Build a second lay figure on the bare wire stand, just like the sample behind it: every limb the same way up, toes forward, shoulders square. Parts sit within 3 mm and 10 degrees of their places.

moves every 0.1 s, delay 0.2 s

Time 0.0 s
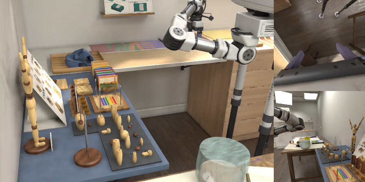C525 R582618660500600500524500403110e544592584

hold
B504500500
B513500500
B527500500
B541500500
B552500500
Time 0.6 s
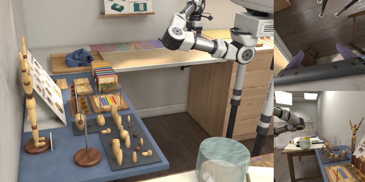C525 R578618659500600500524500403110e540592583

B560500500
B565500500
B567500500
B565500500
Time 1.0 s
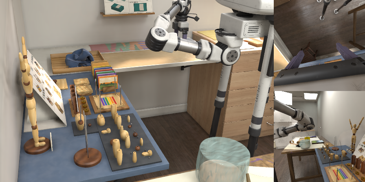C525 R555618653500600500524500403110e517592578

B561500500
B554500500
B544500500
B532500500
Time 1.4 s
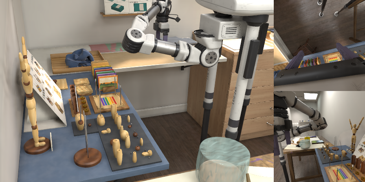C525 R530618647500600500524500403110e492592571

B518500500
hold
hold
hold
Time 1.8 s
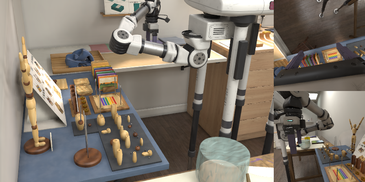C525 R521619645500600500524500403110e483592569

hold
hold
hold
hold
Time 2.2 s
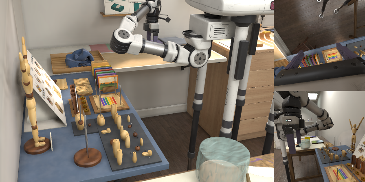C525 R521618645500600500524500403110e484592569

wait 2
R499500502501500500500
R497501505503501501500e501500496
R495501507505501501500e502499493
R494501509507501501500e502499490
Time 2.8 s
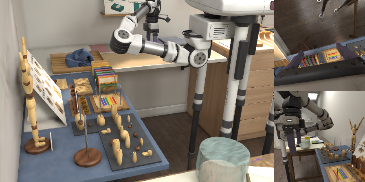C525 R521618646500600501524501403110e484592569

R492500512509502502500e502499489
R489501514511503503500e503500487
R487500516512504504500e504499485
R484498517514504505500e505499483
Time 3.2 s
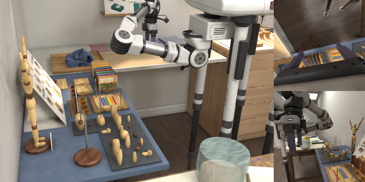C525 R518619650498599512522512403110e485591565

R481495519515505507500e507499481
R477493520516506509500e508499479
R475490520517508512500e509499477
R473485520518509514500e510498475
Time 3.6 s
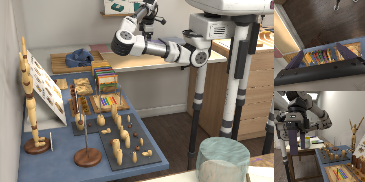C525 R511618657491595531513532406110e487591557

R471482518519510517500e512498474
R469478517519510520500e513498472
R468473514518511524500e515498472
R470469511517513527500e517498471
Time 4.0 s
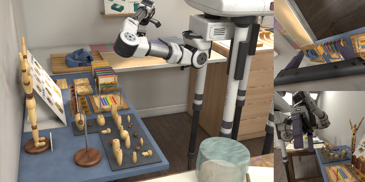C525 R500612665478580555492555417110e492590547

R472465507516514531500e519498470
R475462502515514534500e521498469
R480460498513514537500e523499469
R487458494510515540500e526498470
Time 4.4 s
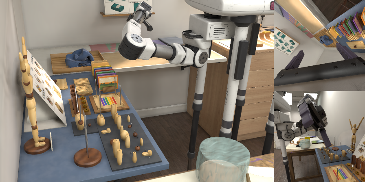C525 R488599669464553577454562436110e499589535

R494460491508515543500e528498471
R502462487506515546500e529498471
R511467484504515548500e531498472
R519473482501515551500e532499473
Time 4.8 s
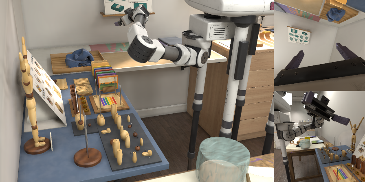C525 R483582667461519590415530457110e510587523

R524480480498515555500
R523485477496514560500
R517492477494511562500
R509497477493507562500
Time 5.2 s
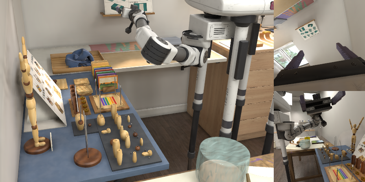C525 R491572659477495597411460477110e524586513

R503501478492505561500e521501489
R499505477491504559500e520499491
R497510476490504559500e519498492
R495516475489505558500e518500492
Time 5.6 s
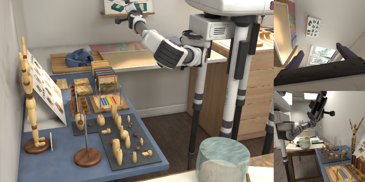C525 R494571649494493600473404492110e534586508

R494521473488506557500e518500493
R493526470486507555500e518500493
R491530467485508553500e518499493
R489533464483510551500e518499494
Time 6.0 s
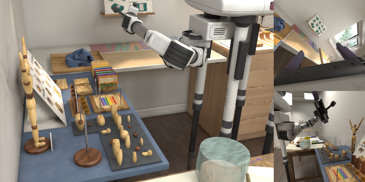C525 R492578639501508600553415506110e541587504

R488535461481511549500e519499496
R487537458480513546500e519499496
R487537454479514542500e518498496
R487537450478516539500e517498497
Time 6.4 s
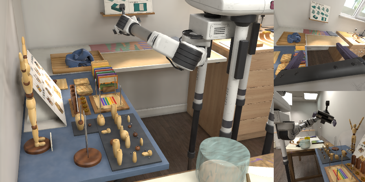C525 R488592623501533594596474509110e549587502

R487536447477517535500e517498497
R488535445476517531500e516498498
R490532443476518527500e516497499
R493529441476518524500e516497499
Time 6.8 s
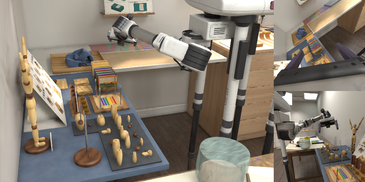C525 R482607602496559581595527485110e556587500

R494526440476518520500e515498499
R496523441476518516500e514497499
R499521441477518513500e513498500
R502518443479517510500e513497500
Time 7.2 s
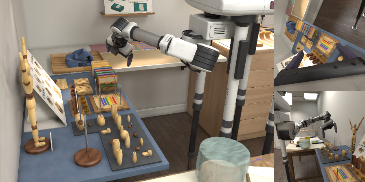C525 R479619578491580559575545451110e563587500

R504515445480516507500
R506512447481515504500
R507509451483514503500
R508507454484513501500
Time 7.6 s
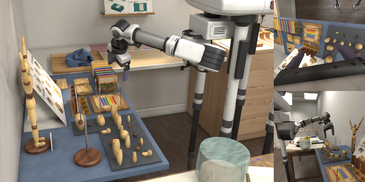C525 R480626554491593535554535423110e568587499

R509506459486512500500
R509504463488511499500
R509503467489509498500
R509502471490508498500
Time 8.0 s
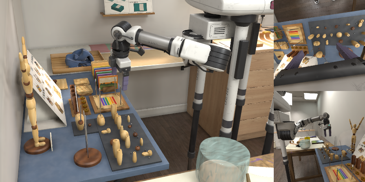C525 R484629536494598516538517409110e573587499

R508501476492507498500e504501500
R507500480494505498500e503503500
R506500484495504498500
R505500488496503498500
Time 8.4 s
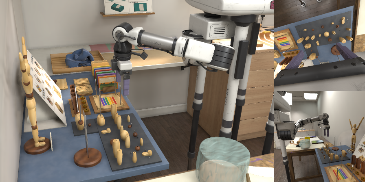C525 R487629524498600504528505404110e575587499

R503500493
hold
hold
R500500500
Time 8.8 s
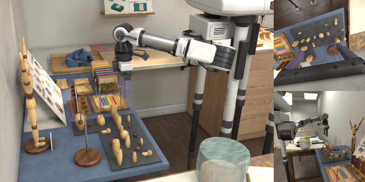C525 R489629520500600500524500403110e576587500

hold
R500500500500500500460
R504509494500500500460
R510521485500500500460
R514529478
R514530476
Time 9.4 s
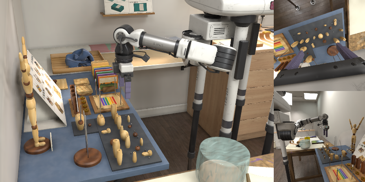C525 R491633517500600500524500403110e578589499

R514531477500500500460
R514531478499500500464
R515530478
R515530477
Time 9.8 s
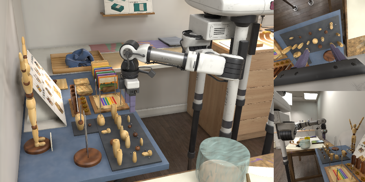C525 R496646508500600500524500403057e586597499

R515530477
R515530478
R511521484500500500500
R505510493
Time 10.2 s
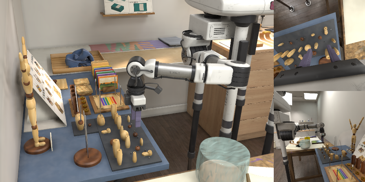C525 R503658498500600500524500403050e593604499

hold
R500500500
R500500499500500500480
R505508498
R513518496
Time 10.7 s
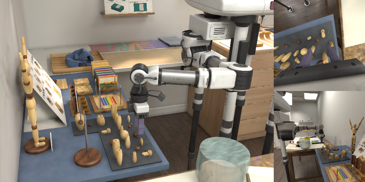C525 R504661496500600500524500403050e594605499

R519526495
R520528494
R519529494
R519528494
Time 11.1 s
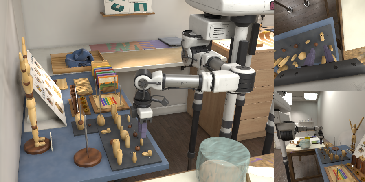C525 R509669495500600500524500403030e600610501

R514525496
R507521499
R501513500
R500505500
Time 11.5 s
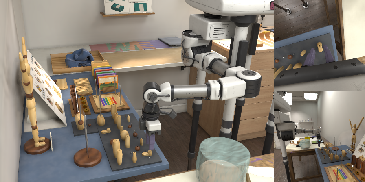C525 R516680493500600500524500403030e605615503

hold
hold
hold
R499502500
R499504500
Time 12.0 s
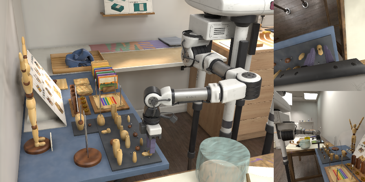C525 R516682493500600500524500403030e605615503

R500506500
R500506500
R500506500
R499506500
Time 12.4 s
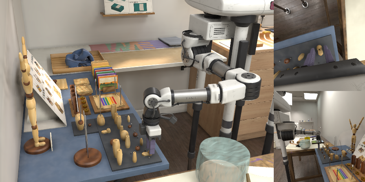C525 R516684493500600500524500403030e605616503

R500506500
R500506500
R500505500
hold
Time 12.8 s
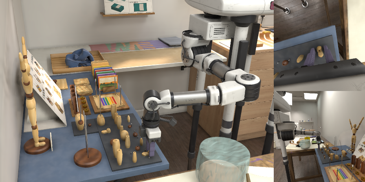C525 R516686493500600500524500403030e605618503

R500501500
hold
hold
R500500500500500500493
hold
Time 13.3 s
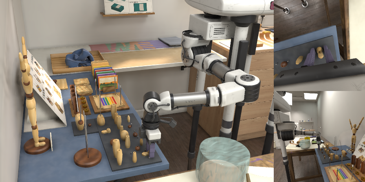C525 R515687493500600500524500403030e605618503

hold
hold
R500500500500500500493
hold
R500500500500500500493
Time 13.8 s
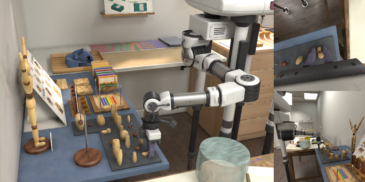C525 R515687493500600500524500403019e605618503

hold
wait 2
R500495500
R500490500
R500487500
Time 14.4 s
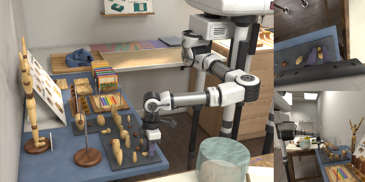C525 R515687493500600500524500403018e605618503

R501489501500499500500
R500493502500492500500
R500497503500485500500e499503500
R499500503500482500500
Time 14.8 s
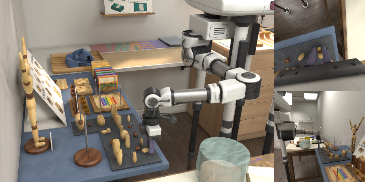C525 R516682493500600500528500404018e605615503

R500500503500481500500
R500499503500480500500
R500500503500480500500
R500501503500481500500
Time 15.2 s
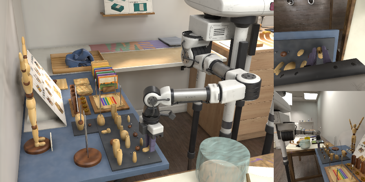C525 R516682494500600500553500415018e605616503

R500501503500481500500
R500500503501481500500
R499500504501481500500e499505500
R499500504500481500500e499505500
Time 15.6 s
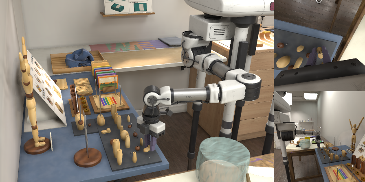C525 R515682496500600500574500433018e605617503

R499500503500481500500e499504500
R500500503500481500500
R500500503500481500500
R500500503500481500500
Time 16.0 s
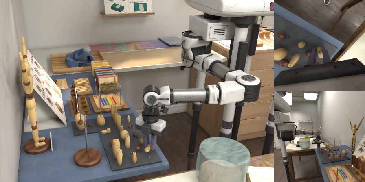C525 R515682497500600500590500456018e605618503

R500500503500481500500
R500500503500480500500
R500500503500480500500
R500500503500481500500
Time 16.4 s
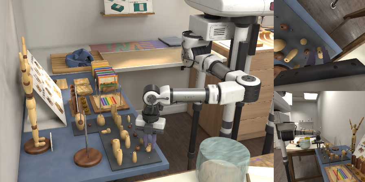C525 R515682498500600500598500482018e605619503

R500500503500481500500e500505501
R500500504500481500500e500506501
R499500504500481500500
R500501503500481500500
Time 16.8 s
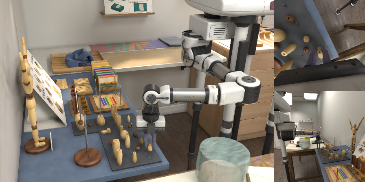C525 R515682500500600500600500510018e605620504

R499500503500481500500
R500500503500481500500
R500500503500481500500
R500500503500481500500
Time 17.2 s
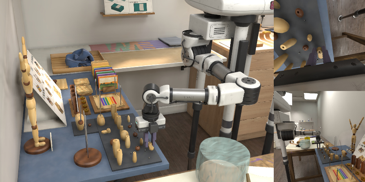C525 R515682501500600500593500536018e605621504

R500500504500481500500
R499500504500481500500e499506500
R499500503500480500500
R500500503500480500500
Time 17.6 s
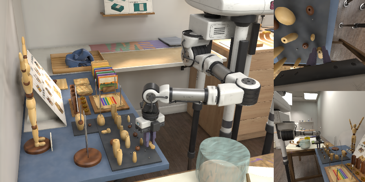C525 R515682502500600500580500560018e605622504

R500499503500481500500
R500500503500481500500
R499500503500482500500
R500500502500489500500
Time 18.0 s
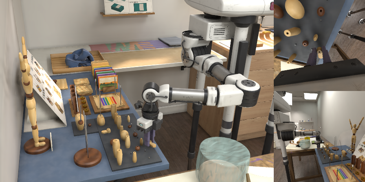C525 R515682504500600500560500580018e605624504

R500500501500496500500
hold
hold
hold
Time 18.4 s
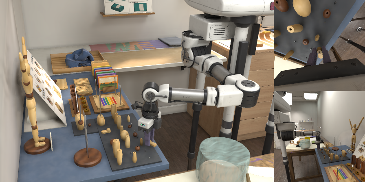C525 R515682504500600500552500586018e605624504

R500502500
R500505500
R500506500
R500506500
R500506500
R500506500
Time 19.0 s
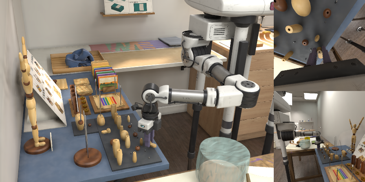C525 R515684504500600500552500586018e605625504

R500506500
R500505500
R500503500
hold
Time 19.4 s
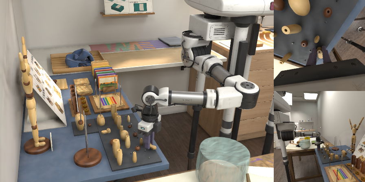C525 R515687504500600500552500586018e605626504

hold
R500500500500500500515
R500500500500500500512
hold
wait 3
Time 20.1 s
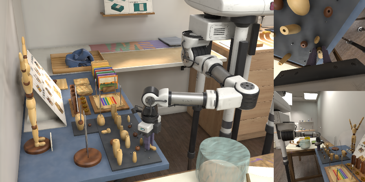C525 R515687504500600500552500586022e605626504

hold
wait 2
Re499484498
Re497467495
Re497458495
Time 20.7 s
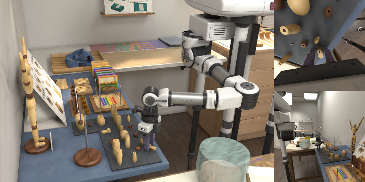C525 R515687504500600500552500586030e605624504

hold
Re492458498
Re488453498
R500499499e486452500
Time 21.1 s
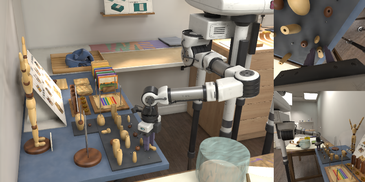C525 R515687504500600500552500586030e603609502

Re487461502
R500499500501500502500e492469504
R500496500505500508500e511488507
R500495500508500513500
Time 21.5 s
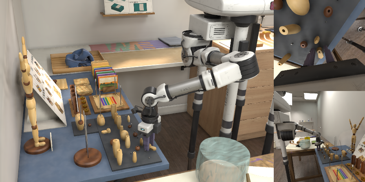C525 R514687504499600500552500586030e598592503

R500496500509499516500
R499499501510500516500
R499500501510500516500
R499500500509500516500
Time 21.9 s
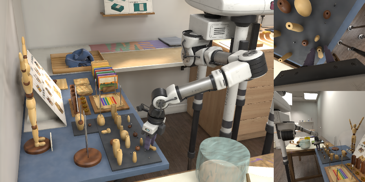C525 R514686504480597512551500586030e611598507

R499499500509500516500e526523514
R499499501509500514500e520515512
R500499500506500509500e510509507
Re505505503
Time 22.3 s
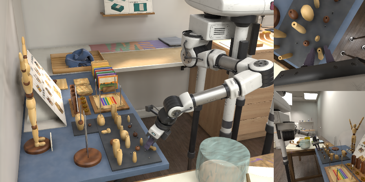C525 R514685505459588525551500586030e622607512

R500500500
hold
hold
hold
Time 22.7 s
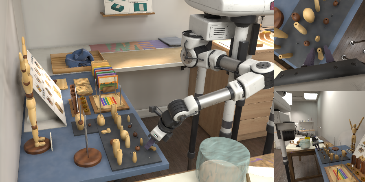C525 R514685505457586526552500586030e623608513

R499500500
R498500500 B498500500
R496500499 B496500500
R494500498 B493500500
R491500497 B491500500
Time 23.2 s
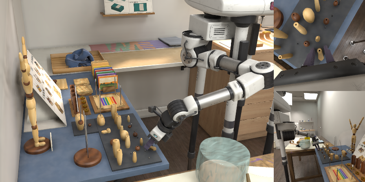C525 R514685505457586526552500586030e623608513

R489500497 B488500500
R487499497 B487500500
R486499497 B485500500
R485500496 B485500500
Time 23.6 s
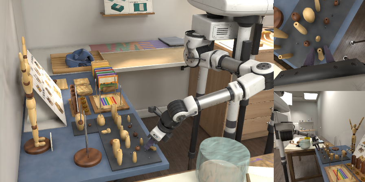C525 R514685504457586527552499586030e623609511

R485500496 B484500500
R484500496 B484500500
R484500496 B484500500
R485500497 B485500500
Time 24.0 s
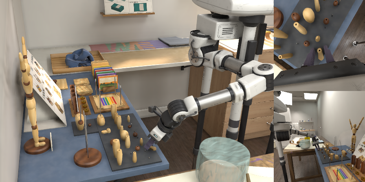C525 R514685504457586527552499586030e624609509

R487500497 B486500500
R489500497 B487500500
R490500497 B489500500
R492500498 B492500500
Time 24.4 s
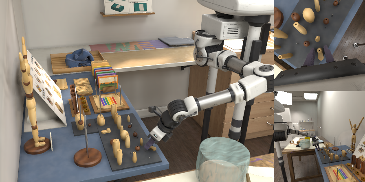C525 R514685505457586527552500586030e624610508

R494500498 B495500500
B497500500
hold
hold
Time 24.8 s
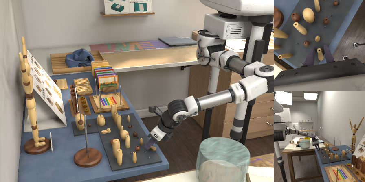C525 R514685505457586526552500586030e625610508

hold
R500500500502500504500
R500500501505500508500
R500501501506500510500
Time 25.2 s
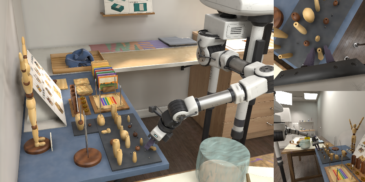C525 R514685505455585527552500586030e626611508

R499501500506500510500
R499500500506500510500
R499500500506500510500
hold
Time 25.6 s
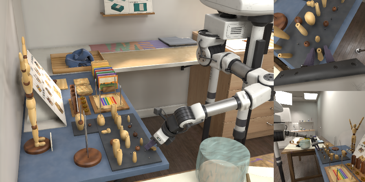C525 R514685505444575534552500586030e631622512

R500500500501500503500
hold
hold
R500500500500500500493
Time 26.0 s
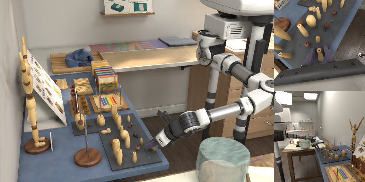C525 R514685505439571536552500586030e633627513

hold
hold
R500500500500500500504
R500500500500500500493
hold
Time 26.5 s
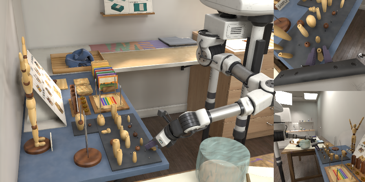C525 R514685505439571536552500586023e633627513

hold
R500500500500500500504
R500500500500500500504
hold
hold
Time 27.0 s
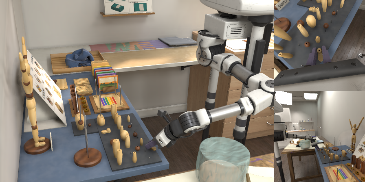C525 R514685505439571536552500586019e633627513

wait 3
R500486500
R501472500500500499500
R501463500
R498463500501499500500
R489463497501495500500
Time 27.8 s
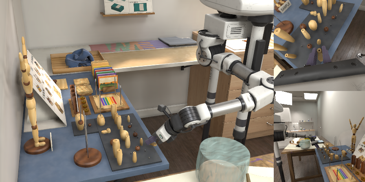C525 R514676505440571536552500586019e634621513

R480464492500491500500
R474464490500488500500
R473465489500488501500
R474464489500488501500
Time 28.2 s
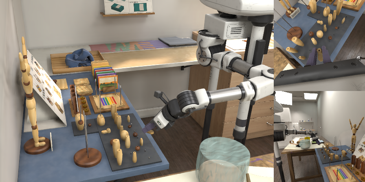C525 R507661502437571530542499591019e631612511

R474466489500487500500
R469469489500486500500
R464475488499486500500
R462477487499486501500
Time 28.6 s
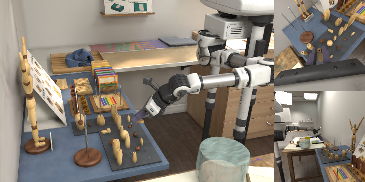C525 R496647498432571518525499597019e623599508

R462478487500485501500
R462478487500485500500
R464479488499486500500e466474500
R477486492499491500500e479489499
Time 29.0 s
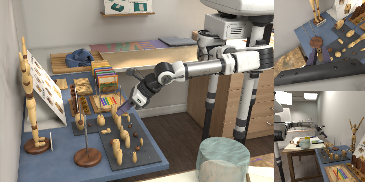C525 R480638493430571504505499600019e610585507

Re493498499
hold
R501501500
hold
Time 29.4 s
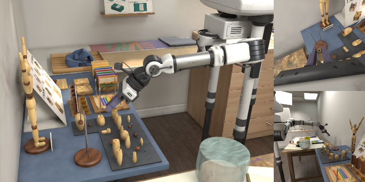C525 R474634491430571498497500600019e604582507

hold
hold
R500501500
hold
hold
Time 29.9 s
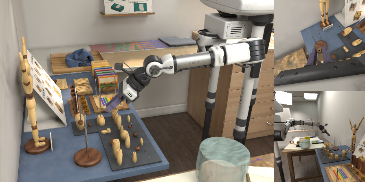C525 R474635491430571498497500600019e604583507

hold
R493499497500496500500e494501499
R487498494500492500500e488501498
R483498493500491500500e484502497
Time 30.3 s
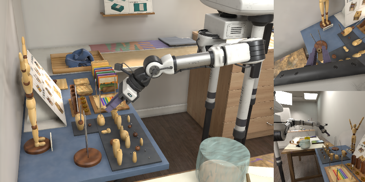C525 R473635490430571496495500600019e603583507

R483498493500491500500e484502497
R483498492500491500500e483498499
R484497492500491501500e483499499
R484497493500491500500e483502499
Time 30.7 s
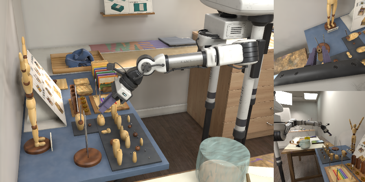C525 R466634487431571488482499598019e596583506

R485498493500491500500e483501499
R490499496499494500500e488498500
R496499498
hold
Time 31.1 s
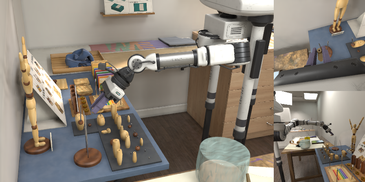C525 R460633485432571480471500596019e590583505

hold
hold
R494500499501499500500
R487501497501497500500
R483502496500497500500
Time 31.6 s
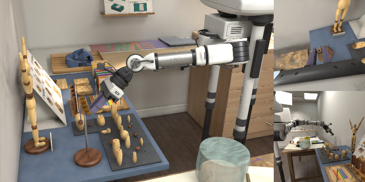C525 R460633484432571479471500596019e589583505

R485502495500497500500
R490502497500498500500
R494502498
hold
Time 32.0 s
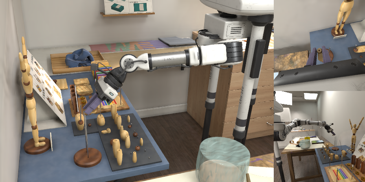C525 R454634483433571477467499594019e583584505

hold
hold
hold
hold
R500499500
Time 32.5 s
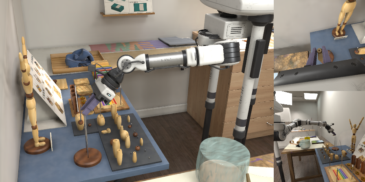C525 R453634482433571477466499594019e582584505

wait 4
R500501501
R500502501
R500503500
R500503500
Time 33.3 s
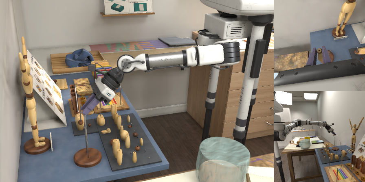C525 R453634483433571477466499594019e582584505

R500503500
R500503500
R500503500
hold
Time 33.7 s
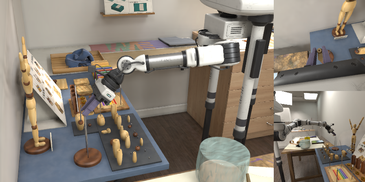C525 R453635483433571477467499594019e582585505

R499503500
R499503500
R500503500
R500503500
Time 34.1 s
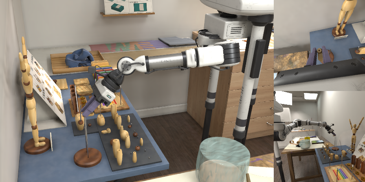C525 R453636483434571477466499594019e582585505

R500503500
R500503500
R500503500
R500503500
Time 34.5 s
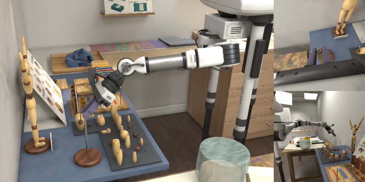C525 R453637483433571477467499594019e582586505

hold
hold
hold
R500501500
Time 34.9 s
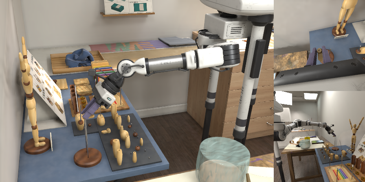C525 R453638483433571477467499594019e582586505

R500503500
R500505500
R500506500
R500506501
R500506501
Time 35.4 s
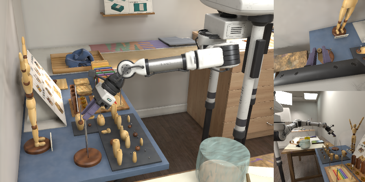C525 R453640483433571477466499594019e582587505

R500506500
R500506500
R500506500
R500506500
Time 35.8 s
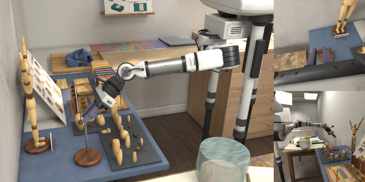C525 R453642483433571477467499594019e582588504

R500507500
R500507500
R500506500
R500505500
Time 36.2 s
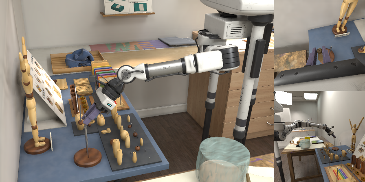C525 R453645483433571477466499594019e581589504

R500506500
R500506500
R500506500
R500506500
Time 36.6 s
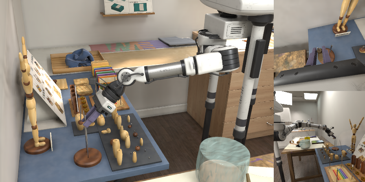C525 R453647483433571477467499594019e581590504

R500506500
R500506500
R500506500
R500506500
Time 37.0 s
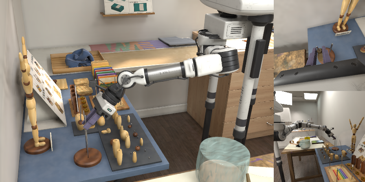C525 R453650483433571477467499594019e581591504

R500506500
R500506500
R500506500
R500506500
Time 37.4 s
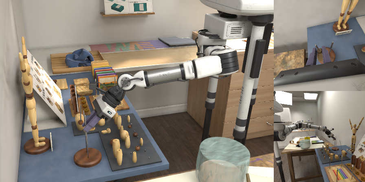C525 R453652483433571477466499594019e581593503

R500506500
R500506500
R500506500
R500506500
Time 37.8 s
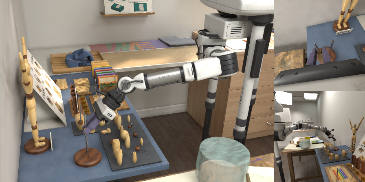C525 R453655483433571477467499594019e580594503

R500506500
R500506500
R500506500
R500506500
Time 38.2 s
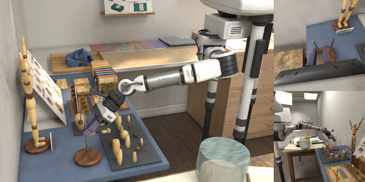C525 R453657483433571477467499594019e580595503

R500506500
R500506500
R500506500e499500500
R500506500e499500500
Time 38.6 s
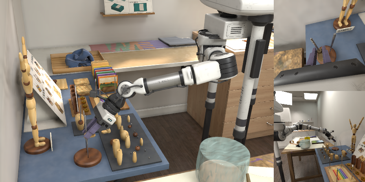C525 R453660483433571477467499594019e580597503

R500506500e499501500
R500506500
R500506500
R500506500
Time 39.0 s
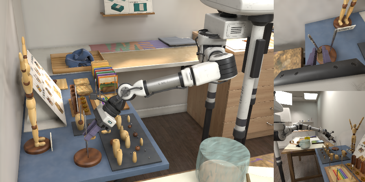C525 R453662483433571477467499594019e579597503

R500506500
R499506500
R499506500
R500506500
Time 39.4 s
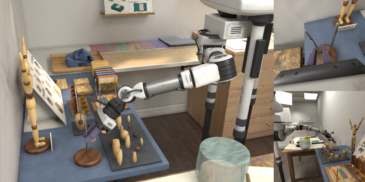C525 R453664483433571477467499594019e579599502

R500507500
R500507500
R499506500
R499506500
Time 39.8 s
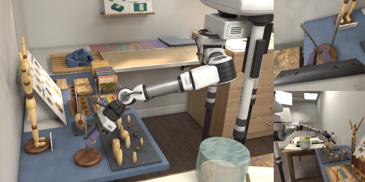C525 R453667483433571477467499594019e579600502

R500506500
R500507500
R500506500
R500506500
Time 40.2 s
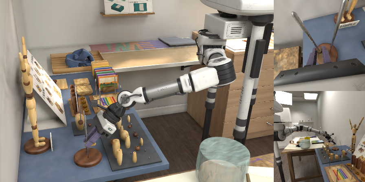C525 R453670483433571477467499594019e579602502

R500506500
R500506500
R500506500
R500506500
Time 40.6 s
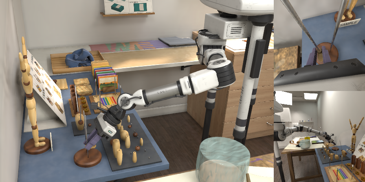C525 R453672483433571477467499594019e578604502

R500506500
R500506500
R500506500
R500506500
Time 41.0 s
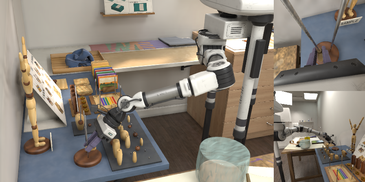C525 R453674483433571477466499594018e578605502

R500506500
hold
hold
hold
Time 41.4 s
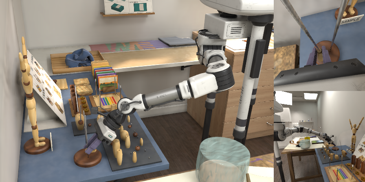C525 R453677483433571477467499594018e578607502

R500500500500500500514
R500500500500500500505
hold
hold
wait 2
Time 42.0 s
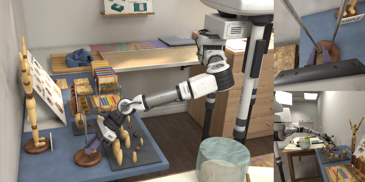C525 R453677483433571477466499594023e578607502

hold
hold
R505490502
R511479504500501499505e511480501
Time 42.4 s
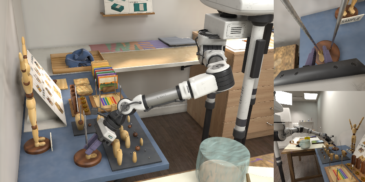C525 R453677483433571477466499594023e578607502

R517468507500503498500e516469502
R520465510501506496500e518467504
R518468513502510494500
R515475515502514493500
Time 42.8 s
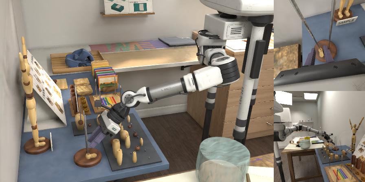C525 R459666485434573480470500595028e584596502

R510479516502517492500
R508483515501517493500
R504490509501512496500
R502497503501505498503
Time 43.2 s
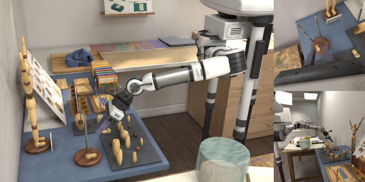C525 R464657492440579495491500600028e588592503

R500500501
hold
hold
R500500500500500500494
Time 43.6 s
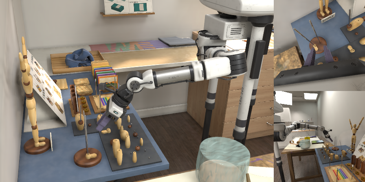C525 R465656493441581498496499600031e588593503

hold
hold
R503496505500506498505
R505492510500514495500
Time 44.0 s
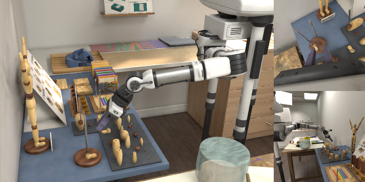C525 R465656493441581498496499600025e588593503

R506489513500518494500
R505491514499518493500
R504493513499518493500
R503496513498518494500
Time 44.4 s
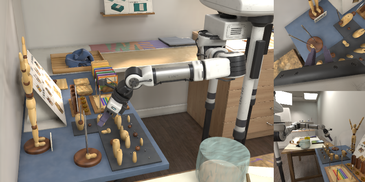C525 R467652497448585509517500598030e587595503

R503498512498518494500
R503499511498518494500
R503500511498518495500
R503501510497517495500
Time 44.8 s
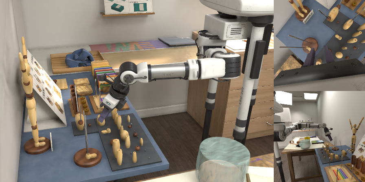C525 R468651502459589519542500591030e582596503

R502501510497517495500
R501501510497518495500
R501501510497518495500
R501501509496518496500
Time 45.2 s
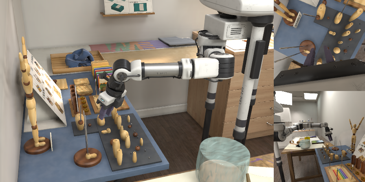C525 R469651506471593524563500577030e576596503

R501501509496518496500
R501501509495518496500
R501501508495518497500
R501501508495518497500
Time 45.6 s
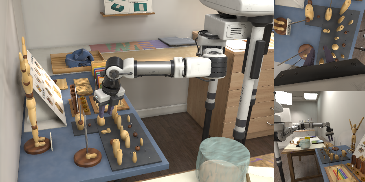C525 R470652510483595525581500559030e570596505

R501501508496518498500
R501501508496518498500
R501501508495518498500
R501501508495518498500
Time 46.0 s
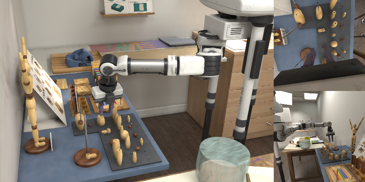C525 R470652514492597522593500536030e565595506

R500502508495518499500
R500502508496518499500
R501501508496518500500e494495503
R501501508496518500500e495494502
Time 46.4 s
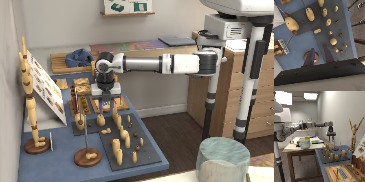C525 R470653517498599516599500511030e562595507

R500502508496518500500
R500502508496518500500
R500503508496518501500
R500502508497519501500
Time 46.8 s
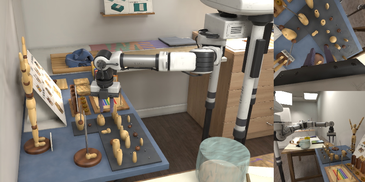C525 R471653520502599511599500485030e560593508

R500502508497519501500
R500502508497518501500
R500502508498518501500
R500502508498519501500
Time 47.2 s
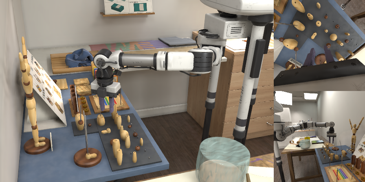C525 R471654523502600505591500459030e559593508

R500503508498519501500
R500503508499519501500
R500504508499518501500
R500506508499518501500
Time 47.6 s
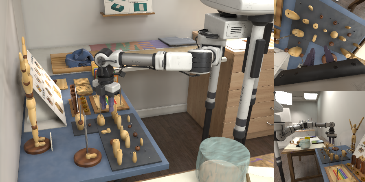C525 R471655527502600502577500436030e558594508

R500507508499519501500
R500508507500519501500
R500509508500519501500
R499510508499518500500
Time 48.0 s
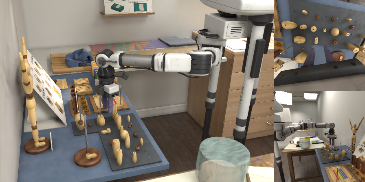C525 R471658530501600501557500418030e558596508

R499514508499518500500
R500520508500517501500
R501531505500511501500
R500539501
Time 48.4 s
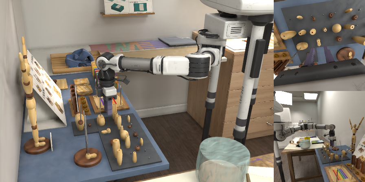C525 R471664533500600500535500406030e557599508

R500538500
R500530500
R500516500
R500506500
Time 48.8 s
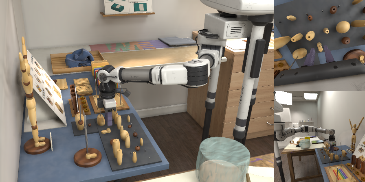C525 R471678533500600500531500405030e556606507

hold
hold
R500504500
R499509500
R499512500
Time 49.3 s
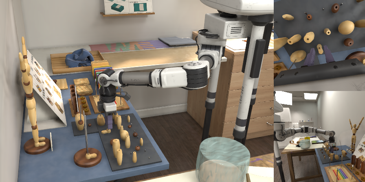C525 R471680533500600500531500405030e556607507

R499512500
R499511500
R499510500
R499507500
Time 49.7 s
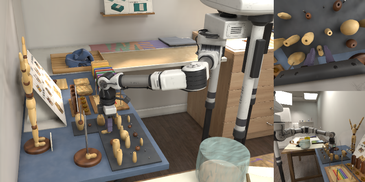C525 R470685534500600500531500405030e555610507

R500503500
hold
hold
R500500500500500500493
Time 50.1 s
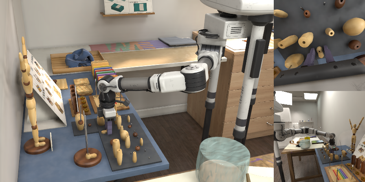C525 R470687533500600500531500405030e555611508

hold
hold
R500500500500500500504
R500500500500500500493
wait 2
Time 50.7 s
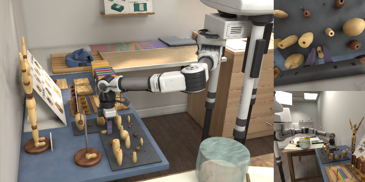C525 R470687533500600500531500405024e555611508

R500500500500500500504
hold
R500500500500500500504
hold
hold
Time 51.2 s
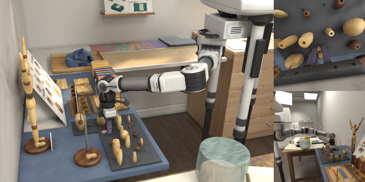C525 R470687533500600500531500405019e555611508

hold
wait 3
R500493500
R500485500
R501477500
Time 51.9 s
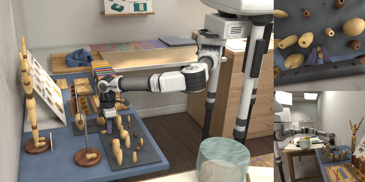C525 R470687533500600500531500405018e555610508

R501472499500498500500
R502467499500493500500
R503465499500487500500
R505475499500483500500
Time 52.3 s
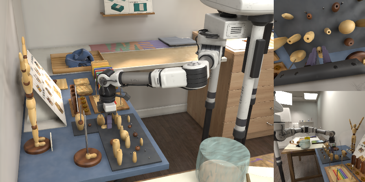C525 R470677533500600500533500406018e556604507

R507487498500482499500
R508496498501481499500
R508497499501481500500
R509497500500481500500
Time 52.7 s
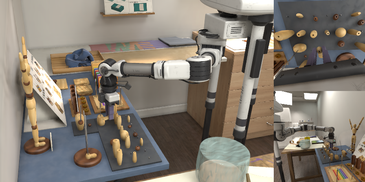C525 R473668533500600500555500416018e559600507

R510498500500481500500
R510499500500481500500
R510499500500481500500
R510499500500481500500
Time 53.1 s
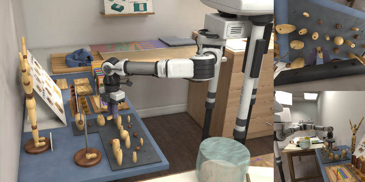C525 R477667533500600500575500434018e563598506

R510499500500481500500
R509499500500481500500
R510499500500481500500
R510499500500482500500
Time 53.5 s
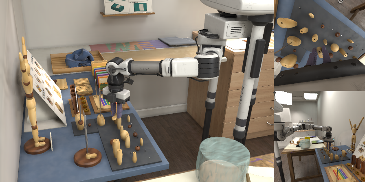C525 R481667533500600500590500457018e566596505

R510499500500482500500
R509500500500481499500
R509500500500481499500
R510500501500481500500
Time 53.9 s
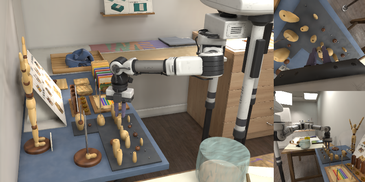C525 R485666533500600500598500482018e570595505

R510500501500481500500
R510500501500481500500
R510501502501481500500
R511502501501481500500
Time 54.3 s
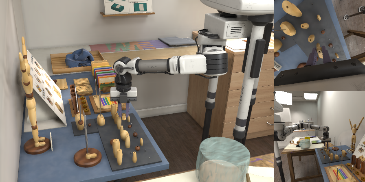C525 R488666533500600500600500510018e573593504

R511502501500481500500
R511502501500481500500
R510503502500481500500
R511504502500481500500
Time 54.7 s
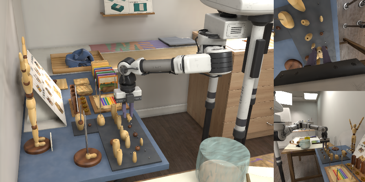C525 R493667533500600500593500536018e577591504

R511504502500481500500
R511505501500481500500
R510505501500481500500
R510505502500482500500
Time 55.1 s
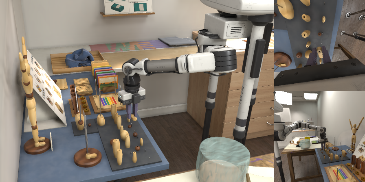C525 R497669534500600500580500560018e581590504

R510506502500482500500
R510507502500481500500
R509508502500481500500
R509511502500481499500
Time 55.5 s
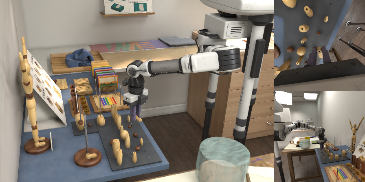C525 R501671535500600500561500579018e584589504

R508515502500481499500
R506520502500483500500
R505524502500486500500
R503523501500491500500
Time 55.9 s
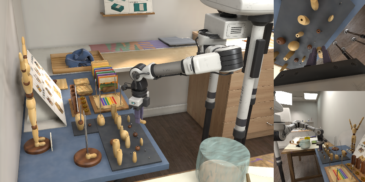C525 R505676536501600500537500593018e585590503

R501519500
R500511500
hold
hold
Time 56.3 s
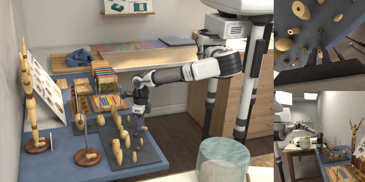C525 R506685536501600500527500596018e583594503

R500500500
hold
R500502500
R500503500
R500503500
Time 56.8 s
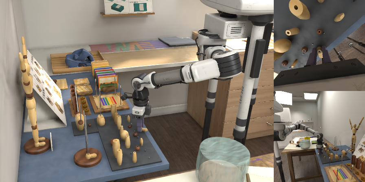C525 R506686536500600500527500596018e583594503

R500503500
hold
hold
hold
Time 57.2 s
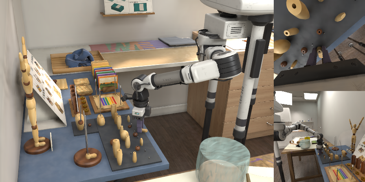C525 R506687536500600500527500596018e583595503

R500501500
R500502499
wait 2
R500501500
hold
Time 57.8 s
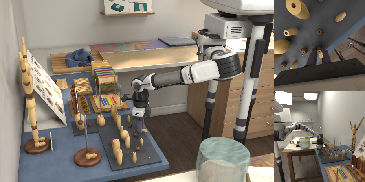C525 R506687536500600500527500596018e583595503

R500501500500500500515
R500501500500500500512
hold
hold
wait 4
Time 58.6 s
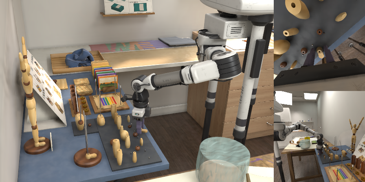C525 R506687536500600500527500596030e583595503

R500498500502500507500
R499495500504499514500
R499495500505499518500
R499498500505499518500
R498500501505499518500
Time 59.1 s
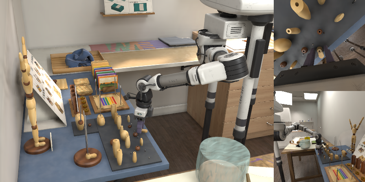C525 R506686536485599504527500596030e594597502

R498500501505498518500
R499499500505498518500
R499500500504499518500
R499500500504499518500
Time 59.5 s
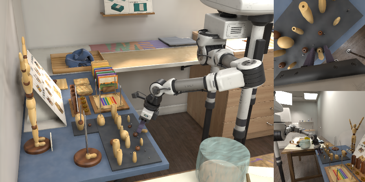C525 R505686536460591511524499597030e610605503

R499499501505499518500
R499499500505499518500
R499499500504499517500
R499500500502499511500
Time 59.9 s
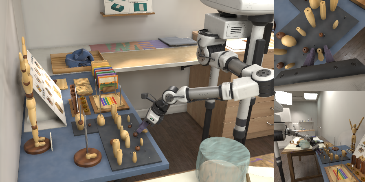C525 R504685536439577515523499597030e626617509

hold
hold
R500500500
R500500500500500500493
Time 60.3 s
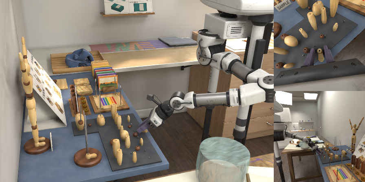C525 R504685536431571516523500597030e631622511

hold
hold
R500500500500500500493
R500500500500500500493
R500500500500500500493
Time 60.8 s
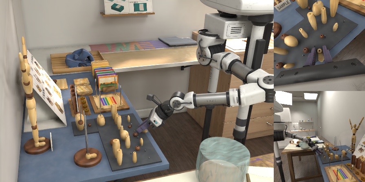C525 R504685536431571516523500597020e631622511

hold
R500500500500500500493
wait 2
R500491500
R500481500
R499471499
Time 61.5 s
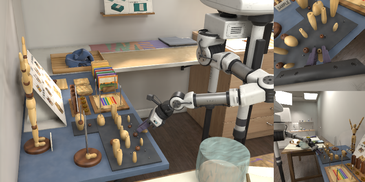C525 R504685536431571516523500597018e631621511

R498465497500499500500
R493460494501497500500
R488458489501495500500
R483458484500494500500
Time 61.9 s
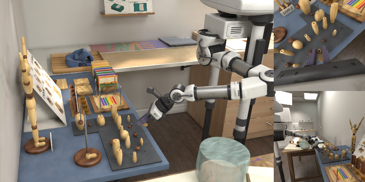C525 R504673535431571515522500598018e631612511

R480461481500492500500
R477464479500491501500
R475466477500491501500
R473468475499491500500
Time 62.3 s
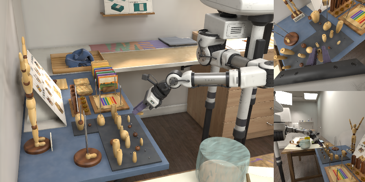C525 R496656529430571509512499599018e625603509

R472469473499490500500
R471473472500489500500
R470476471500489500500
R468480470500490501500
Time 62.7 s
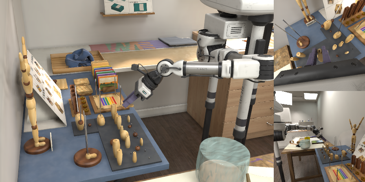C525 R485643518430571499499500600018e615596506

R467483469499490501500
R466486468499490500500
R465489468500491500500
R465493470500492500500
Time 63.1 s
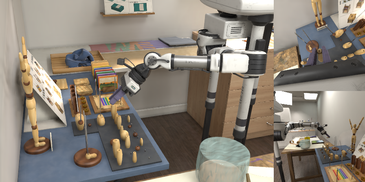C525 R472635506430571489484500599018e601592504

R467495474500493500500
R471498480499494500500
R476501486
R482504491499498501500
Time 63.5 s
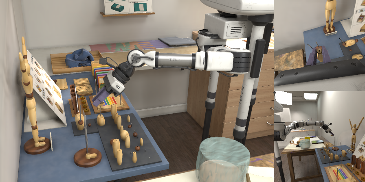C525 R458632495432571482474499596018e587591503

R486505494
R492504497500499500500
hold
hold
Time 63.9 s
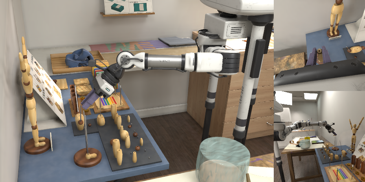C525 R451633491432571480471500596018e581592503

hold
hold
R499502500
R499503500
R499503500
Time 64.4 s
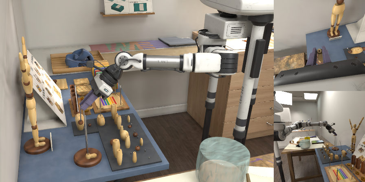C525 R450634491433571479471500596018e581592503

R500503500
R500503500
R501503500
R500503500
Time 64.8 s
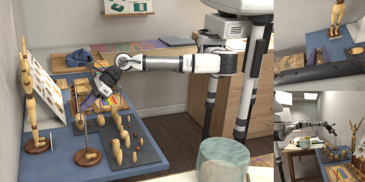C525 R450635491432571480471500596018e580593503

R500503500
R500503500
R500503500
R500503500
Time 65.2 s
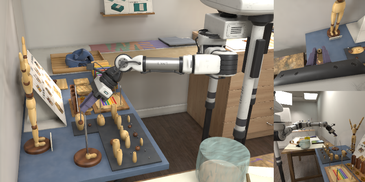C525 R450636491432571480471500596018e580594503

R500503500
R500503500
R500503500
R500503499
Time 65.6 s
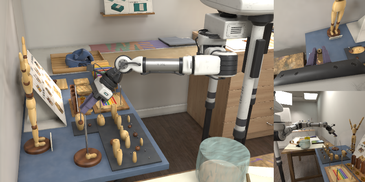C525 R450637491433571480471500596018e580594503

R500502499
R500502499
R500502500
hold
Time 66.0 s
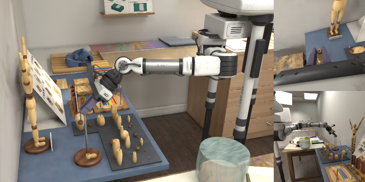C525 R450638491432571480471500596018e580595503

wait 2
R500502500
R500504500
R500506500
R500506500
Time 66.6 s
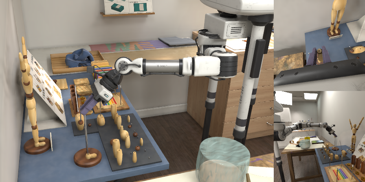C525 R450639491433571479471500596018e580595503

R500506500
R500506500
R500507500e500500500
R500507500
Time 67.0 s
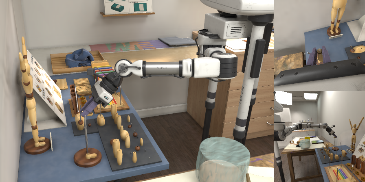C525 R450641491432571480471500596018e580596503

R500506500
R500505500
R500506500
R500506500
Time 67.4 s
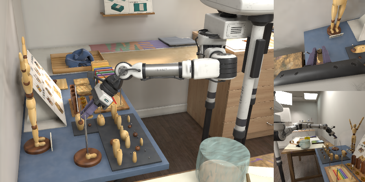C525 R450644491433571480471500596018e580597502

R500506500
R500506500
R500506500
R500506500
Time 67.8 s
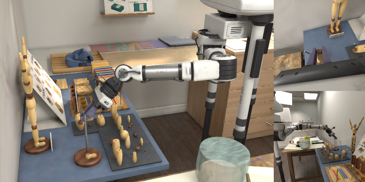C525 R450646491432571480471500596018e580598502

R500506500
R500506500
R500506500
R500506500
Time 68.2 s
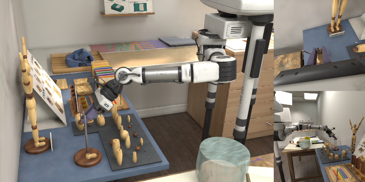C525 R450649491433571480471500596018e580599502

R500506500
R500506500
R500506500
R500506500
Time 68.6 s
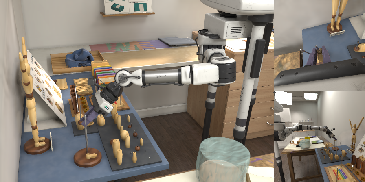C525 R450651491432571480471500596018e580601502

R500506500
R500506500
R500506500
R500506500
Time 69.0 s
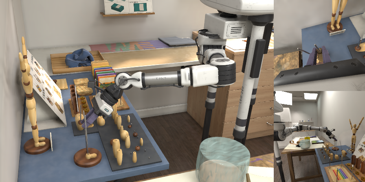C525 R450654491432571480471500596018e580602502

R500506500
R500506500
R500506500
R500506500
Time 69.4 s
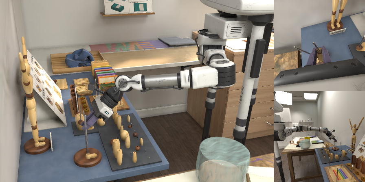C525 R450656491433571480471500596018e580603502

R500506500
R500506500
R500507500
R500507500
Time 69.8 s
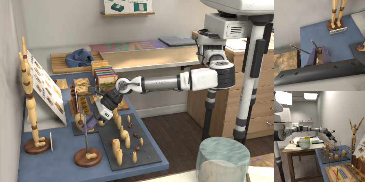C525 R450659491433571479471500596018e579605502

R500506500
R500505499
R500505499
R500506500
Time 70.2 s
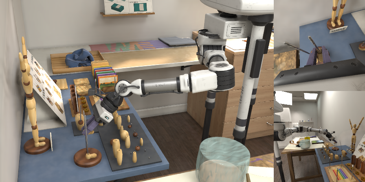C525 R450662491432571480471500596018e579606501

R500507500
R500507500
R500506500
R500506500
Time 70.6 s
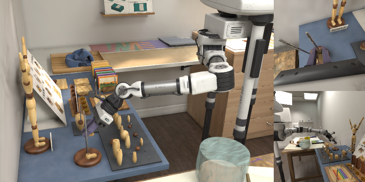C525 R450664491433571480471500596018e579608501

R500507500
R500506500
R500506500
R500506500
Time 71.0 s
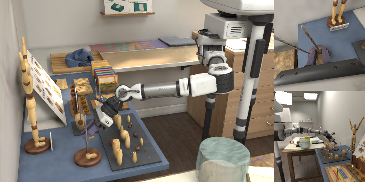C525 R450667491433571480471500596018e579610501

R500506500
R500506500
R500506500e499501500
R500506500e499501500
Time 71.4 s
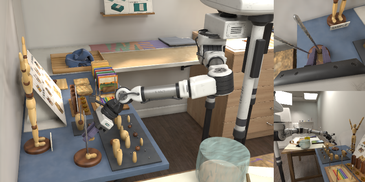C525 R450669491432571480471500596018e579611501

R500506500e499502500
R500507500e500503500
R500506500
R500506500
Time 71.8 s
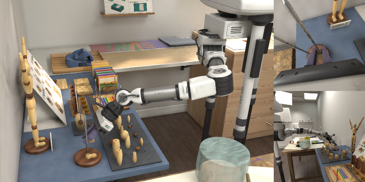C525 R450672491432571480471500596018e578612501

R500506500
R500506500
R500506500
R499506500
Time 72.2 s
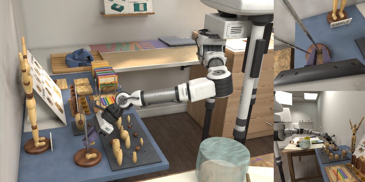C525 R450674491433571480471500596018e578613501

R499506500
R500506500
R500507500
R500507500
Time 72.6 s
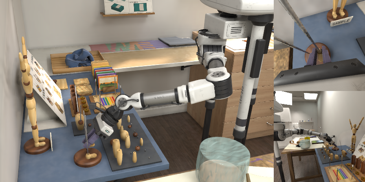C525 R450676491433571480471500596018e578615501

R500506500
R500506500
R500506500
R500506500
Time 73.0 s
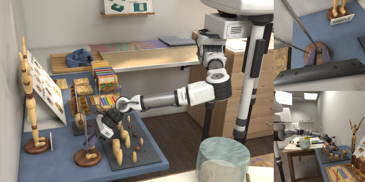C525 R450679491432571480471500596018e578617502

R500505500
R500505500
R500504500
R500503500
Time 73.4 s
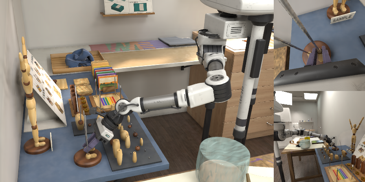C525 R450681491433571480471500596018e578618502

hold
hold
hold
R500500500500500500514
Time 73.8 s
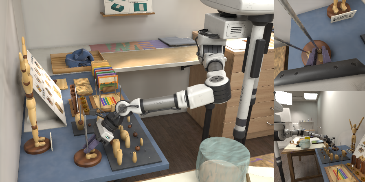C525 R450682491433571480471500596018e578619502

R500500500500500500506
hold
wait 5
R503493501
R506485502
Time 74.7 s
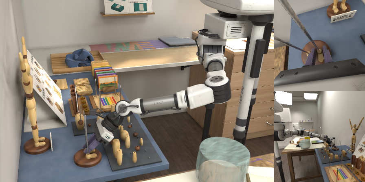C525 R450682491433571480471500596024e578619502

R510477503
R513474505e514480498
R518470508
R522467513500501500500
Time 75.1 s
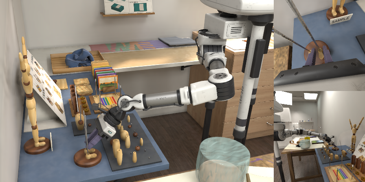C525 R454674492432571479471500596024e582613501

R524468521500502500500
R521473525500503500500
R513484519
hold
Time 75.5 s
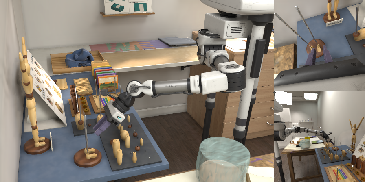C525 R463662500432571481473500596024e592605501

hold
hold
hold
hold
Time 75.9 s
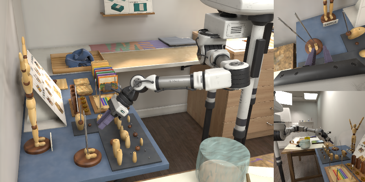C525 R464660502432571481473500596024e593604501

R509494516500501500511
R517489531500502500500e514490502
R523490540500502500500e516491503
R524496540e515496502
R524501540
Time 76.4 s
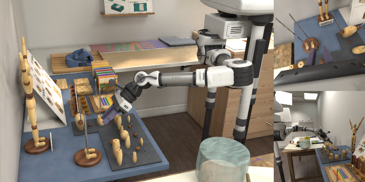C525 R470657512431571483475500597035e597602502

R523503540
R522507541
R519510540
R512516533
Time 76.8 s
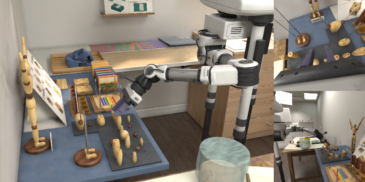C525 R480658529431571483476500597035e602604502

R504521526e488517497
R499522516e487516498
R498520509
R499513504
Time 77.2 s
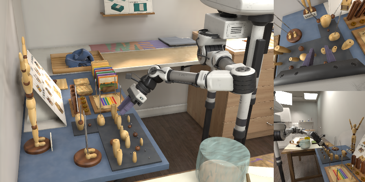C525 R483666540431571483476500597035e598611501

hold
hold
hold
R499505499
R497509499
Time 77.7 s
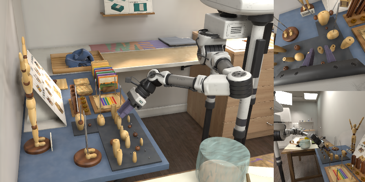C525 R482669541431571483476500597035e597613501

R496512500
R496512500
R496512499
R497511499
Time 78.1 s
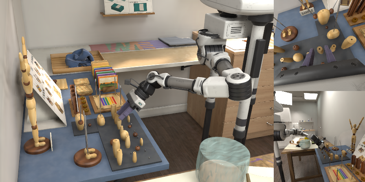C525 R481673541431571483476500597035e596617501

R498509500
R499507500
hold
hold
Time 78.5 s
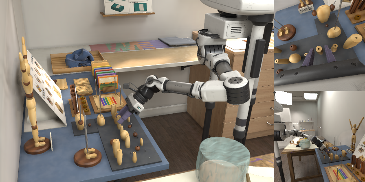C525 R480677540431571483476500597035e595620501

hold
R500500500500500500493
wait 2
R500500500500500500504
R500500500500500500504
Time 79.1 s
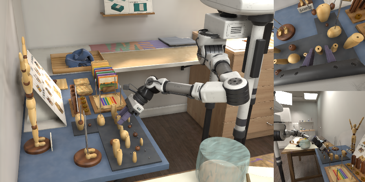C525 R480677540431571483476500597030e595620501

R500500500500500500504
hold
hold
R500500500500500500504
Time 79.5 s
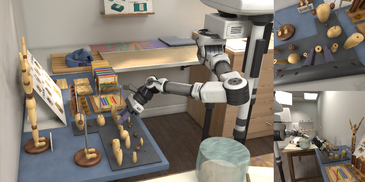C525 R480677540431571483476500597022e595620501

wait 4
R500500500500500500504
hold
hold
R500495500e499492499
R500488500
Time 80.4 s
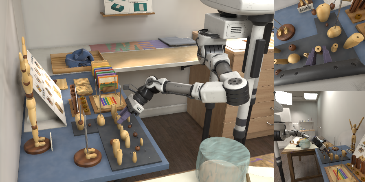C525 R480677540431571483476500597022e595620501

R500480500
R500474499
R498467495
R496462489e505468501
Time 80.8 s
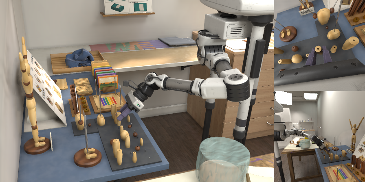C525 R480670540431571483476500597022e595614501

R494458483e506464503
R493457480e509466504
R491459476e508470504
R489461473
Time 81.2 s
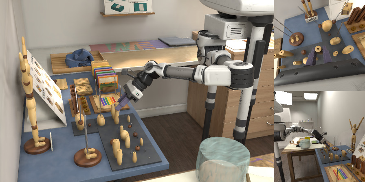C525 R478654534432571483476500597022e597601502

R487464469500499500500
R486467467
R485469464500498501500
R484472463500498501500
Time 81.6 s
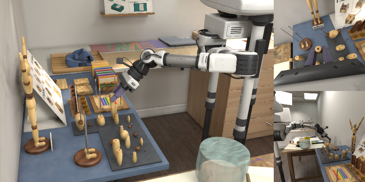C525 R473639522432571483475500597022e598592503

R483477461500498500500
R481481460
R481485462500498500500
R482489466
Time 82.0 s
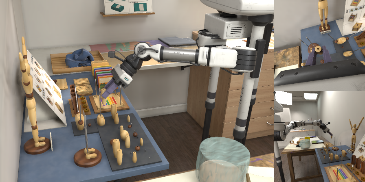C525 R466629506432571481473499596022e595589504

R485494473
R489497480
R494499488499499501500
hold
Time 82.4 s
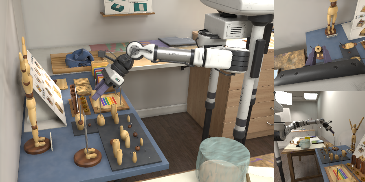C525 R459625495432571480471499596022e589591503

hold
hold
R495500499
R489499497
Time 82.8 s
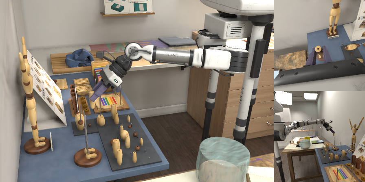C525 R459625494432570479471500596022e589591503

R486499497
R487500496
R487500497
R488500497
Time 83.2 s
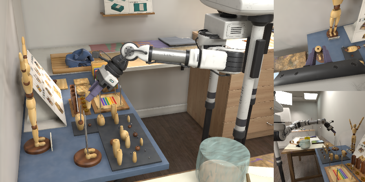C525 R454625492432571480471500596022e584591503

R492500498
R497500499
hold
hold
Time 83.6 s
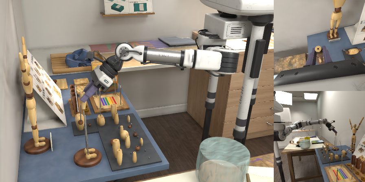C525 R451625491432570479471500596022e581591504

R500501500
R500503500
R499504500
R499504500
R500503500500500499500
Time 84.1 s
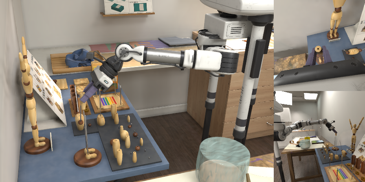C525 R450626491432570479471500596022e581592503

R500503500
R500502500
R500503500
R500503500
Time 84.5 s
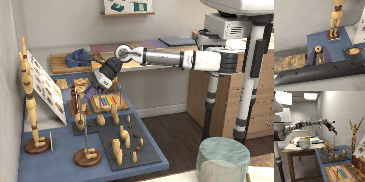C525 R450627491433571479471500596022e580592503

R500503500
R500503500
R500503500
R500503500
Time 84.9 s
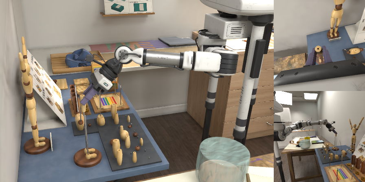C525 R450628491433571479471500596022e580593503

R500502500
R500502500
R500503500
R500503500
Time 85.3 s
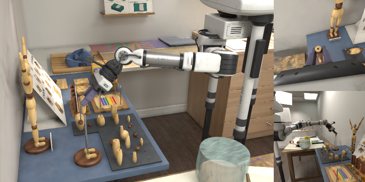C525 R450629491433571479471500596022e580593503

hold
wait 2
R500501500
R500503500
R500505500
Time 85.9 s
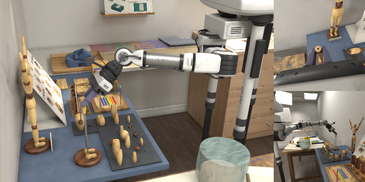C525 R450630491433571479471500596022e580594503

R500506500
R500506500
R500506501
R500506501
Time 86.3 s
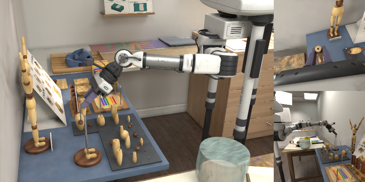C525 R450632491433571479471500596022e580595503

R500506501
R500507500
R500507500
R500507500
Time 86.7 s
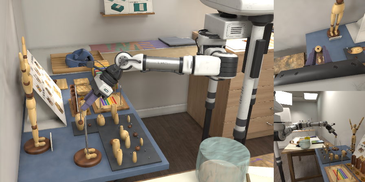C525 R451635491433571479471500596021e581596503

R500506500
R500506500
R500506500
R500506500
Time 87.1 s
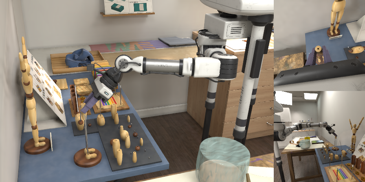C525 R451637491433571479471500596021e581597502

R500506500
R499506500
R499506500
R500506500
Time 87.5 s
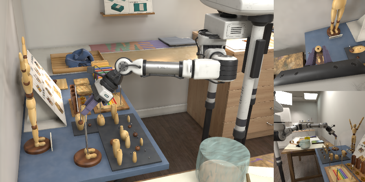C525 R451640491433571480471500596021e581598502

R500507500
R499507500
R499506500
R500506500
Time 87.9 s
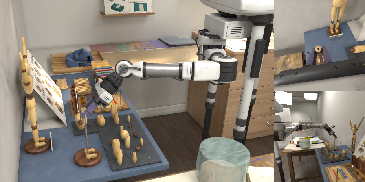C525 R451642491433571480471500596021e581600502

R500506500
R500506500
R499505500
R499506500
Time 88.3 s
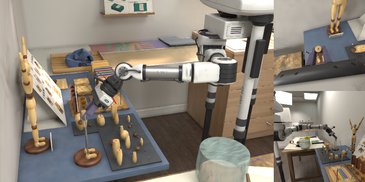C525 R450645491433571479471500596022e581601502

R500506500
R500507500
R500506500
R500506500
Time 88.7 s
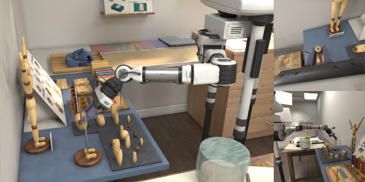C525 R450647491433571480471500596022e580602502

R500506500
R500507500
R500506500
R500506500
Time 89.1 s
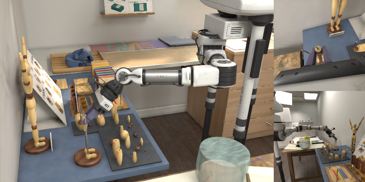C525 R450650491433571480471500596022e580603502

R500506500
R500506500e500500500
R500506500
R500506500
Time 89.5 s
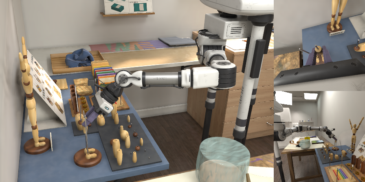C525 R450652491433571479471500596022e580604501

R500506500
R500506500
R500506500
R500506500
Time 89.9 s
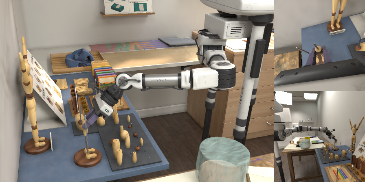C525 R450655491433571480471500596022e580605501

R500506500
R500506500
R500506500
R500506500
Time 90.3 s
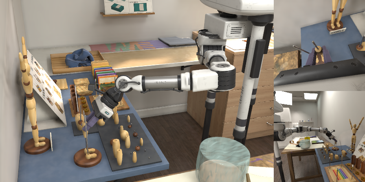C525 R450657491433571479471500596022e580607501

R500506500
R500507500
R500507500
R500506500
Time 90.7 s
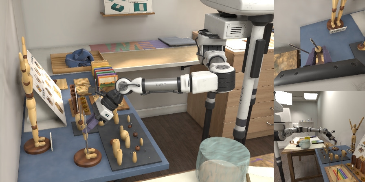C525 R450660491433571480471500596022e580608501

R500505500
R500506500
R500506500
R500506500
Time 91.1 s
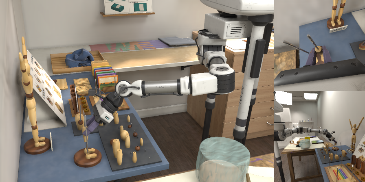C525 R450662491433571479471500596022e580610501

R500506500
R500507500
R500507500
R500506500
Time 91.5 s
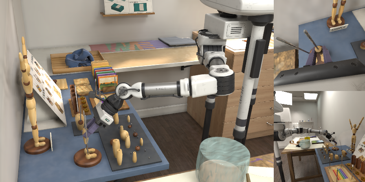C525 R450665491433571479471500596022e580611501

R500505500
R500506500
R500506500
R500505500
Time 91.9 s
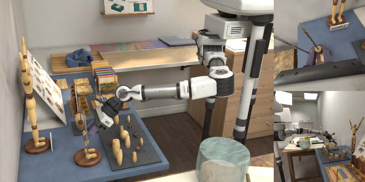C525 R450667491433571479471500596022e580613501

R500503500
R500503500
R500503500
hold
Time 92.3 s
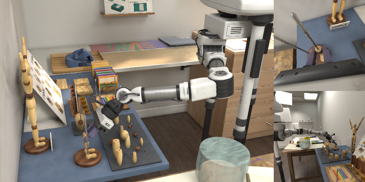C525 R450669491433571479471500596022e579614501

hold
R500500500
hold
R500500500500500500515
R500500500500500500505
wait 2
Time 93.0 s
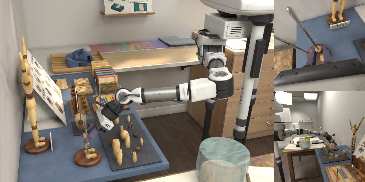C525 R450670491433571480471500596022e579614501

hold
hold
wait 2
R505495501
R511489503500501500500
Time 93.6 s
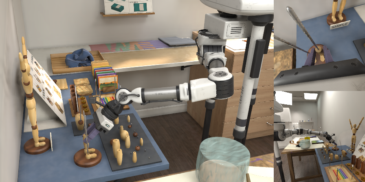C525 R450670491433571479471500596027e579614501

R518482505500503501500
R523480506500506500500
R528483501500510500500e532484500
R531489495501515500500
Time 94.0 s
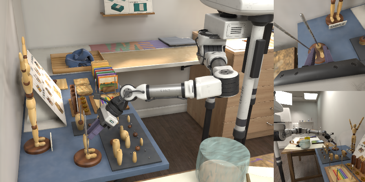C525 R457664493432571482475500597027e587610501

R531494488501518500500
R528496483500519500508
R525497481500519500500
R524499480500519500500
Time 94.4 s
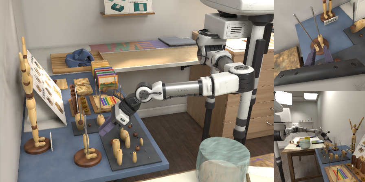C525 R469660489429571498497500600027e600609501

R523501481500519500500
R523505483500519500500
R521513485500518500500
R519520486500517500500
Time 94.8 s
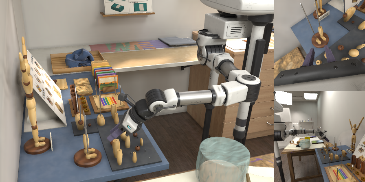C525 R479660481431571517524500597035e605620502

R515522488500514500500
R511518492500510500500
R506511496500506500500
hold
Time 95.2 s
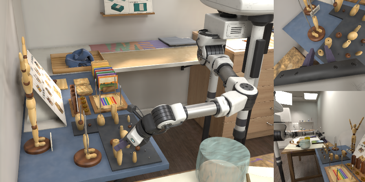C525 R486668477436570531542499591035e602628503

hold
hold
R499505500499500499500
R498509501
R497512501
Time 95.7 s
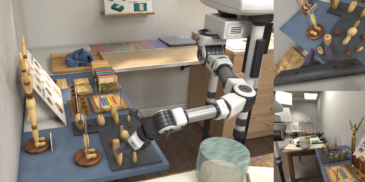C525 R486669476436570532544499590035e602628503

R497512501
R498512501499500500500
R498511501
R499509500
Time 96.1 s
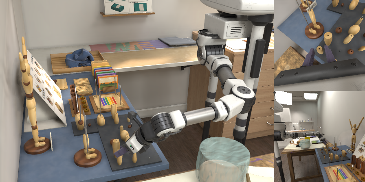C525 R485674477437571532545500590035e600631503

R499507500
hold
hold
hold
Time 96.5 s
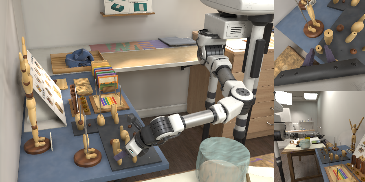C525 R485677477437571531545500590035e600632504

R500500500500500499493
hold
R500500500500500500500
R501500500500500500493
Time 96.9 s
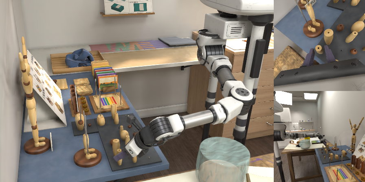C525 R484677477438572531545500590028e600632503

hold
R500500500500500500493
hold
hold
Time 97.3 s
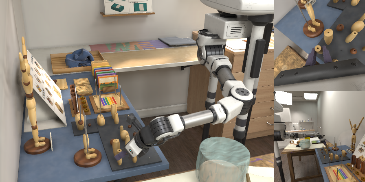C525 R485677477437572531545500590022e600632503

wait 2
R500494500
R500488501
R500481501
R499476500
R498468499501501500500
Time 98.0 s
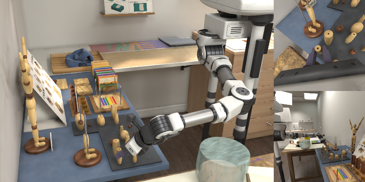C525 R485674477437572531545500590022e600630503

R497462499501502501500
R494456499501503501500
R492454499500504501500
R488453500500505500500
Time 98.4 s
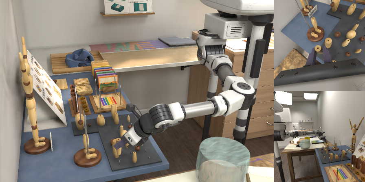C525 R484661477437571532546500589022e599623502

R485455501500505500500
R482456502500506500500
R479458503500507500500
R474461505500506500500
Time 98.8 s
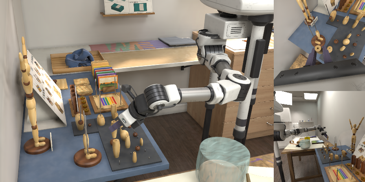C525 R479642477440571537552500585022e589613501

R469467506500505500500
R466476507499504500500
R465485508498504500500
R469493509497502500500
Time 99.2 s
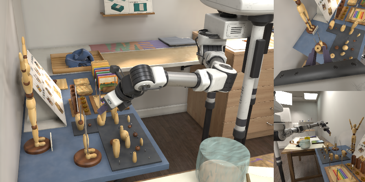C525 R468627479443571542559500581022e573604503

R476498509498501500500
R484502508
R489505507
R494504504
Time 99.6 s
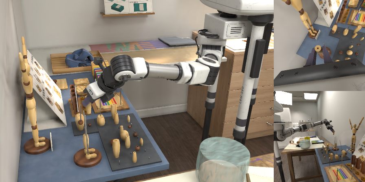C525 R456624483445572542562502579022e562602505

hold
hold
hold
R500501500
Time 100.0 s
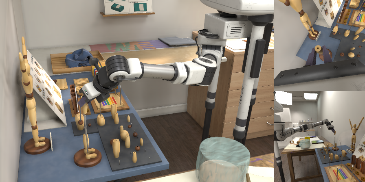C525 R454625484445572542562502579022e562603506

R500502500
R500504500
R500504500
R499504500
R499503500
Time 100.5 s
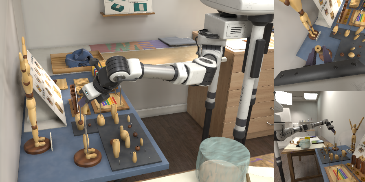C525 R454626484445572542562502579022e562603505

R500503500
R500503500
R500503499
R500503500
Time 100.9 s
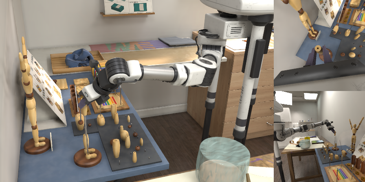C525 R454628484445572542562502579022e562604505

R500503500
R500503500
R500503500
R500503500
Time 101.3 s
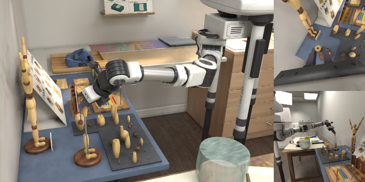C525 R454629484445572542562502579022e562605505

R500503500
R500503500
R500503500
hold
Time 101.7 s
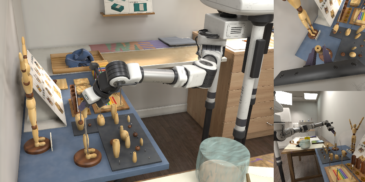C525 R454630484445572542562502579022e562605505

hold
hold
R500501500
R500503500
R500505500
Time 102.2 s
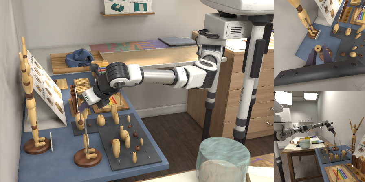C525 R454631484445572542562502579022e562606505

R500506500
R500506500
R500506500
R500507500
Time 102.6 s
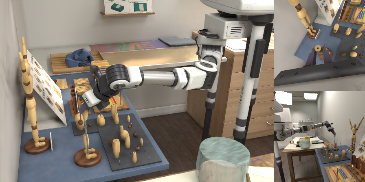C525 R454633484445572542562502579022e563607505

R500507500
R500507500
R500506500
R500506500
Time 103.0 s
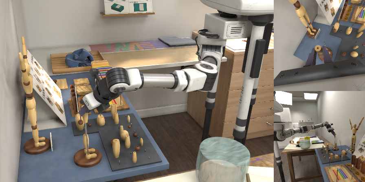C525 R454635484445572542562502579022e563608505

R500506500
R499506500
R499506500
R499507500
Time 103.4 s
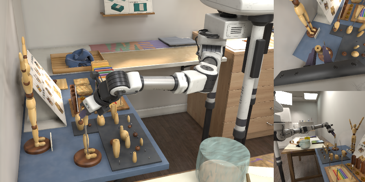C525 R454638484445572542562502579022e563610505

R499507500
R500507500
R500507500
R500507500
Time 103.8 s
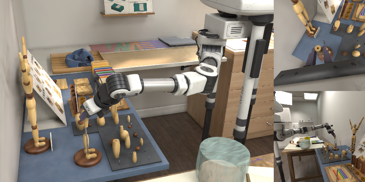C525 R454640484445572542562502579022e564611504

R500505500
R500506500
R500506500
R500506500
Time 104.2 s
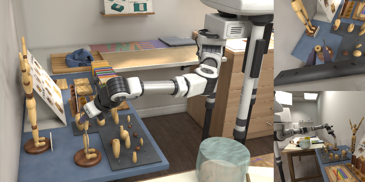C525 R454643484445572542562502579022e564612504

R500506500
R499506500
R499506500
R500506500
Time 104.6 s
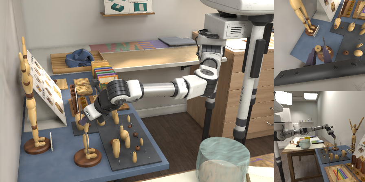C525 R454645484445572542562502579022e564614504

R500507500
R500507500
R500506500
R500506500
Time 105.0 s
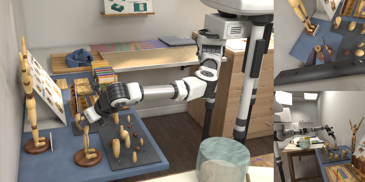C525 R454648484445572542562502579022e564615504

R500506500
R500506500
R500506500
R500506500
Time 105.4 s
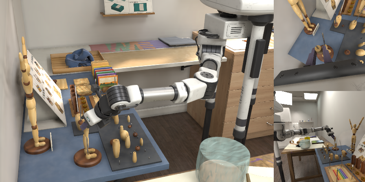C525 R454650484445572542562502579022e564616504

R500506500
R499506500
R499506500
R500506500
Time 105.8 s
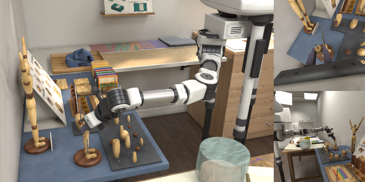C525 R454653484445572542562502579022e564618504

R500507500
R500506500
R500505500
R500506500
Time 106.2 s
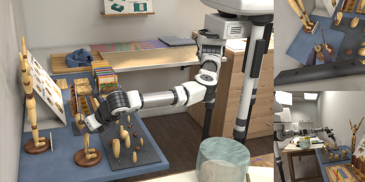C525 R454655484445572542562502579022e565619504

R500507500
R500506500
R500506500
R500506500
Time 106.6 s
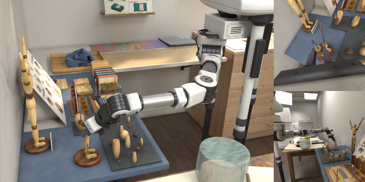C525 R454658484445572542562502579022e565620505

R500506500
R500506500
R500506500
R499506500
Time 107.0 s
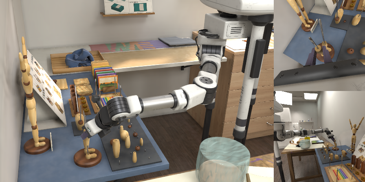C525 R454660484445572542562502579022e565621505

R499506500
R500507500
R500507500
R500507500
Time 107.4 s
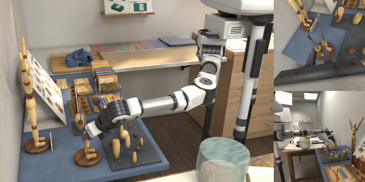C525 R454663484445572542562502579022e564623505

R500506500
R500506500
R500506500
R500506500
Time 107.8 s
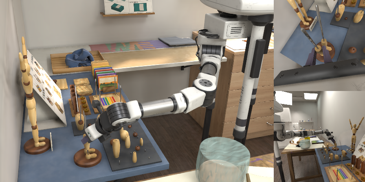C525 R454665484445572542562502579022e564624505

R500506500
R500506500
R500506500
R500504500
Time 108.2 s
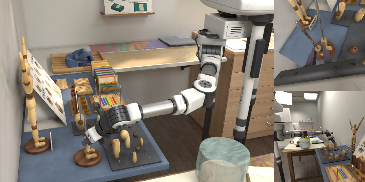C525 R454668484445572542562502579022e564625505

R500503500
R500502500
R500502500
hold
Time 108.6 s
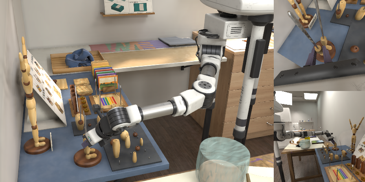C525 R454669484445572542562502579022e564626505

hold
R500500500
hold
R500500500500500500514
R500500500500500500505
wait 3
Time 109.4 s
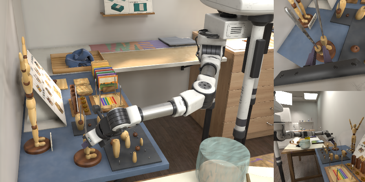C525 R454670484445572542562502579022e564626505

hold
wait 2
R504495497
R508489493
R513483489
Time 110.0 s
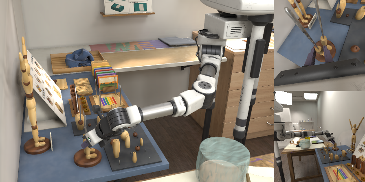C525 R454669484445572542562502579027e564626505

R517481488
R527483493500501500500
R537487501499503499500
R543492508499505498500e543494493
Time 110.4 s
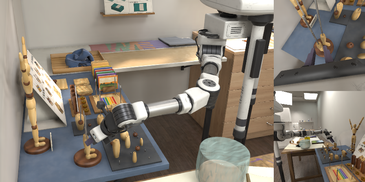C525 R461662480445572542562502578027e570623503

R545495511499507497505
R546497513499508496500
R546499513499508496500
R544505516498508496500
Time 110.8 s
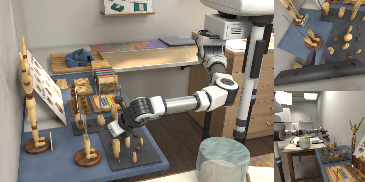C525 R479659483451575544568501573027e587621501

R540513518498507496505
R533523521497506496497
R526530522497505497500
R519531521498504498500
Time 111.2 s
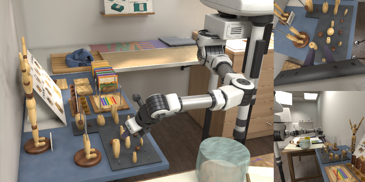C525 R496664490459579546575500567032e602622502

R514529518499503498500
R509523514499502498500
R506518511498501498500
R503510506
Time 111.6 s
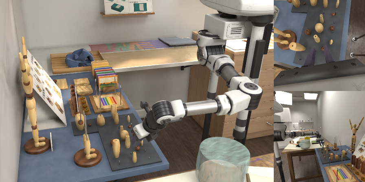C525 R502676498463581545577500563029e608627504

hold
hold
hold
R499506502
R498512503
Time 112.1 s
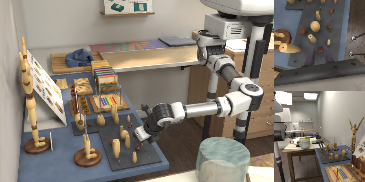C525 R503678499464582544578500563029e609628504

R497516504500501500500
R497514504
R498510503
hold
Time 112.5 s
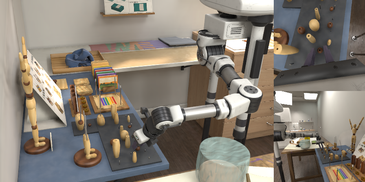C525 R502684501464582545578500562029e608631504

hold
hold
R501501500
R501503500
R500504500
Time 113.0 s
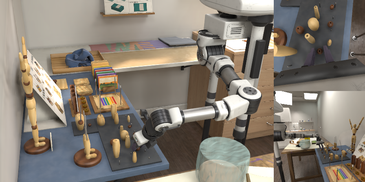C525 R502685501464582545578500563029e608631505

hold
R500501500
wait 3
R500500500500500500493
hold
hold
R500500500500500500504
hold
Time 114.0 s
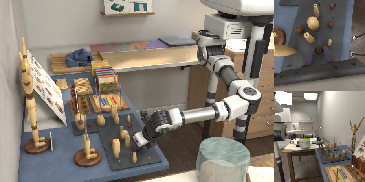C525 R502686501464582545578500563029e608632505

R500500500500500500493
hold
hold
R500500500500500500504
R500500500500500500504
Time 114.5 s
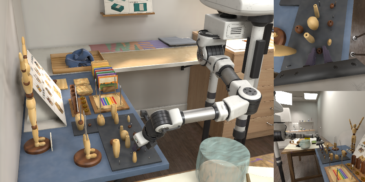C525 R502686501464582545578500563020e608632505

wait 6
R500494500
R500487500
R500480499
R499476499500499500500
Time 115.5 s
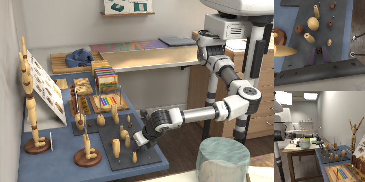C525 R502683501464582545578500563019e608630505

R497469495501495500500
R494462491501491500500
R489457488500489500500
R484455487500488500500
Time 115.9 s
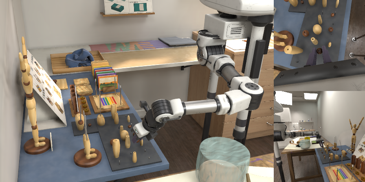C525 R501671499461582543574499568019e609624504

R480456486500487500500
R476459485500487500500
R473461486500488501500
R470463486500488501500
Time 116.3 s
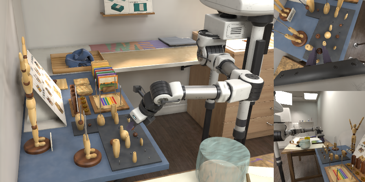C525 R493653493455582535561499580019e605614502

R467467486500487500500
R463470486500486500500
R460476487499484500500
R458481488499483500500
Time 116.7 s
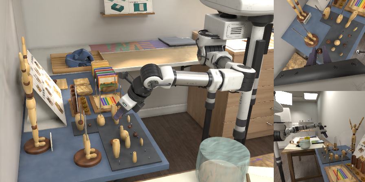C525 R480639488449582527545499589019e594605501

R458487490499484500500
R460491492500485501500
R466496496500489501500
R473499498499494500500
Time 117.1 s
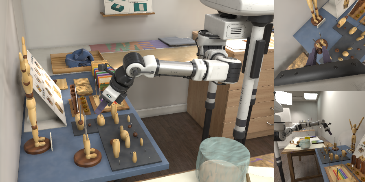C525 R463633484445582515524499597019e580598502

R481503500499498500500
R487505501
R494504501
hold
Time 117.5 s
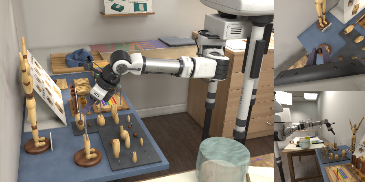C525 R454633483444582511519500598019e573598504

hold
R500501500
hold
hold
hold
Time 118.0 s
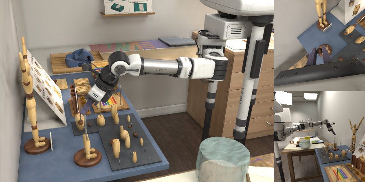C525 R453634484444582511519500598019e572598504

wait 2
R500501499
R499503499
R499504499
R500503500
R501502500
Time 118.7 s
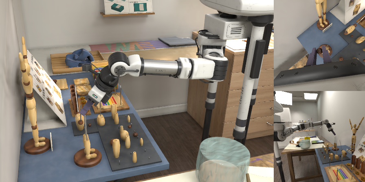C525 R453635483444582511519500598019e572598504

R500503500
R500503500
R499503500
R500502500
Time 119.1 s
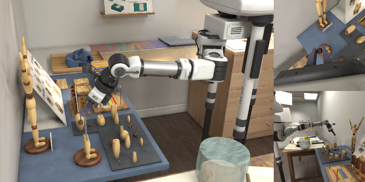C525 R453636483444582511519500598019e572599503

R500503500
R500504500
R500503500
R500502500
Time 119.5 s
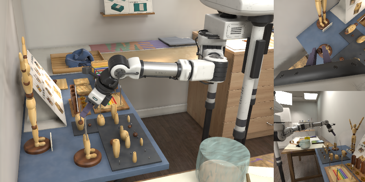C525 R453637483444582511519500598019e572600503

R500502500
R500503500
R500503500
R499503500
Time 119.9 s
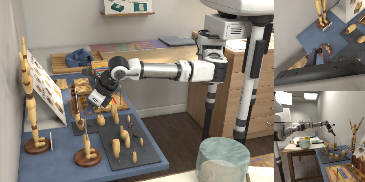C525 R453638483444582511519500598019e572600503

R500503500
hold
hold
hold
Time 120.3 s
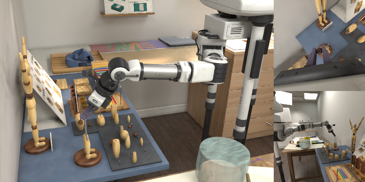C525 R453639483444582511519500598019e572601503

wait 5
R500501500
R500503500
R500506500
R500507500
R500506500
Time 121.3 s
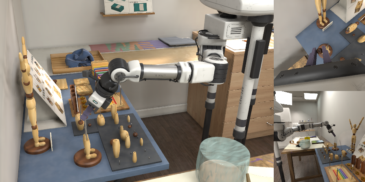C525 R453640483444582511519500598019e572601503

R500506500
R500506500
R500506500
R500505500
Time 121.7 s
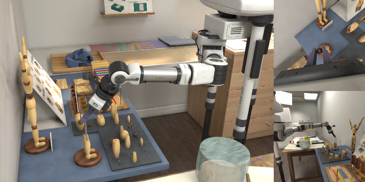C525 R453643484444582511519500598019e573602503

R500506500
R500506500
R500506500
R500506500
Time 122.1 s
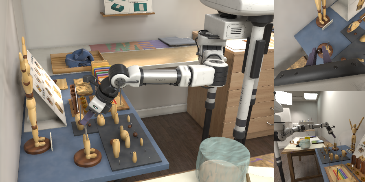C525 R453645483444582511519500598019e573604503

R500506500
R500506500
R500506500
R500506500
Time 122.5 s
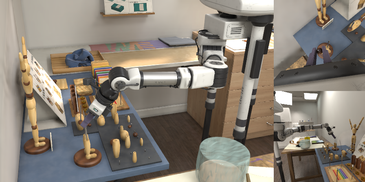C525 R453648483444582511519500598019e573605503

R500506500
R500506500
R500506500
R500506500
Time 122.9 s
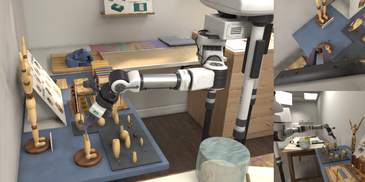C525 R453650483444582511519500598019e573606502

R500507500
R500507500
R500506500
R500506500
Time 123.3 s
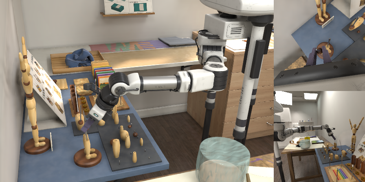C525 R453653483444582511519500598019e573607502

R500506500
R500506500
R500505500
R500506500
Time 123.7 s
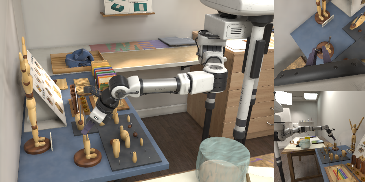C525 R453655483444582511519500598019e573609502

R500506500
R500506500
R500506500
R500507500
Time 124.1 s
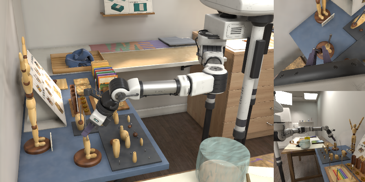C525 R453657483444582511519500598019e573610502

R500506500
R500505500
R500503500
R500503500
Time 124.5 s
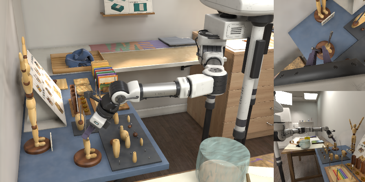C525 R453660483444582511519500598019e573611502

R500503500
hold
hold
hold
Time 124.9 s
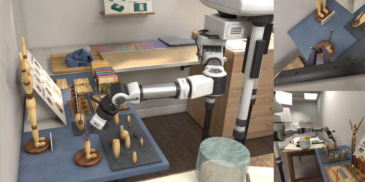C525 R453661484444582511519500598019e573612502

R500500500500500500515
R500500500500500500505
hold
hold
R500500500500500500493
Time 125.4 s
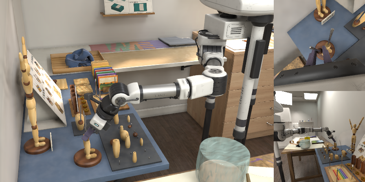C525 R453661484444582511519500598034e573612502

R500500500500500500494
hold
hold
hold
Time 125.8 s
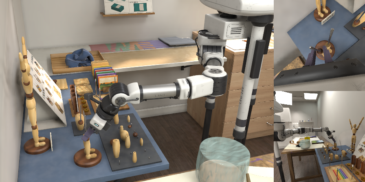C525 R453661484444582511519500598027e573612502

hold
hold
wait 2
R506494499e505493499
R513489497
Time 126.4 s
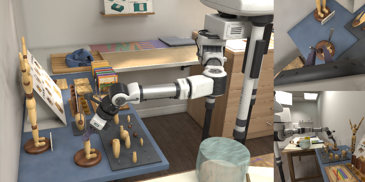C525 R453661484444582511519500598025e573612502

R523486495
R530488498
R536493508
R539499521500501500500
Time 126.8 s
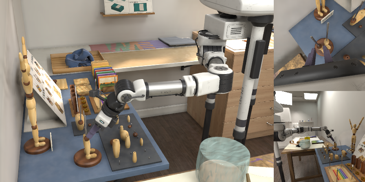C525 R461657482444582511519500598025e581608501

R538504531501502500500
R535506537501503500504
R531508541
R528510542500502499500
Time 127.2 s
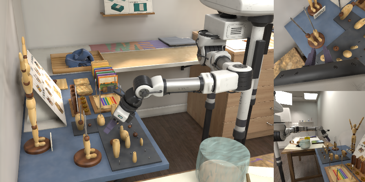C525 R477657493444582512521500598025e599606501

R527511542500502499500
R528514541501502500500
R528518538501502500500
R526524534
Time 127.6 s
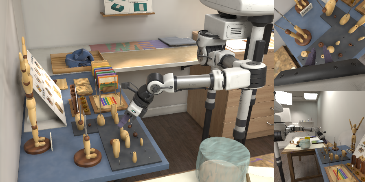C525 R488662510444582513523500597025e611604504

R522528528
R518530523
R514526517
R510521512
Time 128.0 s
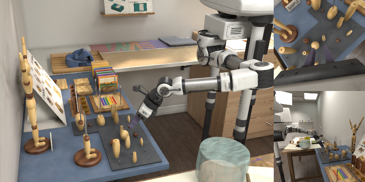C525 R498672522444582514524500597029e619607506

R505512506
hold
hold
hold
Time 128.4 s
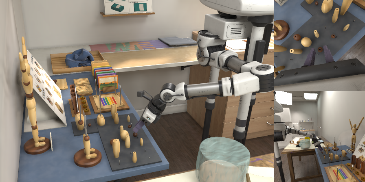C525 R500678525444582514524500597029e620609506

R499507500
R497513501
R496517501
R496515501
R498510500
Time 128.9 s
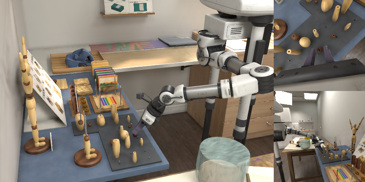C525 R499682526445582514524499597029e619611506

hold
hold
hold
R500501501
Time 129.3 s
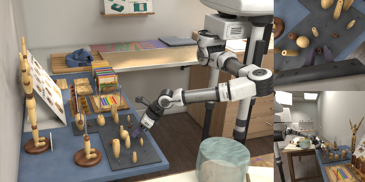C525 R499685526445582514524500597029e618613505

R500504501
R500504500
hold
hold
R500501500499500500493
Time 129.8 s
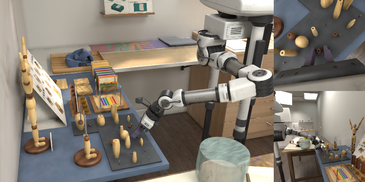C525 R499686526445582514524499597028e618614505

hold
hold
R500501500500500500504
R499501499500500500504
R499501499500500500504
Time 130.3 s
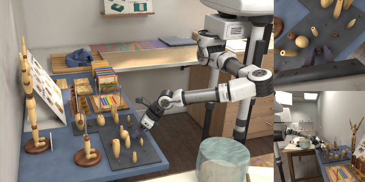C525 R499686526444582514525500597022e618613505

R499501500500500500504
hold
R500501500500500500504
hold
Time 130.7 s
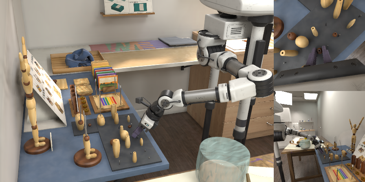C525 R499686526444582514525500597020e618613505

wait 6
R500496500
R499489500
R499481500
R500476499500499500500
R499469497500496500500
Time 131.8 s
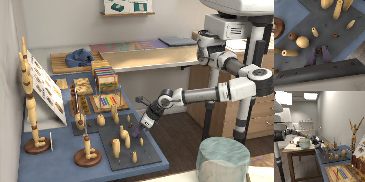C525 R498683526444582514525500597019e618611505

R496463496501493500500
R492458494500491500500
R488457491500489500500
R483459486500488500500
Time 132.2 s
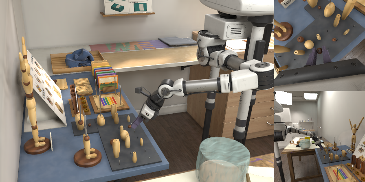C525 R498670525444582511518500598019e618602506

R478462483500487500500
R474465481500487500500
R472468479500487500500
R470471477500487500500
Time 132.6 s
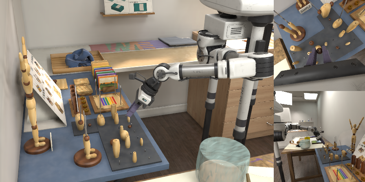C525 R490653519443582501501500600019e611592506

R468472477500486500500
R467475476499486500500
R467479474499486500500
R465484473499485501500
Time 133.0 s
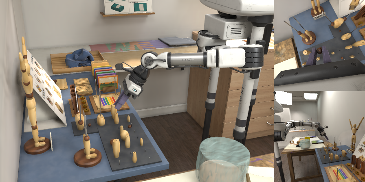C525 R477641510444582490482499598019e598585506

R464487474500484501500e461504498
R465490476499485501500e461509498
R468493478499487500500
R474497481499491500500
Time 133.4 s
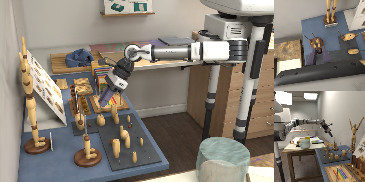C525 R463634499447582479461499592019e582585505

R479499486
R486504490
R490505493
R494504497
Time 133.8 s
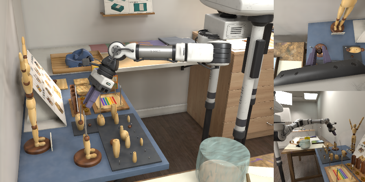C525 R453633492450582473452500588019e572586506

R498501499
hold
R500499500500499500500
hold
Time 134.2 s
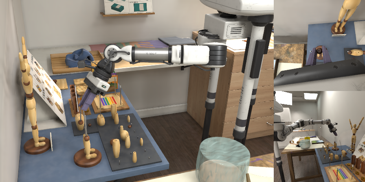C525 R451635491450582472452500588019e571587506

R500500500
hold
R500501500
hold
R500502500
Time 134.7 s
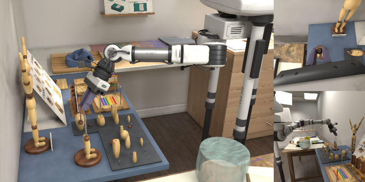C525 R451634491450582472451500587019e571586507

R500502500
R500503500
hold
R500503500
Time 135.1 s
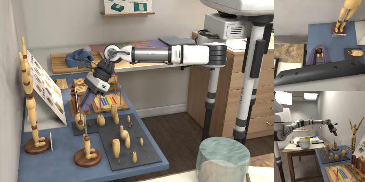C525 R451635491450582472451500587019e571587506

R500503500
R500503500
R500503500
R500503500
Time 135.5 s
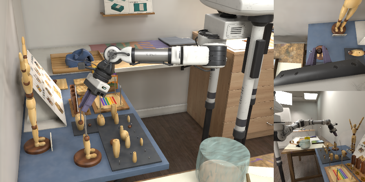C525 R451636491450582472451500587019e571587506

R500504500
R500503500
R500503500
R500503500
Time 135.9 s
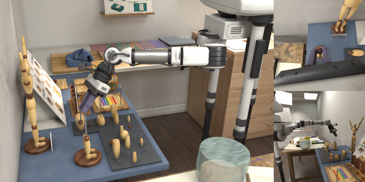C525 R451637491450582472451500587019e571588506

R500503500
R500503500
R500502500
hold
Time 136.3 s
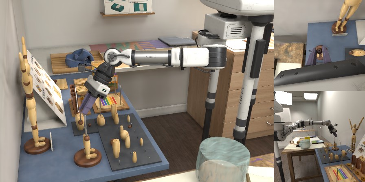C525 R451639491450582472451500587019e571588506

hold
R500500500
R500502500
R499505500
R499506500
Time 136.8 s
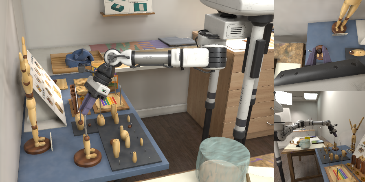C525 R451639491450582472451500587019e571589506

R500506500
R500507500
R500507500
R500506500
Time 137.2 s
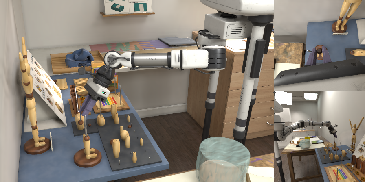C525 R451642491450582472451500587019e570590506

R500506500
R500506500
R500506500
R500506500
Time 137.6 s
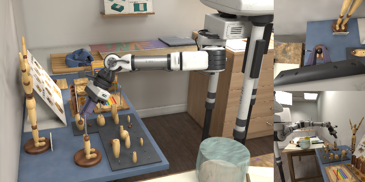C525 R451644491450582472451500587019e570591505

R500506500
R500506500
R500506500
R500506500
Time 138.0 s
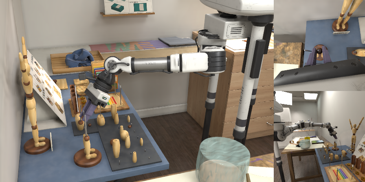C525 R451647491450582472451500587019e570592505

R500505500
R500505500
R500506500
R500507500
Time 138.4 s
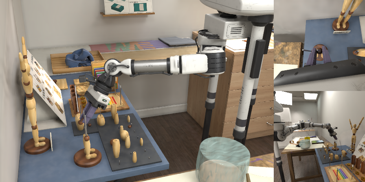C525 R451649491450582472451500587019e570593505

R500507500
R500506500
R500506500
R500506500
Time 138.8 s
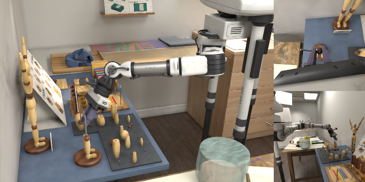C525 R451652491450582472451500587019e570594505

R500506500
R500506500
R500506500
R500506500
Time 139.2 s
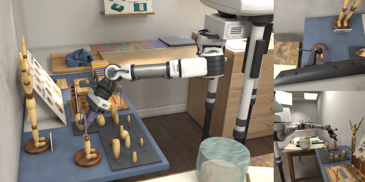C525 R451654491450582472451500587019e570596504

R500506499
R500506499
R500506499
R500507499
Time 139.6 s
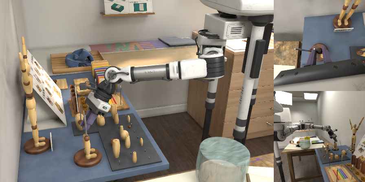C525 R451656491450582472451500587019e570597504

R500507499
R500506499
R500506499
R500506500
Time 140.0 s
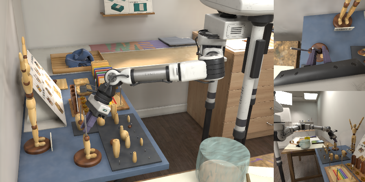C525 R451659491450582472451500587019e570598504

R500505499
R500504500
R500503499
R500503499
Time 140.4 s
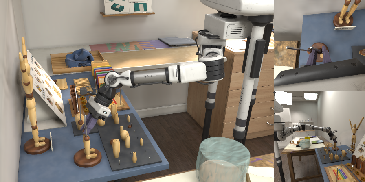C525 R451661491450582472451500587019e570599504

hold
hold
R500500500500500500514
R500500500500500500504
hold
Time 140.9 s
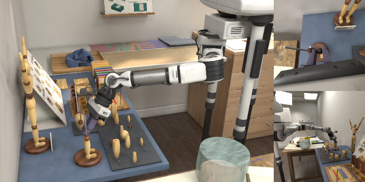C525 R451662491450582472451500587019e570599504

hold
hold
hold
R500500500
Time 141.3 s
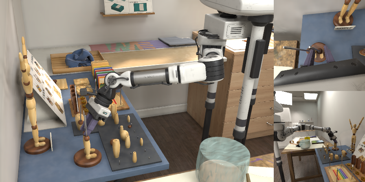C525 R451662491450582472451500587023e570599504

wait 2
R505495503
R512490507
R520487512
R526488517
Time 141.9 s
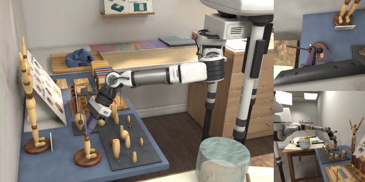C525 R453660492450582472451500587023e572598504

R530491526500502500500
R532494534500503500500
R530497540500504500500
R526498543501504499516
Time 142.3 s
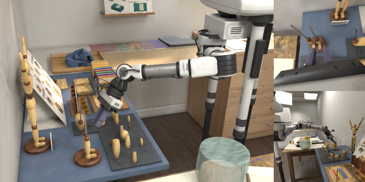C525 R465656502449582473453500588023e583593503

R521499547501505499500
R517499549500505499500e505490502
R513500550500505500500e498491503
R510500550501505500500
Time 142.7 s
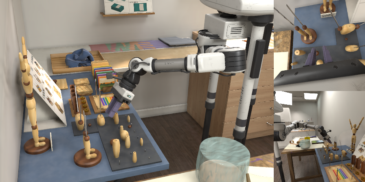C525 R474655521448582476459500591034e588589504

R506504551501504500500
R503508550500503499500
R499514549500503499500
R497517547500503500500
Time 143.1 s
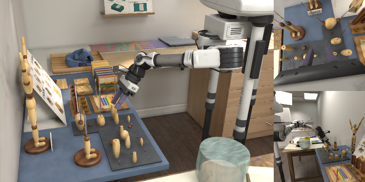C525 R477656541447582479464500593039e582588504

R496518543
R495517537500501500500
R495515529e470507505
R496512522501501500500
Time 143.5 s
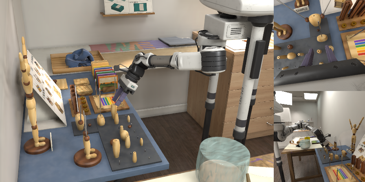C525 R476663559446582481467500594039e567593506

R498506512
hold
hold
hold
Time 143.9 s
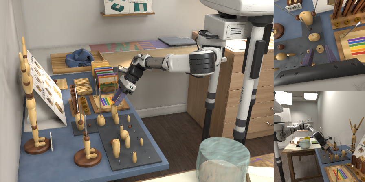C525 R475666565446582482467500594039e561594507

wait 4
R498506500
R497513499
R496517499499500499500
R495515498
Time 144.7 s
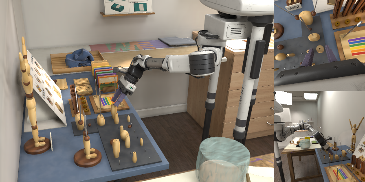C525 R474669564446582482467499595039e560596507

R497512499
R499508500
R500504500
hold
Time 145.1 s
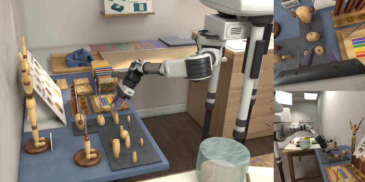C525 R473674564447582481467501595039e558599507

hold
hold
R500500500500500500493
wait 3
R500500500500500500493
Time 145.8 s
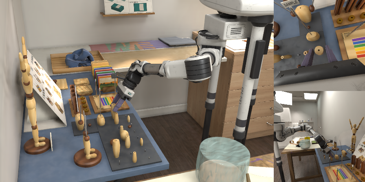C525 R473674564446582481467501595032e558600507

hold
R500500500500500500493
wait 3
R500493500
R500486500
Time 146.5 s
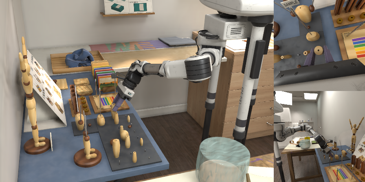C525 R473674564446582481467501595028e558600507

R500478500
R501473499e507480501
R501464497e512475501
R502457494e518473501
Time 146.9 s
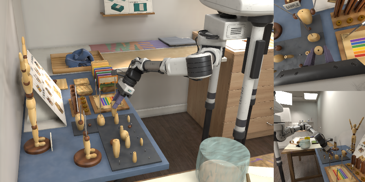C525 R473668564446582481467500594028e560594508

R504454489501500501500e525475500
R504454483
R502458473e530493495
R500464465500499500500e528508492
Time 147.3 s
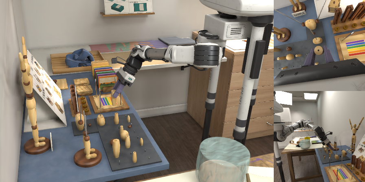C525 R474650561446582482467500595028e569584508

R498470459500498500500e526509493
R496474455500497500500e523503497
R494477453500497500500
R493479453499497500500
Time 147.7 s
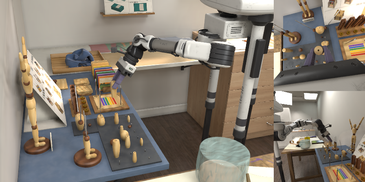C525 R474636546446582481466499594028e580586505

R492482452499497500500
R491483452500497500500
R489485452500497500500
R487486453500497500500
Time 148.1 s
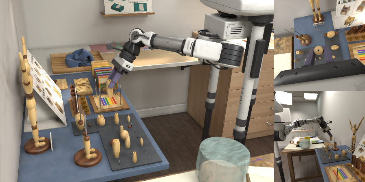C525 R471628527447582479462500593028e585586505

R484489454499497500500
R481491454499497500500
R477493458
R475494464499498500500
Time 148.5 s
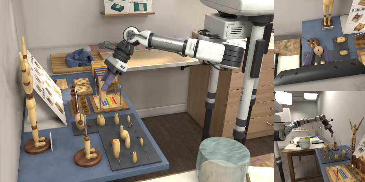C525 R465622507449582477458500591028e582587505

R476497473
R479499481
R483503489
R487505494
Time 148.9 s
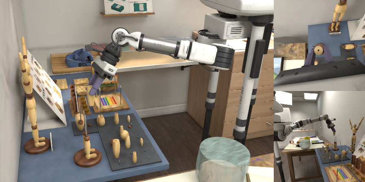C525 R455621494449583475456501590028e573588506

R493504498
hold
R500500500
hold
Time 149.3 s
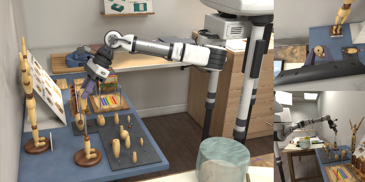C525 R451622491449582475456501590028e570589506

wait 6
R499502501
R499503501
R499504501
R500503500
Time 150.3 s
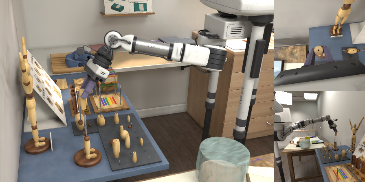C525 R451623491449582475456501590028e570590506

R500503500
R500503500
R500503500
R500502500
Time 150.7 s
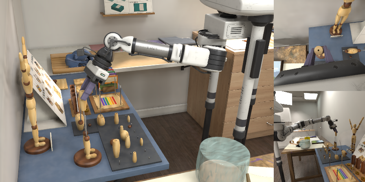C525 R451624491449582475456501590028e570590506

R500503500
R500505500
R500500500
hold
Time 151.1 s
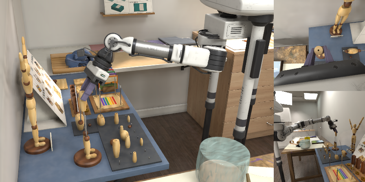C525 R451624492449582474456501590028e570590506

hold
R500500500
hold
hold
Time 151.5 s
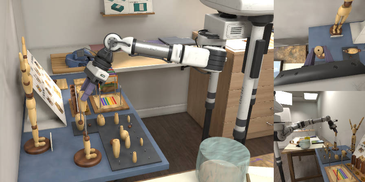C525 R451624491449582475456501590028e570590506

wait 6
R501499500
R501498500
hold
R501500499
hold
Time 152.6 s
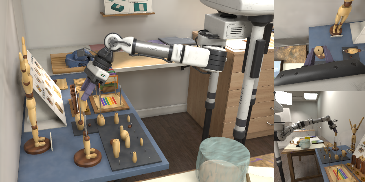C525 R451624491449582475456501590028e570590506

R500502500
R500503501
R500503500
R500502499
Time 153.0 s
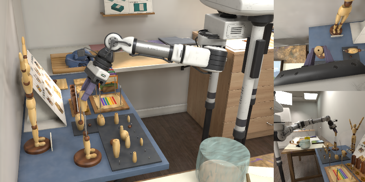C525 R451624491449582475456501590028e570590506

R500502500
R500503500
R500503500
R500502500
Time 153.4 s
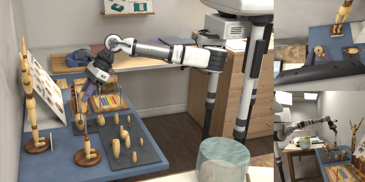C525 R451625491449582475456501590028e570591505

R500502500
R500502500
R500503500
hold
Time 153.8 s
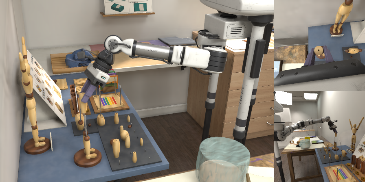C525 R451626491449582475456501590028e570591505

R500502500
hold
hold
hold
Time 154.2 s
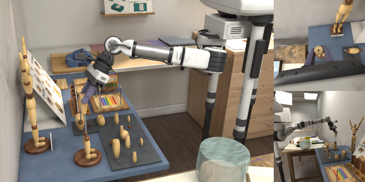C525 R451627491449582475456501590028e570592505

R500501500
R500503500
R500505500
R500506500
R500506500
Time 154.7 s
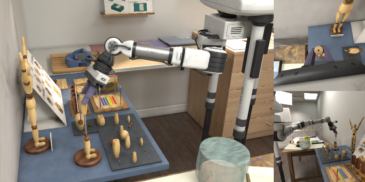C525 R451628491449582475456501590028e571592505

R500506500
R500506500
R500506501
R500506501
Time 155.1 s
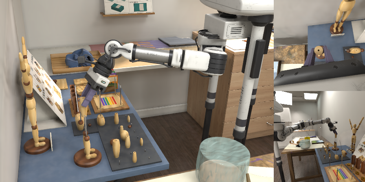C525 R451631491449582475456501590028e571593505

R500506500
R500506500
R500506500
R501506500
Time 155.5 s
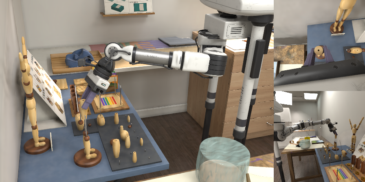C525 R451633491449582475456501590028e571594505

R501506500
R500506500
R500506500
R500506500
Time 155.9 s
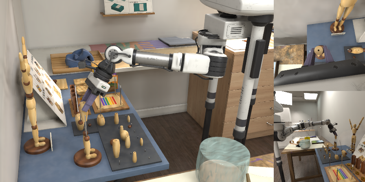C525 R451636491449582475456501590028e571595504

R500506500
R500506500
R500506500
R500506500
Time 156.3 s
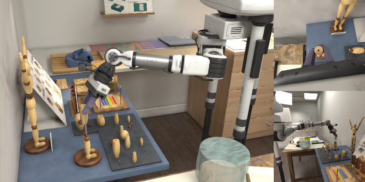C525 R451638491449582475456501590028e571597504

R500506500
R500506500
R500506500
R500506500
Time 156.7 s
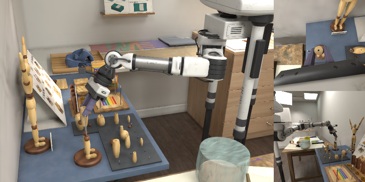C525 R451641491449582475456501590028e571598504

R500506500
R500505500
R500504500
R500504500
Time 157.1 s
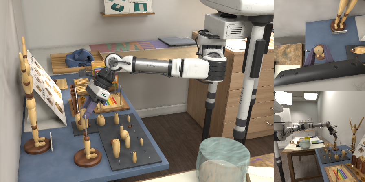C525 R451643491449582475456501590028e571599504

R500503500
R500503500
hold
hold
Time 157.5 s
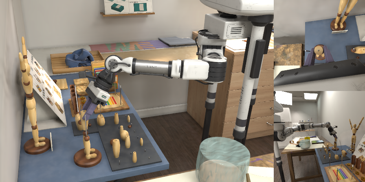C525 R451645491449582475456501590028e571600503

hold
R500500500500500500515
R500500500500500500505
hold
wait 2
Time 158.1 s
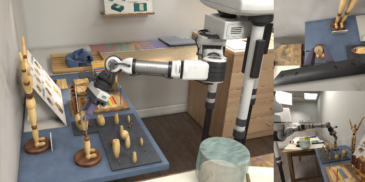C525 R451645491449582475456501590038e571600503

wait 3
R505496503
R511492506
R519491510
R524494512500501500500
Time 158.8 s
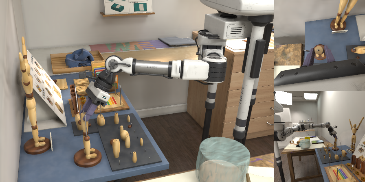C525 R452644492449582475456501590033e573599503

R527499508500506500500
R525503501500512500500
R520506496500516500500
R515507495501518500507
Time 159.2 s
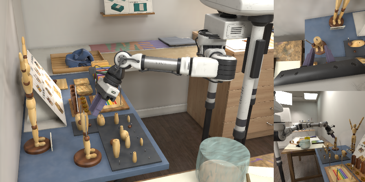C525 R462642496448582477461501592033e584599502

R512506494501519501500
R511506493501518500500
R511507494500518500500
R510507494500518500500
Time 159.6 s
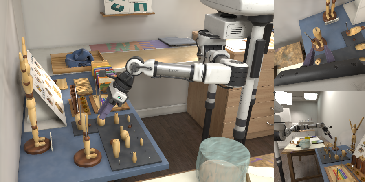C525 R468645493443582492486500599033e592605501

R510508494500518500500
R509508493500518500500
R509508494500519500500
R509509495500519500500
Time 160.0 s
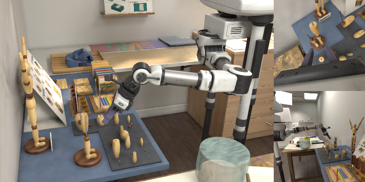C525 R472648491443582506511500599040e595612501

R510510497500518500500
R510513497500518500500
R510515497500518500500
R510518497500518500500
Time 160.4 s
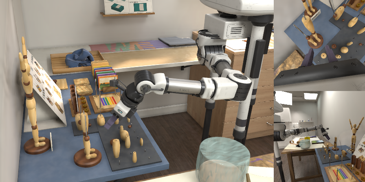C525 R476651489446582521536500593040e594618501

R511522498500518500500
R510525498500517499500
R508525499500515499500
R505521500500511500500
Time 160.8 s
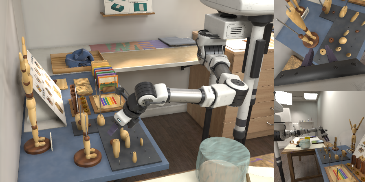C525 R481659488453582534559500581040e591624501

R503513501500506500500
hold
R500500500
hold
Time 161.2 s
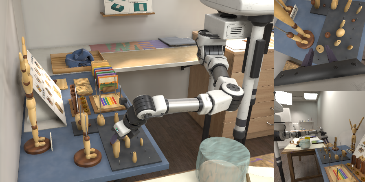C525 R483667488458582540569500572040e589627502

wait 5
R499506501
R497512503
R496516504500501500500
R496515503
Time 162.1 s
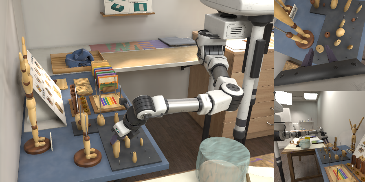C525 R482668488458582540569500572040e589628502

R498511502
R499507501
R500503500
hold
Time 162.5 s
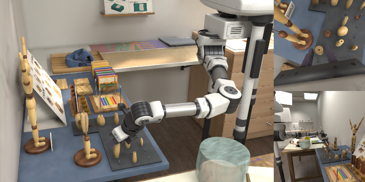C525 R481673489459582540570500572040e588630502

hold
R500500500499500499493
hold
R500500500500500500500
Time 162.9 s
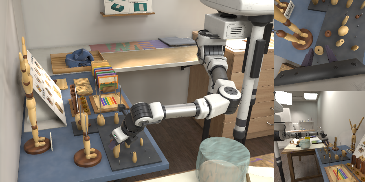C525 R481674489459582540570500572040e588630502

R500500500500500500493
R500500499500500500493
R500500500500500500493
hold
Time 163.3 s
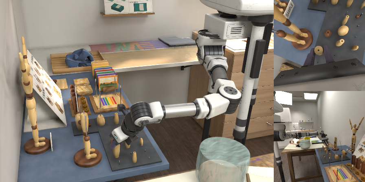C525 R481674489459582540570500572029e588630502

R500500500500500500493
R500500500500500500504
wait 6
R500495500
R500488500
R500481500
R500475500
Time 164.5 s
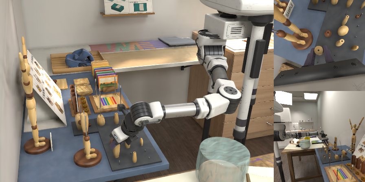C525 R481673489459582540570500572028e588629502

R500467499
R500459497
R500455495
R498453494
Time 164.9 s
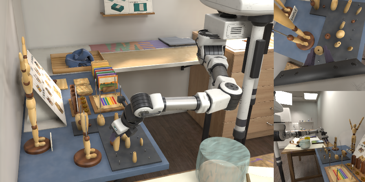C525 R481661489459582540570500572028e587622501

R495453492
R492454491
R487455489
R482458488
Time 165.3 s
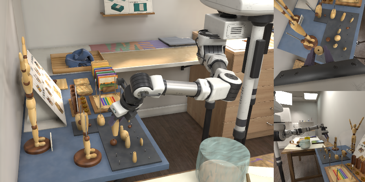C525 R480642486459582540570500572028e582612501

R475462487
R470468488500499501500
R464478494
R463488500499499501500
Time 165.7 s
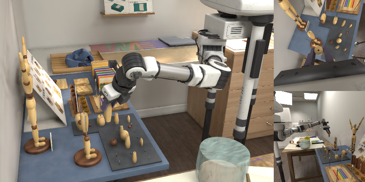C525 R472625481459582540570500571028e567601504

R467496506498500501500
R475500508
R483503508
R490504507
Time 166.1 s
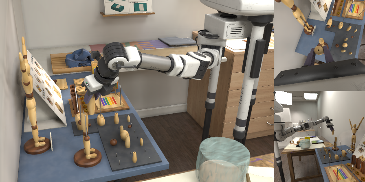C525 R458621482458582539570501572028e552597510

R495504505
hold
R500500500
hold
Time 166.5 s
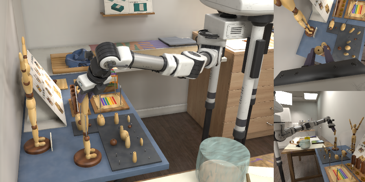C525 R454622484458582539570502572028e551598511

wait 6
R500502500
R500504500
R500504500
R499503500
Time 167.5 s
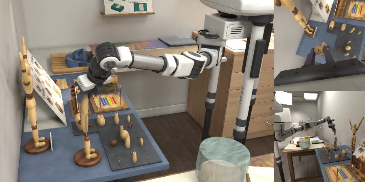C525 R454623484458582539570502572028e551598511

R499503500
R500503500
R500503500
R500502500
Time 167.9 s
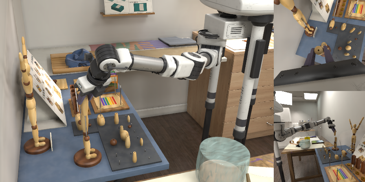C525 R454624484458582539570502572028e551599510

R500502500
R500503500
R500503500
R500503500
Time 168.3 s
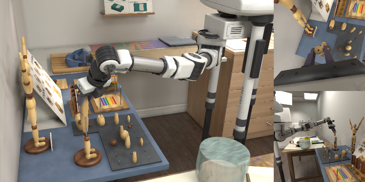C525 R454625484458582539570502572028e551600510

R500502500
R500503500
R500503500
R501503500
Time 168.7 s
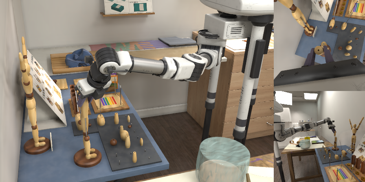C525 R454626484458582539570502572028e552600510

hold
hold
hold
R500501500
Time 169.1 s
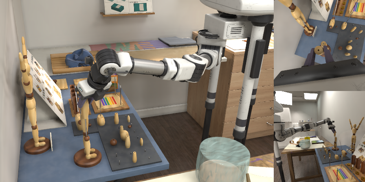C525 R454627484458582539570502572028e552601510

R500503500
R500505500
R500506500
R500507500
R500507500
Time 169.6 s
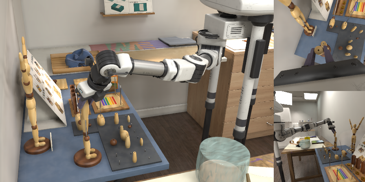C525 R454628484458582539570502572028e553602509

R500506500
R500505500
R500505500
R500506500
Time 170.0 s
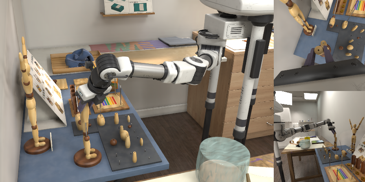C525 R454631484458582539570502572028e553603509

R500506500
R500506500
R500506500
R500506500
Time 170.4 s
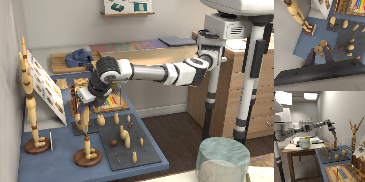C525 R454634484458582539570502572028e554605509

R499506500
R499506500
R500506500
R500506500
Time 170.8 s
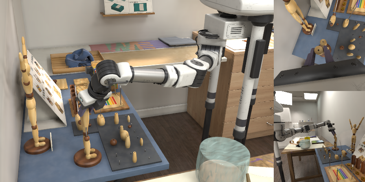C525 R454636484458582539570502572028e554606508

R500506500
R500506500
R500506500
R500506500
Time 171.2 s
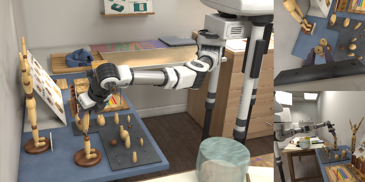C525 R454639484458582539570502572028e554607508

R500506500
R500506500
R500506500
R500506500
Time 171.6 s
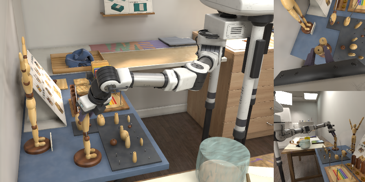C525 R454641484458582539570502572028e555609508

R500506500
R500505500
R500504500
R500503500
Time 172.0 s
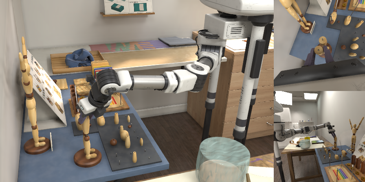C525 R454643484458582539570502572028e555610508

R500503500
R500503500
hold
hold
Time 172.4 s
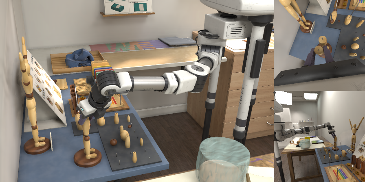C525 R454645484458582539570502572028e555611508

hold
R500500500500500500514
R500500500500500500506
hold
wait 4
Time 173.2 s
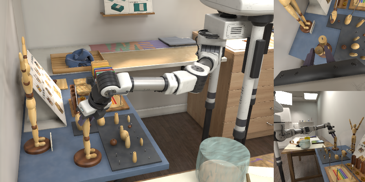C525 R454645484458582539570502572034e555611508

hold
R505495496
R511491491
R519490484
R523493484500499500500
R524498498500493500500
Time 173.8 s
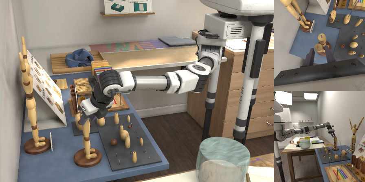C525 R458642481458582539570502572034e557609507

R523501517501488500500
R520504529501484501500
R516504532502482501538
R512505533502481501500
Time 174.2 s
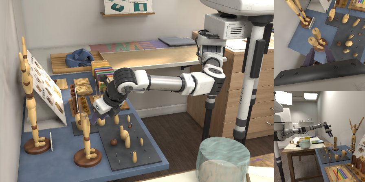C525 R467642485452582532558502581034e576612502

R509505534502481501500
R507506536502481502500e533494500
R507506537502481502500
R505508539502481502500
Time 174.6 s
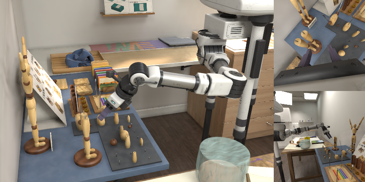C525 R471644499443580520534501594068e593612501

R503510542501482503500
R500511545501482503500
R498512547501482503500
R497513546501483503500e488495499
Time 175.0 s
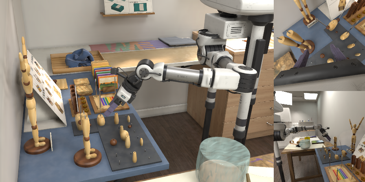C525 R473648515437578505508500600072e599607501

R496515545500485503500e479504498
R495517544500486502500
R494520543500487502500
R492524540500488502500
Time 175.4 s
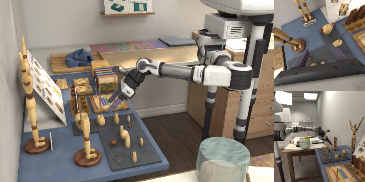C525 R471654534435575491486500599072e591607501

R488528537500491501500
R485530530500493500500
R483531522500495500500
R484527515500497500500e471516507
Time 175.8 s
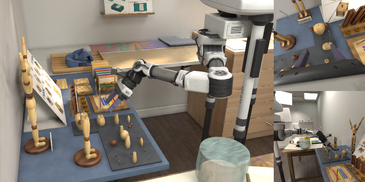C525 R467665549435574482473500596072e574616502

R487522511
R492513506
hold
hold
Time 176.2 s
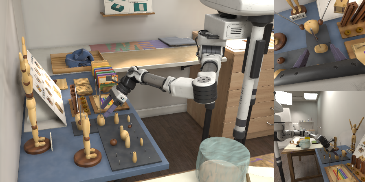C525 R461674554436574480470500595072e565621505

hold
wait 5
R499501500
R497506499
R495512498
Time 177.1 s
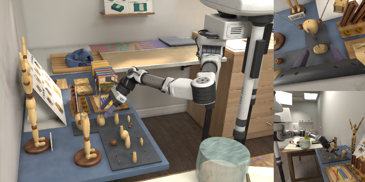C525 R461674554436574480470500595072e565621505

R494516498
R494516498
R494514498
R495512499
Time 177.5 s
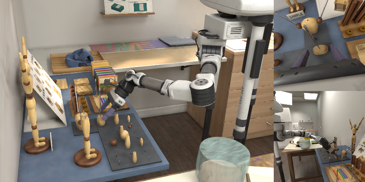C525 R459679553436574480470500595072e564625505

R497509499
R499506500
R500503500
hold
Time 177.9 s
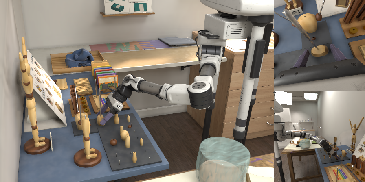C525 R457684553436574480470500595072e563627506

hold
hold
R500500500501500500460
R500500500500500500460
R500500500500500500460
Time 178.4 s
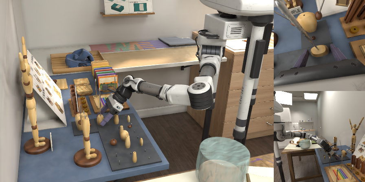C525 R458684553436574480470500595072e563628506

R500500501500500500460
R500500500500500500490
R500500500500500500490
R500500500500500500490
hold
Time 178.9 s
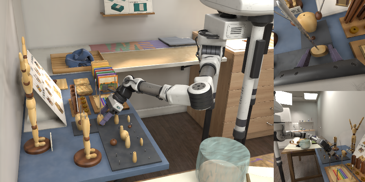C525 R458684553436574480470500595058e563628506

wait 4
R500494500
R500487500
R501479499e500484498
R501473498
R502465495
R503459490
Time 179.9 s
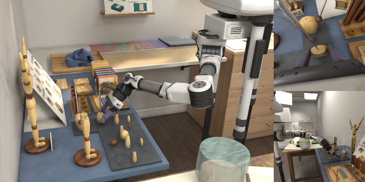C525 R458678553436574480470500595058e563622505

R505455485
R506455480
R507459473e524473495
R507464467
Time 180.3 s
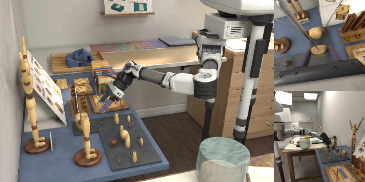C525 R459661548436574480470500595058e569613503

R507468462
R507471459500501500500
R507475457
R507478456
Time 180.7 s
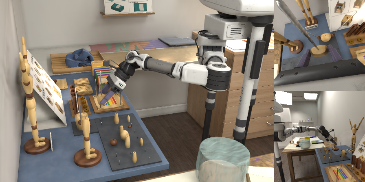C525 R462647535436574480470500596058e580605502

R507480455
R506483454
R504485453
R502488453
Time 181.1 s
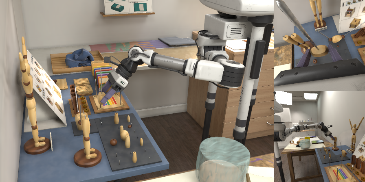C525 R465638516436574481471500596058e590603501

R499491458
R496493464
R496496473
R497498480
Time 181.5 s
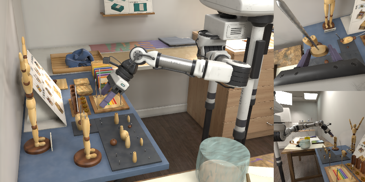C525 R465633498436574481471499596058e592603501

R498499489
hold
R500499499
hold
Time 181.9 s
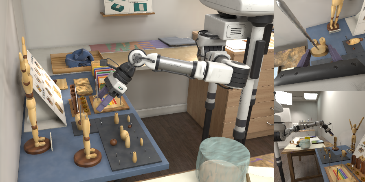C525 R464632491436574481471500596058e591604501

hold
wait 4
R494501498
R488501497
R485501496
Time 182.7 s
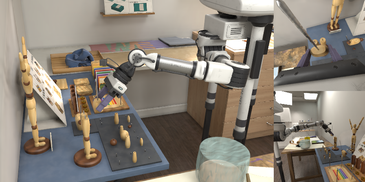C525 R463632491436574481471500596058e590604501

R485501496
R485500495
R485500495
R485501495
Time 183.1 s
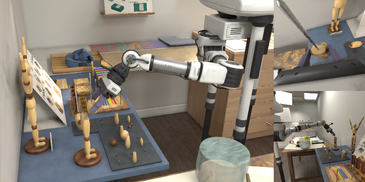C525 R457633489436574481471500596058e584604501

R486501496
R491500498
hold
hold
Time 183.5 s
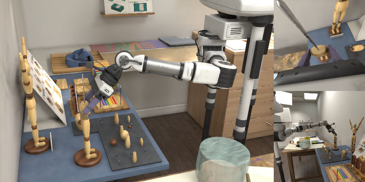C525 R452633487436574481471500596058e579604502

hold
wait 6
R500501499
R500502499
R500503499
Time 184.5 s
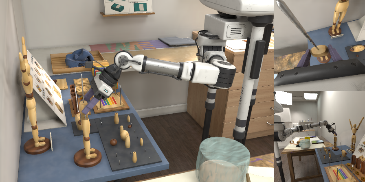C525 R452633487436574481471500596058e579604502

hold
R500502500
R500503500
R500504500
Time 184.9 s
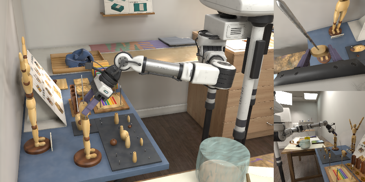C525 R452634487436574481471500596058e579604502

R500503500
R500503499
R500503499
R500503499
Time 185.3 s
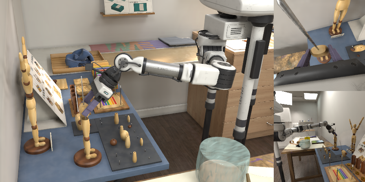C525 R452635487436574481471500596058e579605502

R500503500
R500503500
R500503500
R500502500
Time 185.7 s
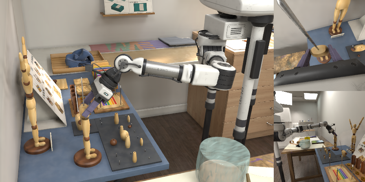C525 R452636487436574481471500596058e579606502

R500502500
R500502500
hold
hold
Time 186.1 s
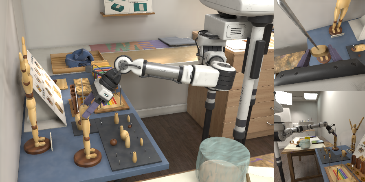C525 R452637487436574481471500596058e579606502

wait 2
R500500500
R500501500
hold
R500501500
R500501500
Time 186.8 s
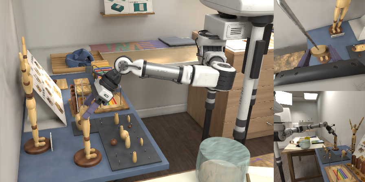C525 R452638487436574481471500596058e579606502

hold
hold
R500502500
hold
R500500500
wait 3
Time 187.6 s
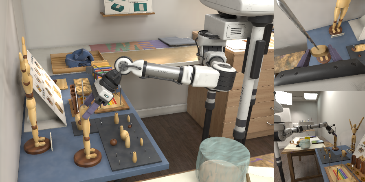C525 R452638487436574481471500596058e579606502

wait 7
R500500500501500500515
R500500500501500500510
hold
hold
hold
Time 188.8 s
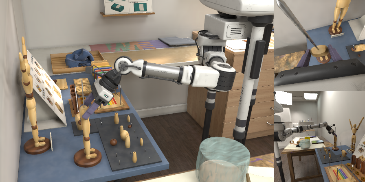C525 R452638487436574481471499596065e579607502

hold
hold
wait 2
R506498502
R514496504
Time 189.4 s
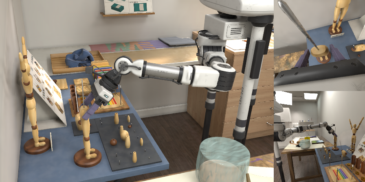C525 R452638487436574482471499596068e579607502

R523496506
R528499509
R532506515500497498500
R532513521501495496500
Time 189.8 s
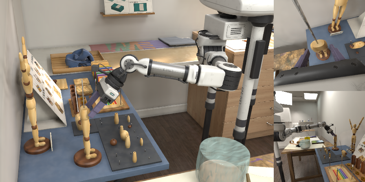C525 R460637489436574481471499596068e587606501

R527523526502492494500
R521531528503489493470
R516537526504488492500
R513540523504488493500
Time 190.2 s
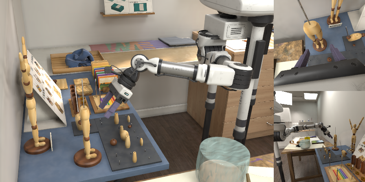C525 R471645499443579476461499592068e594605501

R511543517503490495500
R509545514502491496500
R507542509501493497500
R505537506501494498500
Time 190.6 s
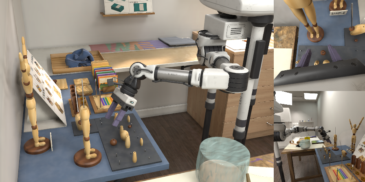C525 R476662507453584472447499585043e591610501

R503530503501496499500
R502523502500497500500
R501513501
hold
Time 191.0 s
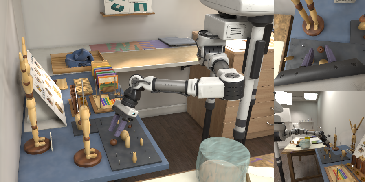C525 R478675508457585470442499581038e589616501

hold
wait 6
R499505499
R498510499
R497513499
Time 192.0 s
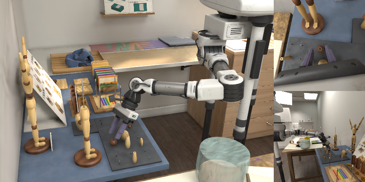C525 R478676509457585469441499581038e589617501

R498512498
R498512498
R498512498
R498510500
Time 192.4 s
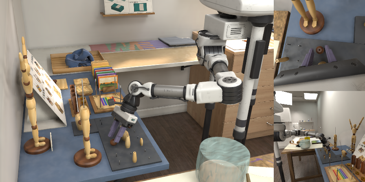C525 R477681508457585469441499581038e588620501

R499507500
hold
hold
hold
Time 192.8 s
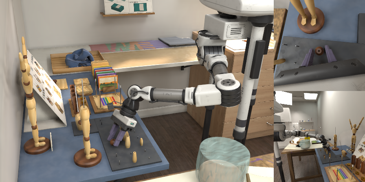C525 R476685508457585469441499581038e588622501

R500500500500500499462
hold
hold
hold
hold
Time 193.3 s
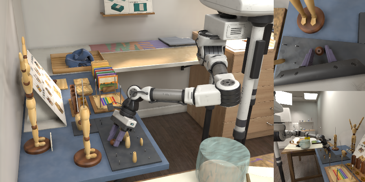C525 R476685508458585469441500581029e587622501

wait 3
R500494500
R500487500
R500479500
R500473500
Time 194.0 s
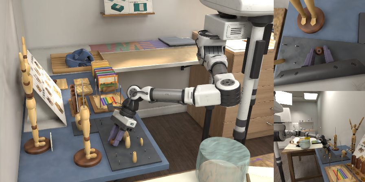C525 R476684508457585469441500581028e587620501

R500464499500501500500
R499457497500502501500
R498453496500503501500
R497451495500503500500
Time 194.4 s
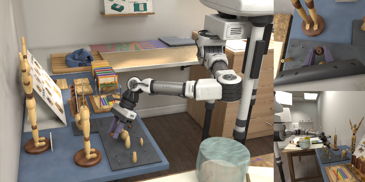C525 R476671507457585470442500581028e588613501

R496450495500504500500
R495450495500505500500
R496450493500505500500
R496450492500505500500
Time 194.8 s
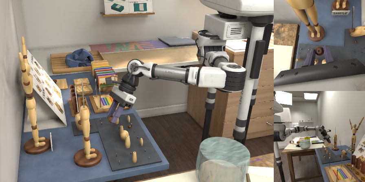C525 R475651506455585472446499584028e589603501

R495450491500505500500
R494450490500505500500
R492451489500505500500
R492452488500505500500
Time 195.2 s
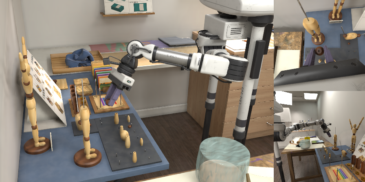C525 R473630502453585475453499588028e588595503

R489453486500506500500
R487456485500506500500
R483465484499506500500
R481475484499505500500
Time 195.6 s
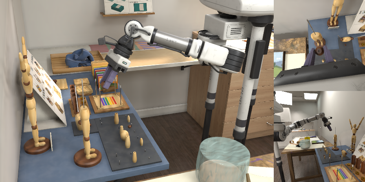C525 R469610497452585480460499592028e582587505

R481485485499504500500
R485491489499503499500
R491496494
R497498498499501500500
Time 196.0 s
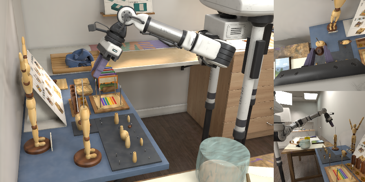C525 R462601491451585482466500594028e574585507

hold
hold
hold
hold
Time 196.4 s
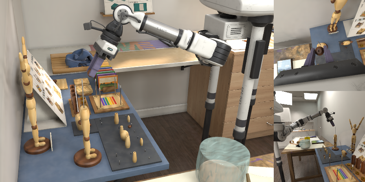C525 R460600490451585482468501595028e573584507

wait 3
R494501498
R489501495
R486501494
R486500495
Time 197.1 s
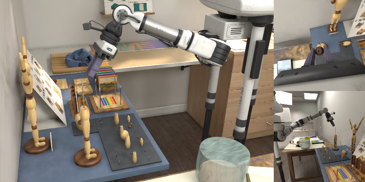C525 R458601489451585482468501595028e571584507

R487500495
R488501495
R492501496
hold
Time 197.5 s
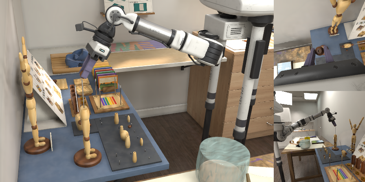C525 R453601487451585482468501595028e565584509

hold
hold
hold
hold
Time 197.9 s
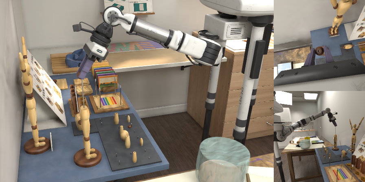C525 R452601487451585482468501595028e564584509

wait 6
R500501500
R500502500
R500503500
R500503500
R500503500
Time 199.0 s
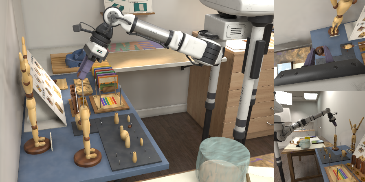C525 R452601487451585482468501595028e564585509

R500503500
R500503500
R500503500
R500503500
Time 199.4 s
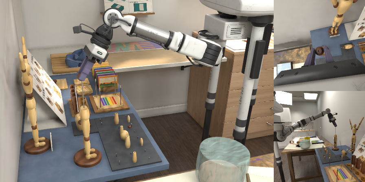C525 R452603487451585482468501595028e564585509

R500503500
R500503500
R500503500
R500503500
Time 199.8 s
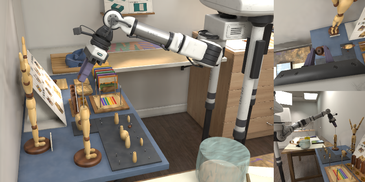C525 R452604487451585482468501595028e565586508

R500503500
R500503500
R500503500
R500503500
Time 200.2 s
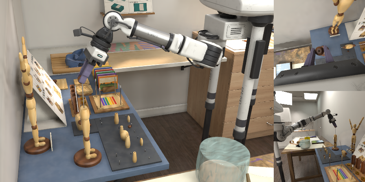C525 R452605487451585482468501595028e565587508

R500503500
R500502500
R500501500
R500501500
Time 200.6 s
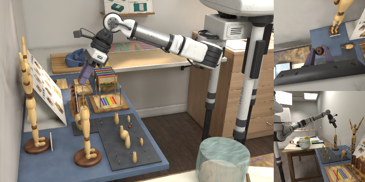C525 R452606487451585482468501595028e565587508

hold
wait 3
R500502500
R500504500
R500506500
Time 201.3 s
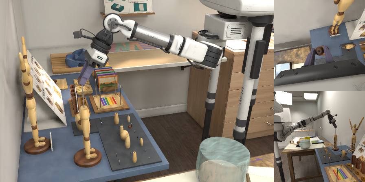C525 R452607487451585482468501595028e565587508

R500506500
R500506500
R500506500
R500506500
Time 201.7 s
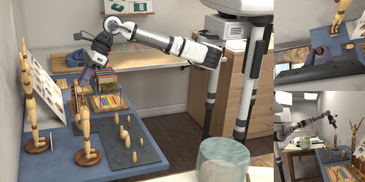C525 R452609487451585482468501595028e566588507

R500506500
R500506500
R500506500
R500506500
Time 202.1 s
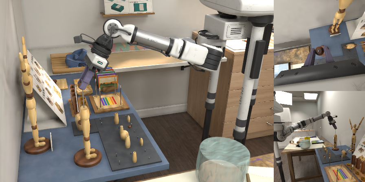C525 R452611487451585482468501595028e566590507

R500506500
R500506500
R500506500
R500506500
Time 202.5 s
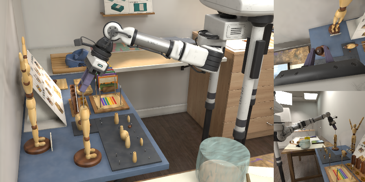C525 R452614487451585482468501595028e567591506

R500506500
R500507500
R500507500
R500506500
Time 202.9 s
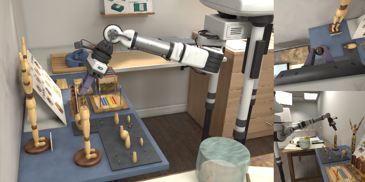C525 R452616487451585482468501595028e567592506

R500505500
R500506500
R500506500
R500506500
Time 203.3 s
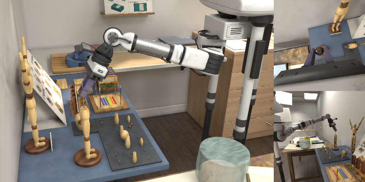C525 R452619487451585482468501595028e568593506

R500506500
R500506500
R500506500
R500506500
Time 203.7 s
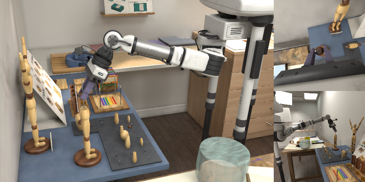C525 R452621487451585482468501595028e568595505

R500507500
R500506500
R500506500
R500506500
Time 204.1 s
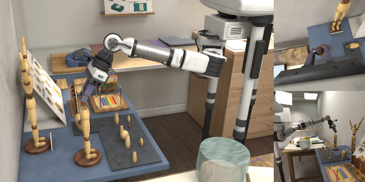C525 R452624487451585482468501595028e568596505

R501506500
R500506500
R500506500
R500506500
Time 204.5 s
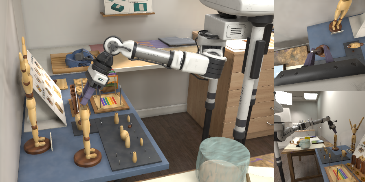C525 R452626487451585482468501595028e569597505

R500505500
R500504500
R500503500
R500503500
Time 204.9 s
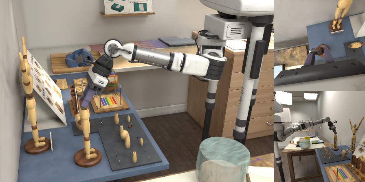C525 R452629487451585482468501595028e569598504

hold
hold
hold
R500500500500500500514
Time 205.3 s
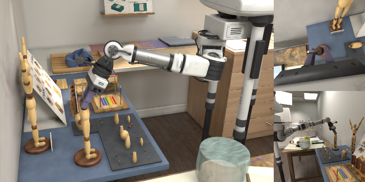C525 R452630487451585482468501595028e569598504

R500500500500500500507
hold
hold
hold
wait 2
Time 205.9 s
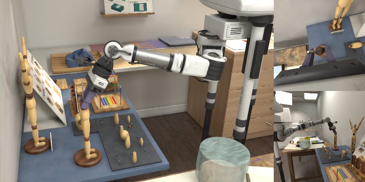C525 R452630487451585482468501595035e569598504

hold
R507497503
R515495506
R525494509
R529497513
R525504525500501502500
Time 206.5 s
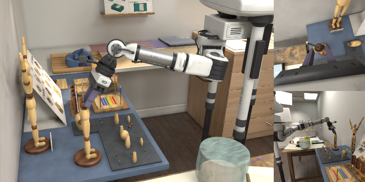C525 R457628489451585482468501595035e575597503

R516512537500501504500
R507519544499502505500
R501522545499502505539
R496523544499502505500
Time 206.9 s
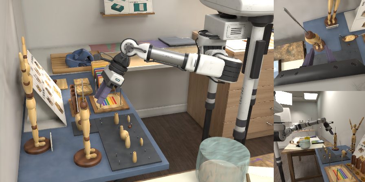C525 R465632502446582482469501595035e585599502

R494524543500501505500
R491527541500501504500
R490530539499501503500
R489532537499500503500
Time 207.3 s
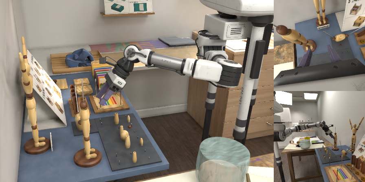C525 R463642520441578482470499596067e583604501

R489533536499500503500
R489534535499500503500
R489536532
R488539527500500502500
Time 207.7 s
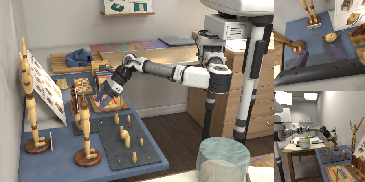C525 R458655535437576481471500596074e574611502

R487541521
R482537512
R477531505
R478524500
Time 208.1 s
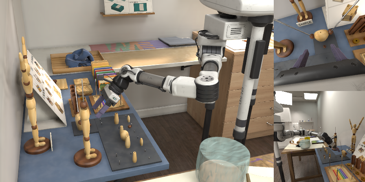C525 R452671544436574481471499596074e565622505

R483518499
R491509498
R497503499
hold
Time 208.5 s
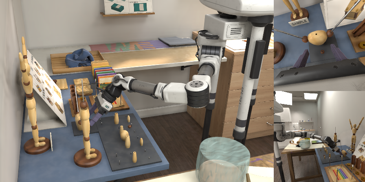C525 R445679543436575481471499596074e559626507

hold
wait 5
R493505499
R487509498
R484512497
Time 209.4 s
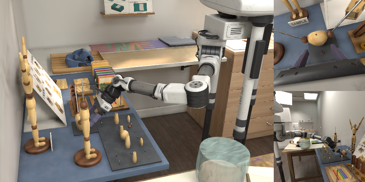C525 R444680543436574481471499596074e559627507

R485510496499499500500
R487507497
R490504497
R491502498
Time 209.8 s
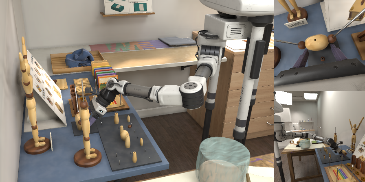C525 R438684542436574480470500595074e554629510

R493501498
R495501498
hold
hold
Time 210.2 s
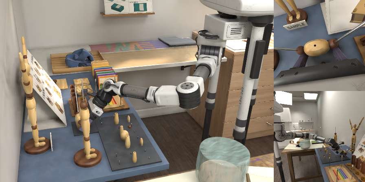C525 R435685541436574480470500595074e552629511

hold
R500500501500500500460
R500500500500500500460
R500500500500500500460
hold
R500500500500500500460
R500500500500500500490
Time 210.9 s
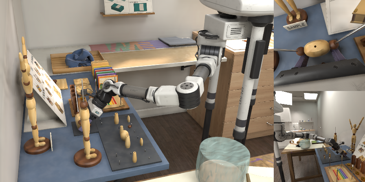C525 R435685541436574480470500595060e552630511

R500500500500500500490
R500500500500500500490
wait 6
R500494500
R500487500
R500478500e500485497
R502473500e501482497
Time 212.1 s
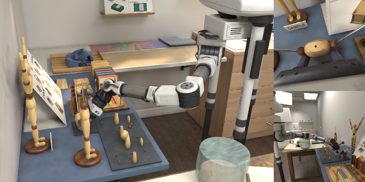C525 R435682541436574480470500595060e552628510

R505464499e505478495
R509457496e510476493
R514455493501500500500e516475491
R516454491
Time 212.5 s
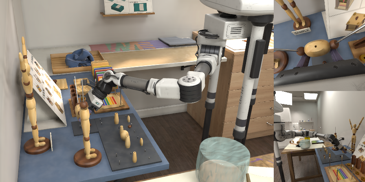C525 R437669540436574480470500595060e554620508

R516454489
R515454488500501500500
R515455486
R515455484
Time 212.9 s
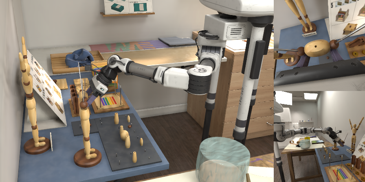C525 R444650536436574481470499596060e561610505

R515455483
R514456482
R514458479
R514459475
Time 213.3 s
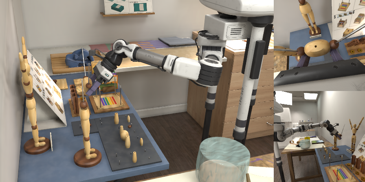C525 R450631529436574481471499596060e569601504

R516461473
R517463470
R516467466
R516470463
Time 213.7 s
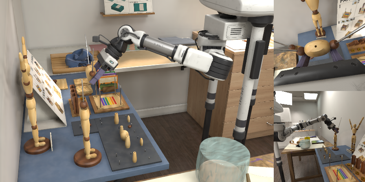C525 R456615519436574481471499596060e577595503

R516474461
R516477460
R514482464
R512486469
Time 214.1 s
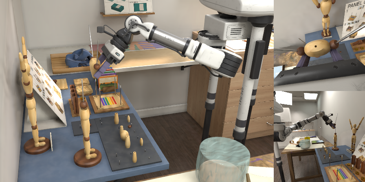C525 R463604503436574481471499596060e584593503

R509490476
R506493482
R503496490
hold
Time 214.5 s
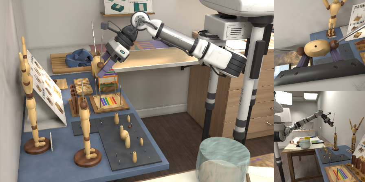C525 R467599492436574481471499596060e587593503

hold
hold
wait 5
R493500498
R486501496500499501500
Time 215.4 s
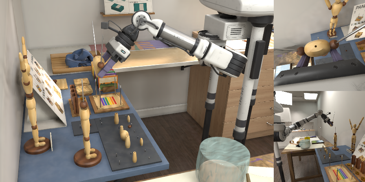C525 R467599491436574481471499596060e587593503

R481501495
R482501494
R482501494
R482501495
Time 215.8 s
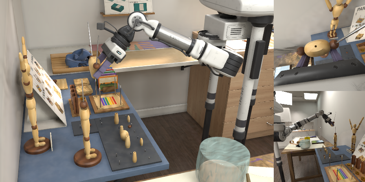C525 R461600490436574481470499595060e581593503

R482501495499500500500
R483501495
R489500497
hold
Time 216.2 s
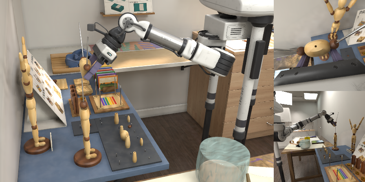C525 R454600487436574480470499595060e574592505

hold
hold
hold
hold
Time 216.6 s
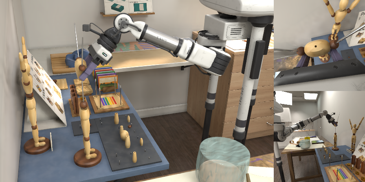C525 R452600487436574480470500595060e573592505

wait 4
R500500500
R500501500
R500502500
R500502500
R500502500
R500502500
R500502500
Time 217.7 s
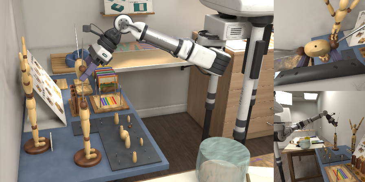C525 R452601487436574480470500595060e573593505

R500502500
R500502500
R500503500
R500503500
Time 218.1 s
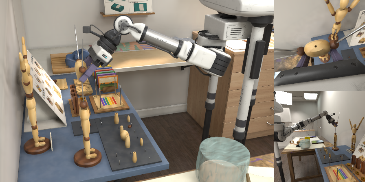C525 R452602487436574480470500595060e573593505

R500503500
R500502500
R500502500
R500502500
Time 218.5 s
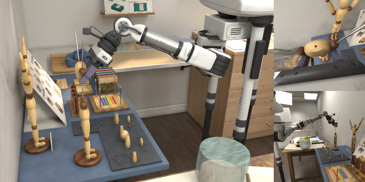C525 R452603487436574480470500595060e573594504

R500502500
R500502500
hold
R500501500
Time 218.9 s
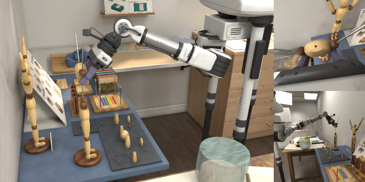C525 R452604487436574480470500595060e573594504

hold
hold
hold
hold
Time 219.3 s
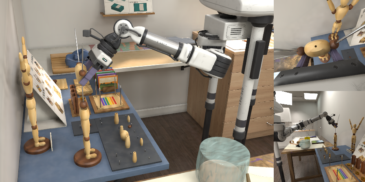C525 R452605487436574480470500595060e574595504

R500501500
R500504500
R500506500
R500506500
R500506501
R501506501
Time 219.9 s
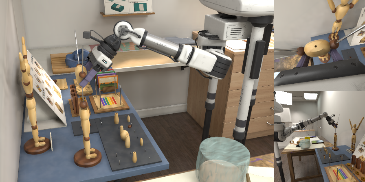C525 R451607487436574480470500595060e574596504

R501506500
R500506500
R500506500
R500506500
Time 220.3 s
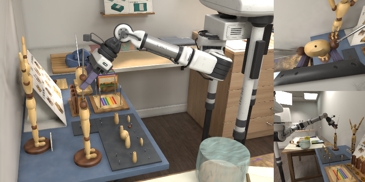C525 R452609487436574480470500595060e574597503

R501506500
R500505500
R500505500
R500506501
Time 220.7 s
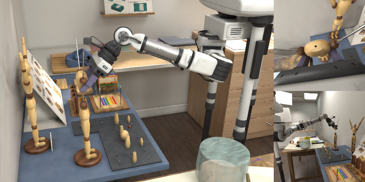C525 R452612487436574480470500595060e575598503

R501506501
R501506500
R500506500
R500506500
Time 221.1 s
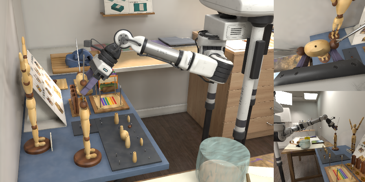C525 R452614487436574480470500595060e576599503

R500506500
R501506500
R500505500
R500505500
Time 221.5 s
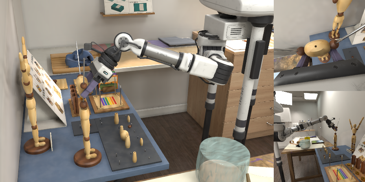C525 R452617487436574480470500595060e576601503

R500505500
R501506500
R501506500
R501506500
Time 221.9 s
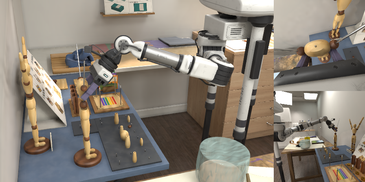C525 R452619487436574480470500595060e576602502

R500506500
R500505500
R500504500
R500502500
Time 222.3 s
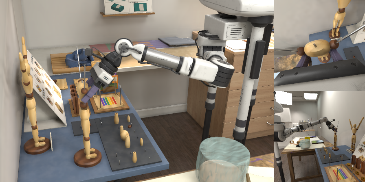C525 R452622487436574480470500595060e577603502

R500502500
hold
hold
hold
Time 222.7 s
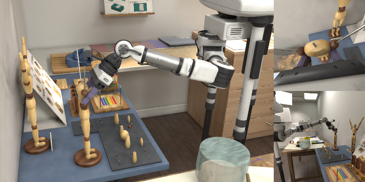C525 R452623487435574480470500595060e577604502

R500501500
hold
hold
R499502500
hold
R500500500
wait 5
R500500500500500500514
R500500500500500500509
hold
hold
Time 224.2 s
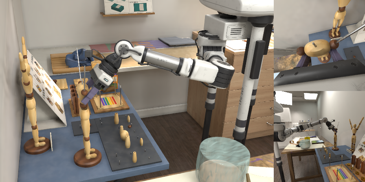C525 R452623487436574480470500595061e577604502

hold
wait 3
R507500502
R516500505
R525500508
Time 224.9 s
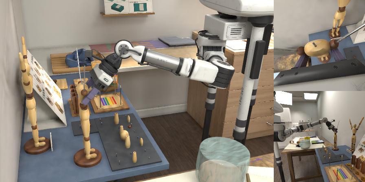C525 R453623487436574480470500595069e578604502

R530501512
R533506520
R533511527
R525519534501500499500
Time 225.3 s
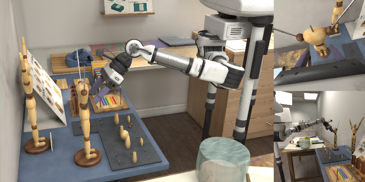C525 R464624492435573480470500595069e590605501

R515525538501500498467
R508530540501501497500
R505531540
R503532539501501498500
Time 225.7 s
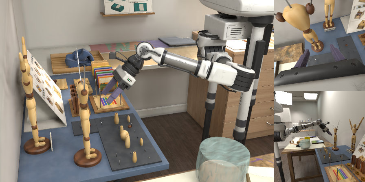C525 R472633507437575480470500595065e596608501

R502532539
R504531539
R506531539
R507532538
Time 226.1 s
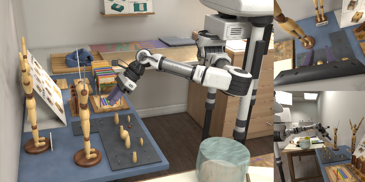C525 R473646523438576481471500596036e593612501

R506533537
R505534536
R505533535
R505531533
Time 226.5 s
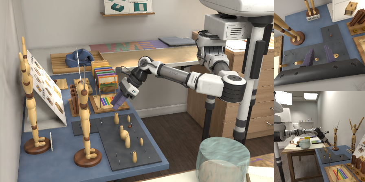C525 R476659538438576481471500596036e589620501

R504529529
R503524523
R502518517
R501510509
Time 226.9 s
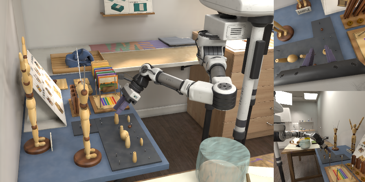C525 R478671550438576481471500596036e583628502

hold
R500501500
hold
hold
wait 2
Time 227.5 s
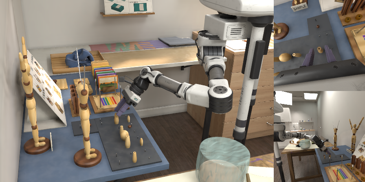C525 R478674553438576481471500596036e581630503

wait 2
R499505500500500499500
R498510499
R497513499
R497513499
R497514499e498504501
R497513499
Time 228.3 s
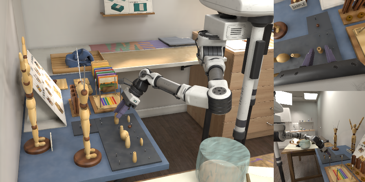C525 R477678552439577481471500596036e580632503

R499510499
R500507500
hold
hold
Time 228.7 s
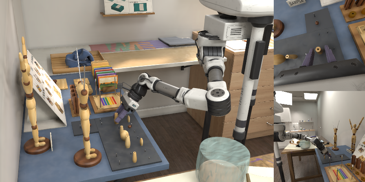C525 R476682552439577481471500596036e580633503

hold
R500500500500500499464
hold
hold
hold
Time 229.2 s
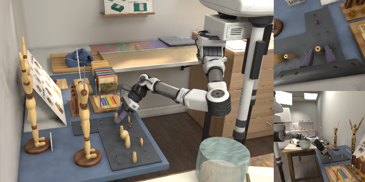C525 R476683552439577481471500596036e580633503

hold
hold
hold
hold
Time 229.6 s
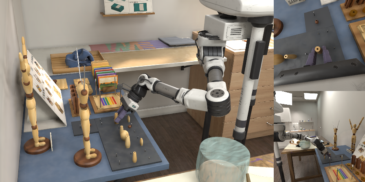C525 R476683552439577481471500596020e580633503

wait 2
R500494500
R500488500
R500481500
R499476499
R498468497499500500500
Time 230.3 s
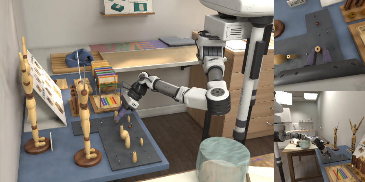C525 R476679552439577481471500596020e580631503

R496461494498500500500
R493458490496500500500
R490457486495500500500e494468498
R489456484494500500500
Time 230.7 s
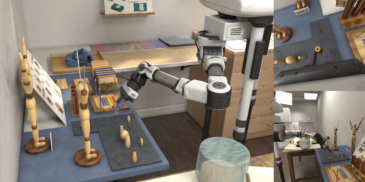C525 R475664550439577479471503596020e578622502

R489456483494500500500
R489457483494500499500
R490455483494500499500
R491455484493500499500
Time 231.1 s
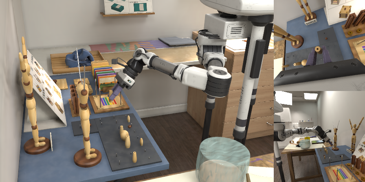C525 R470646543440575473471511595020e576610502

R492455484493500499500
R492456484493500498500
R492456483493500498500
R491456483493500498500
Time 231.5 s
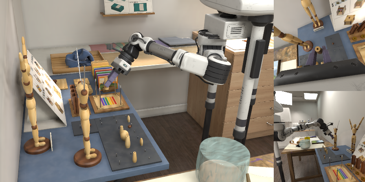C525 R467627536441573466471520594020e574597503

R491456483493500498500
R491456483493499498500
R490456482493499498500
R489456483493499497500
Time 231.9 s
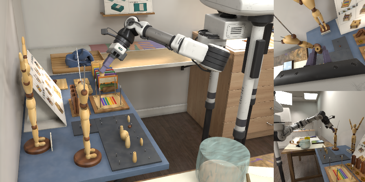C525 R463609529443571459472530591020e571586506

R488456483493500497500e486484511
R487457484494500497500e481492510
R486460484494500498500e481490511
R486465486494499498500
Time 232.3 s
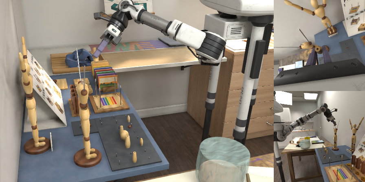C525 R458591522447570452473540588020e566579511

R489471489495499498500
R491478492497500499500e486495508
R493484494498500499500e485504504
R496492496e489506501
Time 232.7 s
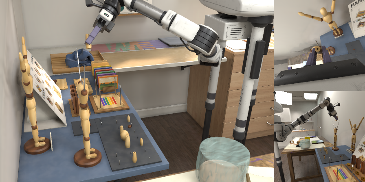C525 R453579518449568448474546585020e560574515

R498497499
R500499500
hold
hold
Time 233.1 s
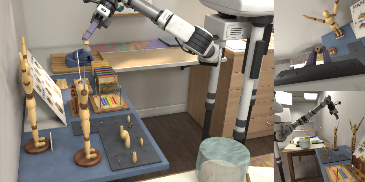C525 R452577517450568447474547584020e557576516

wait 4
R494501499
R488501497
R485501496499500500500
R486501496
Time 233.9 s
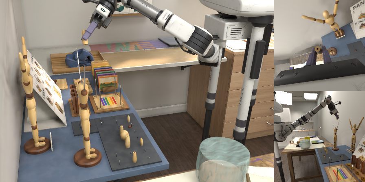C525 R450577516450568447474547585020e555576516

R486501496
R487501496
R491501498
hold
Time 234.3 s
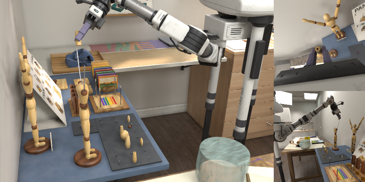C525 R444577515450568446474547584020e551576518

hold
hold
hold
hold
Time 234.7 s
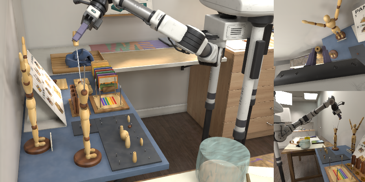C525 R443577515450568446474547584020e551576519

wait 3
R500500499
R501501498
R501502498
R501502498
R500502499
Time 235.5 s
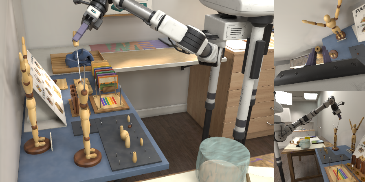C525 R444578514450568446474547584020e551576518

R500503499
R500503499
R501503498
hold
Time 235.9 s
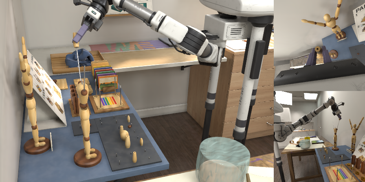C525 R444579514450568446474547584020e551576518

R500502499
R500503499
R500503499
R500503499
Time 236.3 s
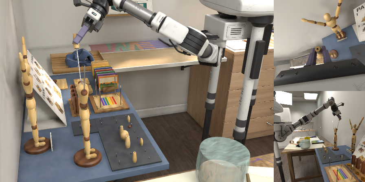C525 R444580513450568446474547584020e552577517

R500502499
R500502499
R500502499
R501502499
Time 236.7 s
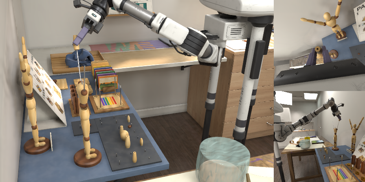C525 R444581513450568446474547584020e552577517

hold
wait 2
R500501499
R500503498
R501505497
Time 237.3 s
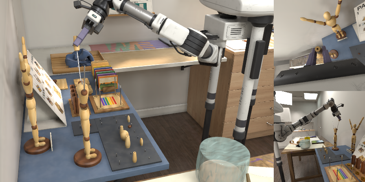C525 R444581512450568446474547584020e552578517

R501505497
R501505498
R501505498
R501506497
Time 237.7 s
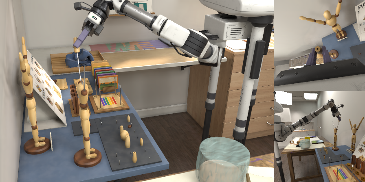C525 R444583511450568446474547584020e553579516

R501506497
R501506497
R501506497
R501506497
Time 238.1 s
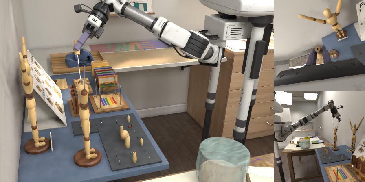C525 R445585510450568446474547584020e554580515

R501505498
R501505498
R501505497
R501505497
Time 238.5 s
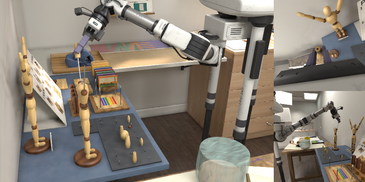C525 R445588509450568446474547584020e555581514

R501505497
R500505498
R500505498
R501505498
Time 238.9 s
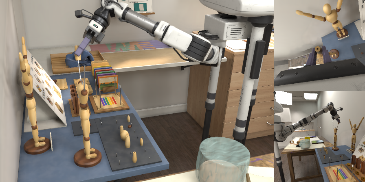C525 R446590508450568446474547584020e556583513

R501506497
R501506497
R501506497
R501505497
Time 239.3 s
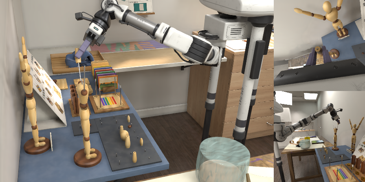C525 R446592507450568446474547584020e556584512

R501505497
R500505498
R500506498
R501506497
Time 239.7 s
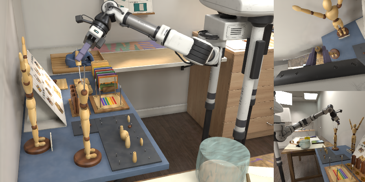C525 R446594506449568446474547584020e557585512

R501505497
R501505497
R501505498
R501505497
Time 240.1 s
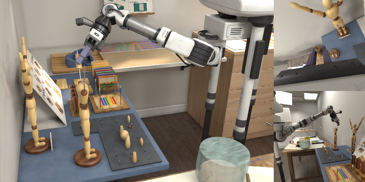C525 R446596505450568446474547584020e558586511

R501505498
R501505498
R501505498
R501505497
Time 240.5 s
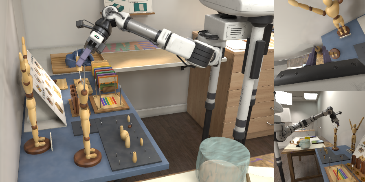C525 R447599504450568446474547584020e559587510

R501506497
R501506497
R501506497
R501505497
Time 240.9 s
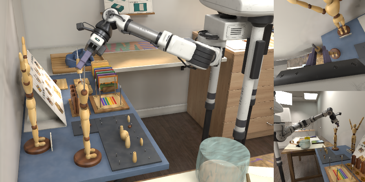C525 R447601503449567446474547584020e560589509

R501505497
R501505497
R501506498
R501505498
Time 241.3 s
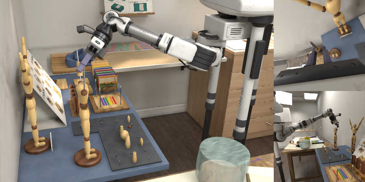C525 R448603501450568446474547584020e561590509

R500505498
R500504497
R500503498
R501502498
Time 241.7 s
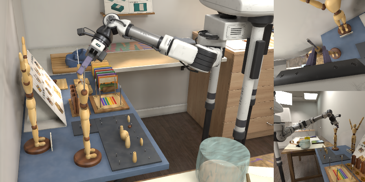C525 R448605501450568446474547584020e561591508

R501502499
hold
hold
hold
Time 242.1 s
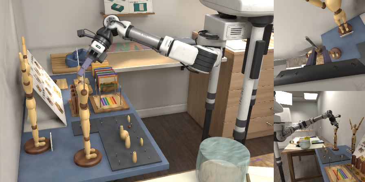C525 R448606500449568446474547584020e562591508

R500500500500500500514
R500500500500500500511
hold
hold
hold
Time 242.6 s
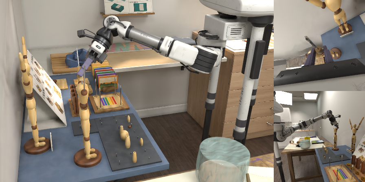C525 R448606500450568446474547584031e562591508

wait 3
R507500502
R516500505
R525500508e519504493
R530502510501500500500
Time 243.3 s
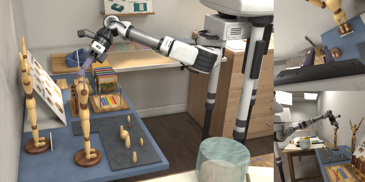C525 R450606500450568446474548584031e564591507

R533508515503499500500
R534514521506497501497
R531523525509494502507
R526530527512492503500
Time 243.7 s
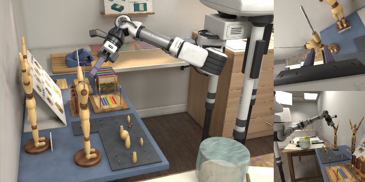C525 R462608506449568447473545585031e574594504

R521536527513491503500
R517538527513490503500
R515540526513490503500
R515541526512490502500
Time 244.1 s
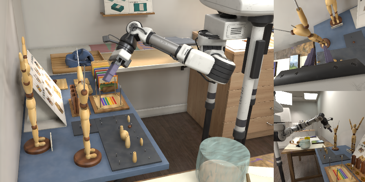C525 R473620516452574453462530587028e578603502

R515541525511491502500
R515540524510492502500
R516541522508493502500
R517542520506494501500
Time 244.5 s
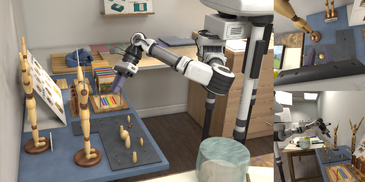C525 R479637527455579460449514585028e579614501

R517542519505495501500
R516542518505496501500
R515543517504496501500
R514543515504496501500
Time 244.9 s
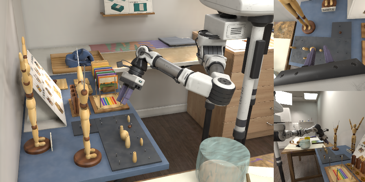C525 R486654535456582463442506581028e582625502

R512540513503497501500
R511535511502498501500
R508528508
R506521505501499500500
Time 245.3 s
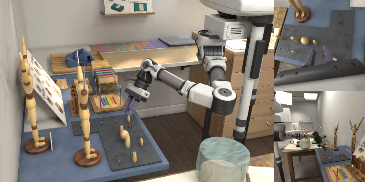C525 R491671541456583465438501578028e585635504

R503512503
hold
hold
R500500500
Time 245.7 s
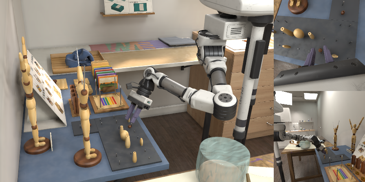C525 R493678543456583465437500578028e587638504

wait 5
R499506499
R498512497
R497515496
R498514497
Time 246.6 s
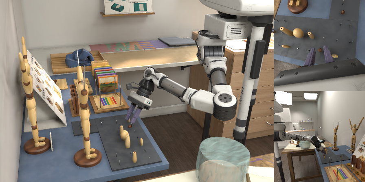C525 R493680543457583465437500578028e587639505

R499509498
hold
R500500500
hold
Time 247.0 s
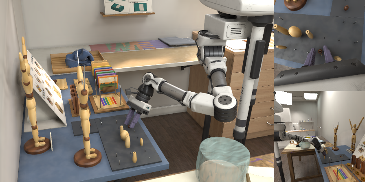C525 R492685541456583465437500578028e588640505

hold
R500502500
R500504500
R500504500
hold
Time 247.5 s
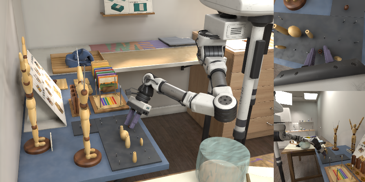C525 R492685541456583465437500578028e588641505

hold
hold
R500500500500500500493
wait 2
R500500500500500500504
hold
R500500500500500500493
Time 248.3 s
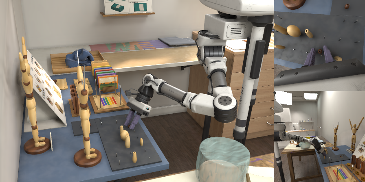C525 R492686541456583465437500578021e588641505

hold
hold
R500500500500500500504
R500500500500500500494
hold
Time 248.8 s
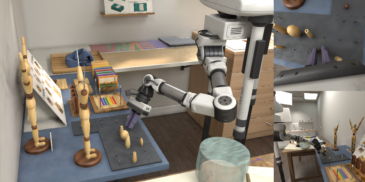C525 R492686541456583465437500578015e588641505

hold
R500500500500500500504
R500500500500500500504
hold
hold
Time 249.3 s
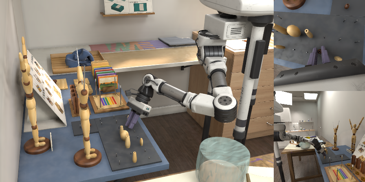C525 R492686542456583465437500578014e588641505

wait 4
R500494500
R500487500
R500479500
R499474500
R497466499498502499500
R495459499497503499500
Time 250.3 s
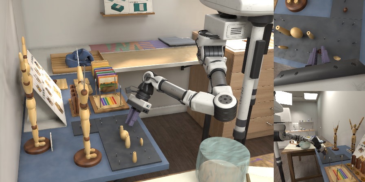C525 R492680541456583465437499578014e587638504

R492455498495504498500
R490453497494505498500
R487453496494506498500
R486453495494506497500e483458498
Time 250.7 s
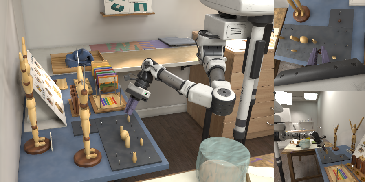C525 R490663541456582463441505580014e580627502

R485453494493506497500
R485452494493506497500e487452502
R484454493494505497500
R482454490494505497500
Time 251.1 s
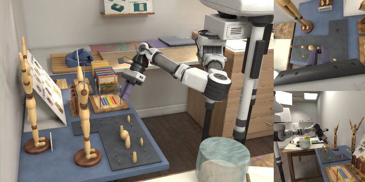C525 R484643539456580459448515584014e574610502

R480456488494506497500e492461507
R480456487493506497500e496455509
R480457486493505497500e494461511
R479458486493505497500
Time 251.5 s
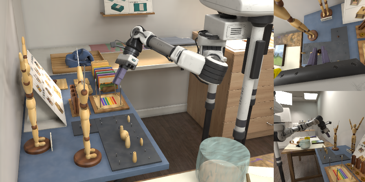C525 R476625535457579456456524586014e570593505

R477458485494505497500
R477458485494505497500
R477459485494504497500e482486510
R478460484494504497500e482488510
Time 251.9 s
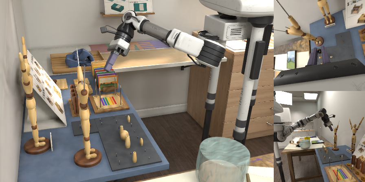C525 R468607529457577452464534587014e566582510

R478461482495504497500
R478461481495504498500
R481466483496503499500
R484473485497502499500
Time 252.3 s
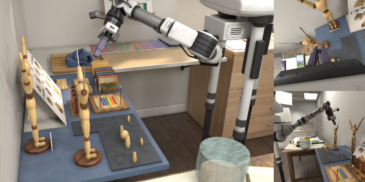C525 R458591522458575449471542586014e559576515

R487480488498501499500
R490485491498501499500
R495491495
R498497498
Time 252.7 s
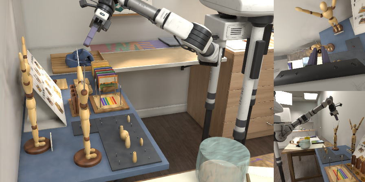C525 R452580516458574447474545585014e554572519

hold
hold
hold
hold
hold
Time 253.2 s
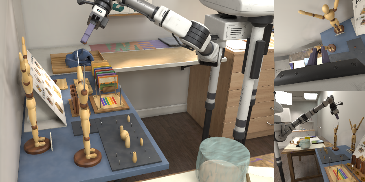C525 R451579515458574447474546585014e554572519

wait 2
R495501498
R490501497
R487502496
R488502497
R488502496
R488501496
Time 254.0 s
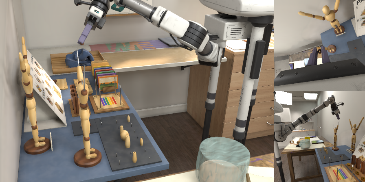C525 R447579514458574447474546585014e551572521

R492501498
hold
hold
hold
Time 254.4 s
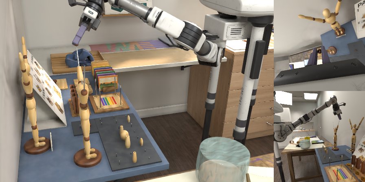C525 R443580513458574447474546585014e548572522

hold
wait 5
R499500499
R499501499
R499503499
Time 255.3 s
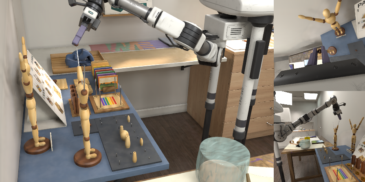C525 R443580513458574447474546585014e548572522

R500503499
R500503498
R501502498
R501502499
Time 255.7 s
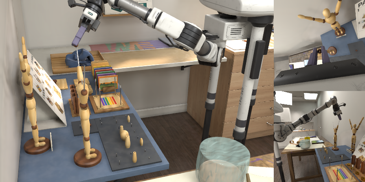C525 R443581513458574447474546585014e548573521

R501502499
R500503498
R500500500
hold
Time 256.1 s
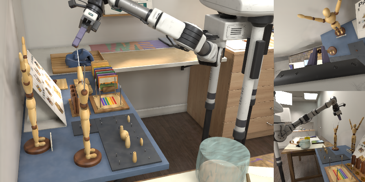C525 R444581512458573447474546585014e549573521

hold
hold
hold
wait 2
R500499500
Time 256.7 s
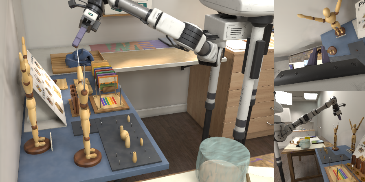C525 R444581512458574447474546585014e549573521

R500498500
hold
R501499500
R501501499
R501502499
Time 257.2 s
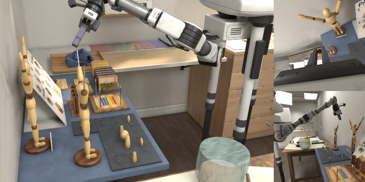C525 R444581512458574447474546585014e549573521

R500503498
R500503498
R501503498
R501503499
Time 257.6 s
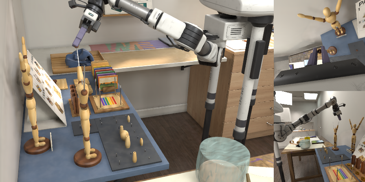C525 R444582512458574447474546585014e549573521

R500503499
R500503499
R500503499
R501503499
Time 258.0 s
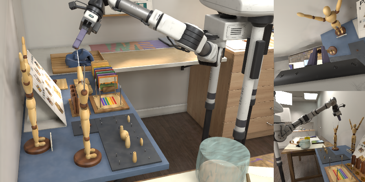C525 R444583511458574447474546585014e550574520

hold
hold
hold
R500501500
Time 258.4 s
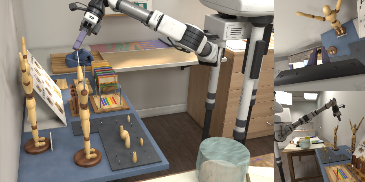C525 R444584511458574447474546585014e550574520

R500503499
R501505497
R501505497
R501505497
R501505497
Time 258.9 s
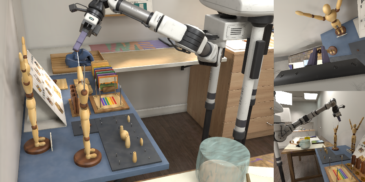C525 R445585510458574447474546585014e551575519

R501506497
R501506497
R501505498
R501505498
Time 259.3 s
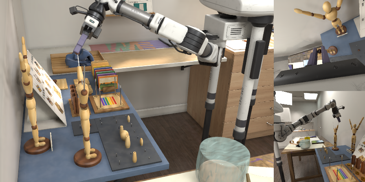C525 R445588509458574447474546585014e551576518

R500505498
R500506497
R501505497
R501505497
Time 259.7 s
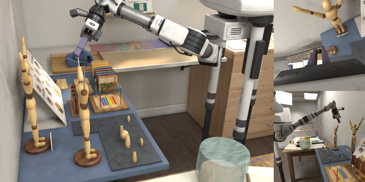C525 R445590508458574447474546585014e552577517

R501505497
R501506497
R501506497
R501506497
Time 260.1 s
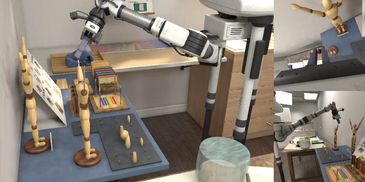C525 R445592507458574447474546585014e553578516

R501505497
R501505498
R501505498
R500505498
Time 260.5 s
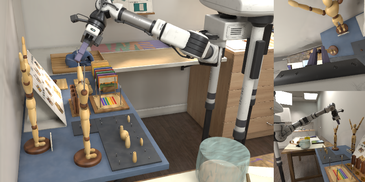C525 R446594506458574447474546585014e554580515

R500504498
R501503498
R501503499
R501502499
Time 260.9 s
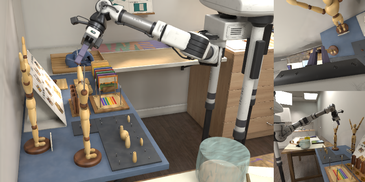C525 R446596505458574447474546585014e554580515

hold
R500501499
hold
R500500500
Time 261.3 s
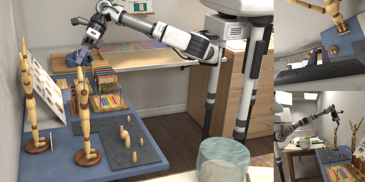C525 R446596505458574447474546585014e555581514

R500500500500500500514
R500500500500500500512
R500500500
hold
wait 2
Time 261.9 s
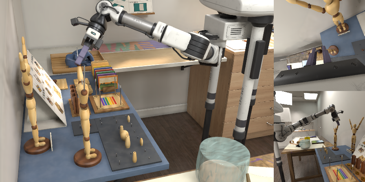C525 R446597505458574447474546585026e554581514

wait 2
R507500502
R516500505
R525500508
R530501511501499501500
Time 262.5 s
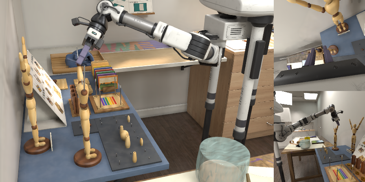C525 R449597506458574447474546585026e557581513

R533509517503496502500
R534520522506493503505
R528529524509489505500
R522534523511487506500e507520491
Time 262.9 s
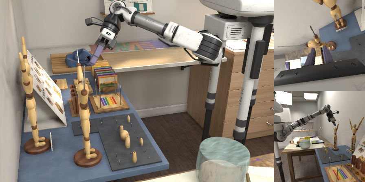C525 R462600512458574448469542585026e567582509

R517537522511486506500e502523492
R515539520510485506497
R514541519510485506500
R513542518510485506500
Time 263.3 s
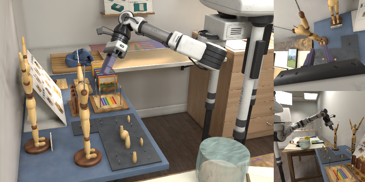C525 R470615521461578451449526582031e569590506

R513544515509486506500
R513546512507488505500
R514547508505490505500
R514547505504491504500
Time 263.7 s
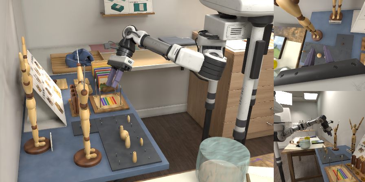C525 R476633527464581453432512572028e570600504

R514547503504492504500
R512547503503493503500
R511547503503494503500
R510546502502495503500
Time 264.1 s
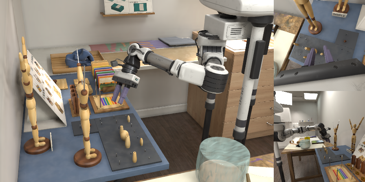C525 R481652529465581453424504564028e574612502

R508543502502496502500
R507538502501497501500
R504530501
R503523500
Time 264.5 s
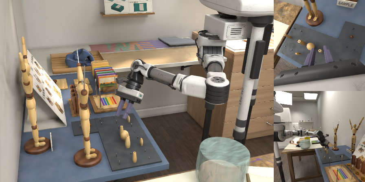C525 R485670530465581453420500560028e577622502

R501513500
hold
hold
hold
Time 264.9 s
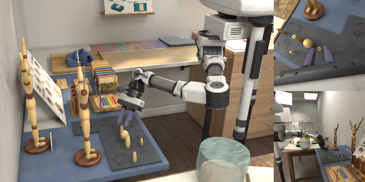C525 R485676530465581453419500559028e577625502

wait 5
R500505499
R499509498
R499512497500499500500
R498511497
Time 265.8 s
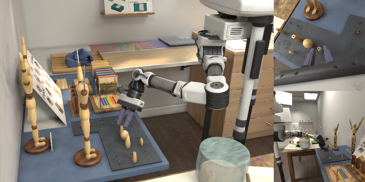C525 R485678529465581453419500559028e577626502

R498511497
R499511497
R499509498
R499507499
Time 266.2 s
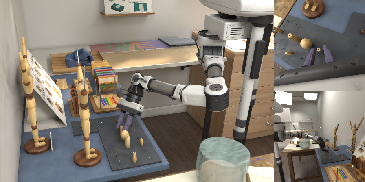C525 R485682528466581453419500559028e577628503

hold
hold
hold
R500500500500500500493
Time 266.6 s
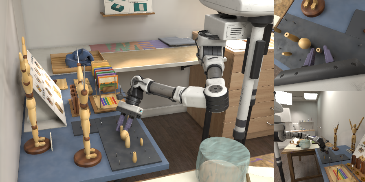C525 R484684528466581452419500559028e577629503

hold
hold
R500500500500500500504
hold
R500500500500500500493
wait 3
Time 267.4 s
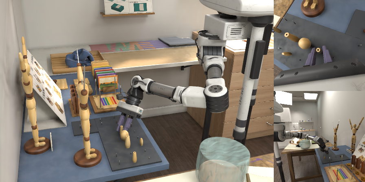C525 R484684528466581452419500559022e577629503

R500500500500500500494
hold
R500500500500500500494
hold
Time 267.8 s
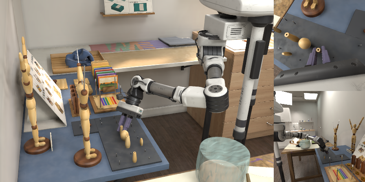C525 R484684528466581452419500559016e577629503

hold
R500494500
R500486500
R501478500
R500472500
R498464500499502499500
R496457501498505498500
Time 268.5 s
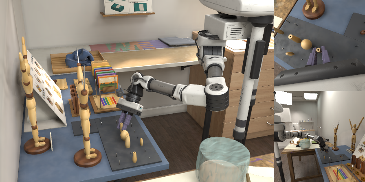C525 R484678528465581453419500559016e578625502

R494452502496507497500
R493450501495509497500
R491449500494510496500
R490450499494511495500
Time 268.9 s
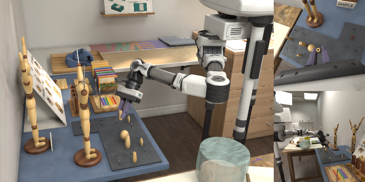C525 R483660528464580452424504564016e575614502

R489450498494510496500
R489450497494509496500
R488451496494509496500
R486451496494510496500
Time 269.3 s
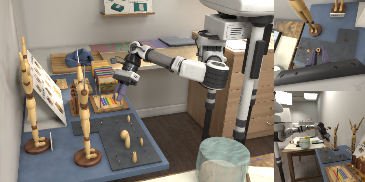C525 R479639528462578451434515574016e573601503

R484452495494510496500
R483452495494509496500
R482453494494509496500
R480453494494509496500
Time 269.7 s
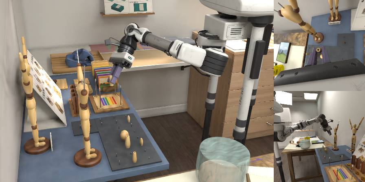C525 R473619526460577450446525581016e569589506

R479454494494510496500
R478454493494509497500
R478455491494509497500
R477457489494508497500
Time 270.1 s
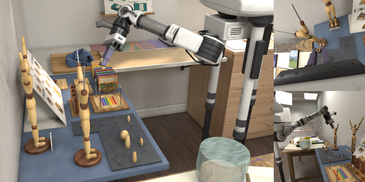C525 R465600524458575449459535585016e564579511

R478464488494507497500
R480471487495506498500
R485479488497504499500e489496507
R489484490498503499500e488503504
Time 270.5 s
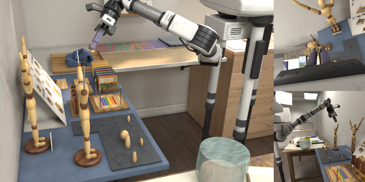C525 R455584519456573448470543585016e559572517

R494492494e492504501
Re497502500
R500500500
hold
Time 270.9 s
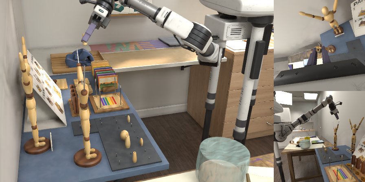C525 R451578516455572448474545585016e555573518

hold
hold
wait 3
R493500498
R486501496499500500500
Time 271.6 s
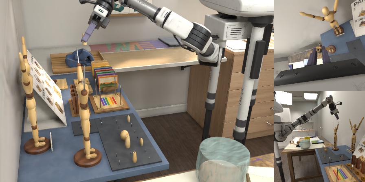C525 R451578516455572448474545585016e555573518

R481501496
R482501496
R489500497
hold
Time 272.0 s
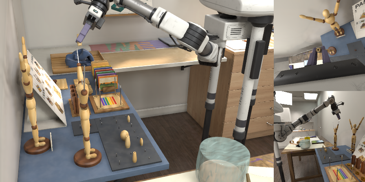C525 R445579514455572447474546585016e550573520

hold
hold
hold
hold
hold
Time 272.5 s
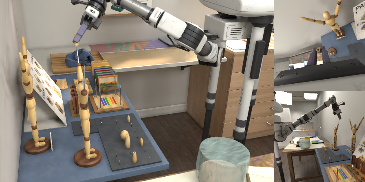C525 R444578514455572447474546585016e550573521

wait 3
R500501500
hold
R500502499
R500502499
R500503499
R500502499
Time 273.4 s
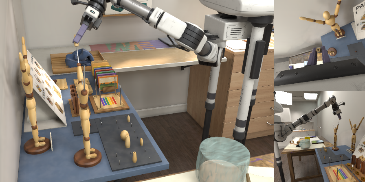C525 R444579514455572447474546585016e550573520

R500502499
R501502499
R501503499
R500503498
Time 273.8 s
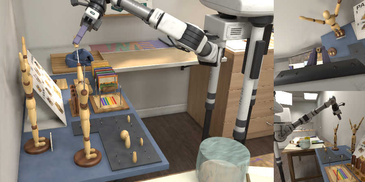C525 R444580513455572447474546585016e550574520

R500503498
hold
R501502499
R501502499
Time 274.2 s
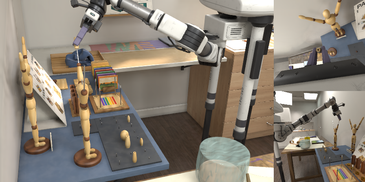C525 R444581513455572447474546585016e551574519

R500503498
hold
hold
hold
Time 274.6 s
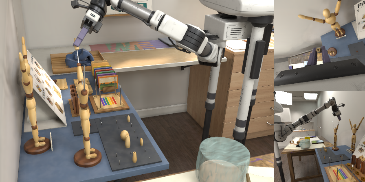C525 R444582512455572447474546585016e551575519

R501501500
R501503499
R501505497
R501506497
R501506497
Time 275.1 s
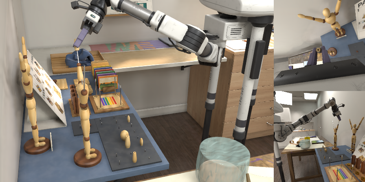C525 R445583512455572447474546585016e551575518

R501505498
R501505498
R501505498
R501505497
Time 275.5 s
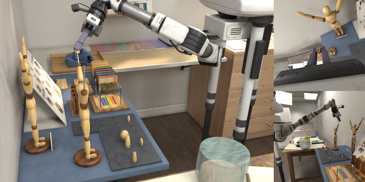C525 R445585511455572447474546585016e552577517

R501505497
R501505497
R501506497
R501506497
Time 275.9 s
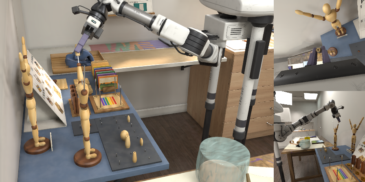C525 R445587510455572447474546585016e553578516

R501506497
R501505497
R500505497
R500505498
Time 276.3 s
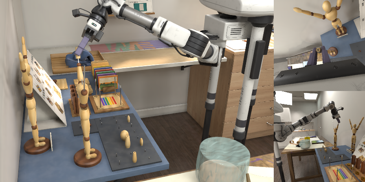C525 R446590508455572447474546585016e554579515

R501504498
R501503498
R501503498
R500503498
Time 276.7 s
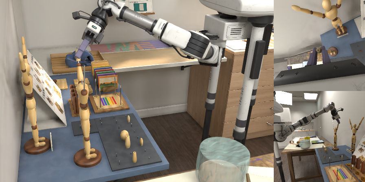C525 R446591507455572447474546585016e555580515

R500503499
hold
hold
hold
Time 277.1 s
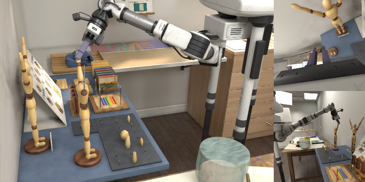C525 R446593507455572447474546585016e555580514

R500500500500500499514
R500500500500500499512
hold
hold
hold
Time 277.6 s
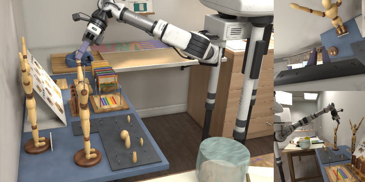C525 R446593507455572447474546585023e555580515

hold
hold
hold
R508500502
R516500505
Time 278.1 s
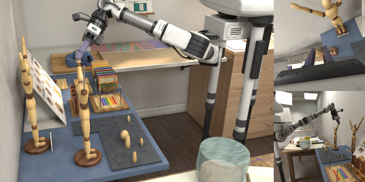C525 R446593507455572447474546585028e555580515

R526500508
R531502511
R535509517503500502500e527509487
R534518523506500503504
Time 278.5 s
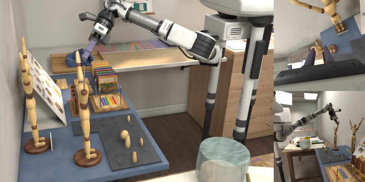C525 R455593510455572447474546585028e562580512

R530528526508500504500
R524534528510500504500
R519538528511500505500
R516540527512500504500
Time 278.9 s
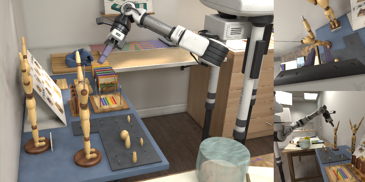C525 R468603520451574454472536589028e572588506

R514542527512500503500
R513542526511500503500
R512542525510500502500
R513543524509500502500
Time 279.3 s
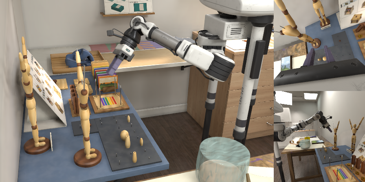C525 R474619531446577466470520593032e577600502

R514543524508500501500
R515543523507500501500
R515543522506500501500
R516543521505500500500
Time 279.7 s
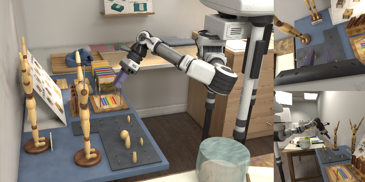C525 R480637541445579475470509595032e581612501

R516543520504500500500
R515543519503500500500
R515544518503500500500
R514544517503500500500
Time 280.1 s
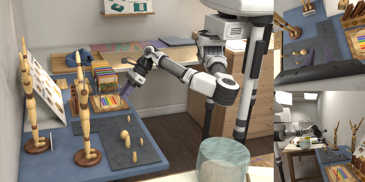C525 R486655549444580480470503595032e585624501

R512541516
R510536514501501500500
R508528511
R506521507501500500500
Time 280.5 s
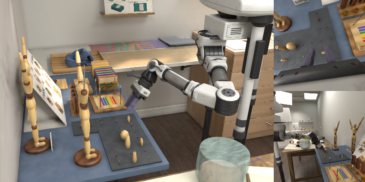C525 R491672556444581482470500595032e588634503

R503512504
hold
hold
hold
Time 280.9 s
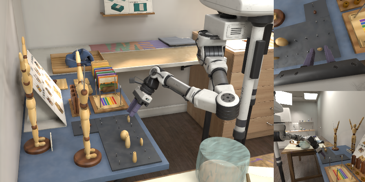C525 R493677558444581483470499595032e590638504

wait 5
R499507499
R497514498
R496517497500501500500
R496516498
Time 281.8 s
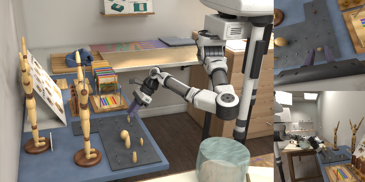C525 R492680557444581483470499595032e590639504

R498512499
R499508500
hold
hold
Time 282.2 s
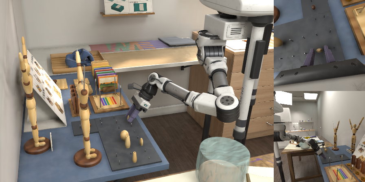C525 R491685557444581483471499596032e590641505

hold
R501500500499500500493
hold
R500500500
R499500500500500500493
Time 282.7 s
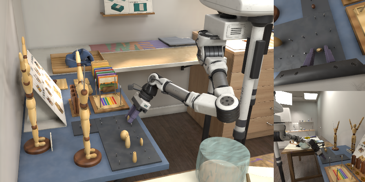C525 R491685557444581483471500596025e590641505

hold
R500500500500500500493
hold
hold
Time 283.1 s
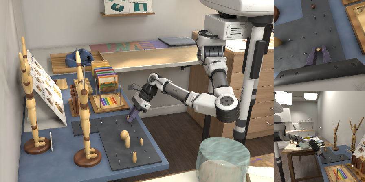C525 R491685557444581483471500596019e590641505

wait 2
R500494500
R500487500
R500479500
R499473499
R498464498499500500500
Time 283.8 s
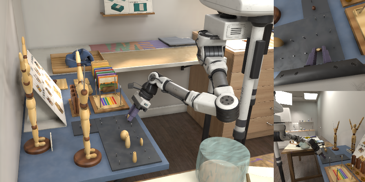C525 R491682557444581483471500596019e589639504

R496456497498500500500
R493452494496500500500
R491451492495500500500
R489451490494500500500
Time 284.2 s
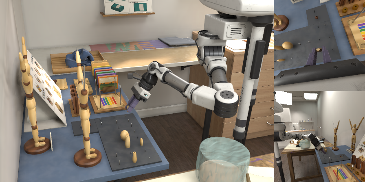C525 R490666556444580481471502596019e585630502

R488451490494500500500
R487452489494500500500
R487452488493500500500
R486453486493500499500
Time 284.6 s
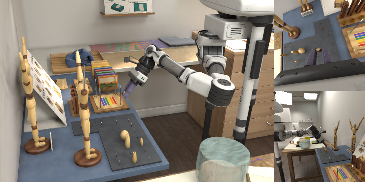C525 R486646552444579475471510595019e578617502

R484454485493500499500
R482455483493500499500
R481455481492500499500
R480457479492499498500
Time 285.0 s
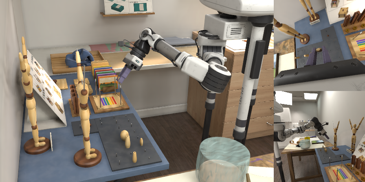C525 R479627546445577467471519594019e572603503

R480458478493499498500
R479459477493499498500
R479459477492500498500
R478460477492500497500
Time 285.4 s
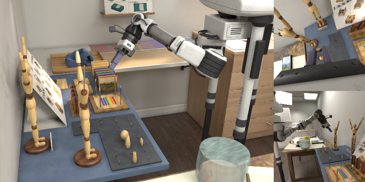C525 R471609537447575459471530591019e568591506

R477461476493499497500
R477464474494499497500
R477466474494500498500
R480470475495500498500
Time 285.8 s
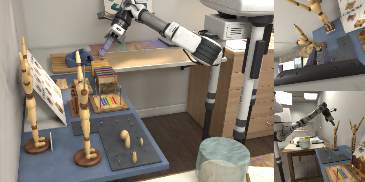C525 R462593528451573452472540587019e562580512

R483475478495499499500
R486482482496499499500
R489488487
R494493493
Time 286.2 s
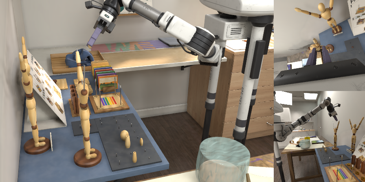C525 R454581518454571446473546584019e557574516

hold
R500500499499500500500
hold
hold
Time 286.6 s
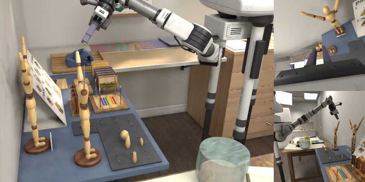C525 R452579516454570445473548584019e556574517

hold
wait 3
R493501499
R486502498
R481502497
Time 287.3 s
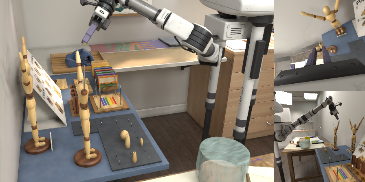C525 R452579515454570445473548583019e555574517

R482502497
R489501498500500500500
hold
R500500500
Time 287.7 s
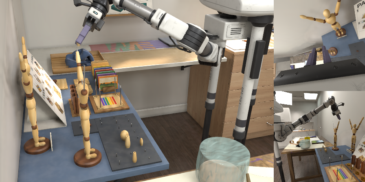C525 R445580514455570445473548583019e550574520

hold
hold
hold
hold
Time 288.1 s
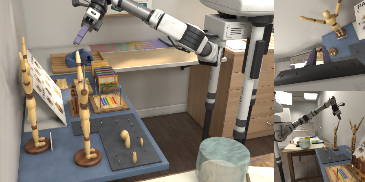C525 R445580514454570445473548584019e550574520

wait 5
R500501499
R500502499
R501502499
R501502499
R500502499
R500503499
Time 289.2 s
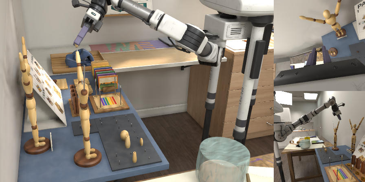C525 R445581514454570445473548584019e551574519

R500503498
R501503498
R501503498
R500500500
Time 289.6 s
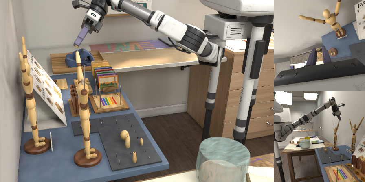C525 R445581514454570445473548584019e551575519

R499500499
hold
hold
hold
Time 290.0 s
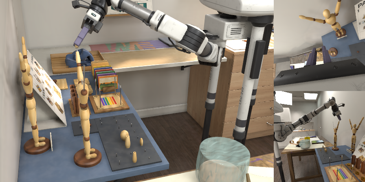C525 R445581513454570445473548584019e551575519

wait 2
R500500500
R500499500
hold
R500499500
R500500499
R501501499
R501503498
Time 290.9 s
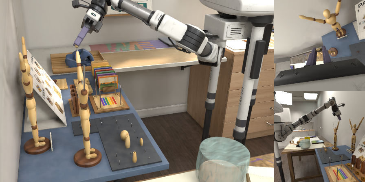C525 R445581513454570445473548584019e551575519

R500503499
R500503498
R500503499
R501503498
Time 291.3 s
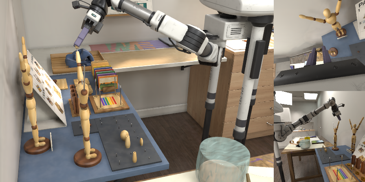C525 R445582513454570445473548584019e551575518

R501502499
R501502499
R500502499
R500503499
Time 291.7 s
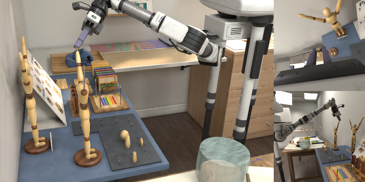C525 R445583512454570445473548584019e552576518

R500503499
hold
hold
R500500500500500500514
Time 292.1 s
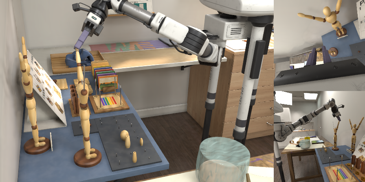C525 R445584512454570445473548584019e552576518

R500500500500500500511
hold
hold
hold
hold
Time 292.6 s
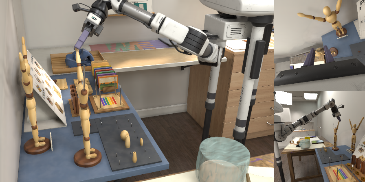C525 R445584512454570445473548584030e552576518

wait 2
R508500503
R517500506
R526499508
R532500508501501500500
R536509505503504502500
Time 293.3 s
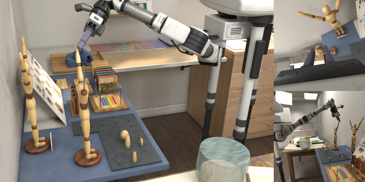C525 R450584513454570445473548583030e557576515

R537520500505508504503
R534530494507512506500
R529534491509514507500
R524537490510515507500
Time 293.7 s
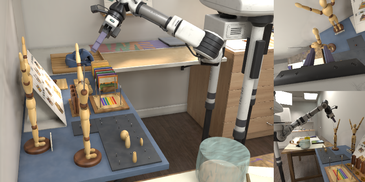C525 R464589515447570452478544587030e574584507

R521538490510516506500
R519540490511516505500e536562493
R518541491511515504500
R517544491511515503500
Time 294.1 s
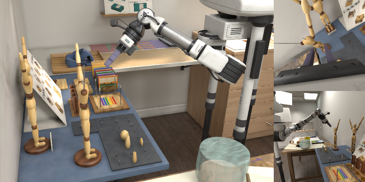C525 R474604511433569474494530595033e592608501

R517545492510515502500
R517546493508515501500
R517546495507514500500
R516547497507513499500
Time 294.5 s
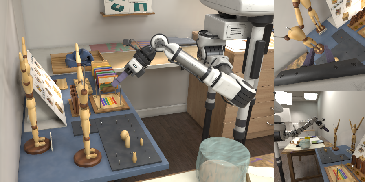C525 R481622507427568500514516598033e603630503

R516548497506512499500
R515548497505511499500
R513548498505511499500
R511548498505510498500
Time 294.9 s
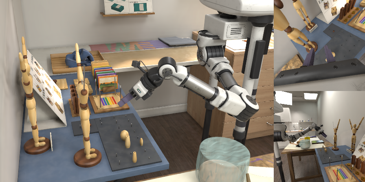C525 R488641506429568519532507595033e609646509

R511548498504510498500
R509544499502509499500
R506540499502507499500
R503532500501505499500
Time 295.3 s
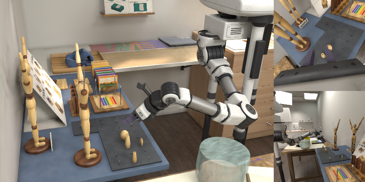C525 R492661505434567533545501589033e610656514

R501525500501504499500
R501513500500502500500
hold
R500500500
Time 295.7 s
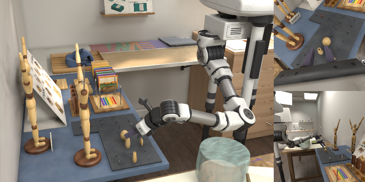C525 R493673505437567539552499586033e610660517

hold
hold
hold
hold
hold
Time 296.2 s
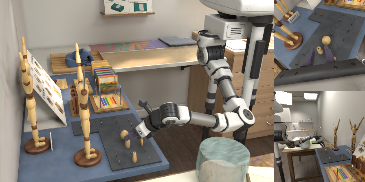C525 R494674505437567539552499586033e610660517

hold
R499505501
R497510501
R496513501
R495513501
R496514502
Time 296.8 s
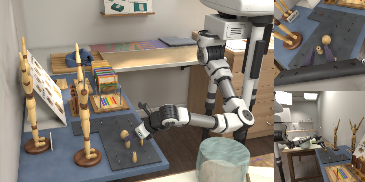C525 R493677505437567539552499586033e610662518

R496513502
R498511500
R499507500e498507504
R500504500e499506504
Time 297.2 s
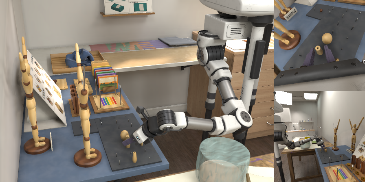C525 R491682506437567539552499586033e609664519

Re500503502
hold
hold
R500500500500500500493
hold
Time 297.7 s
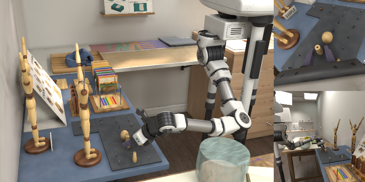C525 R491683506437567539552499586033e608665520

hold
R500500500500500500493
hold
R500499500500500500493
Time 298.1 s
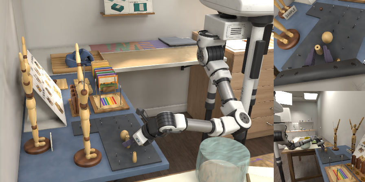C525 R491683506437567539552499586021e608665520

hold
hold
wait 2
R500494500
R500487500
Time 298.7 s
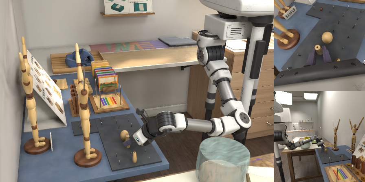C525 R491683506437567539552499586020e608665520

R500480500
R500475499500499500500
R500466497501496500500
R498459494503492499500
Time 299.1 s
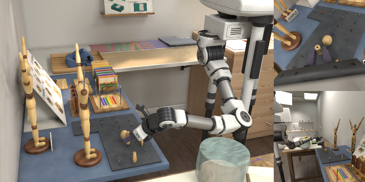C525 R491675506437567538551500586020e608662517

R496457490505488497500
R495457487506485496500
R495458485506483497500
R494458485507482497500
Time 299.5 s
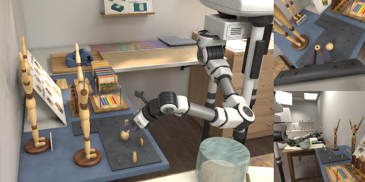C525 R490658502434568532537493593020e608653512

R493457485507483497500
R492455484507483497500
R492454482506483498500
R492455481506483498500
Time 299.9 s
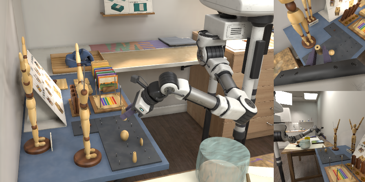C525 R487641496430568522513482598020e605641507

R492455479507483498500
R491456479507483498500
R490457478507483499500
R489457478506483499500
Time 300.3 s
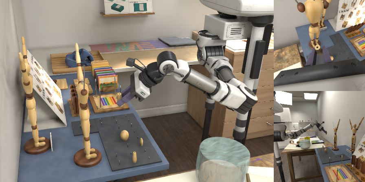C525 R484622487429569511489473595020e601626502

R490457477506483499500
R490457477506484499500
R489458477506485500500
R488457477505486500500
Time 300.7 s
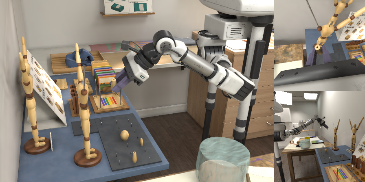C525 R479604478429570501466464587020e594611501

R487458477504487500500
R487460478504489500500
R487465480503490500500
R488471483503492501500
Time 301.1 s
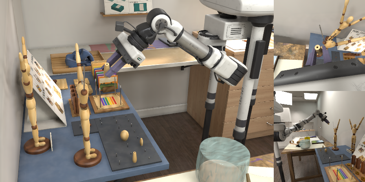C525 R474587469429570493451458577020e585597502

R491478487502494501500
R494484490501496500500
R497491494
R498497498500499500500
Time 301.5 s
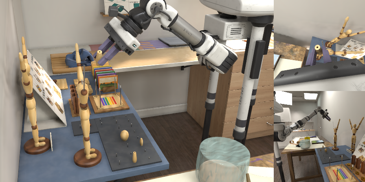C525 R470577463430570490445456571020e576588505

hold
hold
hold
hold
hold
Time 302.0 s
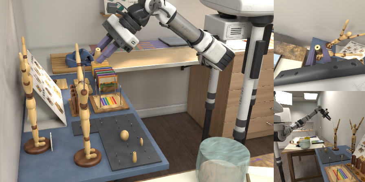C525 R470576462430570489444456570020e576587506

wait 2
R494501498
R488501496
R483501496
R483501496
R484501496
R486501496
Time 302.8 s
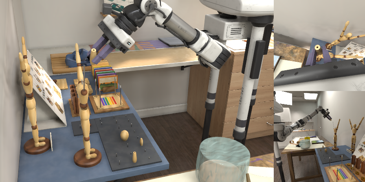C525 R465577461430570489444456570020e569586507

R491501497499501500500
R496500499
hold
hold
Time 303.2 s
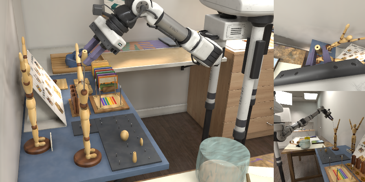C525 R460577460430570489445456571020e564585509

hold
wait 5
R500501500
R500502500
R500502501
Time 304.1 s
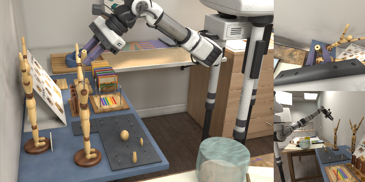C525 R460577460430570489445456571020e565585509

R499502501
R499502501
R500503501
R500503501
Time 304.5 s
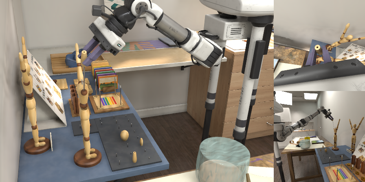C525 R460578460430570489445456571020e565585509

R500503501
R499502501
R499502501
R500503502
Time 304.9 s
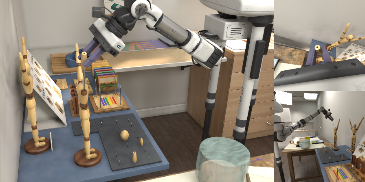C525 R460579461430570489445456571020e566586508

R500503502
R500503501
R499502501
R499503501
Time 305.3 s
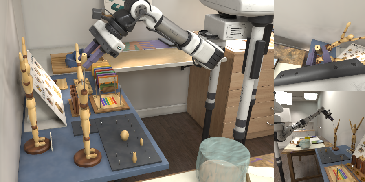C525 R460580461430570489445456571020e566587508

R500502501
hold
R500500500
hold
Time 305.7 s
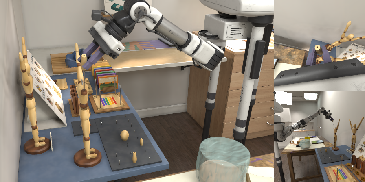C525 R459581461430570489445456571020e567588507

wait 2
R500502501
R500504503
R499506503
R499505503
R499505503
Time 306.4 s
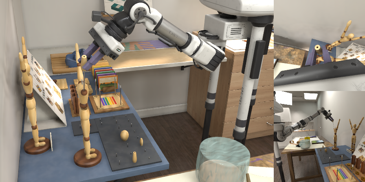C525 R459583462430570489445456571020e568589507

R500505503
R499506502
R499506502
R499506503
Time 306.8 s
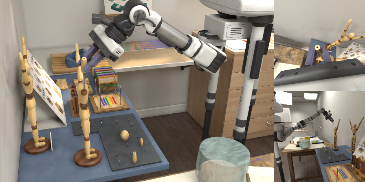C525 R459585463430570489445456571020e569590506

R500505503
R499505503
R499506502
R499506502
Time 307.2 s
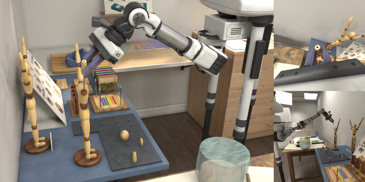C525 R459587465430570489445456571020e570592505

R500506503
R500505503
R499505503
R499505503
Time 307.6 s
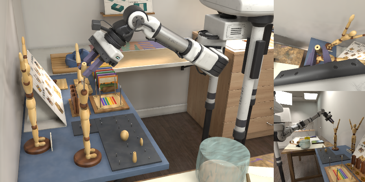C525 R458589466430570489445456571020e571594505

R499505503e501508499
R499505502
R499506503
R499506503
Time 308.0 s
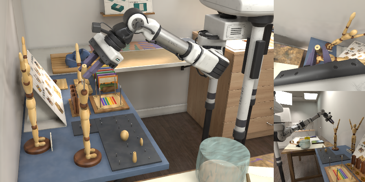C525 R458592467430570489445456571020e571596504

R500505503
R499505503
R499506503
R499506502
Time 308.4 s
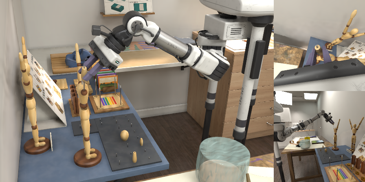C525 R458594468430570489445456571020e572597504

R500506502
R500505502
R500505502
R499505503
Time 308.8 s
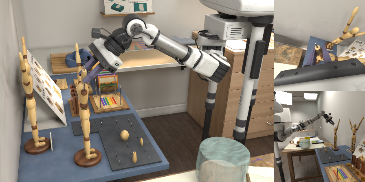C525 R457596469430570489445456571020e573599503

R499505503
R499505503
R499505503
R499506503
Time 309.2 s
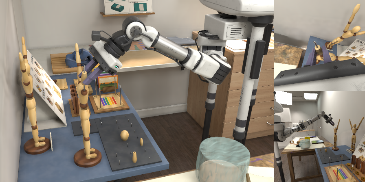C525 R457598470430570489445456571020e573600503

R499506503
R499506503
R499505503
R500505502
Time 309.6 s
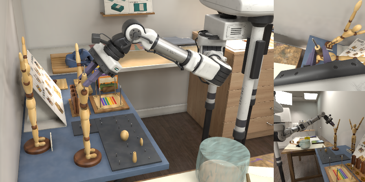C525 R457601471430570489445456571020e574602503

R500505502
R499505503
R499505503
R499506503
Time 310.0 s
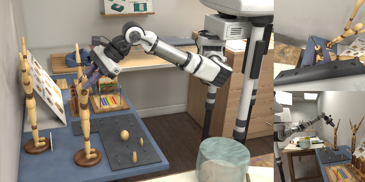C525 R457603472430570489445456571020e575603503

R499506502
R499505502
R500504502
hold
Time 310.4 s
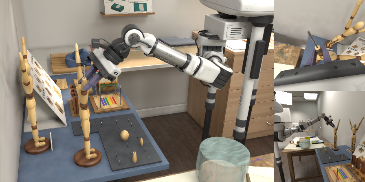C525 R456605473430570489445456571020e575604502

R500502501
R500502501
hold
hold
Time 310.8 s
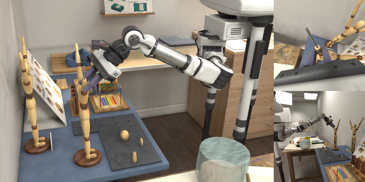C525 R456606474430570489445456571020e575605502

hold
R500500500500500500514
R500500500500500500511
hold
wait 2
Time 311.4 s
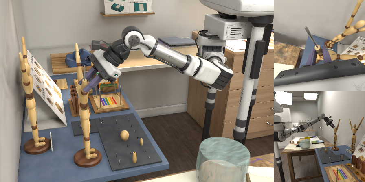C525 R456606474430570489445456571034e576605502

hold
hold
hold
R507500502
R516500505
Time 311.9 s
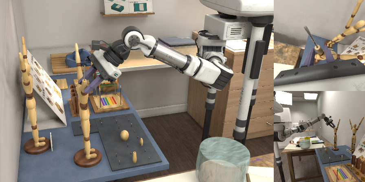C525 R456606474430570489445456571031e576605502

R526500508
R530501512
R524511521497500500500
R513523531494501499497
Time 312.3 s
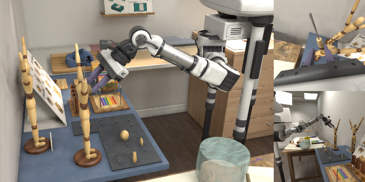C525 R465606477430570489445456571031e585607501

R504532536492502499507
R499534535492503498500
R497534534491503498500
R495534534491503498500
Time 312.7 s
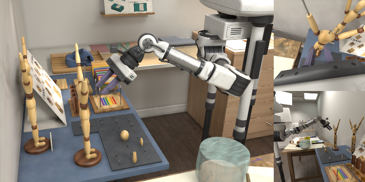C525 R469617490430570483446464576028e593612501

R495535535492503498500
R494535534492502498500
R493534534492502498500
R492534535492503498500
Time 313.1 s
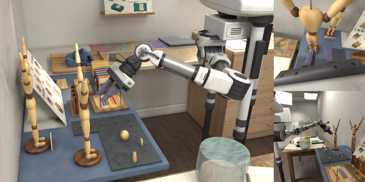C525 R467632504431569477448476582028e592616501

R492534535492503498500
R491534535493503498500
R488534534493503497500
R486534534493503497500
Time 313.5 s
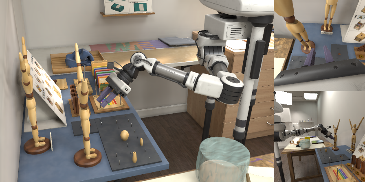C525 R463645519432568472451487586028e586620501

R485534534493503498500
R484534534494503498500
R483534532496503498500
R482535530497502499500
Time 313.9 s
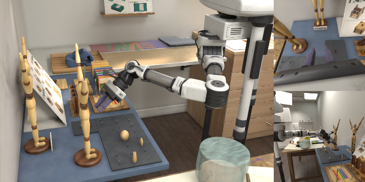C525 R457660533433567468454497589028e573625503

R483534525
R484531520
R486525513
R488519509
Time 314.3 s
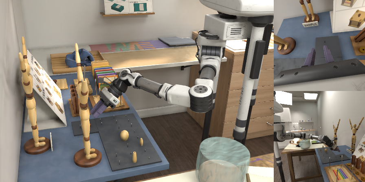C525 R450673543433567467456499590028e561633507

R493511505
hold
hold
hold
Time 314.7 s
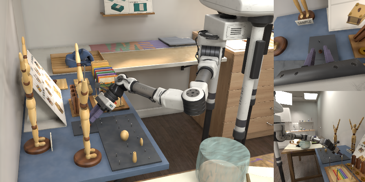C525 R447679546433567468456499590028e558636510

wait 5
R498505499
R497510498499501499500
R496513497e498501502
R496512498e498502502
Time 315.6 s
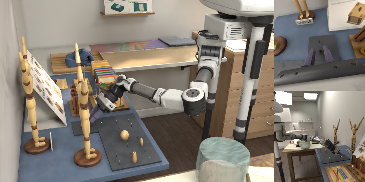C525 R446681545433567468456500590028e558637510

R497508499e498502501
hold
hold
hold
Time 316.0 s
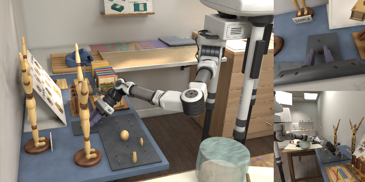C525 R445684545433567468457501590028e557637510

hold
R500503500
R500504500
R500504500
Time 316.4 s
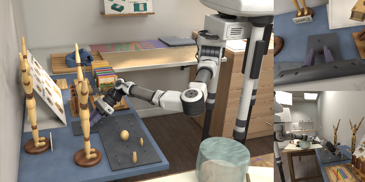C525 R445684545433567468457501590028e557637510

hold
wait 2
R500499500500500500493
hold
hold
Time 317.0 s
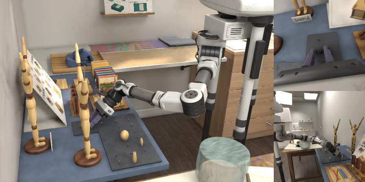C525 R445685545433567468457500590028e557638510

R500500500500500500493
hold
R500500500500500500494
hold
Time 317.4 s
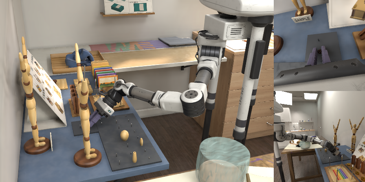C525 R445685545433567468457501590015e557638510

R500500500500500500495
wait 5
R500494500
R500487500
R500478500
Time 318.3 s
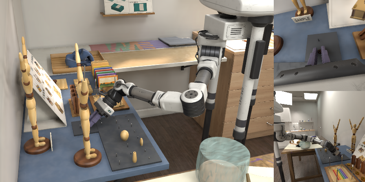C525 R445684545433567468457500590014e557637510

R502473499
R506466494502499501500
R512462489504499501500
R517460482505498502500e525481488
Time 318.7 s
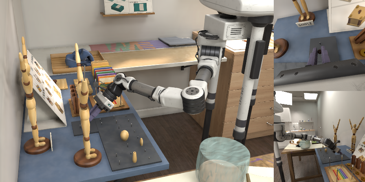C525 R446674544433567468456499590014e558633509

R519461478505498502500
R520463475506498502500
R519464473507498502500
R517464472507498502500
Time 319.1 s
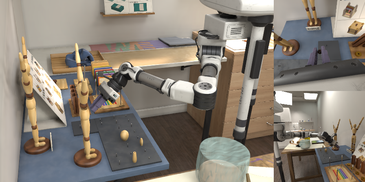C525 R454657535432568471454492588014e569626504

R514463471506498502500
R512463471506498502500
R511462470506498502500
R511462469506498501500
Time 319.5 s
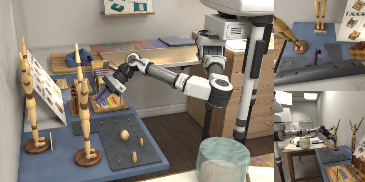C525 R460642524431568476452482586014e581621501

R511463467506498501500
R510464467506498501500
R510464467506498502500
R510464467505498502500
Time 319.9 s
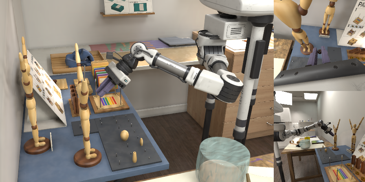C525 R464627511430569480450474583014e588616501

R510464466505497501500
R509464466505498501500
R509464467506498501500
R509465466505498501500
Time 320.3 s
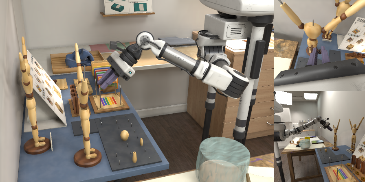C525 R468612497430569483448467579014e591611501

R509465466505498501500
R507466467505498501500
R504466467505498501500
R499466466504498500500
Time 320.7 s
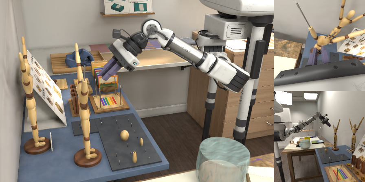C525 R472598483429569487447460574014e590605501

R494467465503498500500
R491472469503498500500
R492478474
R493483480501499501500
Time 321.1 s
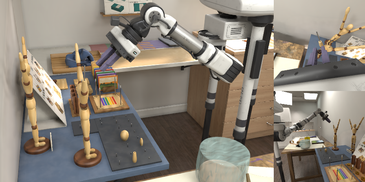C525 R470585469430570490445456571014e581595503

R495488485501499501500
R497493492
R499498496
hold
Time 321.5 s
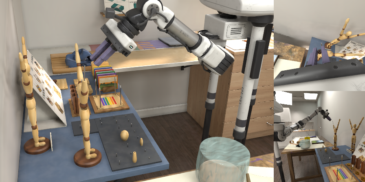C525 R468579463429570490445454569014e574590505

hold
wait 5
R494500499
R489500497
R486501496
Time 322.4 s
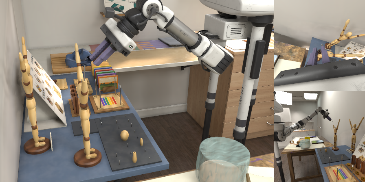C525 R468579463429570490445454569014e574590505

R487501496500500500500
R488500496
R489500496
R493501497
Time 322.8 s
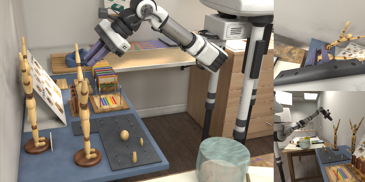C525 R462579461429570490445454569014e567588507

hold
R500500500500500500500
hold
hold
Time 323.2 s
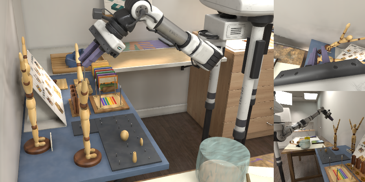C525 R460580460429570490445454569014e565588508

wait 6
R499500500
R499501500
R499502501
R500503501
R500503501
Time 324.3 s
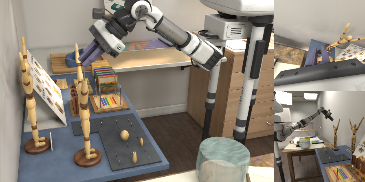C525 R460580461429570490445454570014e565588508

R499503501
R499503501
R499502501
R500502501
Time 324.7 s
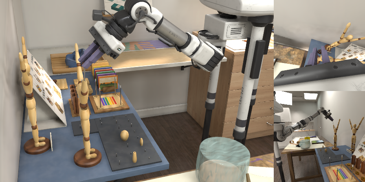C525 R459581461429570490445454569014e566589507

R500502502
R500503501
R499502501
R499502502
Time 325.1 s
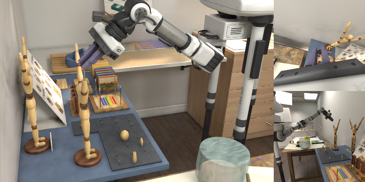C525 R459582462429570490445454569014e566590507

R499502502
R500503501
hold
hold
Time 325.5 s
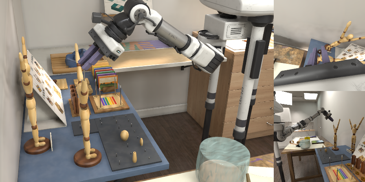C525 R459583462429570490445454570014e567590507

hold
R500501501
R499503502
R499505502
R499506503
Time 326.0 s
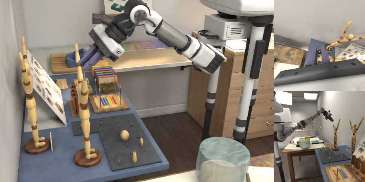C525 R459584462429570490445454569014e567591506

R500506503
R500506502
R499505502
R499505503
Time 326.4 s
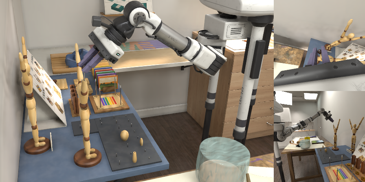C525 R459586464429570490445454570014e568593506

R499505503
R499505503
R499506502
R499506503
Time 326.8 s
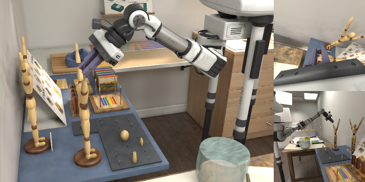C525 R458588465429570490445454569014e569594505

R499505503
R499505503
R499505502
R499505502
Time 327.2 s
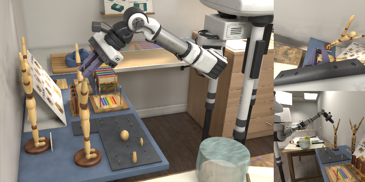C525 R458590466429570490445454569014e570596505

R500505502
R500506503
R499506503
R498505503
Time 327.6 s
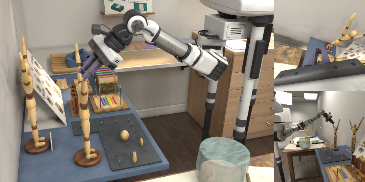C525 R458592467429570490445454569014e571597504

R498505502
R499505502
R500504502
R500503502
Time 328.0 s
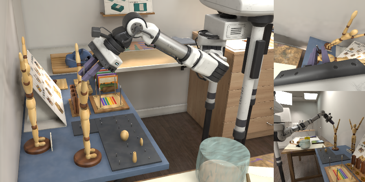C525 R457595468429570490445454569014e571599504

R499503501
R499502501
R500501501
hold
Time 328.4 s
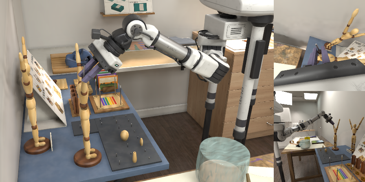C525 R457596468429570490445454569014e572599503

hold
hold
R500500500500501500514
R500500500500501500512
hold
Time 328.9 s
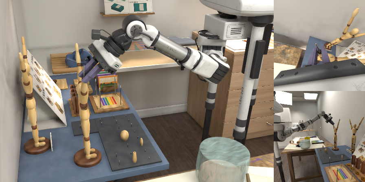C525 R457596469429570491445454570014e572599503

hold
hold
hold
hold
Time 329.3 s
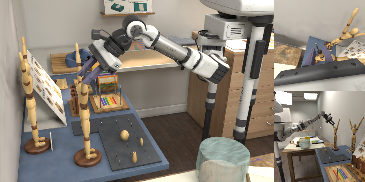C525 R457596469429570491446454570026e572600503

hold
R506499504
R513498509
R522496514
R527497516
R532506514498500500500
R534518511495501499504
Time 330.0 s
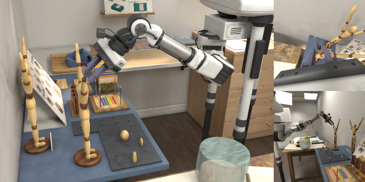C525 R463595473429570491445454570026e580601502

R532530508492501499500
R526538506490502499500
R521543504489502499500
R518545503489502498500
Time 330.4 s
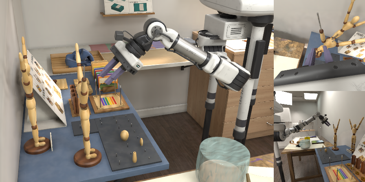C525 R476603477429569485446460574030e597610501

R516546503489501497500e524529505
R514546503490501497500e522528506
R513546504490501497500e521526507
R514546503491501497500
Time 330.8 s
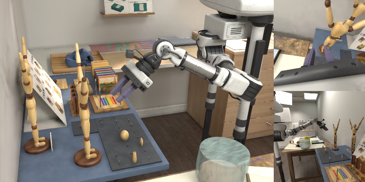C525 R484621478431568475446474580030e607621503

R515545503492500497500
R516545503493500497500
R517546503494500497500
R516546503495499497500
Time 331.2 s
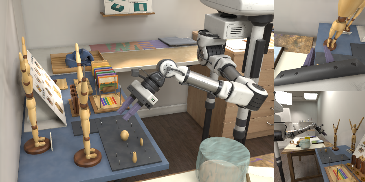C525 R489640479433567467446487583030e615631507

R515546503496499497500
R514545504496499497500
R513542502497499497500
R511537501497499498500
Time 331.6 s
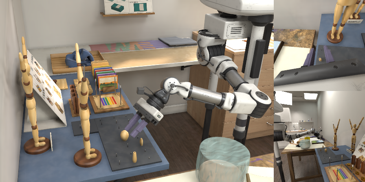C525 R496659481436567462445495584030e622642512

R508530501e508513508
R506523501499499499500
R504512500
R501504500
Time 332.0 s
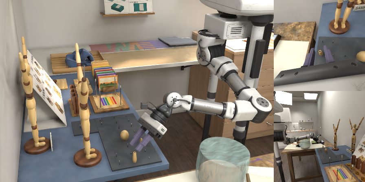C525 R500674481438567459444499583030e626648516

hold
hold
hold
hold
hold
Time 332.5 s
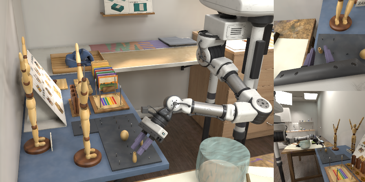C525 R500676481439567459444500583030e626649516

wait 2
R499504499
R498509498
R497512498
R498512499500501500500
R498511499
R498511498
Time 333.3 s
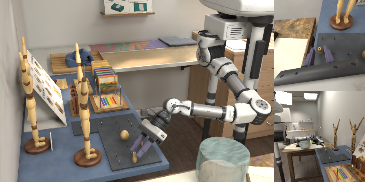C525 R500679481438567459444500583030e625651517

R498510499
R499507500
R500503500
hold
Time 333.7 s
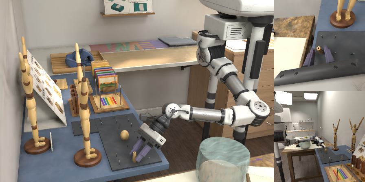C525 R499683480438567459445500583030e624653518

hold
hold
R500500500500500500493
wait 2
R500500500500500500504
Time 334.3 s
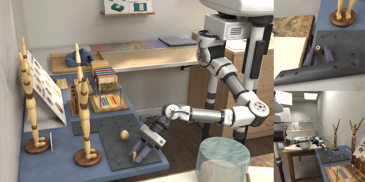C525 R499684480438567459445500583030e624653518

R500500500500500500493
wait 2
R500500500500500500504
R500500500500500500504
R500500500500500500504
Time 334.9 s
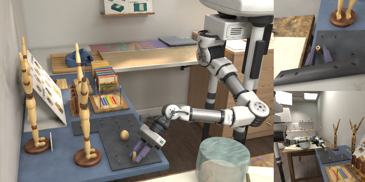C525 R499684480438567459445500583017e624653518

hold
R500500500500500500504
hold
R500500500499500500504
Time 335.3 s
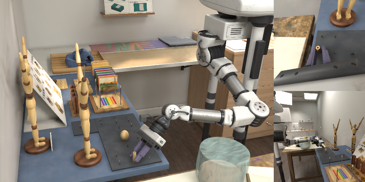C525 R499684480438567459445500583016e624653518

hold
R500500500500500500500
hold
hold
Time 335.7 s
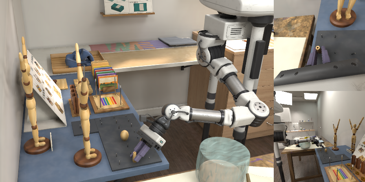C525 R499684480438567459445500583016e624653518

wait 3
R500494500
R500487500
R500479500
R500473500
R498464499502500501500
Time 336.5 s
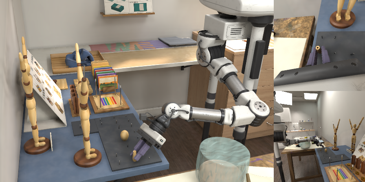C525 R499680480438567459444500583016e624651517

R496457498503500502500
R494452497504500502500e493472486
R493450495506499503500e492471486
R491450494507499503500
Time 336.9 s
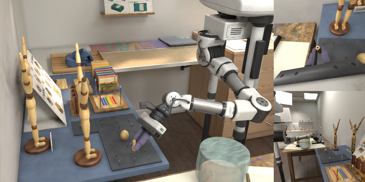C525 R498665480437567460444497583016e623642512

R490451493507500503500
R489451493507500503500
R489451492507500503500
R488452492507499503500
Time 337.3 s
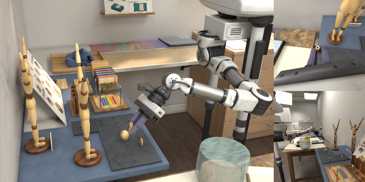C525 R494645477435568467444487582016e617631507

R487453491506499503500
R485453490507499503500
R484453489507500503500
R483453489507500502500
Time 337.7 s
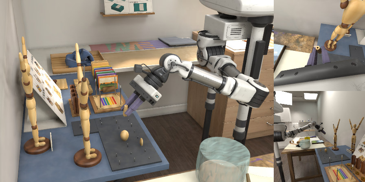C525 R489625474432568473444477580016e609620503

R483454490507499502500
R482455490507499502500
R481455489506499502500
R480455489505499501500
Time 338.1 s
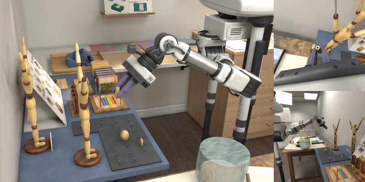C525 R482606470431569480444466576016e598608501

R479456489505499501500
R480462490505500501500
R483468492504499501500
R487476493
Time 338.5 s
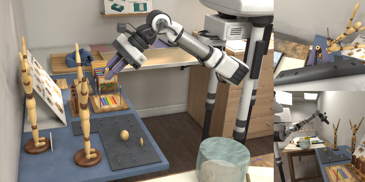C525 R474588465430570485444460573016e583595503

R491482495501499500500
R495490497501500500500
hold
hold
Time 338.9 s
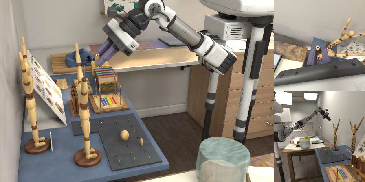C525 R469578463430570487444457571016e575589505

hold
hold
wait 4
R494501498
R489501496
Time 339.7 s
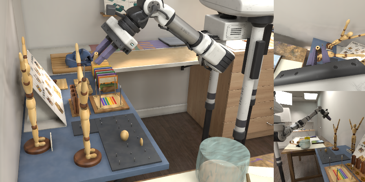C525 R469578462430570487444457571016e575589505

R485501496
R485500496
R486500496
R487500496
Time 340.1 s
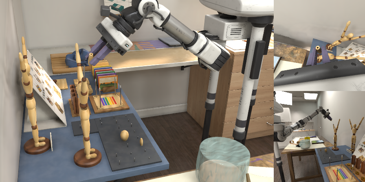C525 R464578461430570487444457571016e570588507

hold
R497500499
hold
hold
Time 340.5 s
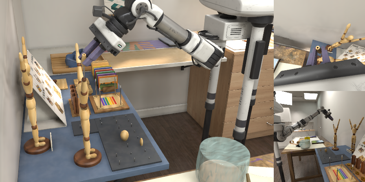C525 R460578460430570487444457571016e566587508

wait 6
R500501500
R499502501
R499502501
R500502501
R500503501
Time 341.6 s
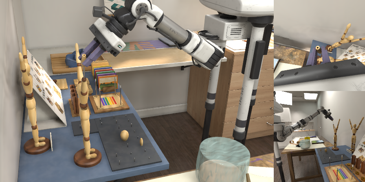C525 R460579460430570487444457571016e566587508

R500503501
R500503501
R499503502500501500500
R500500500500500500500
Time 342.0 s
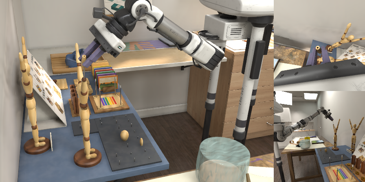C525 R460580460429570487444457571016e567588507

R499500500
hold
hold
hold
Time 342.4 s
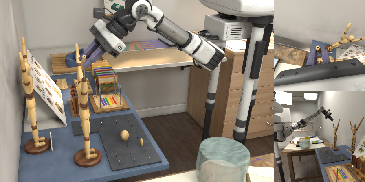C525 R460580460429570487444457571016e567588507

hold
hold
R500500500500501500500
R500499500
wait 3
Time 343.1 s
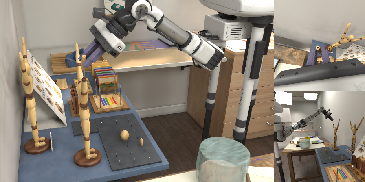C525 R460580460429570488445457571016e566588508

R500501501
R500502501
R500503501
R500502501
R499502501
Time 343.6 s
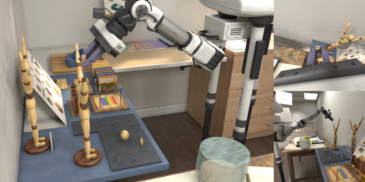C525 R460580461429570488445457571016e567588507

R499502501
R499503501
R500503501
R500503501
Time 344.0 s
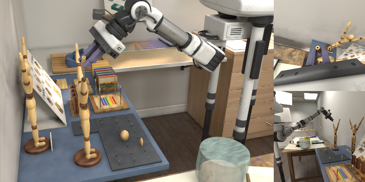C525 R460581461429570488445457571016e567589507

R500502501
R500502502
R500502501
hold
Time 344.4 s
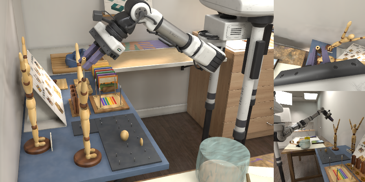C525 R460582462429570488445457571016e568589507

hold
hold
R500500501
R500502502
R499505502
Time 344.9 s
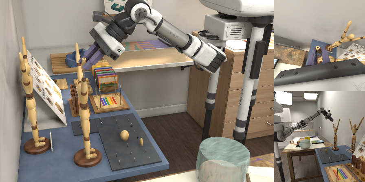C525 R460582462429570488445457571016e568590507

R499506502
R499505503
R500505503
R499505503
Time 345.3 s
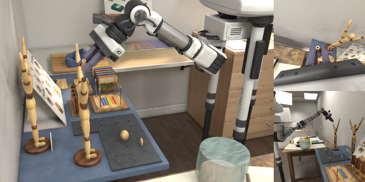C525 R459584463429570488445457571016e569591506

R499506503
R499506502
R500505502
R499505503
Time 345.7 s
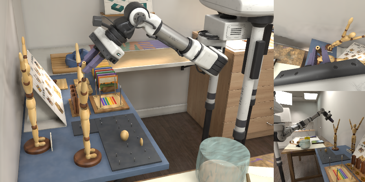C525 R459587464429570487445457571016e570593505

R499505503
R499505503
R499505503
R499506503
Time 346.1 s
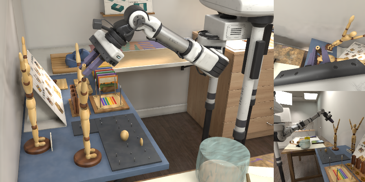C525 R459589465429570487445457571016e571594505

R499506502
R500505502
R500504502
R500503501
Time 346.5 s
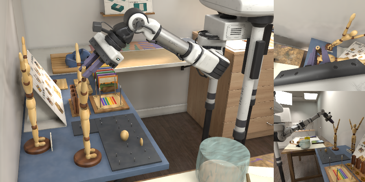C525 R458591466429570488445457571016e572596504

R499503501
hold
hold
hold
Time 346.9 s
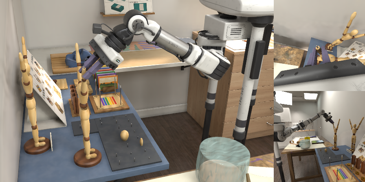C525 R458592467429570488445457571016e572596504

R500500500500500500515
R500500500500500500512
hold
hold
hold
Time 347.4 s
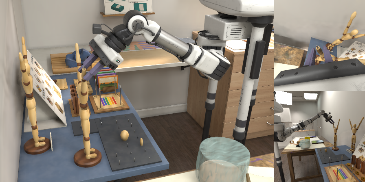C525 R458592467429570488445457571031e572596504

hold
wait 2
R507498504
R514497509
R523495515
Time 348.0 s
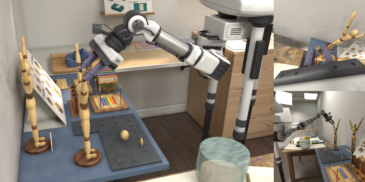C525 R458592467429570488445457571028e573596504

R528496520
R533504524499501500500
R532512525497502499500
R521511516498502499500e529505499
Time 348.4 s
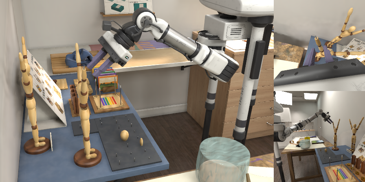C525 R468590473429569487445457571028e586598502

R508505507e517491502
R502503502500501500504e512484503
R508513506498502499500e518495503
R517526513495504499500e528510501
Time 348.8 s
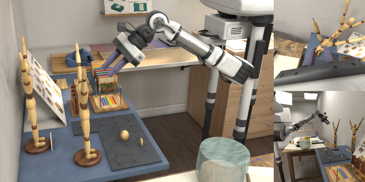C525 R475594479429569486446459573028e595597502

R521538518492506499500
R520541518491506499500
R519545517492506498500
R518545516492506498500
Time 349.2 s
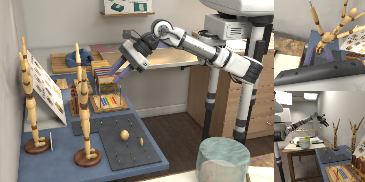C525 R482605484429569485450466580032e607603503

R517545516492506498500
R517545515492506498500
R517545515492506498500
R516545515493506498500
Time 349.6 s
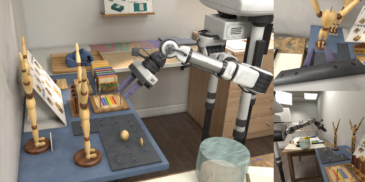C525 R489624491430569482456477587032e617614505

R517544516493505498500
R518543516494504498500
R518543516495504499500e520532514
R517544516496504499500e518534515
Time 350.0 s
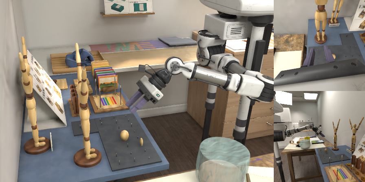C525 R496642497430568480462488592032e627624509

R516545515496504498500e517531516
R515544515496504498500e517525517
R513542514496503499500e515522517
R511539513497503499500e513520515
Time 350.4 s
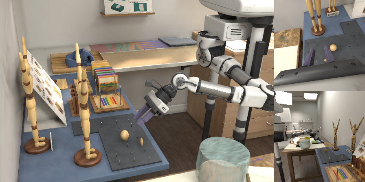C525 R503660504430568480467495594032e634637516

R508532510498502499500
R506524507498502499500
R504514504499501499500
hold
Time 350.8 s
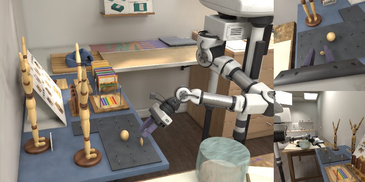C525 R507675509430568479471499596032e639644521

hold
hold
hold
R500500500
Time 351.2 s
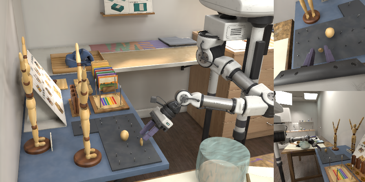C525 R508677509430569479471500596032e639644522

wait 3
R498506500
R495512500
R494516499
R494515500500499500500
R497512500
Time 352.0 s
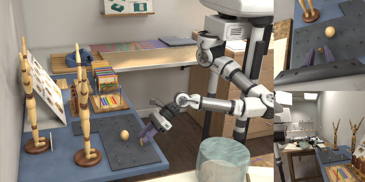C525 R506681509430569479472500596032e638647522

R499507500
R500504500
R500501500
hold
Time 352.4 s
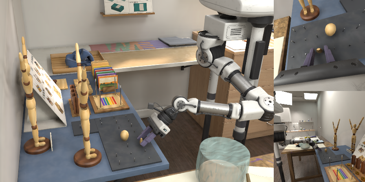C525 R505685509430569479471500596032e637650523

hold
R500500500500500500493
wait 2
R500500500500500500493
R500500500500500500493
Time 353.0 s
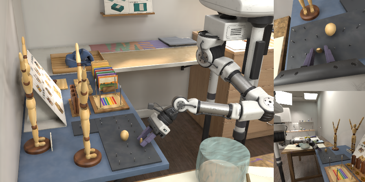C525 R505685509430569479471500596025e637650523

R500500500500500500493
hold
hold
R500500500500500500493
R500500500500500500504
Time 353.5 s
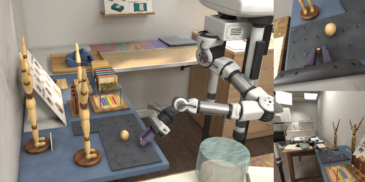C525 R505685509430569479471500596019e637650523

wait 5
R500494500
R500487500
R500480500
R500475500
R499468498501500501500
R497461496502500502500
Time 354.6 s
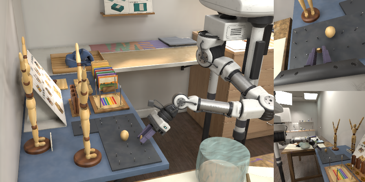C525 R505679509430569479470500596019e636646521

R496456493503500502500
R495454490505500503500e496473489
R493453488506500503500
R492454487506500503500
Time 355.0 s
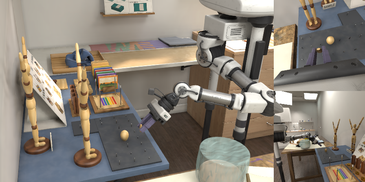C525 R504663507429568481470496595019e635637516

R490455487506500503500
R490456485506500503500
R489456484506500503500
R487457482505500503500
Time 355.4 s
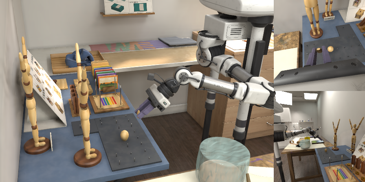C525 R501644502426566487471486595019e631627512

R485459480505499503500
R484461477506499502500
R483462476506500502500
R483463476506500502500
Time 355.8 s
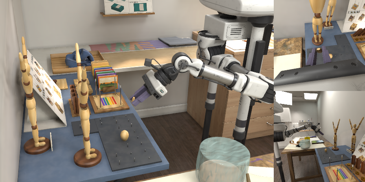C525 R495626494424564492471477593019e623619507

R481464476506500502500
R481464476506500502500
R480464476505500502500
R480464476505499502500
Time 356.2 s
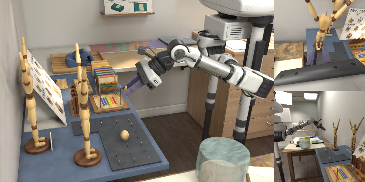C525 R488611484423563498472468591019e612612503

R479465476505499501500
R479465476505500501500
R478465478505500501500
R478466479505500501500
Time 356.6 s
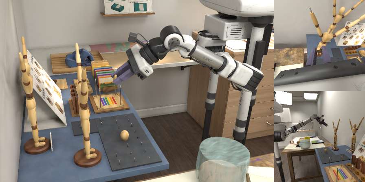C525 R480597474422562503472461588019e597603502

R480470482504500501500
R483475485503499501500
R487481488502499501500
R490487491
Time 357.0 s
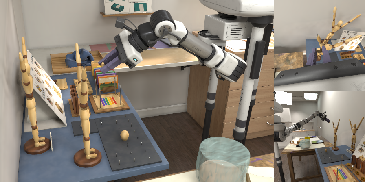C525 R471583466421561508474454585019e582594503

R494493495
hold
hold
hold
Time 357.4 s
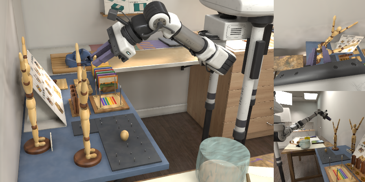C525 R468579463420560508473453584019e576590505

hold
hold
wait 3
R494500498501500500500
R489500496
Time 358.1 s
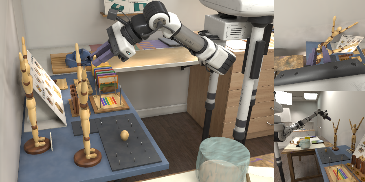C525 R468579463420560508473453584019e577591505

R486501496
R487501496
R488501495
R488500496
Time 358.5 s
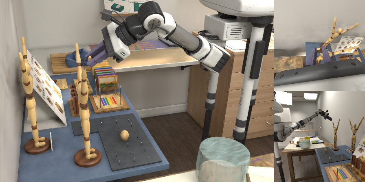C525 R463579462420560509473452584019e570589506

R492500498
R497500499
hold
hold
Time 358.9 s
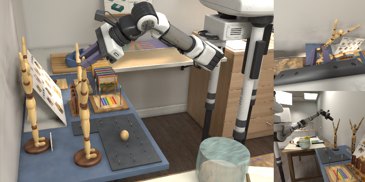C525 R459579461420560509473452584019e566588508

hold
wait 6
R501501501
R500502501
R500503501
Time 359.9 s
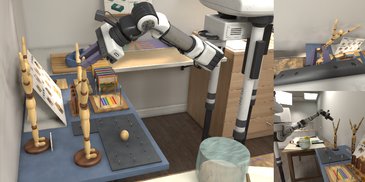C525 R460579461420560509473453584019e566588507

hold
R500502501
R500502501
R500503501
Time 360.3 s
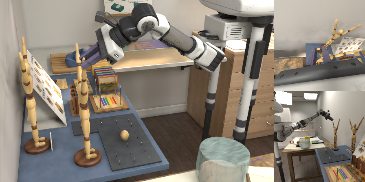C525 R460580461420560509473453584019e567589507

R499503501
R499503501
R499502501
R500502501
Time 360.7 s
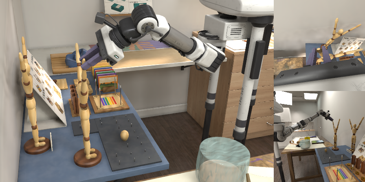C525 R459581462420560509473452584019e568590507

R500503501
R500503501
R500502502
R499502502
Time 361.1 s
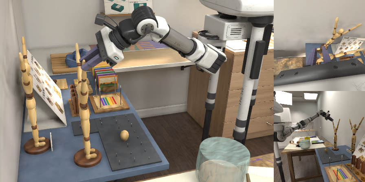C525 R459582462420560508473452584019e568591506

R499502501
R500503501
hold
hold
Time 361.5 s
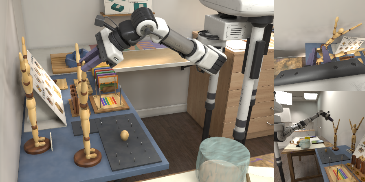C525 R459583463420560509473453584019e569591506

hold
R499500500500500500514
R499500500500500500511
hold
hold
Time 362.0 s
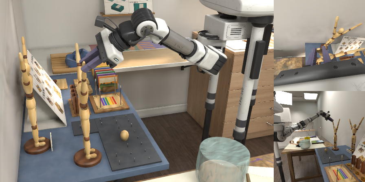C525 R459583463420560508473452584019e569592506

hold
hold
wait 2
R508500503
R517500506
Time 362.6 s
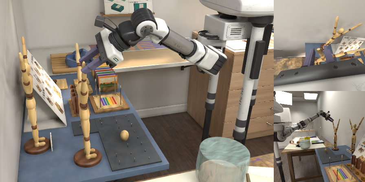C525 R459583463420560508473452584030e569592506

R528500508
R533501511
R533510518498499498500
R530521525495499497520
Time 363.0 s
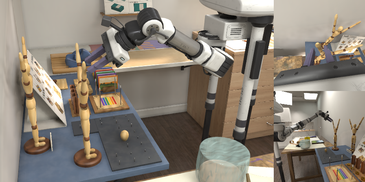C525 R467583465420560508473453584030e581595503

R524532529493499496500
R517537528492498496500
R511540528491498495500
R509542527491499494500
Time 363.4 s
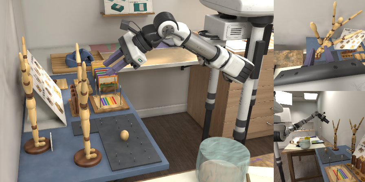C525 R478593475423563502469460587035e599601502

R508542527492499494500
R507543526493499494500
R505543525493500494500
R505543525493501494500
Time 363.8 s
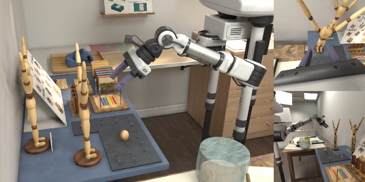C525 R482610486428568491465474590050e608603503

R505544525494501494500
R506544525495501494500
R506545524495502495500
R507545523496503496500
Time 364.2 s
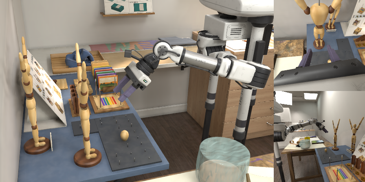C525 R484628497433573485464486592050e611606504

R507545522497503496500
R506544521497503496500
R505545521497503496500
R505546520497503497500
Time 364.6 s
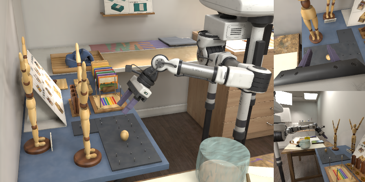C525 R487646506437576483466493594050e613611504

R505543518498502497500
R504538516498502497500
R503531513
R502524509499501499500
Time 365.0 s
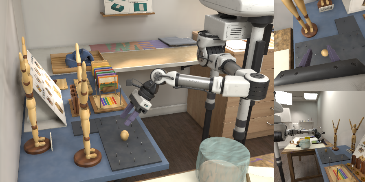C525 R489664514440578482469498595050e612619504

R501513505
hold
R500500500
hold
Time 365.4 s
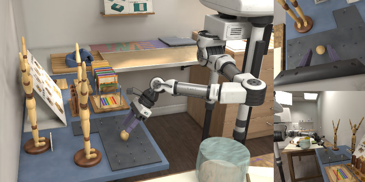C525 R489672517441579482471500596050e611623504

hold
hold
R500500500
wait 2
R499506500
R498512499500501500500
R497515499
R497514498
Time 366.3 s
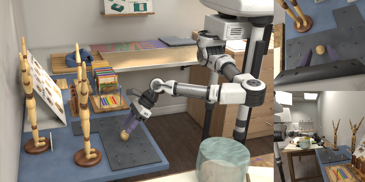C525 R489675517441579482471500596050e611624504

R497513498
R497513499
R498511500
R499507500
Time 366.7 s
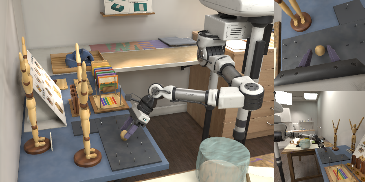C525 R488680516441579483472500596050e610628504

R500503499
hold
hold
hold
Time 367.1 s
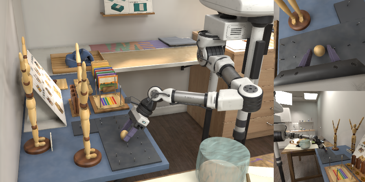C525 R487682516441579483471500596050e610629504

R500500500500500499493
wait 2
R500500500500500500493
hold
R500500500500500500493
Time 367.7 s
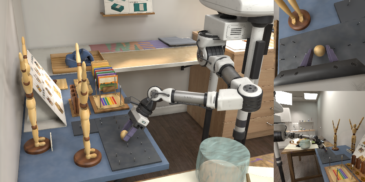C525 R487682516441579483471500596037e609628504

hold
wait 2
R500500500499500500493
R500500500499500500504
hold
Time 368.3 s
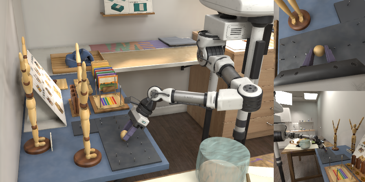C525 R487682516441579483472500596034e609628504

hold
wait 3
R500495500
R500488500
R500481500
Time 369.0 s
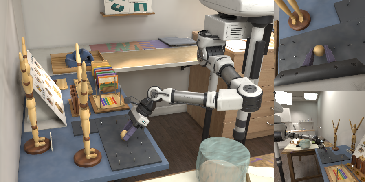C525 R487682516441579482472501596034e609628504

R500476500
R499469498
R498462496
R496457492
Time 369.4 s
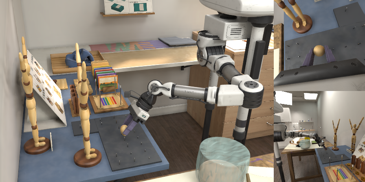C525 R487672516441579482471501596034e609622503

R494455489
R493455487
R492455486
R492456485
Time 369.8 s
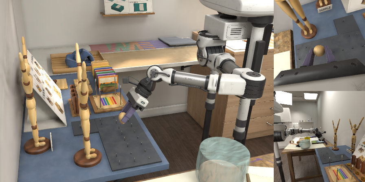C525 R485654512441579482472501596034e608612503

R491456485
R489456484
R488457483500499500500
R487458483
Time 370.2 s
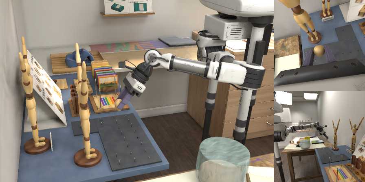C525 R481636506442579482472501596034e604603503

R486458483
R484458483
R483459482
R481460484
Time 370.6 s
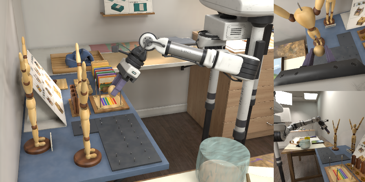C525 R476618499442579482471500596034e597595503

R480463485
R481468488499500500500
R482475489
R485481492
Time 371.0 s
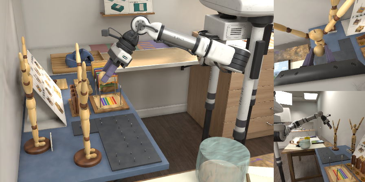C525 R468603493442579482471501596034e587588504

R488486494
R493492497
hold
hold
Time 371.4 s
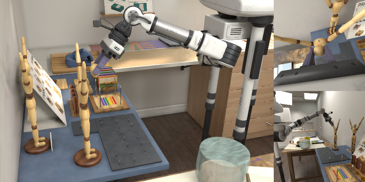C525 R463597490442579482471501596034e581585506

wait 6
R493500498
R486500496
R481500495
R482501495
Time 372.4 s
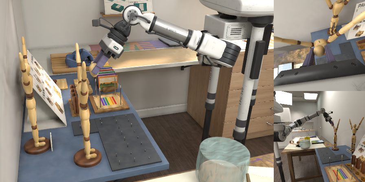C525 R461597490442579482471501596034e578584506

R483500495
R484500495
R489500498
hold
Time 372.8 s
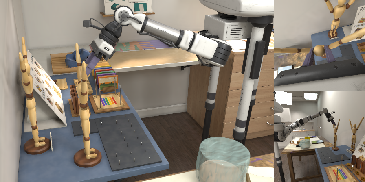C525 R454597488442579482471501596034e571584508

hold
hold
hold
hold
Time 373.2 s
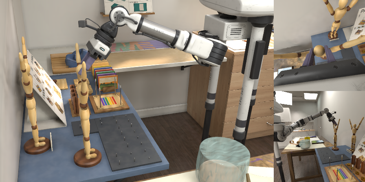C525 R452597487442579481471501596034e570584508

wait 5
R500500499
hold
R500502499
R500503499
R500503499
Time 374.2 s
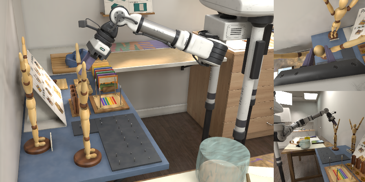C525 R452598487442579481471501596034e570585508

R500503500
R500503501
R500503500
R500503500
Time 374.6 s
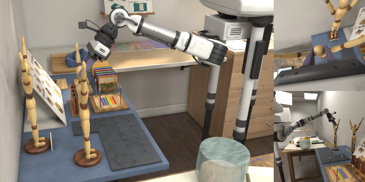C525 R452599487442579481471501596034e570585507

R500503500
R500503500
R500502500
R500502500
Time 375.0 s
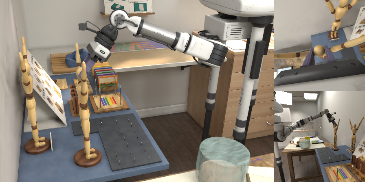C525 R452600487442579481471501596034e570586507

R500502500
R500503500
R500503500
R500503500
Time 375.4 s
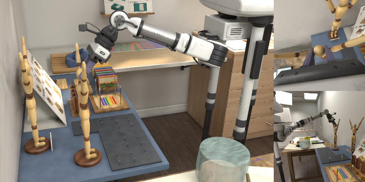C525 R452601487442579481471501596034e571586507

R500503500
R500503500
R500502500
R500501500
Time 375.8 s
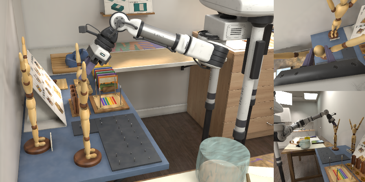C525 R452602487442579481471501596034e571587507

hold
hold
R500500500500500500515
R500500500500500500512
hold
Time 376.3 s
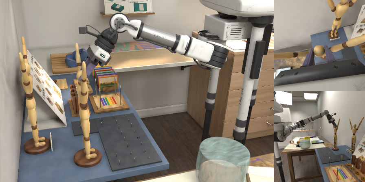C525 R452603487442579481471501596034e571587507

hold
hold
hold
hold
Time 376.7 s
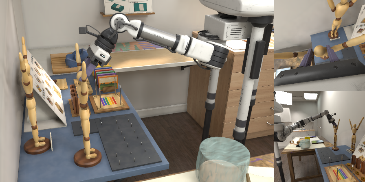C525 R452603487442579481471501596046e571587507

hold
R507500503
R516500506
R526499508
R531498510
R538496512500500502500
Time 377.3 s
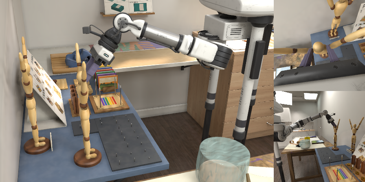C525 R458603489442579481471501596046e577587506

R542493513499500506500
R543490512497500511500
R539488512496500515533
R533487510495500517500
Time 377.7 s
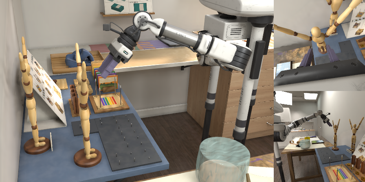C525 R474600494435573479470501596046e597589504

R527487508495500518500
R523487506495501518500
R520488506495501518500
R518487505495501518500
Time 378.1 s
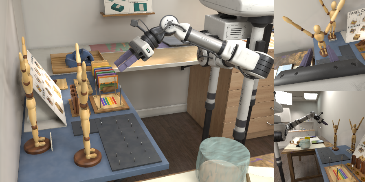C525 R486595497419553475470501595056e617599506

R516488505496500517500
R511493503498500511500
R504498502
hold
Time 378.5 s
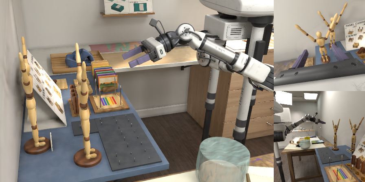C525 R493590499410533472471499596079e627611509

R499500500
hold
hold
hold
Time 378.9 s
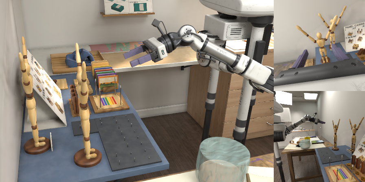C525 R493590499409532473471499596079e627611509

hold
hold
hold
hold
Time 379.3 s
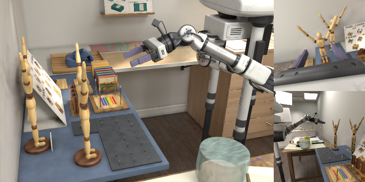C525 R493590499409533473471499596079e627611509

hold
hold
hold
hold
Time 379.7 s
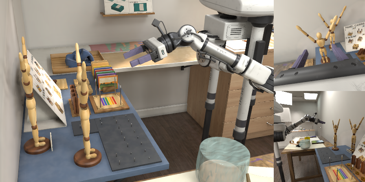C525 R493590499409533473471499596079e627611509

done
